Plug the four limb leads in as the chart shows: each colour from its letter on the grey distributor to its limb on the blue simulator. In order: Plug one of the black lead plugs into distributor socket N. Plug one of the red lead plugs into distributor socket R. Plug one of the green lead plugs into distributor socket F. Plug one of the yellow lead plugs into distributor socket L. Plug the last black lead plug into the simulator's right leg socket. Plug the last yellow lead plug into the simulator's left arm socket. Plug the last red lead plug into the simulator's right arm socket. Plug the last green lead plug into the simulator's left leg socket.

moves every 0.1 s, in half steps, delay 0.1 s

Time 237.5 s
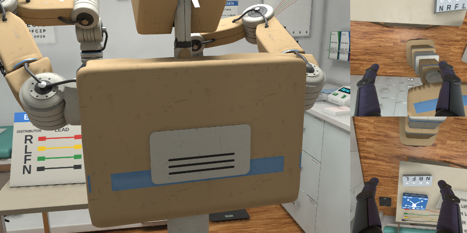C514 R512580527501600497402501480126t500426646i500574647e562496507 L442556485501600499598499519126t500575646i500426647e396485456

R503498497 L503498497
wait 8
R504498499t500501500i500499500
R520498502t500512500i500488500e512494498
R538498505e527486495
R550496507t500510499i500490499e540488498
R556496508t500507499i500490499e545496501
R552498509t500506500i500489500e540500501
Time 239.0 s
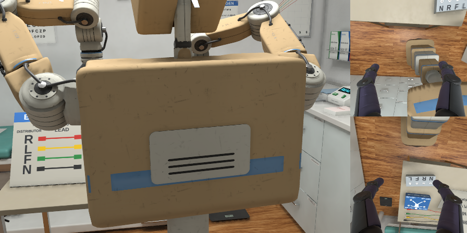C514 R520580529501600497402501480105t500439646i500560647e570494507 L442556485501600499598499519126t500575646i500426647e396485456

R542498507t500505500i500488500 L500498497
R524498504t500506500i500488498
Rt500507500i500488494
Rt500508500i500487488
Rt500508499i500487486
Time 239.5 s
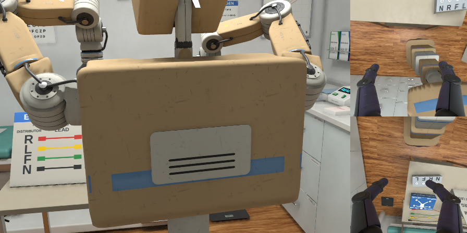C514 R527580530501600497402500479075t500449646i500541643e575493507 L442556485501600499598499519126t500575646i500426647e396485456

Rt500508496i500489490
Rt500508492i500490495
R502496496t500509490i500490499
Rt500512488i500495500
R502496496t500510492i500495500
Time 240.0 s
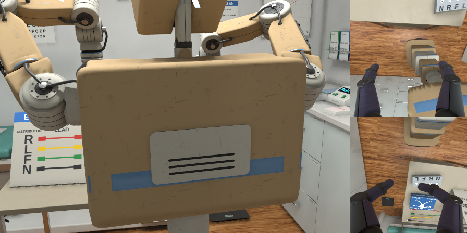C514 R527580530501600497402501480043t500464636i500523631e575493506 L442556485501600499598499519126t500575646i500426647e396485456

Rt500507496i500496500
Rt500505499
Rt500505500
Rt500508500
R503490497t500506498i500495497e501504507 L502490499e503494503
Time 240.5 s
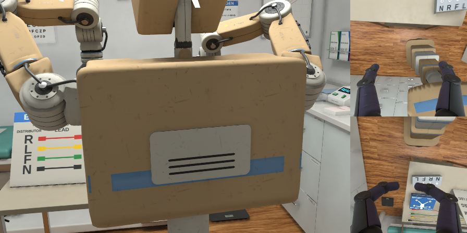C514 R527579530501600497402501480028t500475630i500519631e575493506 L442556485501600499598499519126t500575646i500426647e396485456

R503476497t500502500i500499500e505502512 L502478499e503480503
R502464496t500502499i500495498e503494516 L502464496e501466502
R500452497t500507497i500489495e502484514 L502450496e503456500
R500442497t500501500i500503501e499478511 L502442496e504452499
R502446499e496474508 L502446499e504454499
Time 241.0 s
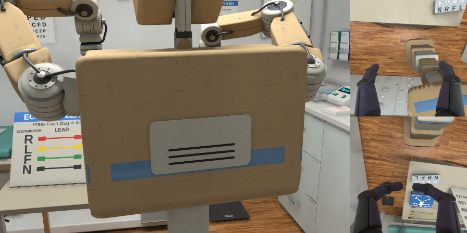C514 R527573530501600497402500480014t500482629i500513628e576492509 L442549485501600499598499519126t500575646i500426647e396478456

R502454496e497472505 L502454499e504458502
R500458497i500503501e497470505 L500458497e503460503
R500454497e497464503 L500454497e503458503
R502456499e496460501 L502456496e503458503
R500458497e497460500 L502458496e503460503
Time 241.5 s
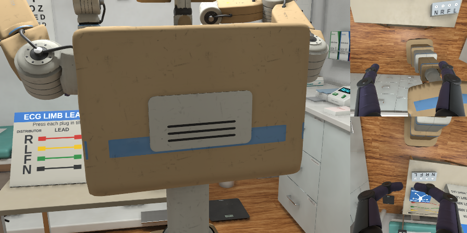C514 R527559530501600497402501480021t500481630i500518630e576481510 L442536485501600499598499519126t500575646i500426647e397464455

R500458497e496460501 L502458499e503460503
R502456496e497460500 L502456499e503460503
R502462496e498464501 L502462496e501462504
R502470496e498468504 L502470496e498466507
hold
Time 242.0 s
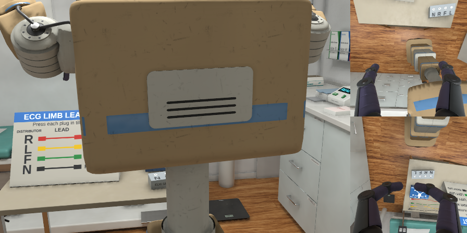C514 R527550530501600497402501480021t500481630i500518630e576473510 L442526485501600498598499519126t500575646i500426647e397456455

R502496499
hold
hold
hold
hold
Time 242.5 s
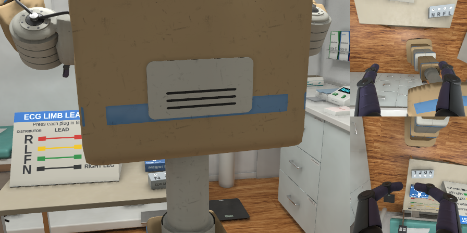C514 R527548530501600497402501480021t500481630i500518630e576471510 L442525485501600499598499519126t500575646i500426647e396453456

B499498503
B498494508
B498490515
B497486521
B495481527
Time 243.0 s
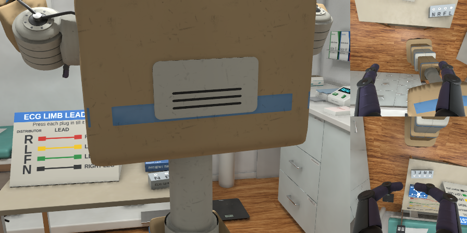C514 R527548531501600497403501477021t500481630i500518630e576471512 L443525483501600499598499522126t500575646i500426647e398453453

B494477534
B493473540
B493469545
B492465551
B491461556
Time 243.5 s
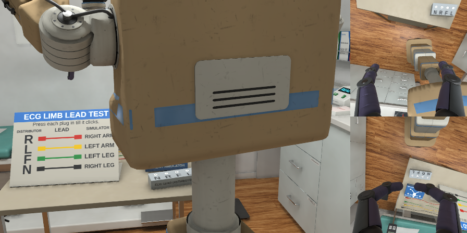C514 R526548533502600498408501462021t500481630i500518630e578471523 L451525472502600499593499537126t500575646i500426647e411453435

B490458561
B490456564
B490453569
B489450573
B489446577
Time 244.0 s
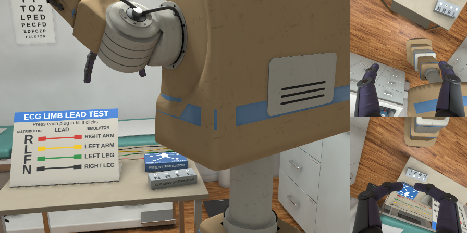C514 R523548536502600498419501441021t500481630i500518630e576471538 L465525459502600499581499558126t500575646i500426647e436453414

B489444580
B488442583
B488441586
B488441586
B488438589
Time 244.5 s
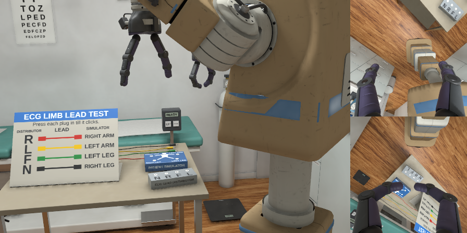C514 R520548539503600499441501420021t500481630i500518630e570471557 L487525449502600500561499579126t500575646i500426647e472453396

B487437590
B488438589
B488439588
B488437590
B488438589
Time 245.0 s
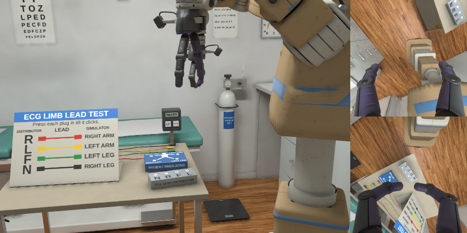C514 R515548541503600500469501405021t500481630i500518630e557471574 L513525445502600500532499595126t500575646i500426647e516453391

B488440587
B488440586
B488444581
B488444581
B489447578
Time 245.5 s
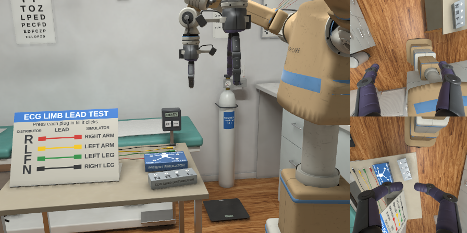C514 R511548542503600501499501400021t500481630i500518630e540471585 L537525449502600501502499600126t500575646i500426647e556453398

B490449574
B490452568
B490455564
B490458560
B491462556
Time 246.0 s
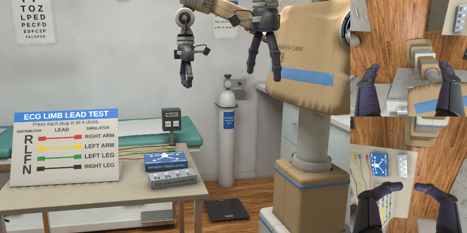C514 R507548541503600501524501403021t500481630i500518630e525471591 L555525458501600501478499597126t500575646i500426647e586453413

B492466550
B493469545
B494473538
B495477533
B495481528
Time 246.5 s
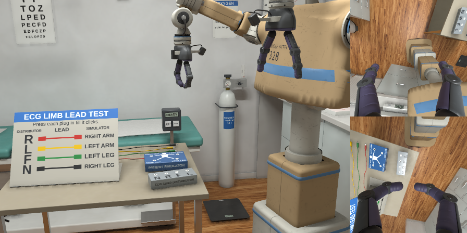C514 R504548541502600502539501408021t500481630i500518630e515471592 L565525466501600501463499593126t500575646i500426647e602453426

B496486521
B497490514
B499495508
hold
hold
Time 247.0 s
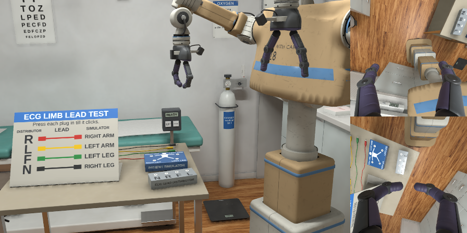C514 R504548540502600502543501410021t500481630i500518630e511471592 L568525468501600501458499591126t500575646i500426647e607453430

hold
hold
hold
hold
hold
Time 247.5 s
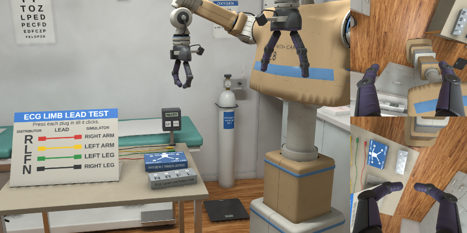C514 R504548540502600502543501410021t500481630i500518630e511471592 L568525468501600501458499591126t500575646i500426647e607453430

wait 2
R503500497497502500500
R505504488493506498500
R506508476488510495500e487530500
R505510465484516490500e483544501
R502514459478524487500e480554507
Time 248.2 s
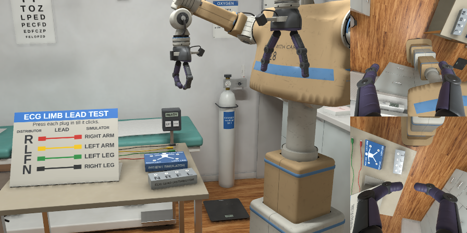C514 R504549537504600497539496408021t500481630i500518630e510473592 L568525468501600501458499591126t500575646i500426647e607453430

R498516454474532485500e479560512
R491518452471540480500e477578519
R483520454469548476500e481586518
R469524463470558473500e485594528
R455530478473566471500e491600533
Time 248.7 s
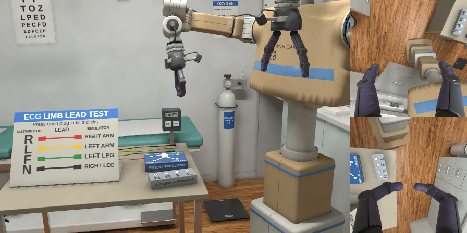C514 R502554524515595472507471405021t500481630i500518630e505490595 L568525468501600501458499591126t500575646i500426647e607453430

R441540495476576465500e499606540
R427556519479586460500e508610550
R418570548485592460500e517606558
R412588579491598458500e527604563
R415606613498602454500e538598567
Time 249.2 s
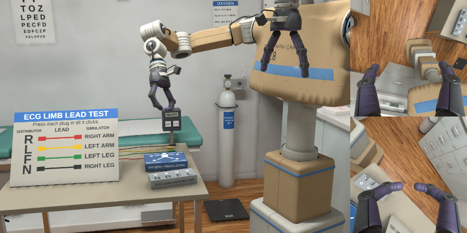C514 R486567525513582444436464432021t500481630i500518630e506517607 L568525468501600502458499591126t500575646i500426647e607453430

R426618642505602456500e546588568
R442630674511604457500e553578573
R464636700517606457500e561568576
R491628714521600459500e562552574
R514620726525596461500e562540571
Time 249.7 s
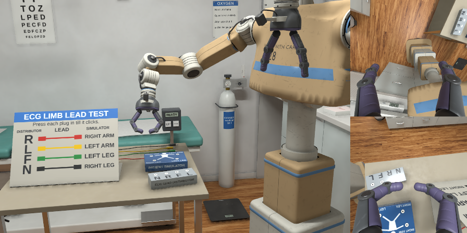C514 R468602570492585448403505523021t500481630i500518630e522541630 L568525468501600501458499591126t500575646i500426647e607453430

R535604726529590466500e561530566
R553582719531584469500e558518561
R565562706529576473500e553510554
R572546692529568476500e549502550
R572530667529558481500e542498543
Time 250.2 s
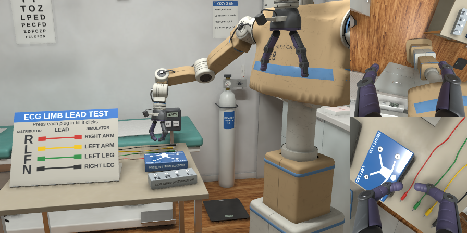C514 R478624622490596474444516582021t500481630i500518630e534545643 L568525468501600501458499591126t500575646i500426647e607453430

R564516636526548484500e533494533
R555506610521538488500e525494526
R545502582516530492500e518494519
R532498557513520494500e513496513
R520496530507510496500
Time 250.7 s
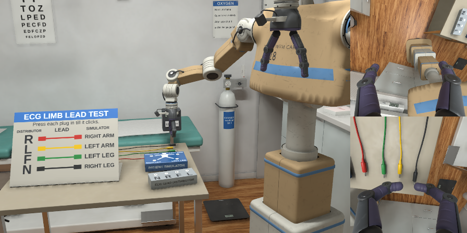C514 R494629657498600496484504599021t500481630i500518630e543544652 L568525468501600501458499591126t500575646i500426647e607454430

hold
hold
hold
hold
hold
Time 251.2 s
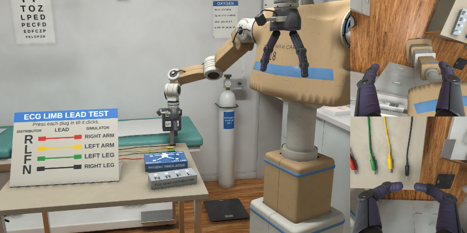C514 R496629661499600499488501599021t500481630i500518630e544544653 L568525468501600501458499591126t500575646i500426647e607454430

R503496497
R503496495
hold
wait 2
R494516499
R487538497497500500500
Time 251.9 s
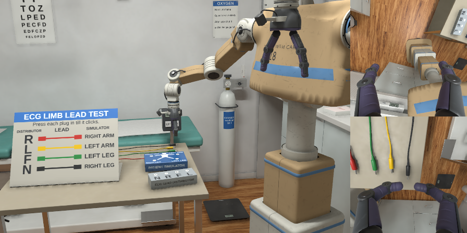C514 R496630660499600499488501599021t500481630i500518630e544544653 L568525468501600501458499591126t500575646i500426647e607454430

R482548497496500501500
R483544498
R492534499
R500526500501498502500
R503518500
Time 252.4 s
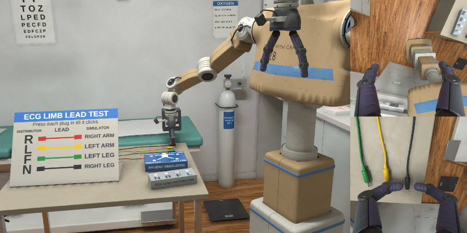C514 R492641660500600497488503599021t500481630i500518630e535544646 L568525468501600501458499591126t500575646i500426647e607454430

R503512497
hold
hold
Ri500501501
hold
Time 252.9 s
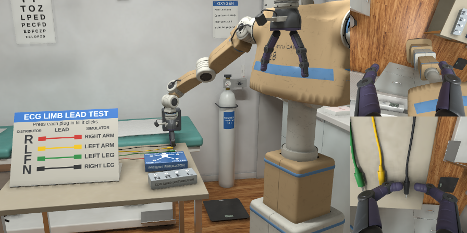C514 R492644660499600497488503599020t500481630i500518630e534545644 L568525468501600501458499591126t500575646i500426647e607454430

Rt500505500i500496501
hold
hold
Rt500503501i500496501
Ri500496501
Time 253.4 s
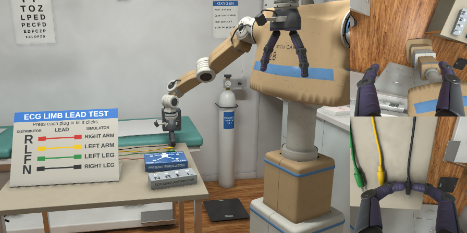C514 R492644660499600497488503599012t500486629i500514630e534545644 L568525468501600501458499591126t500575646i500426647e607454430

Rt500503500i500496501
Rt500502498i500496498
Rt500508494i500486491
Rt500514489i500477483
Rt500515489i500476482
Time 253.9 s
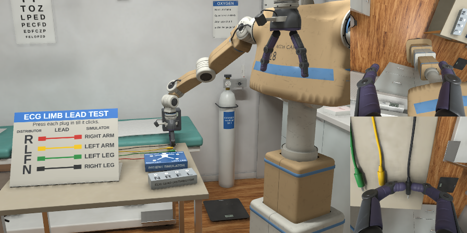C514 R492644660499600497488503599007t500488629i500511629e534545644 L568525468501600501458499591126t500575646i500426647e607454430

Rt500517489i500476483e485490494
hold
R514480504t500516490
R530460508
R544446512498500504500
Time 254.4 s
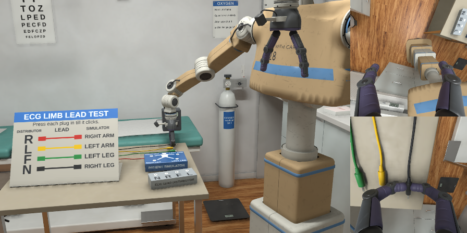C514 R493643660499600497488503599005t500489628i500510629e535544645 L568525468501600501458499591126t500575646i500426647e607454430

R557448515496500511500
R567452517496502517500e618494566
R574454517497502521500
R584452516496502527500
R594446513494502534500
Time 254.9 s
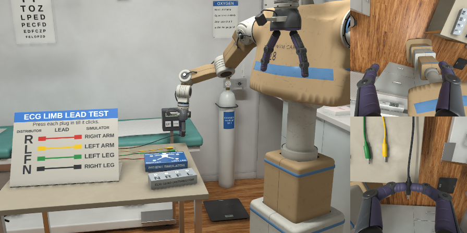C514 R508630664486599496488503599005t500489628i500510629e570542664 L568525468501600501458499591126t500575646i500426647e607454430

R597440507496504539500
R591436500498504541500
R582436486498502541500
R575436474496502542500
R559442458496504542500
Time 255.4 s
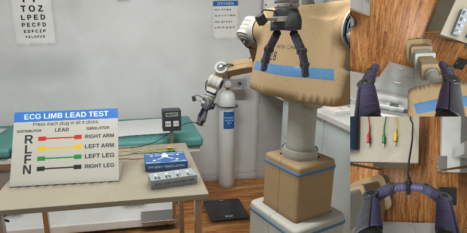C514 R530615663454589493489502599004t500490628i500510629e615538654 L568525468501600501458499591126t500575646i500426647e607454430

R544446447497504544500i500475482
R536448434497504544500
R525450427499502543500
R512454424498496541500
R501460426496490539500
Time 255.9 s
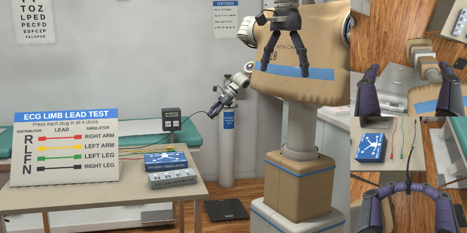C514 R539602647426567493491501600004t500490628i500510629e637538624 L568525468501600501458499591126t500575646i500426647e607454430

R494470430495482538500e517492457
R489480437494476534500
R488484439492472530500
R486484439490472529500e487520503
R483484439489470527500
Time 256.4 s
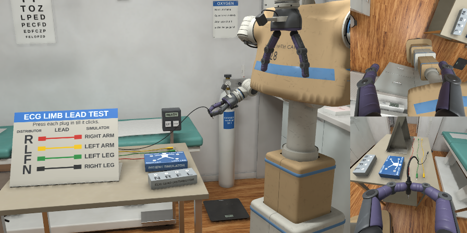C514 R536595629412541475472500596004t500490629i500510629e637539619 L568525468501600501458499591126t500575646i500426647e607454430

R479486437491470526500
R473490437489470525500
R466494432486472524500i500475480
R459498422485476526500
R451500410485484526500
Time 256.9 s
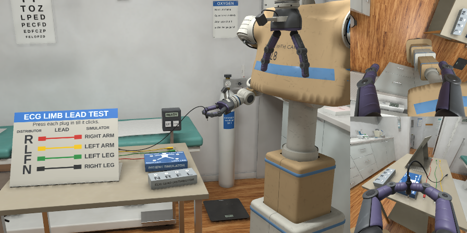C514 R528592611415517450449500586004t500490629i500510629e629548625 L568525468501600501458499591126t500575646i500426647e607454430

R445502403487490519500
R441506401493496511500
R436512405498498504500
R433516407500498500500
R430522410499496498500
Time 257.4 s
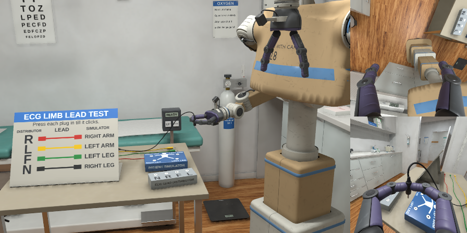C514 R512594585418502443443500582004t500489629i500510629e616562615 L568525468501600501458499591126t500575646i500426647e607454430

R430528413
R428530417502498499500
R426532418502498499500
R428538427502498499500
R428546430502498499500
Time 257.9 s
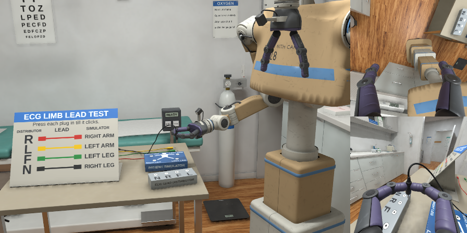C514 R492602563419501441441500581005t500490629i500510629e596571606 L568525468501600501458499591126t500575646i500426647e607453430

R432554440
R435560447
R454566463
R471564478
R487542490
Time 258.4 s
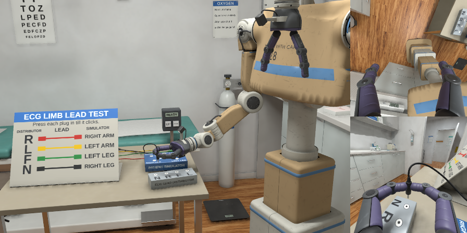C514 R476618549419501441441500581005t500489629i500510629e571574601 L568525468501600501458499591126t500575646i500426647e607453430

hold
hold
R503498503
hold
R501498502
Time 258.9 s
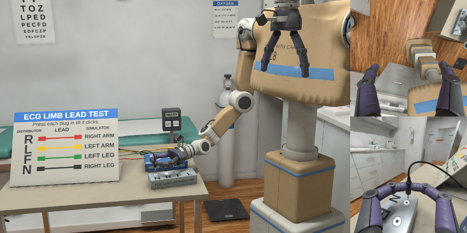C514 R475622549419502441441500581005t500489629i500510629e568573601 L568525468501600501458499591126t500575646i500426647e607453430

hold
Rt500515491i500474479
R503498500
R503502497502498499500
R502506493
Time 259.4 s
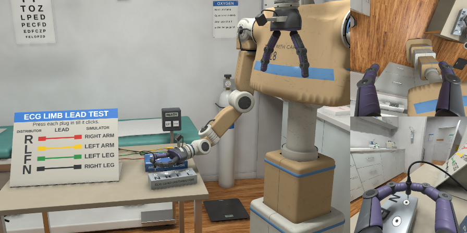C514 R475622549419502441441500581005t500489629i500510630e568573601 L568525468501600501458499591126t500575646i500426647e607453430

R503510495
R503510497
R503508500
R501508502
R501510502
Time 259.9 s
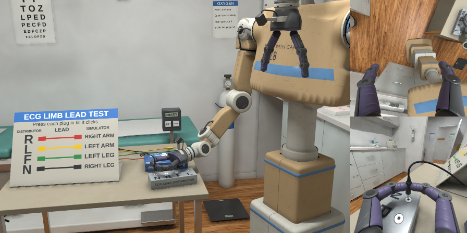C514 R475625548420503440440500580005t500489629i500510630e564573600 L568525468501600501458499591126t500575646i500426647e607453430

R501510502
hold
hold
hold
hold
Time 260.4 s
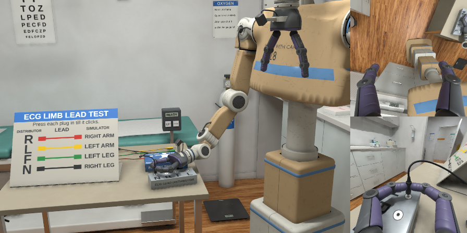C514 R475627548420503440440500580005t500489629i500510630e561572600 L568525468501600501458499591126t500575646i500426647e607453430

R503504500499502498500
R503510500
R503512500
R504514502500500500500
R504516502
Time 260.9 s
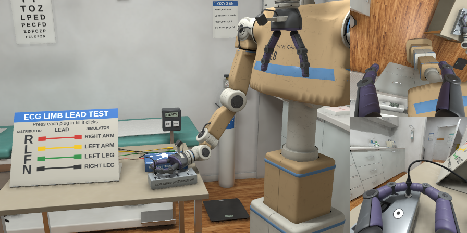C514 R475628548419502441441501581005t500490629i500510630e558571600 L568525468501600501458499591126t500575646i500426647e607453430

R503512500
Rt500515489i500475481
hold
hold
R506504501t500512492i500480486
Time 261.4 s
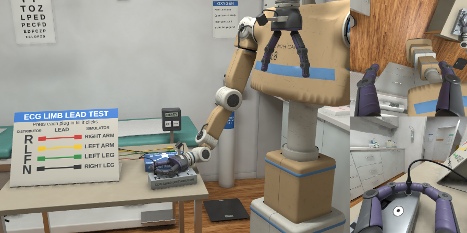C514 R475629548419502441441500581005t500490628i500511629e554570599 L568525468501600502458499591126t500575646i500426647e607454430

R506500501t500504498i500492497
R506498501t500499500i500501500
R507494502t500497500i500502500
R514490507t500495501i500504500
R520480515t500492501i500506500
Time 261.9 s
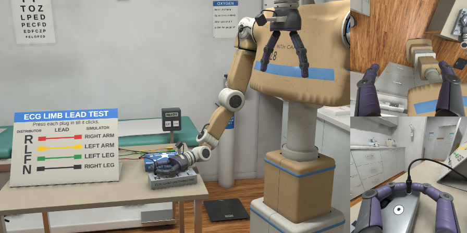C514 R476630548419503441441501581008t500488629i500513630e558571600 L568525468501600501458499591126t500575646i500426647e607454430

R523458525t500495501i500506500
R519436539502500499500i500504500
R506430563506504492500
R492436585513506484500
R487446600518506477500
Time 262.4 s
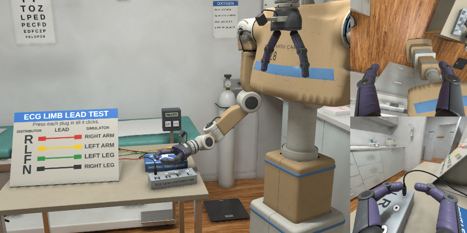C514 R479618558419509442442501582021t500481630i500519630e582574604 L568525468501600501458499591126t500575646i500426647e607453430

R489454608519504473500
R484474602520504471500
R472492594520504471500t500499500
R460504583520506471500
R455512577521506469500
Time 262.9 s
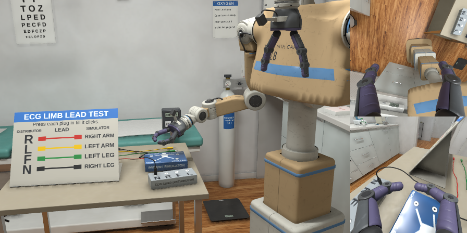C514 R474612584423539450445500584022t500481630i500519630e581573617 L568525468501600501458499591126t500575646i500426647e607453430

R454518570520508468500
R453520565520510468500
R455520564518512469500
R460520562518512469500
R469520565517514467500
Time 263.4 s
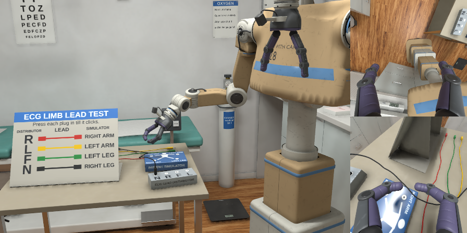C514 R463618601433564463452501588022t500481630i500519630e565570624 L568525468501600501458499591126t500575646i500426647e607453430

R479520565516516469500
R497518565514518470500
R519518560514520470500
R542514551513520468500
R562508537510520468500
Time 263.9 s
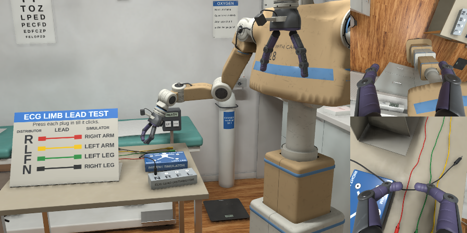C514 R460624619450585481465501594022t500481630i500519630e551565628 L568525468501600501458499591126t500575646i500426647e607453430

R579504523510520468500
R591504512510520468500
R599506503507520468500
R600512498506518469500e507522418
R593526493505512475500e524524423
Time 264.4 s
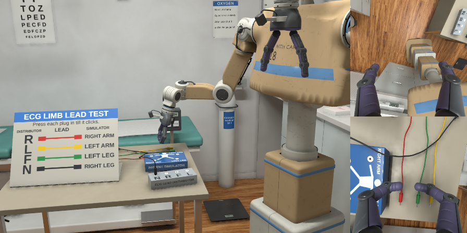C514 R481627625473596495483500598022t500481630i500519630e554567623 L568525468501600501458499591126t500575646i500426647e607453430

R581536487503506482500e542520457
R550526492502504490500e535510486
hold
R504500499
hold
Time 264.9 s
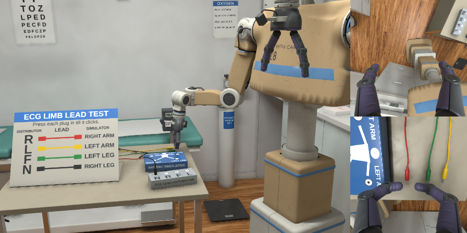C514 R497633624485599498489500599022t500481630i500519630e561572613 L568525468501600501458499591126t500575646i500426647e607453430

R503498500500496500500
R503498500500484497500e492498494
R502498499502470496500
R503500497503464495500e489498493
R502502499503462495500
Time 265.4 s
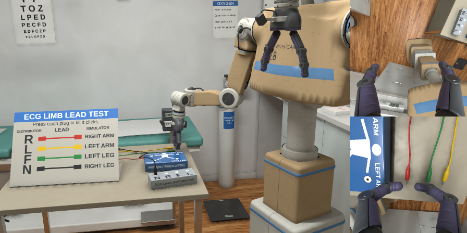C514 R497634624487599497478500598022t500481630i500519630e560571612 L568525468501600501458499591126t500575646i500426647e607453430

R502506499503462495500e490496506
R502506499503460495500
R504508499503460495500e492496512
R503508500503462495500e490494516
R503510500503462495500
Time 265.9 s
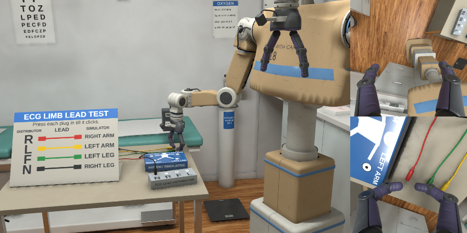C514 R497636624494600497443499582022t500481630i500519630e557570615 L568525468501600501458499591126t500575646i500426647e607453430

R500512500503462495500
R502514499503462495500
R503514497503464495500
R503516497502478496500
R502518499
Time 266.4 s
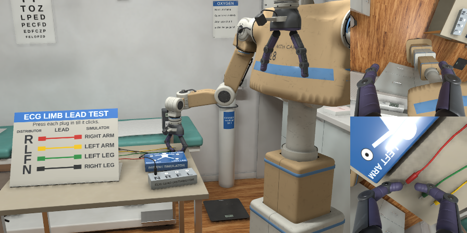C514 R497640624500600499421500561022t500481630i500519630e554568620 L568525468501600501458499591126t500575646i500426647e607453430

R501514502
R503508503
R501500507498504501500
R499498511498508501500
R497496515500512500500
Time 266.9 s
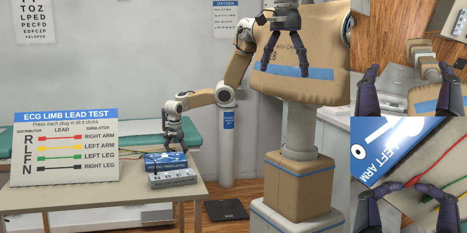C514 R497644624501600499420501560022t500481630i500519630e554568623 L568525468501600501458499591126t500575646i500426647e607453430

R496496517501514502500
R490494513501518502500
R489496509500518500500
R493496504500512500500
hold
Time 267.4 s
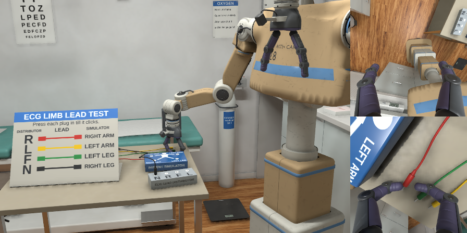C514 R495643628500600499428501570022t500481630i500519630e552567624 L568525468501600501458499591126t500575646i500426647e607453430

hold
hold
hold
hold
hold
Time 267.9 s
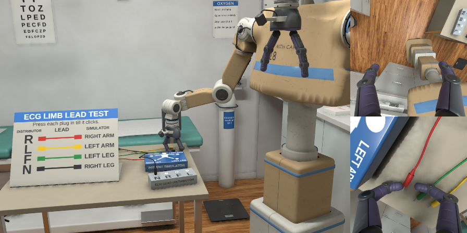C514 R494643628500600499430501571022t500481630i500519630e552567624 L568525468501600501458499591126t500575646i500426647e607453430

R502496493500510500500t500502500i500498500
R504496489501520502500t500508497i500489495
R498496488501524502500t500503499i500496499
R492498494500522500500t500508496i500487494
R489498499500522500500t500499501i500500502
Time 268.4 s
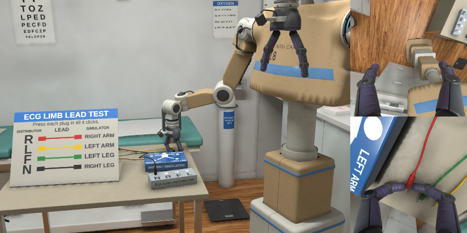C514 R494643626500600499440500580011t500486628i500513628e552567622 L568525468501600501458499591126t500575646i500426647e607453430

R491496505500520500500t500501500i500497500
R492496506500516500500t500501500i500497499
R494498508501512502500t500501500i500499500
R495498504501508502500t500502500i500499500
R497498497t500501501i500500501
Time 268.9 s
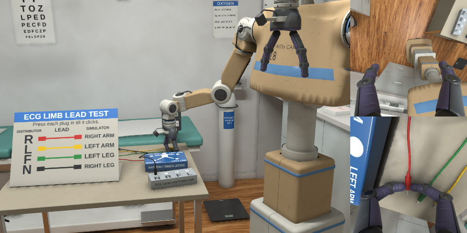C514 R491643628500600500452500588007t500486628i500510628e550567622 L568525468501600501458499591126t500575646i500426647e607453430

R499500496500502500500
Rt500500501i500501501
hold
Rt500499501
Ri500501501
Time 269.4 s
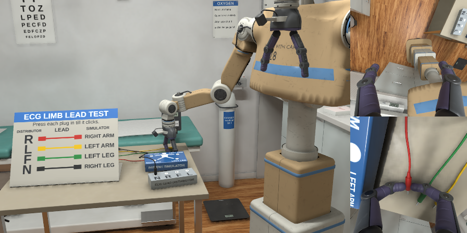C514 R490644627500600500454500589009t500487629i500511629e550566622 L568525468501600501458499591126t500575646i500426647e607453430

hold
hold
hold
R500496500
R497496500498500501500
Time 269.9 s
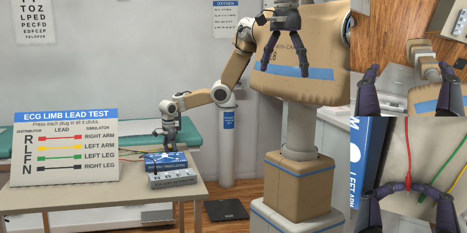C514 R490644627500600499453500588010t500486629i500512630e550566622 L568525468501600501458499591126t500575646i500426647e607453430

R492498499498498501500t500499500i500501500
R487498497t500497500i500503500
R488500495t500495500i500505500
R495502497t500496500i500504500
hold
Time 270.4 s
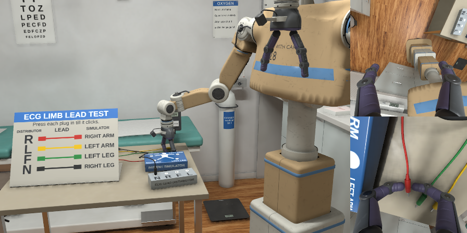C514 R488644627499600499453501588016t500483629i500515629e547565622 L568525468501600501458499591126t500575646i500426647e607453430

Rt500498501i500503501
Rt500498502
Rt500497502i500503502
Ri500503502
Ri500503502
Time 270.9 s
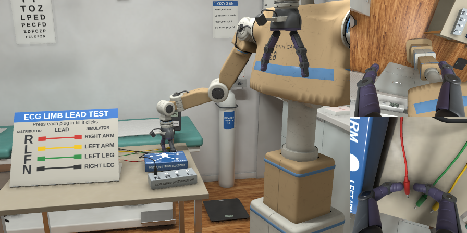C514 R487644627499600499453501588018t500482628i500516629e547565622 L568525468501600501458499591126t500575646i500426647e607453430

R502500499t500497502
R500498497500494500500i500503502
R499496498500490500500i500503502
R497498497500488500500t500498502
R499500496500490500500
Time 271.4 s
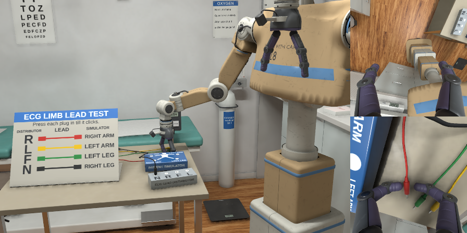C514 R487644627499600499448501585022t500480630i500518630e546564622 L568525468501600501458499591126t500575646i500426647e607453430

R500502497
R502502499500498500500
Rt500500501i500501501
Rt500500502
Rt500505501i500497501
Ri500496501
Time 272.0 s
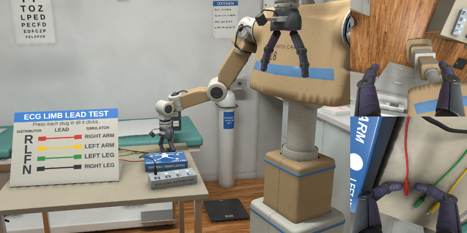C514 R486644626500600499445501584022t500480630i500518630e545564623 L568525468501600501458499591126t500575646i500426647e607453430

R504502499
Rt500503501i500496501
Ri500496501
Rt500503500i500496500
Rt500498500i500498500
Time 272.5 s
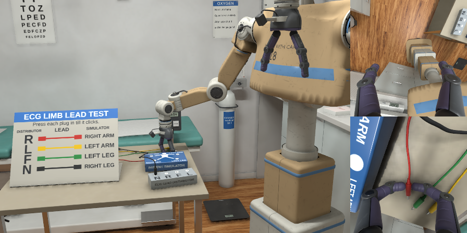C514 R486644626499600499446501584010t500487630i500512630e545564623 L568525468501600501458499591126t500575646i500426647e607453430

Rt500505497i500491495
R504502499t500511493i500481488e489490515
Rt500517489i500476482e481482527
Re478476529
R503498500t500516490i500476484e476474528
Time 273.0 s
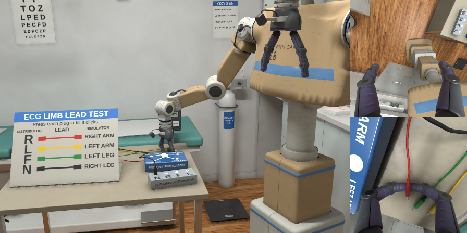C514 R486644626499600499445500584005t500488628i500510628e543562627 L568525468501600501458499591126t500575646i500426647e607453430

Re475474526
R511494501e486480527
R536480506498500501500e517498530
R564466511495500507500e559514539
R591468512487500516500e612524553
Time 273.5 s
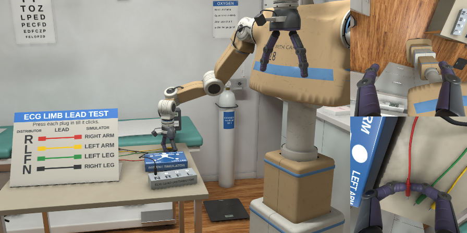C514 R492641627497600498446500584005t500488628i500509629e546560635 L568525468501600501458499591126t500575646i500426647e607453430

R607474512481500524500
R607480512478500529500
R594482513479500531500
R586482512479500534500
R577478508477500535500e651484481
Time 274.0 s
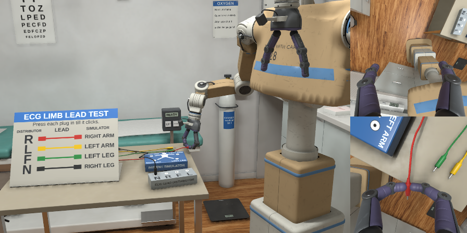C514 R516636629473594481445501584004t500489628i500509629e587561644 L568525468501600501458499591126t500575646i500426647e607454430

R573472507477500535500e635480465
R569466502477502535500
R561458498480502535500i500476482
R552450493480500535500
R538444489480500535500
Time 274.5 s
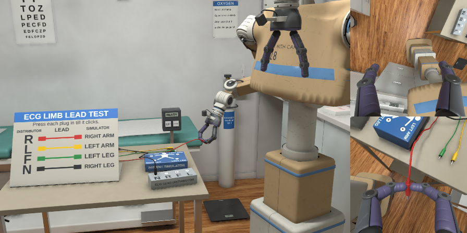C514 R530628629449579466446501584004t500489628i500509629e611556637 L568525468501600501458499591126t500575646i500426647e607453430

R525440487477502535500
R514436483477502535500
R505434478478500536500
R495434475478500536500
R488436473477500535500
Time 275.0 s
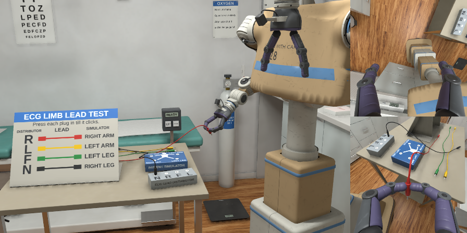C514 R534613623429553454446500584004t500489628i500509629e624551630 L568525468501600501458499591126t500575646i500426647e607453430

R480434473477500535500
R474436472479498534500
R467436470479496534500
R459436467479494534500
R449432464479494534500
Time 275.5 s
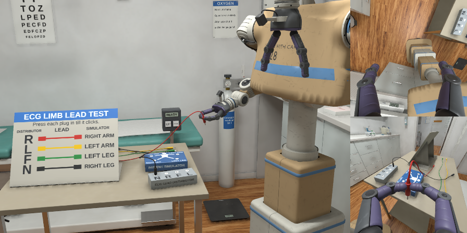C514 R526596615419521446444500583004t500489628i500509629e624552626 L568525468501600501458499591126t500575646i500426647e607453430

R440430462482492528500
R433432460489490515500
R427436457495490507500
R419444453498490501500
R414456447500490500500
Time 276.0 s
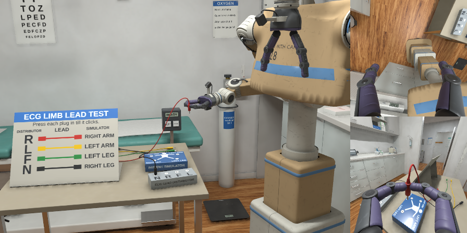C514 R506577603422502437437500578004t500489628i500509629e610562626 L568525468501600501458499591126t500575646i500426647e607453430

R413474437500490500500
R421496430500490500500
R434524425500490500500
R450550422500490500500
R470566423502492499500
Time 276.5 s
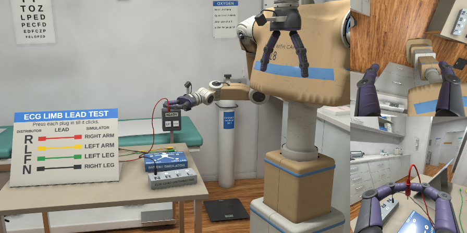C514 R488578587428502430430500572004t500489628i500509629e593569626 L568525468501600501458499591126t500575646i500426647e607453430

R481574422502494499500
R493576423502496499500i500476481
R497582419
R501582423
R504582427
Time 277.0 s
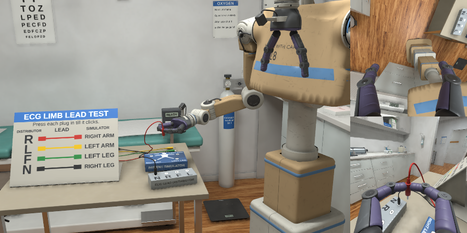C514 R483600564431501427427500569004t500489628i500509629e582573614 L568525468501600501458499591126t500575646i500426647e607453430

R509582433
R511582441
R508574457
R507562471
R504534489
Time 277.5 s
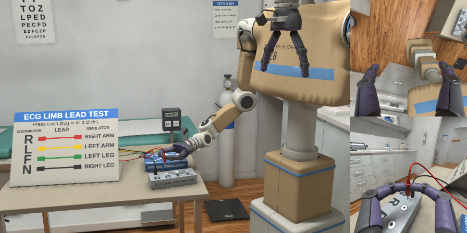C514 R485620551431501428428500569004t500489628i500509629e570573608 L568525468501600501458499591126t500575646i500426647e607453430

R503510497
hold
hold
hold
R501498502
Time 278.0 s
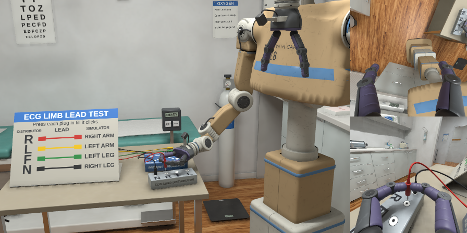C514 R485622550431502427427500569004t500489628i500509629e569573608 L568525468501600501458499591126t500575646i500426647e607453430

R500498503
R500498503
hold
hold
R506498501
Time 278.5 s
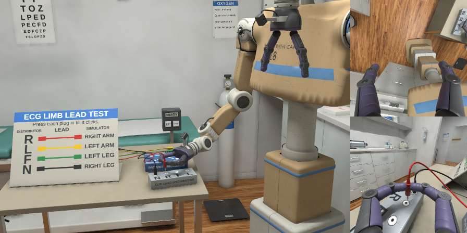C514 R485622551431502427427500569004t500489628i500509629e568573608 L568525468501600501458499591126t500575646i500426647e607453430

R509502498
R507504496
R506506498
R504508499
R503510500
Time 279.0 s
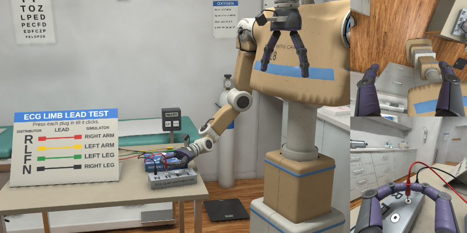C514 R486624550431502427427500569004t500489628i500509629e568573608 L568525468501600501458499591126t500575646i500426647e607453430

R503510500t500515491i500475480
R503508500
R504508502
hold
R504500499
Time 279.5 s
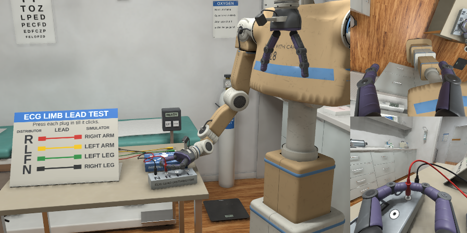C514 R486626550431502428428500569004t500489629i500510630e564573608 L568525468501600501458499591126t500575646i500426647e607453430

hold
hold
R503504500
R503508500
R503512500
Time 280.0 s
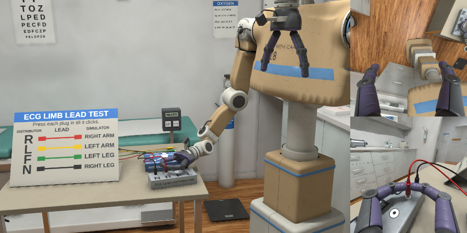C514 R485627550431502427427500569004t500489629i500510630e562572608 L568525468501600501458499591126t500575646i500426647e607453430

R504514499
R504514499
R506514501
hold
Rt500515489i500475481
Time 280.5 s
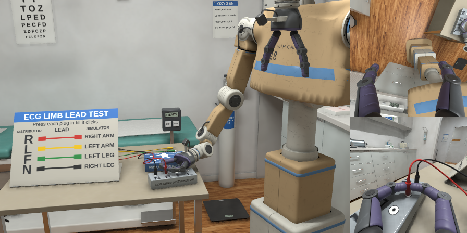C514 R486629550431501427427500569004t500489629i500510630e557571607 L568525468501600501458499591126t500575646i500426647e607453430

hold
hold
hold
hold
hold
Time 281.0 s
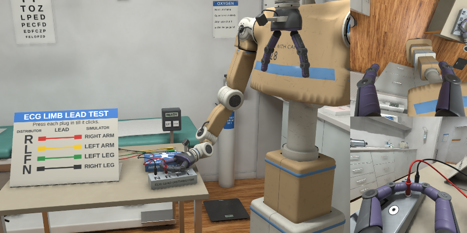C514 R485629550431501427427500569004t500489628i500510630e557571607 L568525468501600501458499591126t500575646i500426647e607454430

R506504501t500509495i500485491
R506500501t500501500i500498500
R506498501t500498500i500501500
R506494501t500496500i500503500
R512490508t500493500i500507500
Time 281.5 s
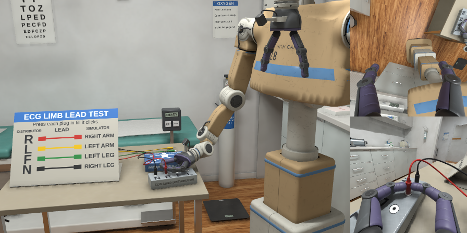C514 R486629550431503427427500569008t500487629i500512630e559572608 L568525468501600501458499591126t500575646i500426647e607454430

R518482516t500493501i500508500
R517454527t500496501i500506500
R509428539500500500500t500499501i500502500
R489420561506504495500
R468426577514510488500
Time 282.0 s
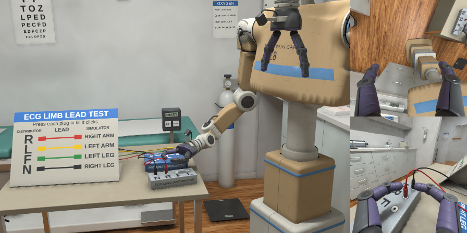C514 R487617559431506428428500569022t500480630i500519630e578574611 L568525468501600501458499591126t500575646i500426647e607453430

R454440588517512483500
R446450597519512482500
R443464600520510481500
R438476604522510476500
R440490603522512474500
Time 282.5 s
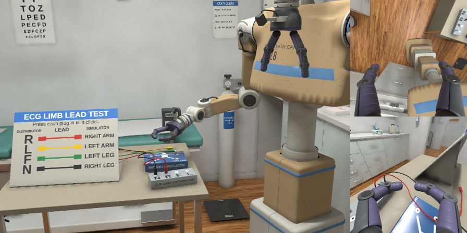C514 R474607584428531438435500576022t500481630i500519630e577572621 L568525468501600501458499591126t500575646i500426647e607453430

R444502601524514472500
R447512599524516469500
R452518592522516471500
R457522588521518469500
R464526585521520469500
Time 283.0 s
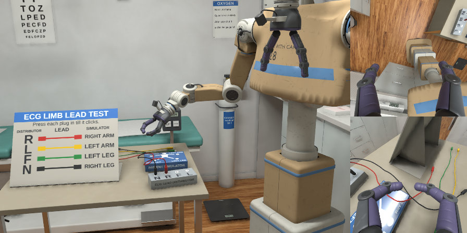C514 R460612610433560456446501584022t500481630i500519630e561566633 L568525468501600501458499591126t500575646i500426647e607453430

R468530584518522469500
R474532581517522470500
R480532582517524470500
R488532586514526470500
R502528584511526470500
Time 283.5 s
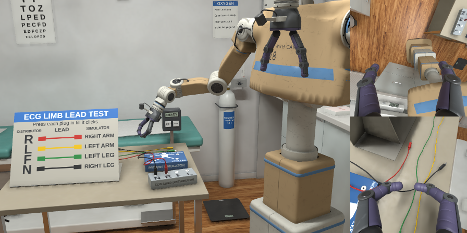C514 R454622633445581478464501593022t500481630i500519630e545557638 L568525468501600501458499591126t500575646i500426647e607453430

R518524581511526470500
R547518565510528471500
R576512544508528470500
R598506514506528469500
R606500490506526469500
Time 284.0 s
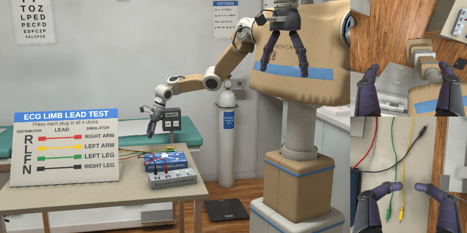C514 R466627648464593494485501599022t500481630i500519630e543554641 L568525468501600501458499591126t500575646i500426647e607453430

R608498470503524472500
R606502458501520473500e524542441
R593518456500514479500e528546430
R576532460500508487500e536540436
R548526476e527524464
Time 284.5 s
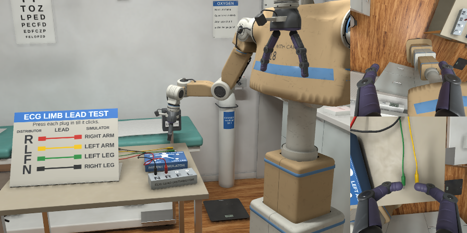C514 R493631639484599500504501600022t500481630i500519630e556567628 L568525468501600501458499591126t500575646i500426647e607454430

R518508490500500497500e508506488
hold
hold
R493510495505498491500
R484524490510494484500e471490503
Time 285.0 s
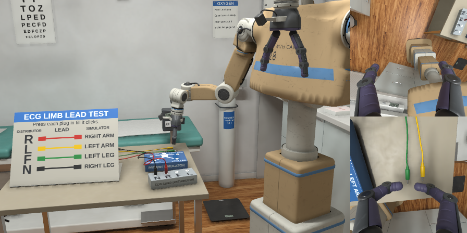C514 R495632638485599500504501600022t500481630i500519630e557568626 L568525468501600501458499591126t500575646i500426647e607453430

R480530488512492480500
R483528489511492483500
R491526495507496489500
R499522498
R503516500
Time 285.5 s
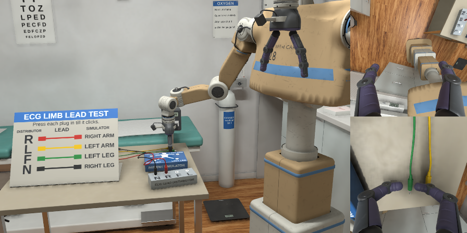C514 R491641636500600507498493600022t500481630i500519630e548563628 L568525468501600501458499591126t500575646i500426647e607453430

R504510499
R502504499
R502498499501500502500
R502496499
hold
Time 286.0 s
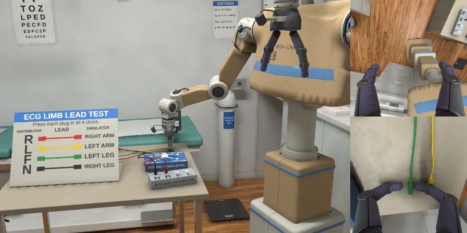C514 R491643636500600508498492600022t500481630i500519630e548563629 L568525468501600501458499591126t500575646i500426647e607453430

hold
hold
R503496497
hold
R503496497
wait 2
R503498500
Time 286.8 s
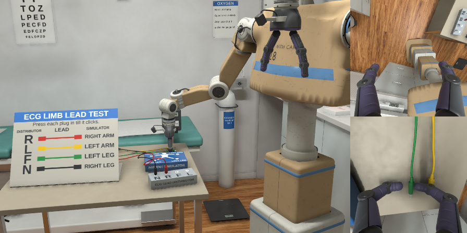C514 R491643636500600508498492600022t500481630i500519630e548563629 L568525468501600501458499591126t500575646i500426647e607453430

R503500500498500501500
hold
hold
R504498502t500505500i500495500
hold
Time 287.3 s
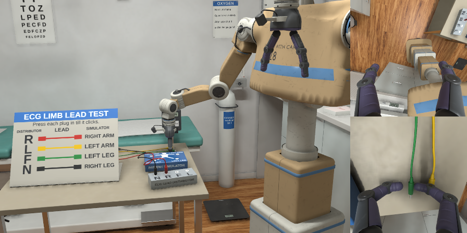C514 R491643636499600507498493600021t500481630i500519630e548563629 L568525468501600501458499591126t500575646i500426647e607453430

R504498502503500500500
R503498500t500503500i500495500
Rt500502501
Rt500502501i500495500
Rt500501499i500494497
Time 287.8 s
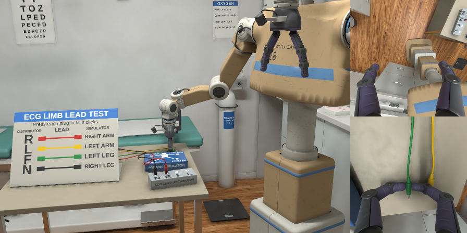C514 R491643636499600508498492600009t500487629i500512631e549563629 L568525468501600501458499591126t500575646i500426647e607453430

Rt500508494i500484489
Rt500515489i500476481
Rt500516489i500476482
R507494499t500517490i500476483
R531482500498498501500t500516490
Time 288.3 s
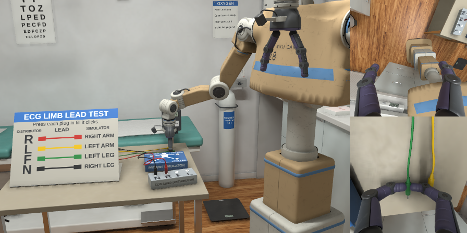C514 R491644636499600508498492600005t500489628i500510629e549563629 L568525468501600501458499591126t500575646i500426647e607453430

R561470501i500475482
R590470508499494508500i500474481
R608478514499490514500
R621486514497488518500
R623492510495486519500
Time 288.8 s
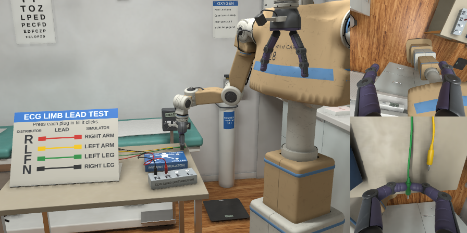C514 R507639637492599507494493600004t500489628i500510630e567570625 L568525468501600501458499591126t500575646i500426647e607453430

R623492504494482521500
R623486501491480523500
R620476497488478526500
R616464492487478529500
R607444484489476530500
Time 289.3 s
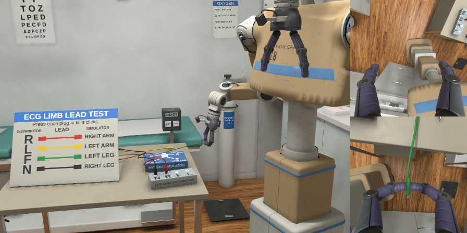C514 R537636638473596498480496598004t500489628i500510630e607565623 L568525468501600501458499591126t500575646i500426647e607454430

R592428476487476532500
R559414464484478531500e586422488
R521406454484478531500e567422512
R485406448482478531500e542442522
R462410448480478532500
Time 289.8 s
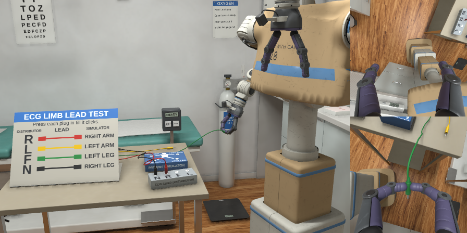C514 R554615628449584479460499591004t500489628i500510630e635543618 L568525468501600501458499591126t500575646i500426647e607453430

R442422449482480531500
R431432448482482531500
R423442442480482532500
R419452437479484531500
R415464433480486529500
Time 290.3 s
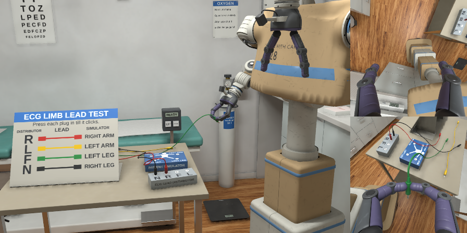C514 R539598616436565460447500585004t500489629i500510630e632545623 L568525468501600501458499591126t500575646i500426647e607453430

R414476431481488527500
R414488426481488527500e434564477
R418496420481488527500
R425508414479490525500
R434518412481492524500
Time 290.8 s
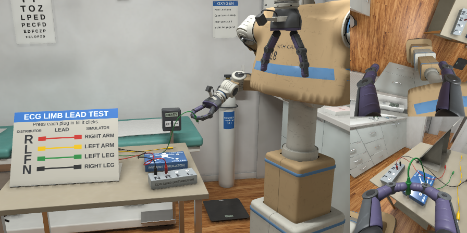C514 R516592596429540442437500578004t500489629i500510630e616560620 L568525468501600501458499591126t500575646i500426647e607453430

R443530410483492520500
R450538409484492518500
R459548407483492517500
R467556408484494516500
R477568413486494514500
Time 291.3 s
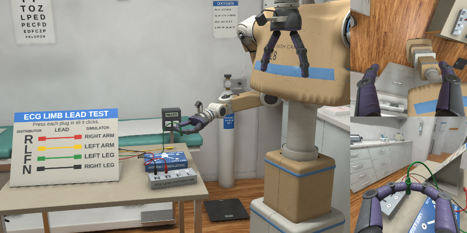C514 R499602569429513431431500572004t500489629i500510630e597571607 L568525468501600501458499591126t500575646i500426647e607453430

R486574421489492512500
R496576439492494506500
R501570457
R502546477
hold
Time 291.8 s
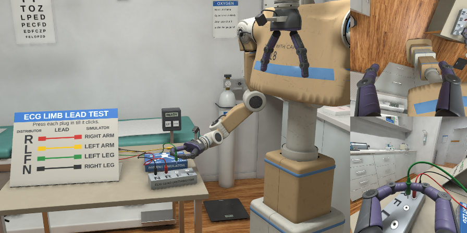C514 R496619553431501428428500569004t500489629i500510630e582574606 L568525468501600501458499591126t500575646i500426647e607453430

hold
hold
R503498500502500499500
hold
R501500502
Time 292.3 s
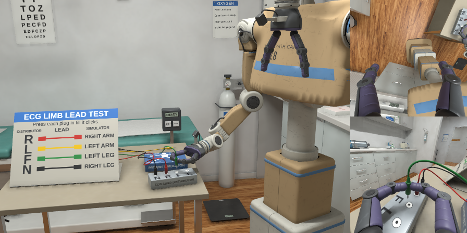C514 R496621552431502428428500569004t500489629i500510630e580574606 L568525468501600501458499591126t500575646i500426647e607453430

R501506507
R499510508
R501512507
R501510504503500500500
R501510502
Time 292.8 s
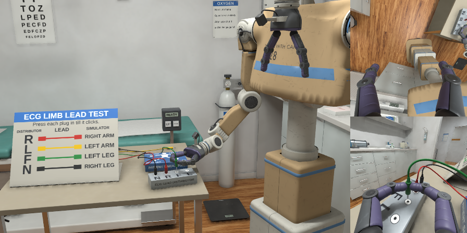C514 R496624553431503428428500569004t500489629i500509630e577574607 L568525468501600501458499591126t500575646i500426647e607453430

R501510502
R503510500
R503508500
hold
hold
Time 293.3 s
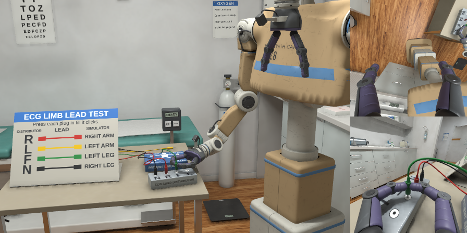C514 R496626553431503428428499569004t500489629i500509630e574574608 L568525468501600501458499591126t500575646i500426647e607453430

hold
R503504500
R503510500
R503510500
R503514500
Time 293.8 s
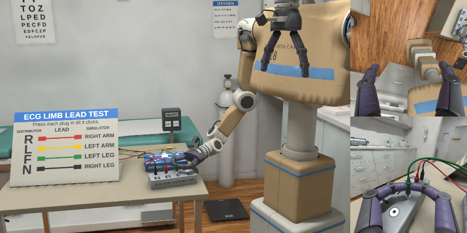C514 R496627553431503428428499569004t500489629i500509630e572574608 L568525468501600501458499591126t500575646i500426647e607453430

R503514500
R503514500
hold
hold
hold
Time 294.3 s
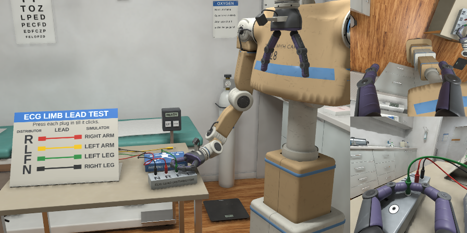C514 R496629553431503428428499569004t500489629i500510630e568573609 L568525468501600501458499591126t500575646i500426647e607453430

R503504500t500512492i500480486
R503500503t500504497i500492496
R503498503t500499500i500501500
R507496505t500497500i500503500
R512492511t500496500i500505500
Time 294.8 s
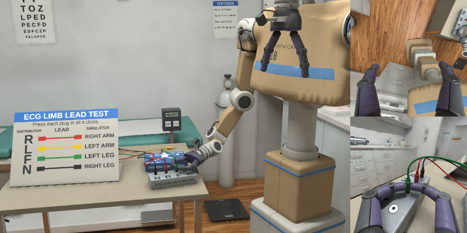C514 R496629553431504428428499569006t500488629i500510630e570573609 L568525468501600501458499591126t500575646i500426647e607453430

R515482518498500501500t500492501i500508500
R515464534499500498500t500495500
R508448553502502496500t500498500i500504500
R494456570512506490500
R480474585520512481500t500500501
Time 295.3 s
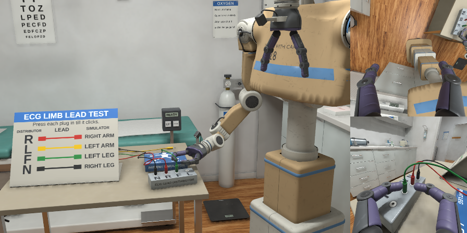C514 R498623560431506428428500569021t500481629i500518630e582573610 L568525468501600501458499591126t500575646i500426647e607453430

R475486589524514475500e534496500
R475492586524514475500
R481492581525512474500
R486494574524512472500
R491494573522514471500
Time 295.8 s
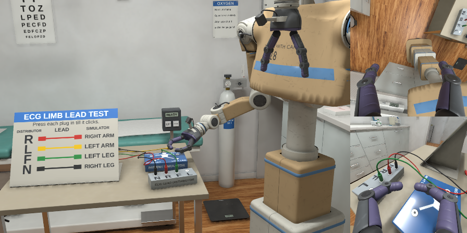C514 R493620582428534439435500576022t500481630i500518630e591572612 L568525468501600501458499591126t500575646i500426647e607453430

R495496569522514471500
R501494567522514471500
R503492566520514471500
R500494562520514471500
R495498559518514469500
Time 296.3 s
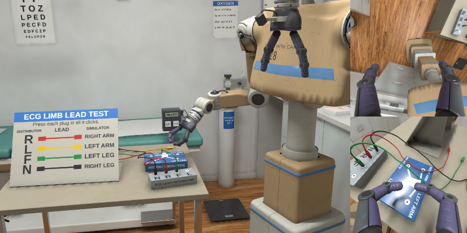C514 R492620601435563457445500584022t500481630i500518630e590571619 L568525468501600501458499591126t500575646i500426647e607453430

R484504555518516469500
R475508552517516467500
R469510547516516469500
R466508547516518469500
R466508549514518467500
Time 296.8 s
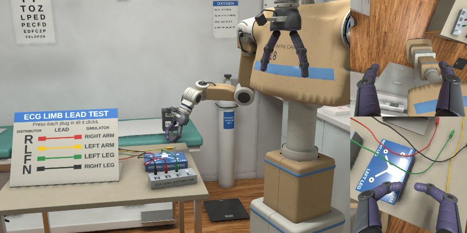C514 R487623617453585478459501591022t500481630i500518630e570569629 L568525468501600501458499591126t500575646i500426647e607453430

R467510551513518468500
R469510557511520467500
R476508559511520467500
R486506564510520468500
R498504567509520467500
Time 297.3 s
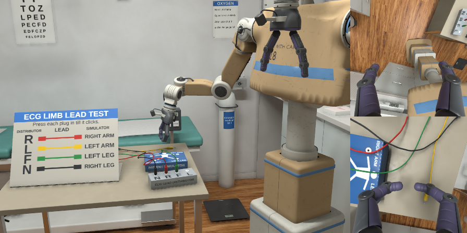C514 R480626630474596492474501597022t500481630i500518630e550562633 L568525468501600501458499591126t500575646i500426647e607453430

R522502567509520467500
R547502560507518468500e467476504
R560518541505514475500e498504494
R564534520502510480500e515516493
R545528507
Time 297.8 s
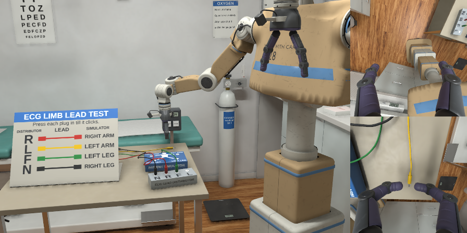C514 R489630647503600499491501600022t500481630i500519630e540556635 L568525468501600501459499591126t500575646i500426647e607454430

R518510503502502496500
hold
hold
R486524496499502508500
R475548495500502516500
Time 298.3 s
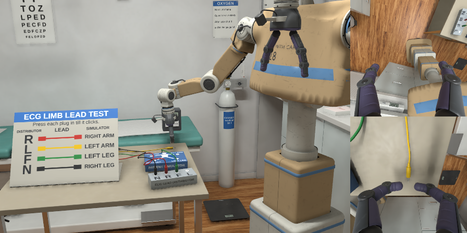C514 R492633647506600500493501600022t500481630i500519630e542557635 L568525468501600501458499591126t500575646i500426647e607454430

R480548498502502514500
R490532498
R496518498
R500510497
hold
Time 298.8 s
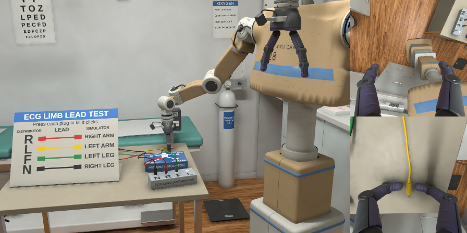C514 R488644647499600500494500600021t500481630i500519630e542557635 L568525468501600501458499591126t500575646i500426647e607454430

hold
Ri500500501
hold
Rt500504501i500496501
hold
Rt500504500i500495500
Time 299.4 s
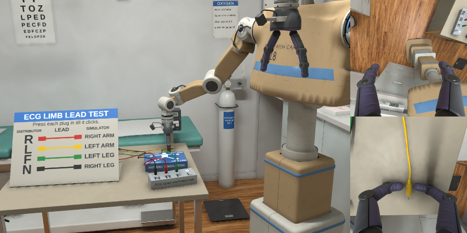C514 R488644647499600500494500600015t500484630i500516630e542557635 L568525468501600501458499591126t500575646i500426647e607454430

Rt500503500i500495500
Ri500495500
Rt500502501i500496501
Rt500501499i500496498
R508498501t500508495i500486491
R532484504498498501500t500514489i500477482
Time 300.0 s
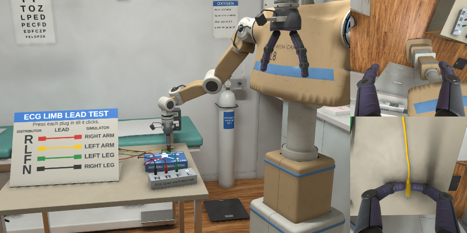C514 R488644647499600500494500600008t500487629i500511630e543557635 L568525468501600501458499591126t500575646i500426647e607454430

R563468513499496506500t500515489i500476482
R591468525499494514500t500517490i500476483
R608478532498490520500
R616484533496488524500
R617484530495488525500t500515490
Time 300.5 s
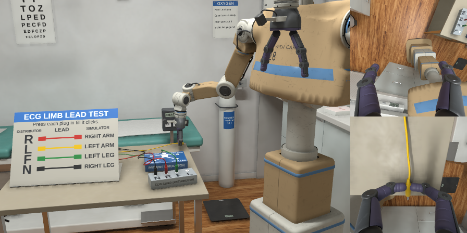C514 R507639652487599499488500599005t500489628i500510629e571565638 L568525468501600501458499591126t500575646i500426647e607454430

R620480525493486529500e662484513
R615474513493484532500e662470500
R604460491493482535500e652460482
R584446464491484536500e632458465
R553440435490484535500
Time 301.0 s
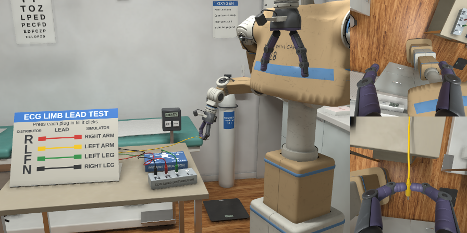C514 R534632654462592490475500597004t500489628i500510629e610558635 L568525468501600501458499591126t500575646i500426647e607453430

R523444418488482536500
R502450409485482536500
R491454408485482536500
R486462408484480534500
R483468408484480534500
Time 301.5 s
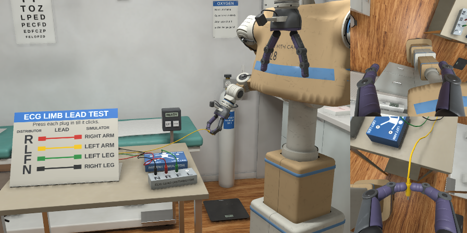C514 R536619632439575475461500592004t500489628i500510629e622556620 L568525468501600501458499591126t500575646i500426647e607453430

R479474406483480533500
R476478406482480531500e500506472
R475482404480478532500e498504488
R476486406480478529500e495504504
R473490402479480528500e484514503
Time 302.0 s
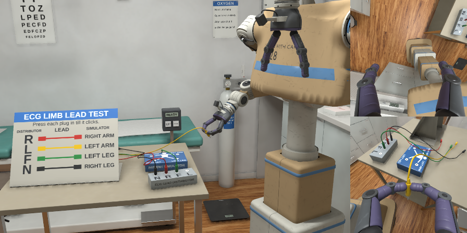C514 R530613609429553455446500584004t500489628i500510629e623557614 L568525468501600501458499591126t500575646i500426647e607453430

R470492402479480528500i500475481e471524493
R466494400478480526500
R464498397476480525500
R461502397478484524500
R457506398480486522500
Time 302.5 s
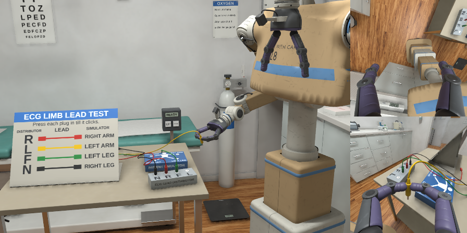C514 R521611582429525434432500574004t500489628i500510629e614563612 L568525468501600501458499591126t500575646i500426647e607454430

R450516403481492518500
R447526411483496514500
R456540432489498509500
R468550456
R486536480500500500500
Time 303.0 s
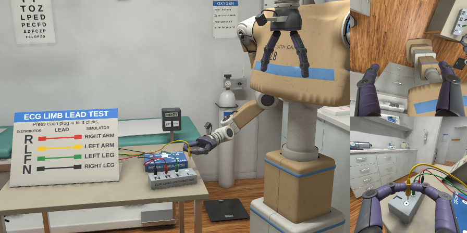C514 R507618557431502428428500569005t500489628i500510629e590573608 L568525468501600501458499591126t500575646i500426647e607454430

hold
hold
hold
R501498502
hold
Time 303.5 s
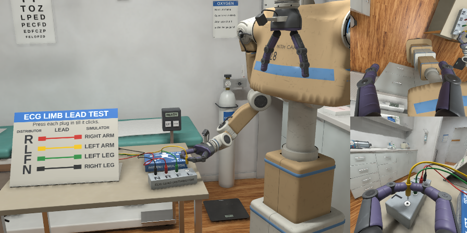C514 R506621556431502428428500569005t500489628i500510629e588573608 L568525468501600501458499591126t500575646i500426647e607454430

R498498501
R500498503
hold
R501498502
hold
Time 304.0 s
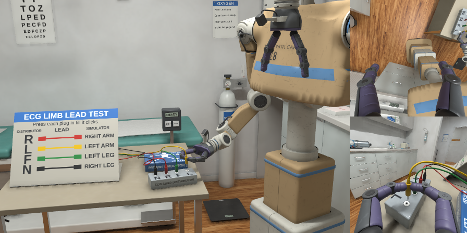C514 R505621556431502428428500569005t500489628i500510629e588573608 L568525468501600501458499591126t500575646i500426647e607454430

hold
R502506499
R503516497
R503516497
R500512500
R502510499
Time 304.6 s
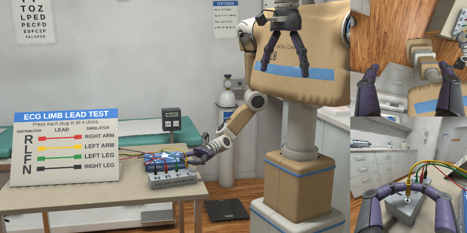C514 R506625556431502428428500569005t500489628i500510629e585574609 L568525468501600501458499591126t500575646i500426647e607454430

R503510500
R501506502
hold
R501500502
hold
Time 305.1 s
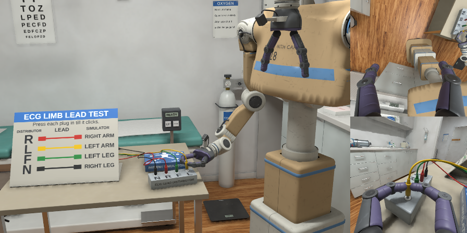C514 R506626555431502428428500569005t500489628i500510629e582574609 L568525468501600501458499591126t500575646i500426647e607454430

hold
R503504500499500498500
R504508502
R504512502
R504514502
R503512503
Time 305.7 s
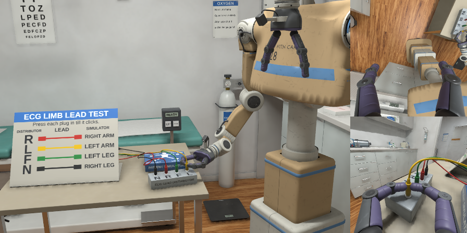C514 R506628555431502428428501569005t500489628i500510629e581574610 L568525468501600501458499591126t500575646i500426647e607454430

R503510503502500499500
hold
hold
hold
R504506502t500512493i500480487
R504502502t500504498i500492497
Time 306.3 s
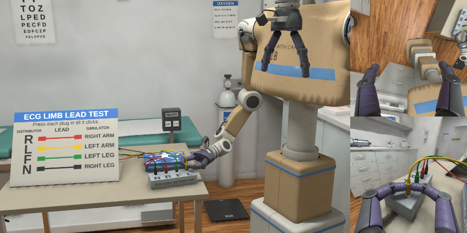C514 R506629556431502428428500569005t500489628i500510629e579574610 L568525468501600502458499591126t500575646i500426647e607454430

R504500502t500499500i500501500
R505496503t500497500i500503500
R511492509t500495500i500504500
R515484518t500493501i500507500
R517464533498500501500t500495501
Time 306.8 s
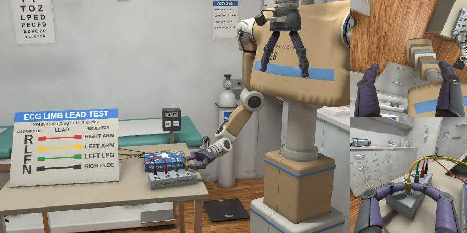C514 R507628557431504428428501569013t500485629i500514630e584574611 L568525468501600501458499591126t500575646i500426647e607454430

R511446551498498501500
R497452578498492501500
R484466599498484501500
R475480610498476501500
R472488607498472501500
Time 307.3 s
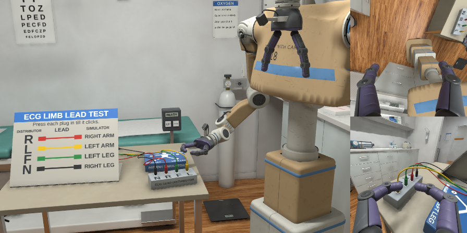C514 R507619575437503422422501563022t500481630i500519630e582570626 L568525468501600502458499591126t500575646i500426647e607454430

R472492601504470499500e367446609
R477492597509470495500e367430593
R483494589516470492500e386430566
R484496587524470491500
R488498576526472491500
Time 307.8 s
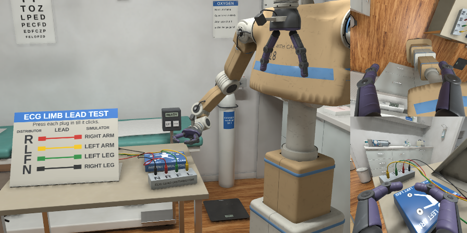C514 R501618600459512409409501541022t500481630i500519630e553555647 L568525468501600501458499591126t500575646i500426647e607454430

R494500568528474493500
R503502566529474491500
R514504564530476493500
R519506563532476494500
R522506560532476494500
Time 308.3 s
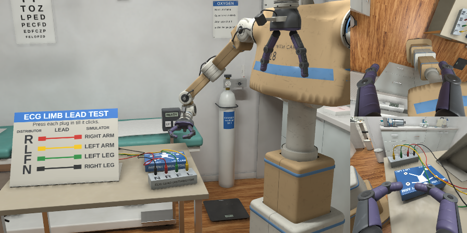C514 R502619616480534408402500521022t500481630i500519630e544544652 L568525468501600501458499591126t500575646i500426647e607454430

R523502556533478496500
R526500556534478497500
R526498556533478499500
R526494553533480499500
R528494555535480502500
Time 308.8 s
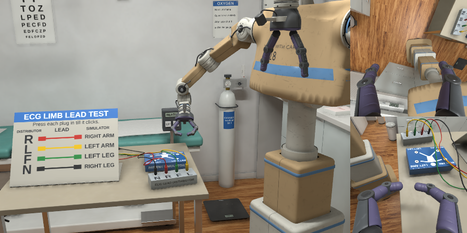C514 R508622634500562421400500500022t500481630i500519630e541531660 L568525468501600501458499591126t500575646i500426647e607454430

R531496555535480502500
R533498558535480502500
R533496558535482505500
R531496562536484506500
R530496564538484508500
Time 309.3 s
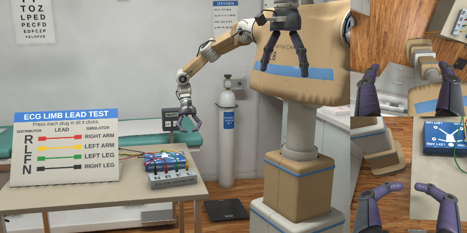C514 R515622649509581442401501485022t500481630i500519630e544522666 L568525468501600501458499591126t500575646i500426647e607454430

R526496562533488509500e490422513
R525496552526494507500
R527496545522498505500
R532498557526500507500
R540504576532500510500
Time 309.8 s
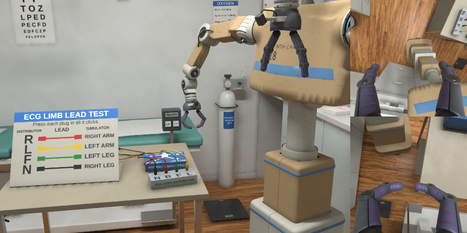C514 R521622666509595470403501476022t500481630i500519630e539502666 L568525468501600501458499591126t500575646i500426647e607454430

R541520578529500510500
R537540566521500506500
R523536540
R513516515
R503500500503500500500
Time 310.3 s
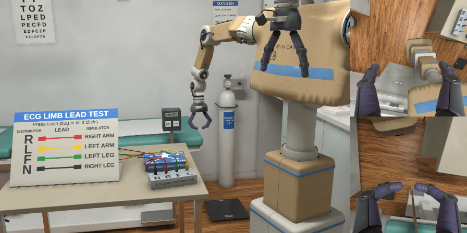C514 R529629681504599487403501476022t500481630i500519630e544507669 L568525468501600501458499591126t500575646i500426647e607454430

hold
hold
hold
hold
R504496499
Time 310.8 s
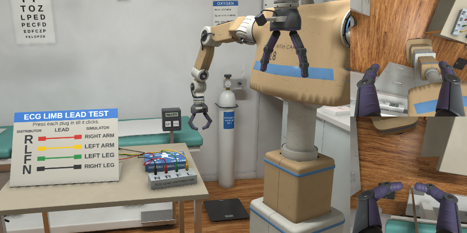C514 R529630681504599488403501476022t500481630i500519630e544507669 L568525468501600501458499591126t500575646i500426647e607454430

R506494498
hold
hold
hold
B500499501
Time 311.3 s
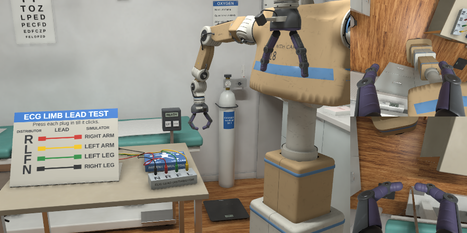C514 R529629681504599488403501476022t500481630i500519630e544507669 L568525468501600501458499591126t500575646i500426647e607454430

B498494508
R503496500 B494487519
B490478532
B488470543
B486463553
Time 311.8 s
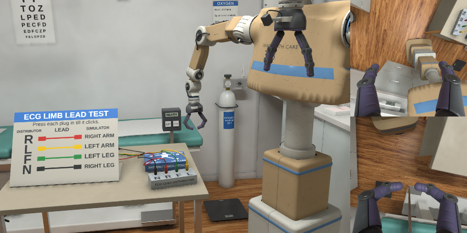C514 R520629682504599488405501470022t500481630i500519630e538507671 L573525472501600502452499588126t500575646i500426647e613453436

B484458560
B482454565
B482452568
B482453568
B482455565
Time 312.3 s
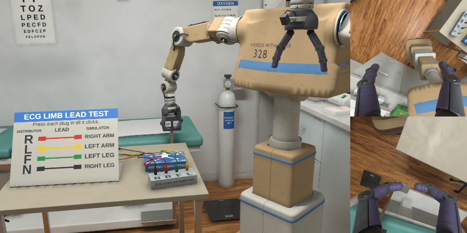C514 R488629683507599489414501449022t500481630i500519630e509507675 L586525490501600502434499575126t500575646i500426647e632453461

B484458559
B486463552
B488470542
B490477533
B494487520
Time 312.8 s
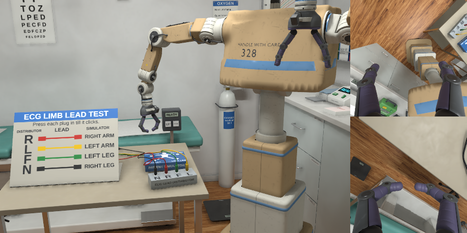C514 R460630677509599491425501433022t500481630i500519630e478507672 L594525507500600502420499561126t500575646i500426647e647454492

B497494510
B495495510
B488490521
B480483536
B473477548
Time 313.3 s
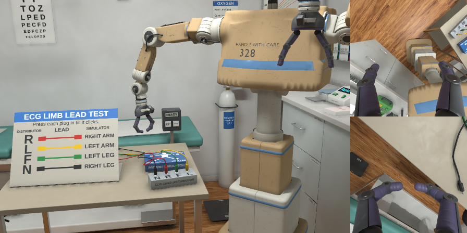C514 R453629673510599492430501428022t500481630i500519630e472507671 L600525513500600502416499554126t500575646i500426647e653453503

B467472558
B463468567
B462466570
B461464572
B462466569
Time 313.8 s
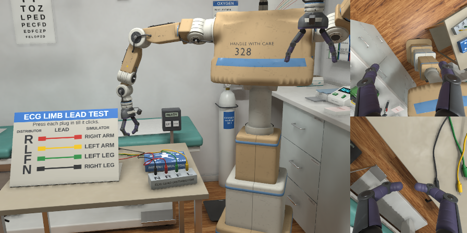C514 R436629664511599494447501415022t500481630i500519630e457507666 L613525539500600502407499536126t500575646i500426647e666453534

B465469564
B468472558
B475478546
B481484534
B489491518
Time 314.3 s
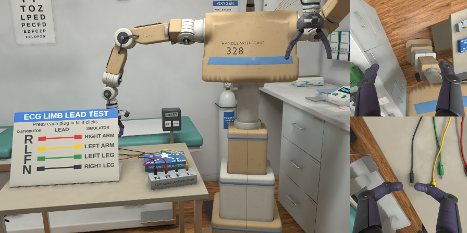C514 R421630651512599496466501406022t500481630i500519630e440507655 L621525566500600501401499515126t500575646i500426647e675454577

hold
hold
hold
hold
hold
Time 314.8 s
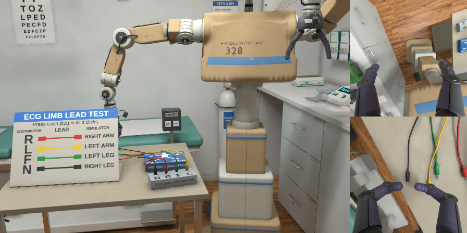C514 R421629650512599497467501406022t500481630i500519630e439507655 L621525567499600502401499514126t500575646i500426647e674454579

hold
hold
hold
R510534499503498513500
R516568500506496523500
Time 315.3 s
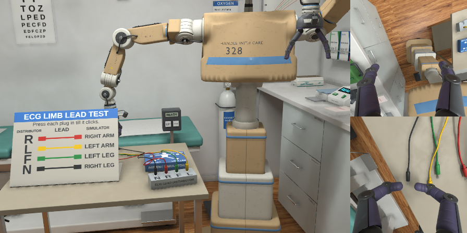C514 R421632650509600497467500405022t500481630i500519630e440509657 L621525567499600502401499514126t500575646i500426647e674454579

R515566503507496520500
R508538501
R506522501
R503512500
R503504500
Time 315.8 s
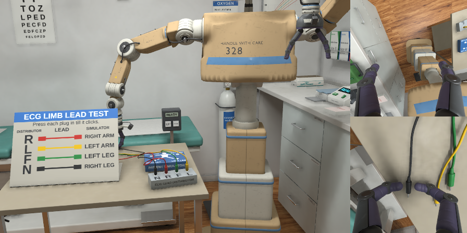C514 R423643650501600500469501405022t500481630i500519630e444522664 L621525567499600502401499514126t500575646i500426647e674454579

hold
hold
R503500503
R503502503
R504500502499500498500
Rt500500501i500500501
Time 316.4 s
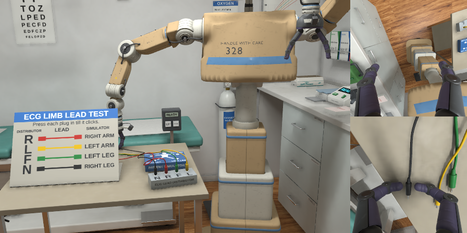C514 R423644650501600500469500405022t500481629i500519630e444522664 L621525567499600502401499514126t500575646i500426647e674454579

hold
hold
Rt500505501i500496501
hold
R501500502i500495500
Rt500503500i500495500
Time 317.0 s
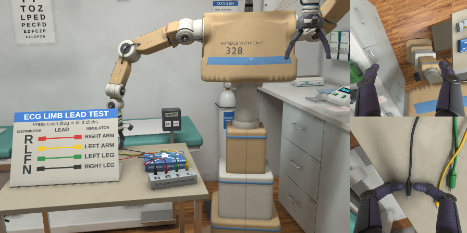C514 R423644650501600500469500405015t500485630i500516630e444522664 L621525567499600502401499514126t500575646i500426647e674454579

Ri500495500
Rt500502501i500496501
Rt500501499i500496498
R503494500500502500500t500508494i500486491
R513470487498506494500t500514489i500477482
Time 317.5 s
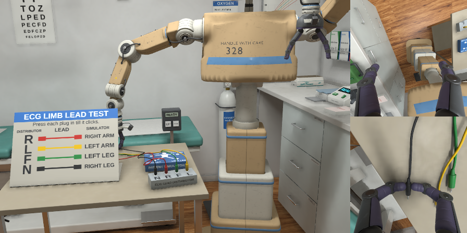C514 R423644650501600500469500405009t500487630i500512630e444522664 L621525567499600502401499514126t500575646i500426647e674453579

R521440469494510487500t500515489i500476482
R529432457490516479500t500516490i500476483
R534442453488522473500i500476484
R534450453487524469500
R534454456484524469500
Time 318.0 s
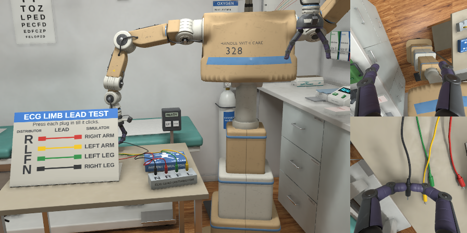C514 R428633641514599493458500409005t500489628i500510628e440510658 L621525567500600502401499514126t500575646i500426647e674454579

R532458460483524470500
R532464460481524471500
R531466459478524471500
R532468460477524472500
R532472463478524474500
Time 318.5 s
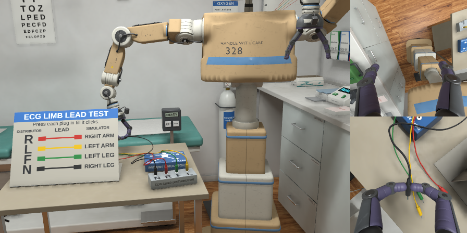C514 R438622628537588471438500421005t500489628i500510629e439505654 L621525567500600502401499514126t500575646i500426647e674454579

R529474463477524475500
R532478463475524476500
R535480463475522479500
R536484462475524479500
R536486465473524481500
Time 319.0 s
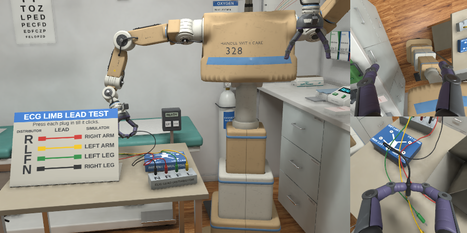C514 R445617618545573449424500435005t500489628i500510629e440510659 L621525567500600502401499514126t500575646i500426647e674454579

R540488467472524482500
R540490467472524482500 L503498503
R540490464470524483500
R540488461469524484500
R539488459470524486500
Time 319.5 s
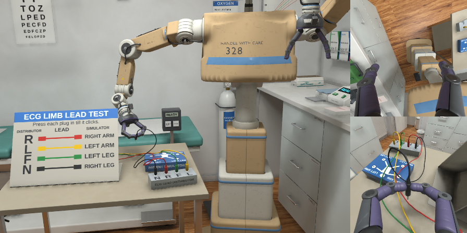C514 R455614606540548422411500454005t500489628i500510629e447525672 L621525567500600502401499514126t500575646i500426647e674454579

R539488457470524489500
R544490456470524489500
R548494452468524490500
R553504448468524490500
R554516447468524493500
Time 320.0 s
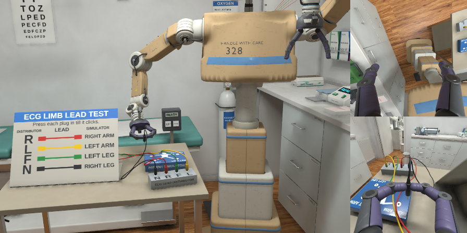C514 R465612595527523406404500472005t500489628i500510629e457538678 L621525567500600502401499514126t500575646i500426647e674454579

R549538456475520495500
R540552467482514497500
R524538482492508499500
R510514494
hold
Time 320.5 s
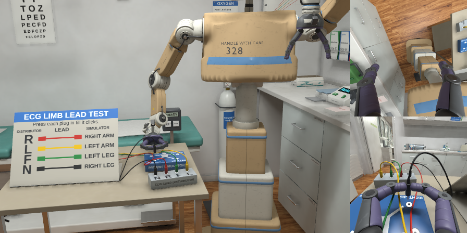C514 R475621584513502401401500487005t500489628i500510629e479561673 L621525567499600502401499514126t500575646i500426647e674453579

hold
hold
hold
R497504500
R493512498499500498500
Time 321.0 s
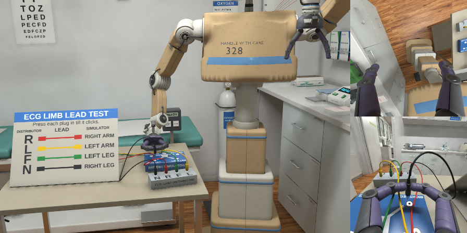C514 R475621584513503401401500487005t500489628i500510629e478561673 L621525567499600502401499514126t500575646i500426647e674453579

R493514498
R497512500t500517489i500474481
R500510500
R501510502
R501508502
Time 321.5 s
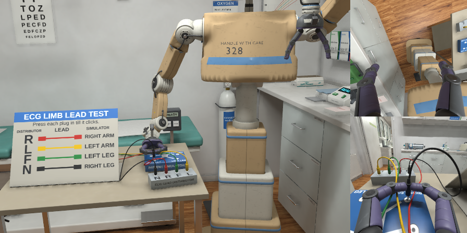C514 R473625583513502401401501487004t500489628i500510629e481564669 L621525567500600502401499514126t500575646i500426647e674453579

R501510502
hold
hold
hold
R501504502
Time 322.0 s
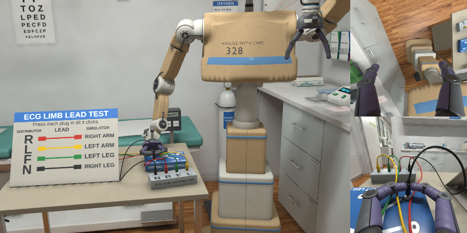C514 R474627583513502401401501487004t500489629i500510630e483565667 L621525567499600502401499514126t500575646i500426647e674453579

R501508502
R501512502
R501514502
R500514500
R498512501e512510477
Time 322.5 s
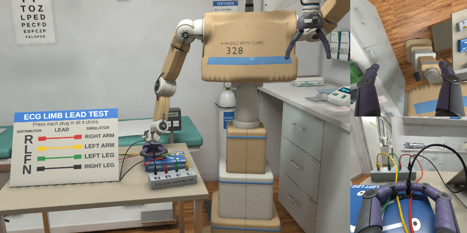C514 R474629583513502401401500487004t500489628i500510629e485567664 L621525567499600502401499514126t500575646i500426647e674453579

Re510508481
hold
hold
hold
hold
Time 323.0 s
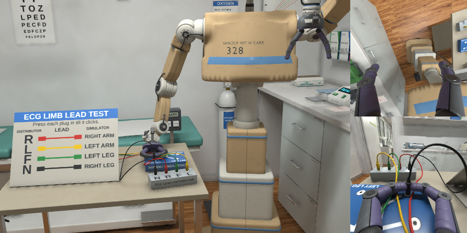C514 R474629584513502401401500487004t500489628i500510629e486567663 L622525567499600502401499514126t500575646i500426647e674453579

hold
R498506501t500514491i500477484
R498502501t500505496i500490493
R498498501t500495501i500504500
R498496504t500492502i500509501
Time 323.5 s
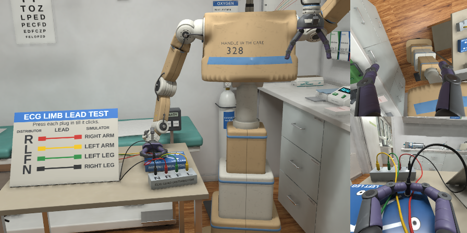C514 R473629584513502401401500487006t500488629i500510629e485567664 L622525567499600502401499514126t500575646i500426647e674453579

R499492514t500493502i500510502
R498482525500500500500t500495501
R489462540503498500500t500499500i500503501
R480444548507494502500
R464448548514486504500i500499500
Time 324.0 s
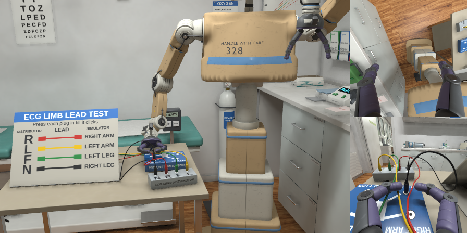C514 R471622591514506401401500486023t500480630i500519631e477559675 L621525567499600502401499514126t500575646i500426647e674453579

R455462546522480505500
R451474544528476505500
R452484543529476507500
R454488541529476510500
R457490539529476513500
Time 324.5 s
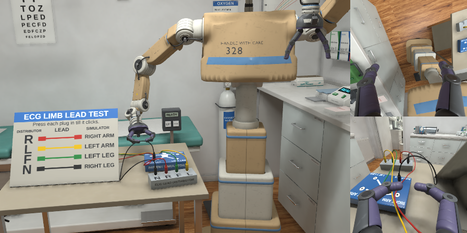C514 R458617602532530410406501467022t500481630i500518631e456538678 L621525567500600502401499514126t500575646i500426647e674453579

R459492535529476513500
R458494530529476513500
R459496529528476515500
R462496526527476517500
R462496529527476517500
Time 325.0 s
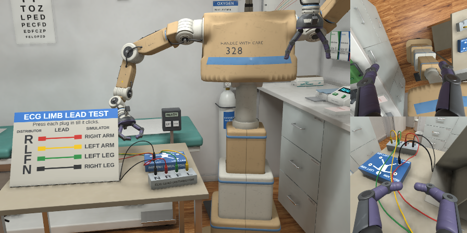C514 R448617611543556429415500448022t500481630i500518631e445522669 L621525567500600502401499514126t500575646i500426647e674453579

R462498526525476518500
R464502525524476519500
R465506524525476521500
R466506525524474522500
R468506527522474523500
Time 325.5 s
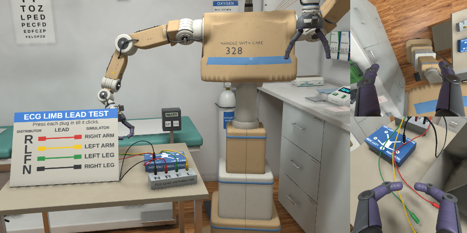C514 R439619617545575451426500432022t500481630i500518631e441514661 L621525567500600502401499514126t500575646i500426647e674453579

R468504527522474523500
R468502527521476522500
R466500528519474523500
R466500528519474526500
R465500527517474527500
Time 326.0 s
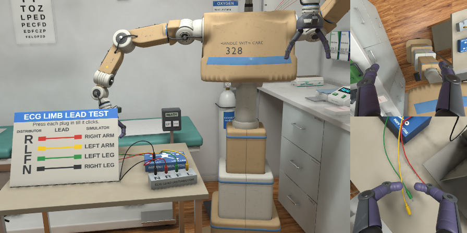C514 R429622625537590475444500417022t500481630i500518631e440510656 L621525567500600502401499514126t500575646i500426647e674453579

R462504526515474527500
R461508528515474527500
R458510530513474528500
R456514529512474529500
R455520530510474528500
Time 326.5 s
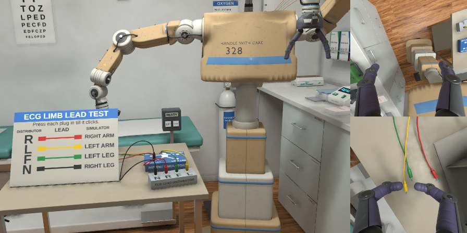C514 R417624632518598494464500407022t500481630i500518631e440511655 L621525567500600502401499514126t500575646i500426647e674453579

R459536526508480525500
R465550521505484522500
R482536513503490513500
R494512505
hold
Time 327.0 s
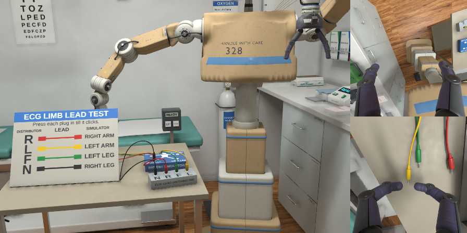C514 R407634637502600500479501402022t500481630i500518631e442521655 L621525567500600502401499514126t500575646i500426647e674453579

hold
hold
hold
R517520499
R527542495500498503500
R523544496
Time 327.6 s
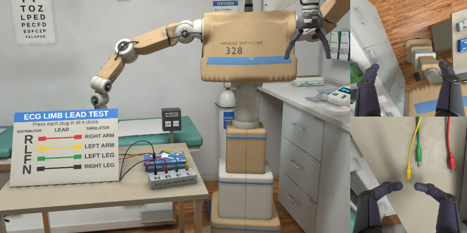C514 R409637637502600500479501402022t500481630i500518631e443525654 L621525567500600502401499514126t500575646i500426647e674453579

R510528499
R504518499
R503510500
hold
hold
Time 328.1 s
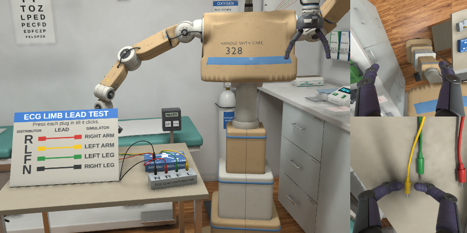C514 R411643636500600500480500402022t500481630i500518631e445530653 L621525567500600502401499514126t500575646i500426647e674453579

hold
R503500503500498500500
hold
R504500502499498498500
hold
Ri500501500
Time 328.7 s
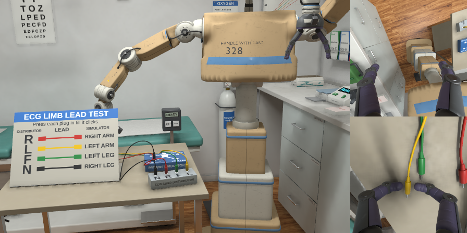C514 R411644636501600500481500402021t500481630i500518630e445531653 L621525567499600502401499514126t500575646i500426647e674453579

hold
Rt500504500i500496500
hold
Rt500504501
Rt500503501i500496501
Ri500496501
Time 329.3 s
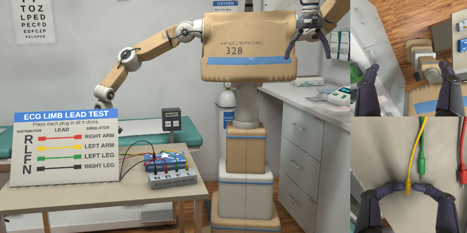C514 R411644636501600500481500402012t500486630i500514630e446531653 L621525567500600502401499514126t500575646i500426647e674453579

Rt500503501i500496501
Rt500499500i500499500
R505496503t500505496i500490494
R521472506t500512491i500480486
R539442509499502498500t500517489i500475481
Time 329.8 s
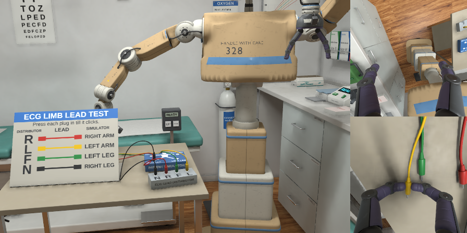C514 R411643636501600500481500402007t500487629i500510629e445531653 L621525567500600502401499514126t500575646i500426647e674453579

R563422513495504488500i500477483
R582420517494508477500t500517489i500476483
R595422517494506468500t500516490
R598428517493504464500e493414464 Le496500498
R598428517491502461500i500475482
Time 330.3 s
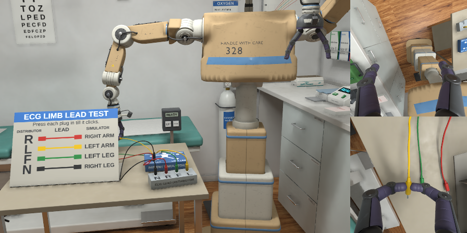C514 R433624640519598496477500403004t500489629i500510629e439500651 L621525567500600502401499514126t500575646i500426647e674453579

R595430517489500459500
R595436517488498458500
R595442514490498456500
R592446514490500456500
R592448514488502458500
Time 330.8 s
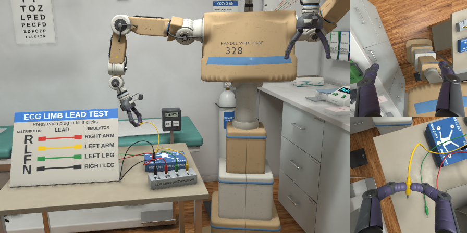C514 R455610642549587489477500403004t500489629i500510629e439491649 L621525567500600502401499514126t500575646i500426647e674453579

R591452512489502459500
R590458511489504459500
R587462508489508459500
R588464505488512461500
R589466504488516463500
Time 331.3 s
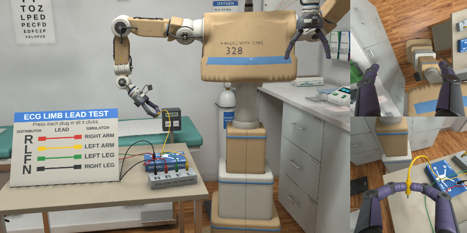C514 R481598644576560477471500404004t500489629i500510630e439494652 L621525567500600502401499514126t500575646i500426647e674454579

R588472502487518466500
R588474497487522466500
R589476494486524467500
R586480491485528473500
R583484488487530475500
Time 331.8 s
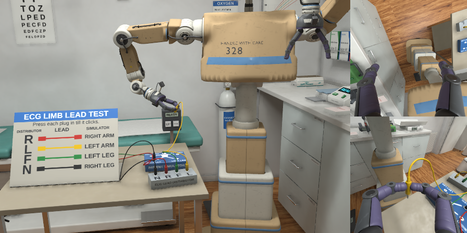C514 R504591642583534455452499412004t500489629i500510630e440507660 L621525567499600502401499514126t500575646i500426647e674454579

R580488480486530477500
R578490474485530479500
R574494467485532482500
R569500461484534484500
R557506450484536487500
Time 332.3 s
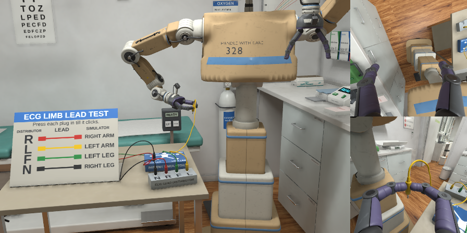C514 R523589633570511430429499429004t500489629i500510630e448528671 L621525567499600502401499514126t500575646i500426647e674454579

R545512442487536490500
R520522434492538494500
R497534427497540497500
R471544431500540500500
R452548436501540502500
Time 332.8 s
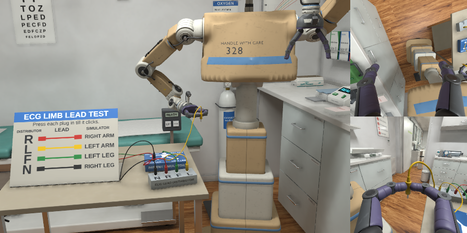C514 R526595617546502411411500454004t500489629i500510630e461543678 L621525567499600502401499514126t500575646i500426647e674454579

R434554443501540502500
R425558453501536502500
R421562462501532502500i500475480
R425564469500524500500
R439566480500516500500
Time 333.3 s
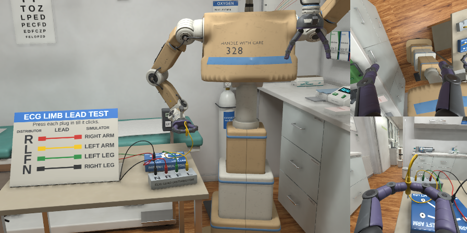C514 R507610603517502402402499483004t500489629i500510630e475554681 L621525567499600502401499514126t500575646i500426647e674453579

R456564488
R478540495
hold
hold
R501498502503500500500
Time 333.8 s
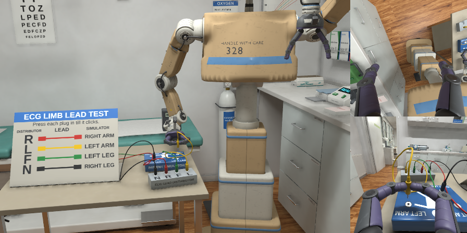C514 R499621601513502401401499487004t500489629i500510630e486562678 L621525567499600502401499514126t500575646i500426647e674453579

hold
hold
hold
hold
R497500503500484500500
R494502502500468500500
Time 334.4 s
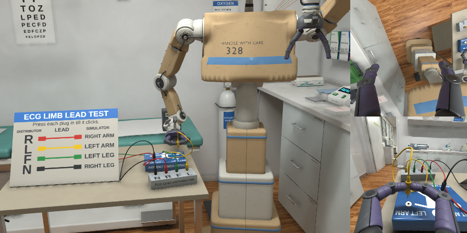C514 R499621601514503401401500486004t500489629i500510630e484561678 L621525567499600502401499514126t500575646i500426647e674453579

R493502501498460501500
R496500501500458500500
R498500501500458500500
R501500502500458500500
R501500502500460500500
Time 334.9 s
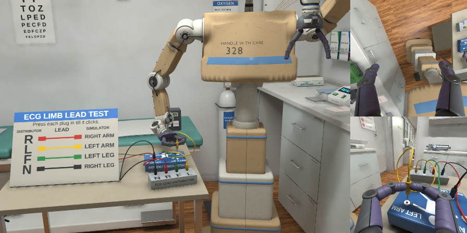C514 R499622601547503412412500453004t500489629i500510630e475560670 L621525567500600502401499514126t500575646i500426647e674453579

R500498500500464500500e485506458
R500498500500476500500
R500498500500488500500
hold
hold
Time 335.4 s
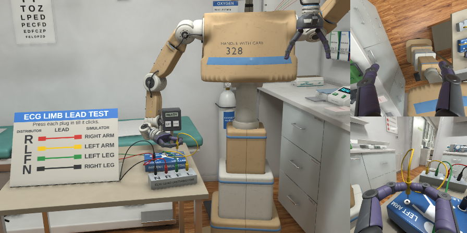C514 R499622601565503424424500435004t500489629i500510630e473561664 L621525567500600502401499514126t500575646i500426647e674454579

hold
hold
R503498500
hold
hold
hold
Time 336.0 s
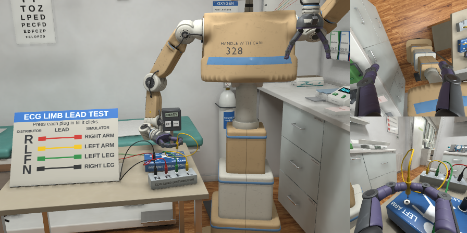C514 R499623601565503424424500435004t500489629i500510630e473561664 L621525567500600502401499514126t500575646i500426647e674454579

R504506502
R504512502
R504514502
R501512502
R501512502
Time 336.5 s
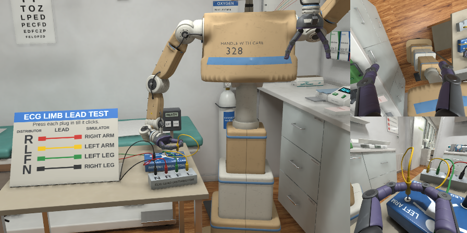C514 R500625601565502424424500435004t500489629i500510630e476563663 L621525567500600502401499514126t500575646i500426647e674454579

R501510502
R501506502
Rt500517488i500473479
hold
hold
R501504502
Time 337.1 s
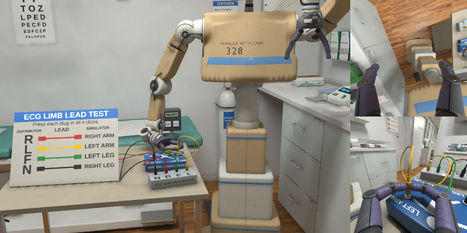C514 R500627601565502424424500435004t500489629i500510630e479565662 L621525567499600502401499514126t500575646i500426647e674454579

R501508502
R501512502
R501514502
R503512500
R501510502
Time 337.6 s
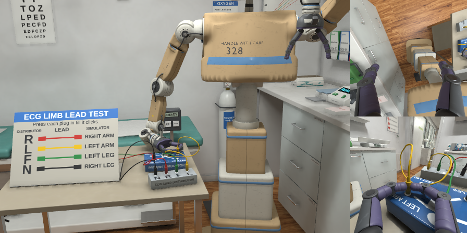C514 R500629601565502424424500435004t500489629i500510630e482566660 L621525567499600502401499514126t500575646i500426647e674454579

hold
hold
hold
hold
hold
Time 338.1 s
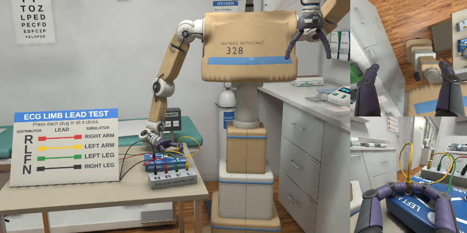C514 R500630601565502424424499435004t500489629i500510630e482567659 L621525567499600502401499514126t500575646i500426647e674454579

hold
hold
hold
hold
hold
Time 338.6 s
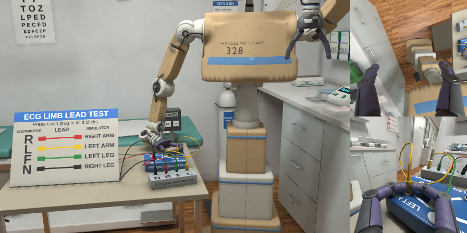C514 R500630601565502424424499435004t500489629i500510630e482567659 L621525567499600502401499514126t500575646i500426647e674454579

R503502500
R501498502t500513491i500478484
R501496502t500503497i500492494
R501494504t500494501i500506500
R495490512t500492501i500509500
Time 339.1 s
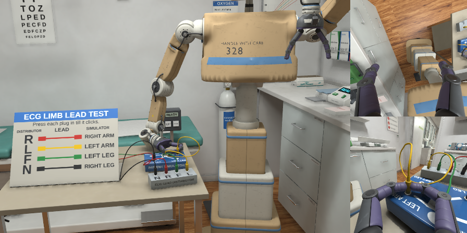C514 R499629601565503424424500435006t500488629i500510630e481566660 L621525567499600502401499514126t500575646i500426647e674454579

R485484520t500492502i500510501
R474460525500500503500t500496501i500506501e450462537
R464438525505500506500t500499500i500502501e410428549
R450436524515500511500
R437450521524500519500t500501500
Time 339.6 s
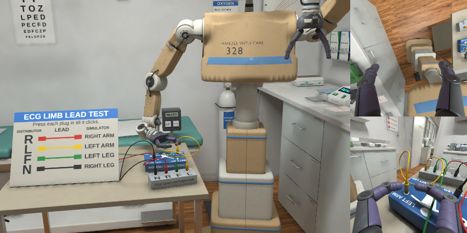C514 R493621606565507424424499435023t500480630i500519631e465553668 L621525567499600502401499514126t500575646i500426647e674453579

R430464519528500524500
R432474518529500525500
R439480514526496525500
R443484513526492525500
R446486511525486524500
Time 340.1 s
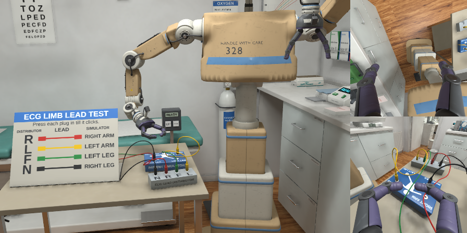C514 R475615610561539431425499434022t500481630i500519631e445525663 L621525567500600502401499514126t500575646i500426647e674453579

R448488507525482524500
R451488504523478525500
R454488504521478525500
R459490503521476525500
R460496502519476526500
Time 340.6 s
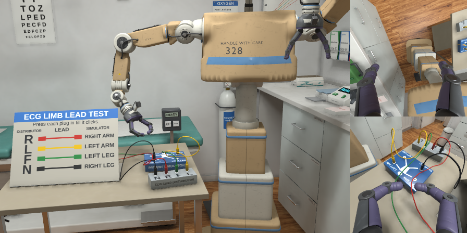C514 R463613612560562449436499423022t500481630i500519631e440511657 L621525567500600502401499514126t500575646i500426647e674453579

R460500502519476526500
R460502502517474527500
R463504502516474526500
R463508502515474527500
R463508502512474527500
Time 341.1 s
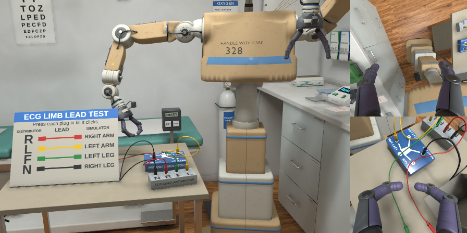C514 R450615613550583475456499410022t500481630i500519631e439505654 L621525567500600502401499514126t500575646i500426647e674453579

R464504501512472527500
R462504501510472528500
R464506501509472529500
R462508501507472528500
R460510499505472527500
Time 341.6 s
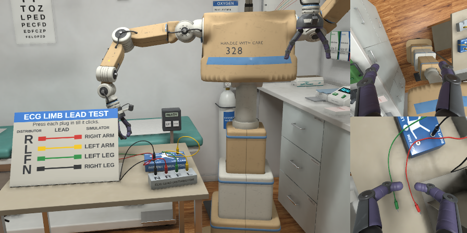C514 R440617614535593491477499403022t500481630i500519631e439508652 L621525567500600502401499514126t500575646i500426647e674453579

R456510497505472527500
R455510496502472527500
R453512497501472526500
R450514500499470527500
R448518500498470523500
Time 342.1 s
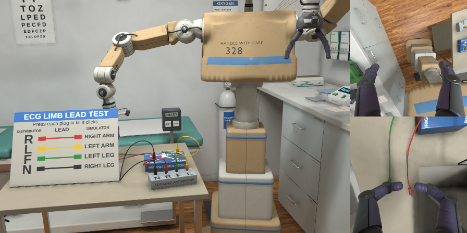C514 R426621613512599501505500400022t500481630i500519631e440514649 L621525567500600502401499514126t500575646i500426647e674453579

R439526499498468517500
R438542500498472510500
R445552499498478504500
R469536500500488503500
hold
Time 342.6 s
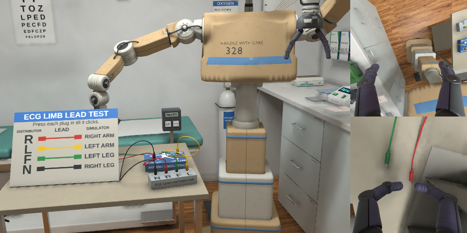C514 R411631612502600501529500404022t500481630i500519631e444527641 L621525567499600502401499514126t500575646i500426647e674454579

hold
R503496503498500501500
hold
R501496502500500500500
hold
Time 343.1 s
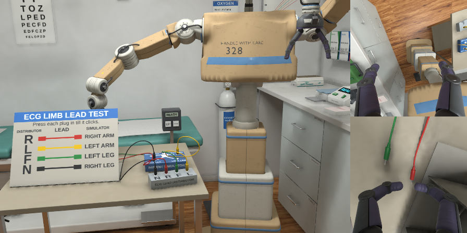C514 R410632612501600500530500405022t500481630i500519631e444527641 L621525567499600502401499514126t500575646i500426647e674453579

R504496502
R507502502
R517526499494502499500
R527552495489502499500
R523552496490502498500
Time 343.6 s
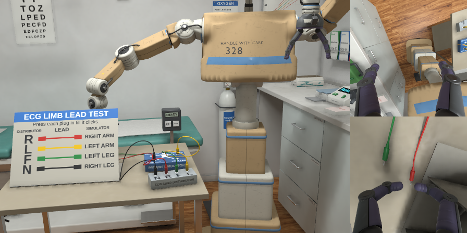C514 R411634612502600500530499404022t500481630i500519631e445528641 L621525567500600502401499514126t500575646i500426647e674453579

R510534499
R504518499498500501500
R503512500
hold
hold
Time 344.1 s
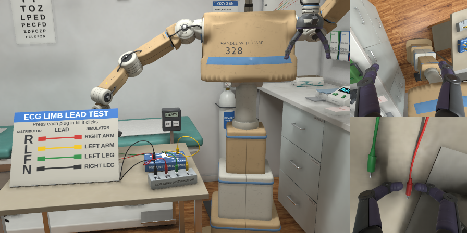C514 R414644611502600495529495404021t500482629i500519631e448536638 L621525567499600502401499514126t500575646i500426647e674453579

hold
Rt500503501i500495500
hold
Rt500503501i500495500
Rt500502501i500495500
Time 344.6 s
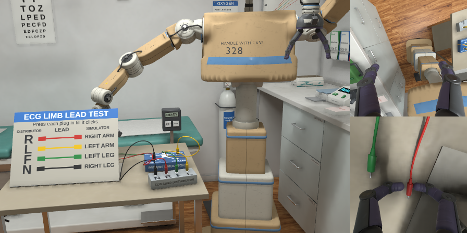C514 R414644611502600495529495404014t500484629i500515631e448536638 L621525567500600502401499514126t500575646i500426647e674453579

Rt500502501i500495500
Rt500502501i500495500
Rt500501499i500495497
R507494505t500508495i500485490
R517470511500508500500t500514490i500477482
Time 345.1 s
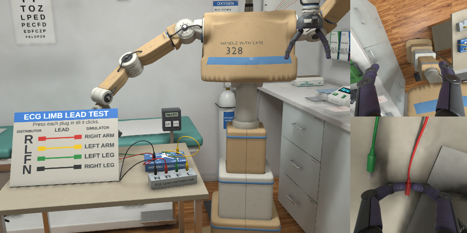C514 R414644611502600495529495404008t500486629i500511630e448535639 L621525567500600502401499514126t500575646i500426647e674453579

R531438521500518497500t500516490i500476482
R544426528504524489500t500517490i500476483
R552434534506524479500
R551448533508524472500
R545458532507522468500i500475482
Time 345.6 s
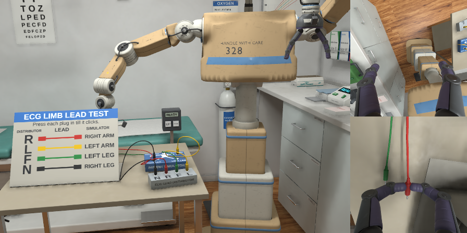C514 R423631617510599497512496401005t500488628i500509629e442520651 L621525567499600502401499514126t500575646i500426647e674453579

R544464531505522465500
R541470531503520463500
R542472528502520465500
R543474524500522466500
R540474524500522466500
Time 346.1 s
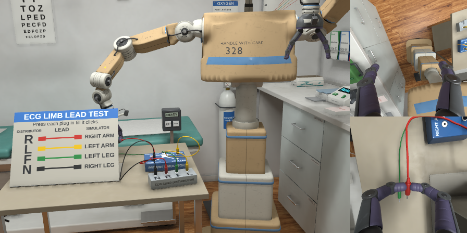C514 R434623623539592496492499400004t500488629i500509630e441518652 L621525567500600502401499514126t500575646i500426647e674453579

R539478522499522467500e501502502
R541480518494524468500e503498513
R541480518493526470500
R541482515491528471500
R542486512490528472500
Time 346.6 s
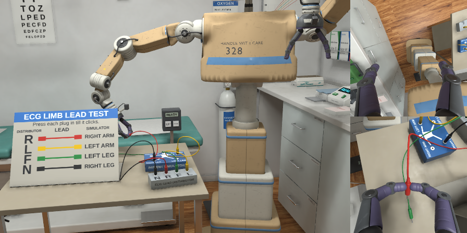C514 R444619627560578482471500404004t500488629i500509630e441518656 L621525567500600502401499514126t500575646i500426647e674454579

R540486511489526475500
R540486508488528476500
R538486505486530477500
R538488505486530477500
R537490500485530479500
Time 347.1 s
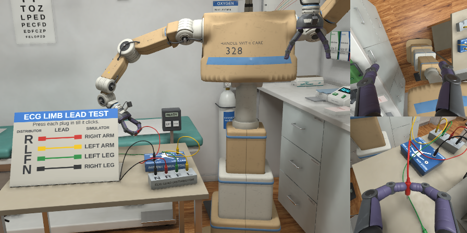C514 R454616628568561458448500415004t500488629i500509630e446524668 L621525567499600502401499514126t500575646i500426647e674454579

R536490496485532482500
R536490493485532482500
R535492492483532483500
R529492488483532486500
R527492485483534486500
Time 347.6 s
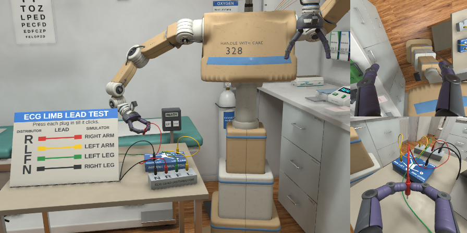C514 R463614626561542433426500433004t500488629i500509630e456532683 L621525567500600502401499514126t500575646i500426647e674454579

R526494484481534487500
R525494479481534490500
R522494476482534491500
R521496475482534491500
R518496472481534493500
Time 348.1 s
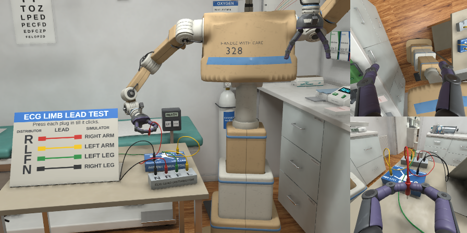C514 R468613619541525412409500458004t500488629i500509630e473543693 L621525567500600502401499514126t500575646i500426647e674454579

R517498470482534494500
R514496470482534494500t500516488
R513498468482536497500
R512498464483536498500
R509500461486536499500
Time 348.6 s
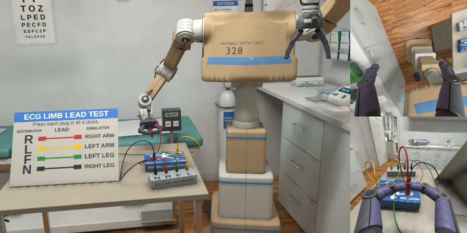C514 R470612610512508401401500488004t500488629i500509630e494554695 L621525567500600502401499514126t500575646i500426647e674454579

R504504455490538501500
R499514449496538501500
R498536454500532500500
R499552467500524500500
R499538483500514500500
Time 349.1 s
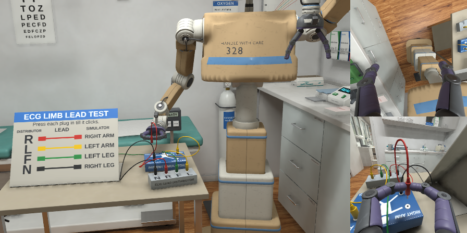C514 R470617598482502402402500518004t500488629i500509630e510564685 L621525567499600502401499514126t500575646i500426647e674454579

hold
R501500502
hold
R501500502
R498508501
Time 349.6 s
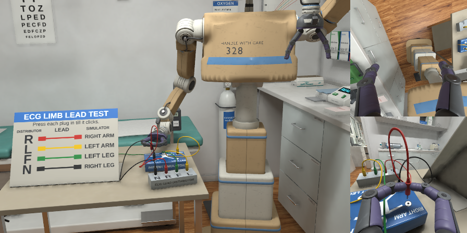C514 R469621597478502402402500522004t500488629i500509630e510565683 L621525567499600502401499514126t500575646i500426647e674453579

R496518501501500502500
R496518501
R498512504
R498510504
R500510503
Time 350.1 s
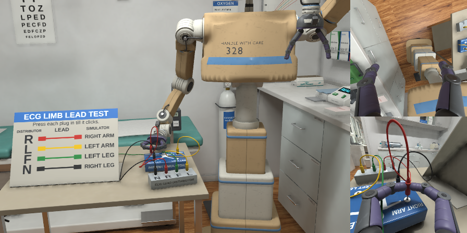C514 R469625597478503402402499522004t500488629i500509630e508566681 L621525567499600502401499514126t500575646i500426647e674454579

R500508503
hold
hold
R500498503
hold
R500504503
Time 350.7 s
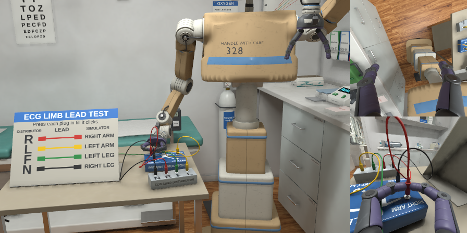C514 R469627597478503402402499522004t500488629i500509630e506567679 L621525567499600502401499514126t500575646i500426647e674454579

R498508501
R500510503
R501514504t500517488i500473479
R500514503
R500512503
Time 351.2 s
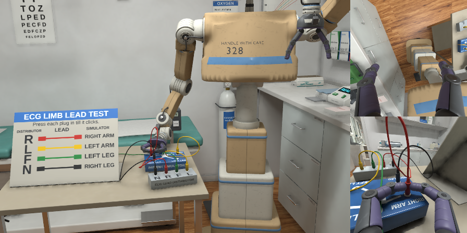C514 R469629597478502402402499522004t500488629i500509630e505567678 L621525567499600502401499514126t500575646i500426647e674454579

hold
hold
hold
hold
hold
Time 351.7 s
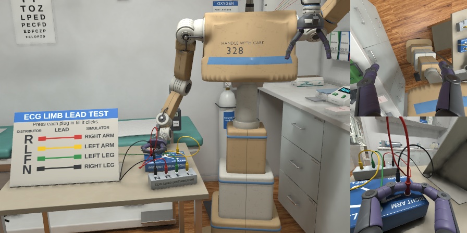C514 R469629597478502402402499522004t500488629i500509630e504567677 L622525567499600502401499514126t500575646i500426647e674454579

R500504503
R500500503t500512492i500480486
R500498503t500501499i500496496
R502496506t500494501i500508500
R504492515t500493501i500511500
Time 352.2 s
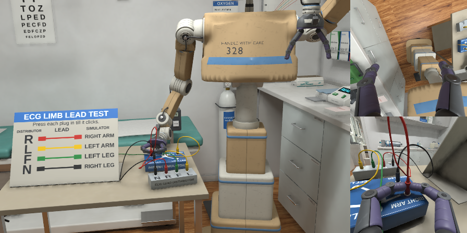C514 R469629597478503402402499522008t500486629i500510630e505567678 L621525567499600502401499514126t500575646i500426647e674454579

R504484523500498500500t500493502i500511501
R500462531502496499500t500497501i500505501
R491444533507490499500
R479448531514482498500t500501499i500499500
R464466525522474498500
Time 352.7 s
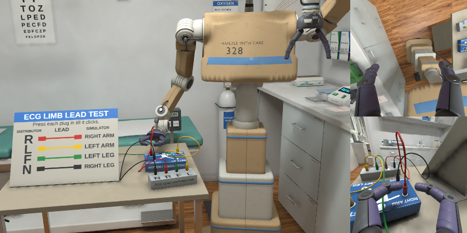C514 R468621604483508402401499517023t500480631i500519631e508563686 L621525567499600502401499514126t500575646i500426647e674453579

R456482519524470498500
R456488516524468498500
R460494515526468499500
R464498517527470501500
R466500515527470504500
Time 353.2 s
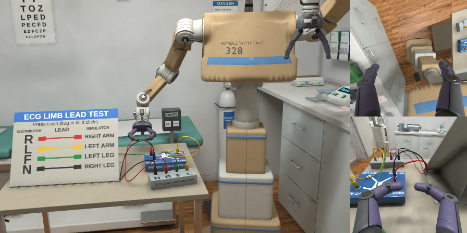C514 R457619609512532406401500487021t500481630i500519630e484551693 L621525567499600502401499514126t500575646i500426647e674454579

R470502514525470505500
R470504514526468507500
R472506513525468508500
R473504512525468511500
R475504513525470511500
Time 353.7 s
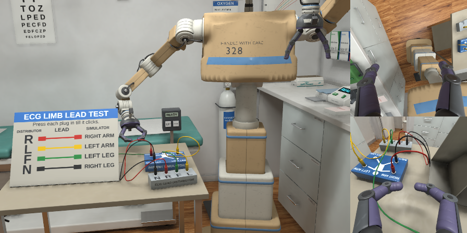C514 R450621612532551420407500463021t500481630i500519630e467543687 L621525567500600502401499514126t500575646i500426647e674454579

R475502513525470511500
R475500513524470514500
R475496513523468515500
R476496515521468516500
R475496513520470517500
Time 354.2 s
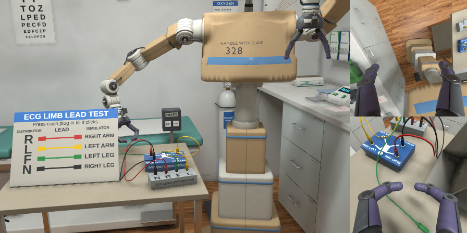C514 R443622617544571446423500437021t500481630i500519630e450531673 L621525567500600502401499514126t500575646i500426647e674454579

R475496513518470519500
R475494513518470519500
R475494513519470520500
R475496513518468521500e478464458
R476496515516468523500
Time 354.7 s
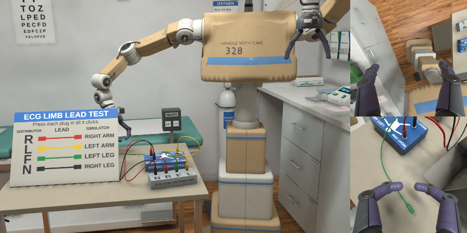C514 R435622621542586471443500418021t500481630i500519630e444523662 L621525567500600502401499514126t500575646i500426647e674454579

R476496515514468523500
R476498515512470524500
R474498516511470525500
R476500518511470525500
R474502516509468526500
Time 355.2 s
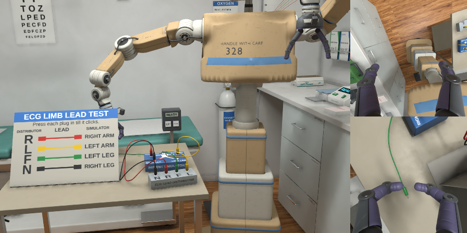C514 R428623624530595489464500407021t500481630i500519630e441518658 L621525567500600502401499514126t500575646i500426647e674454579

R474506516506468526500
R474510519506470526500
R474518519503470526500
R477532516502472524500
R486544514501478520500
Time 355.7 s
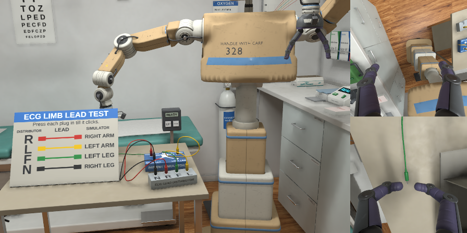C514 R419628629508600500494501400021t500481630i500519630e441517657 L621525567500600502401499514126t500575646i500426647e674454579

R494530508500488513500
hold
hold
R504496502
R504502502
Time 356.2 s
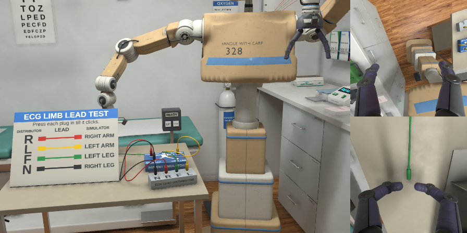C514 R418633629502600501499501400021t500481630i500519630e442521658 L621525567500600502401499514126t500575646i500426647e674454579

R514524501498496501500
R521548500500492503500
R518548500
R508534501500498503500
R503518503
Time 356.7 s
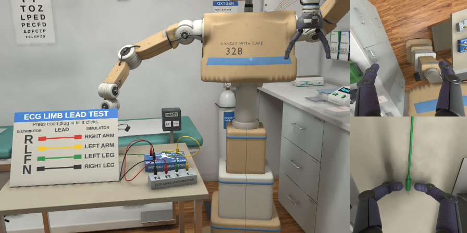C514 R421642629501600501503501400021t500481630i500519630e445530657 L621525567500600502401499514126t500575646i500426647e674454579

R503512503
R503504503
R504500502
Rt500500501
Ri500501501
Rt500504501i500496501
hold
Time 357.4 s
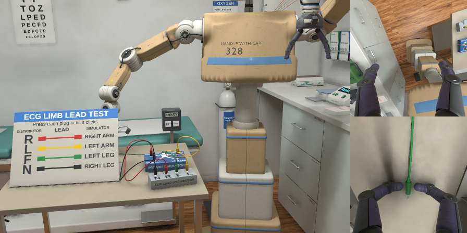C514 R421644629500600501503501400020t500481629i500518630e446532657 L621525567500600502401499514126t500575646i500426647e674454579

Rt500504501i500496501
Rt500503501i500496501
Ri500496501
Rt500503501i500496501
Rt500501499i500496498
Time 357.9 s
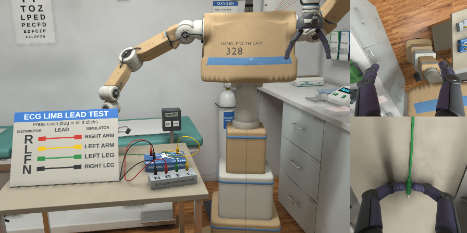C514 R421644629500600501503501400010t500487630i500513630e446532657 L621525567499600502401499514126t500575646i500426647e674454579

R506496501t500508494i500486491
R518470490499502496500t500514490i500477483
R533436477499508490500t500515489i500476482
R547420469499516483500t500517489i500476483
R554420465499522474500
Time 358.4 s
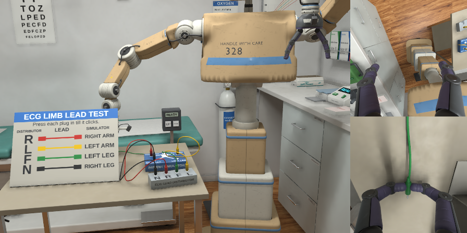C514 R424638627503600500501500400005t500488628i500510628e444526658 L621525567500600502401499514126t500575646i500426647e674454579

R554426465498526470500t500516490
R551432468497528469500i500475482
R548438473496528470500
R546438474493528470500e492458499
R545440476493528470500e501482517
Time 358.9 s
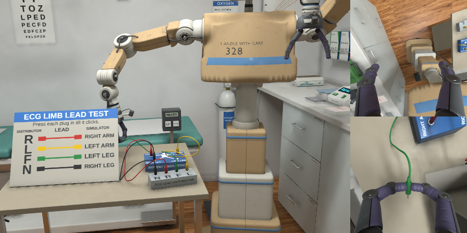C514 R438620617528596493476500403005t500489628i500510629e440512656 L621525567500600502401499514126t500575646i500426647e674454579

R542442478491526471500
R540442482488528471500
R540442485487528472500
R538444486487528472500e516520547
R534444487485528473500
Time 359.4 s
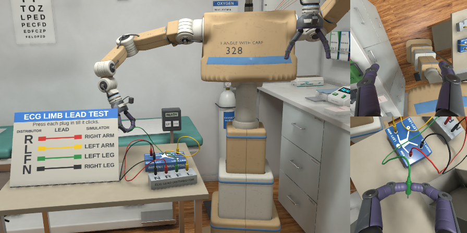C514 R447607611545586477455500411004t500489628i500510629e443516666 L621525567500600502401499514126t500575646i500426647e674453579

R533442486483528473500
R531442487481526474500
R529442488482526476500
R529442488481528477500
R531444487479530478500
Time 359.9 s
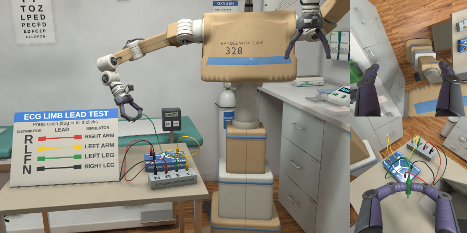C514 R455593607554570454435500424004t500489628i500510629e449522679 L621525567500600502401499514126t500575646i500426647e674454579

R534446487478528480500
R539446488476528481500
R544450487476528481500
R554464484475528482500
R560482478474528485500
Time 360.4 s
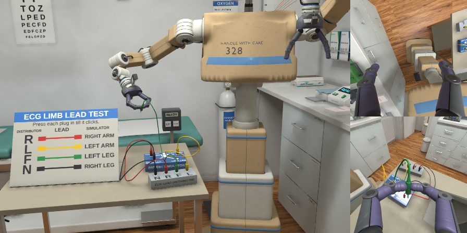C514 R464579602549550428417500444004t500489628i500510629e465534693 L621525567500600502401499514126t500575646i500426647e674454579

R564504477473528486500
R562522477474528488500
R556536479473530489500
R554546481474530491500
R551558483475530492500
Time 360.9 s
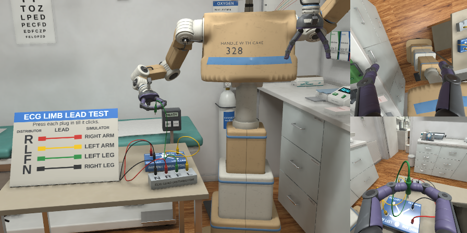C514 R478581595532526409406500467004t500489628i500510629e494551698 L621525567500600502401499514126t500575646i500426647e674454579

R550570482475532495500
R550578485476532496500
R548584486480532498500
R545592488490532501500
R544602487497532500500
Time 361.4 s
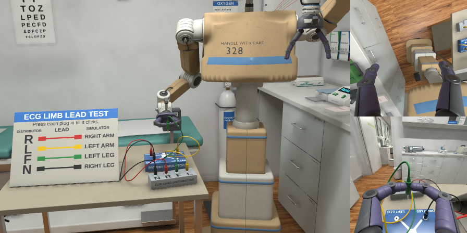C514 R491602589503503400400500497004t500489628i500510629e524561687 L621525567499600502401499514126t500575646i500426647e674454579

R536596490502522499500
R523582496503512500500
R508552501t500517489i500474481
hold
hold
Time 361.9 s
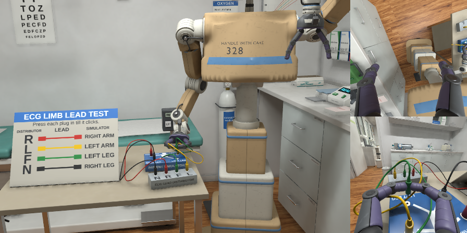C514 R497622587488502401401500512004t500490629i500510630e524566679 L621525567499600502401499514126t500575646i500426647e674454579

hold
R501498502
hold
R500500500
R503504497499500498500
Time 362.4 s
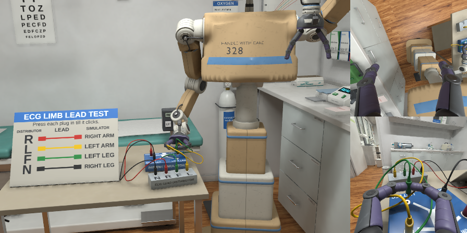C514 R497622587489503401401500511004t500490629i500510630e524566679 L621525567499600502401499514126t500575646i500426647e674454579

R505508496
R503510497
R500512500
R498510501
R498510501
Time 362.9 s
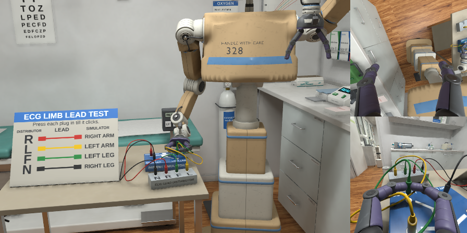C514 R498625586489503401401500511004t500490629i500510630e522567676 L621525567499600502401499514126t500575646i500426647e674454579

R500510503
R501508502
R501504502
Rt500517488i500473479
R501500502
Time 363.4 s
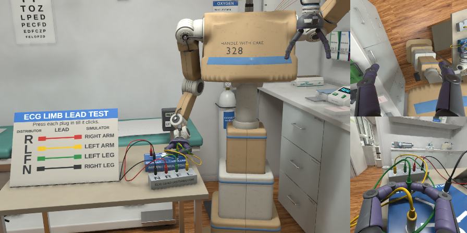C514 R498627587489503401401500511004t500490629i500511630e520568675 L621525567499600502401499514126t500575646i500426647e674454579

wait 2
R501504502
R498510501
R498512501
R501514502
R501516502
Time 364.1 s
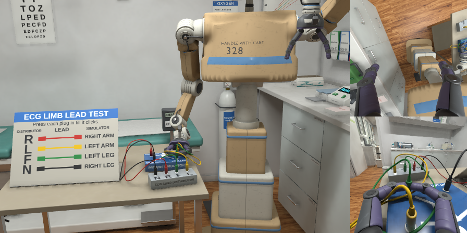C514 R497628587489502401401500511004t500490629i500510630e518569674 L621525567499600502401499514126t500575646i500426647e674454579

R498516501
hold
hold
hold
hold
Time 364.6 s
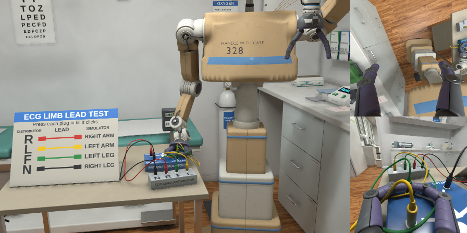C514 R497630587489502401401500511004t500490629i500510630e517569673 L622525567499600502401499514126t500575646i500426647e674454579

Re492498509
hold
R498506501t500516489i500474481e489496512
R500502503t500508494i500484489e493496511
R500498503t500497500i500500498e498496510
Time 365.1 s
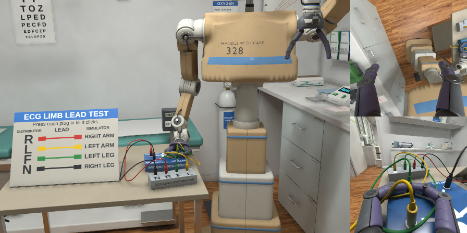C514 R497629587489503401401500511004t500490629i500510630e516568676 L622525567499600502401499514126t500575646i500426647e674454579

R501494502t500491502i500508501e502496506
R502492506t500491502i500509501
R504488517t500493501i500509501
R502478524t500498500i500504501
R500456518i500501500
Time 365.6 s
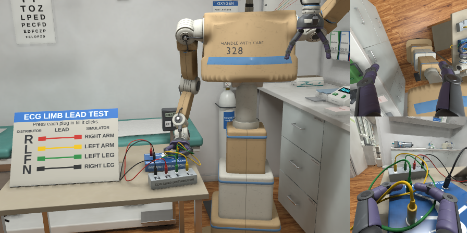C514 R498627589489503401401500511024t500480630i500520631e517566680 L621525567499600502401499514126t500575646i500426647e674453579

R498434510t500501500i500499500
R496420511
R493414519
R489414530
R483418543
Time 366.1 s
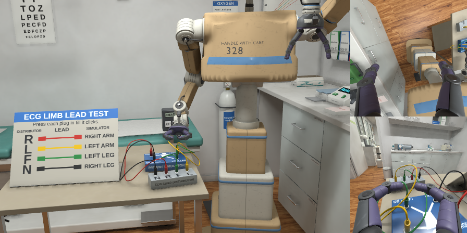C514 R496608594489504401401500511022t500481630i500519631e526556693 L621525567499600502401499514126t500575646i500426647e674453579

R478428555
R476440567
R477456572
R480470564
R488486536
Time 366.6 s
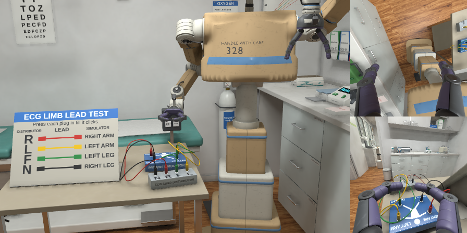C514 R491595608489504401401500511022t500481630i500519631e527546703 L621525567499600502401499514126t500575646i500426647e674453579

hold
hold
hold
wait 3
R497500503
hold
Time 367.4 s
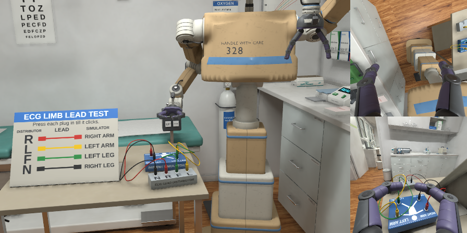C514 R490594611489503401401500511022t500481630i500519631e527544705 L621525567499600502401499514126t500575646i500426647e674453579

R500498503
hold
R501498502
hold
hold
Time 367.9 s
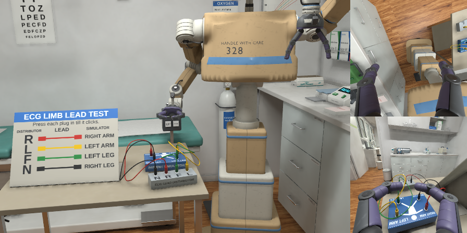C514 R490594611489503401401500511022t500481630i500519631e527544705 L621525567499600502401499514126t500575646i500426647e674453579

hold
hold
hold
hold
hold
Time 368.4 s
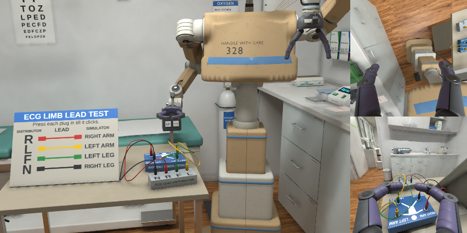C514 R490594611489503401401500511022t500481630i500519631e527544705 L621525567499600502401499514126t500575646i500426647e674453579

done
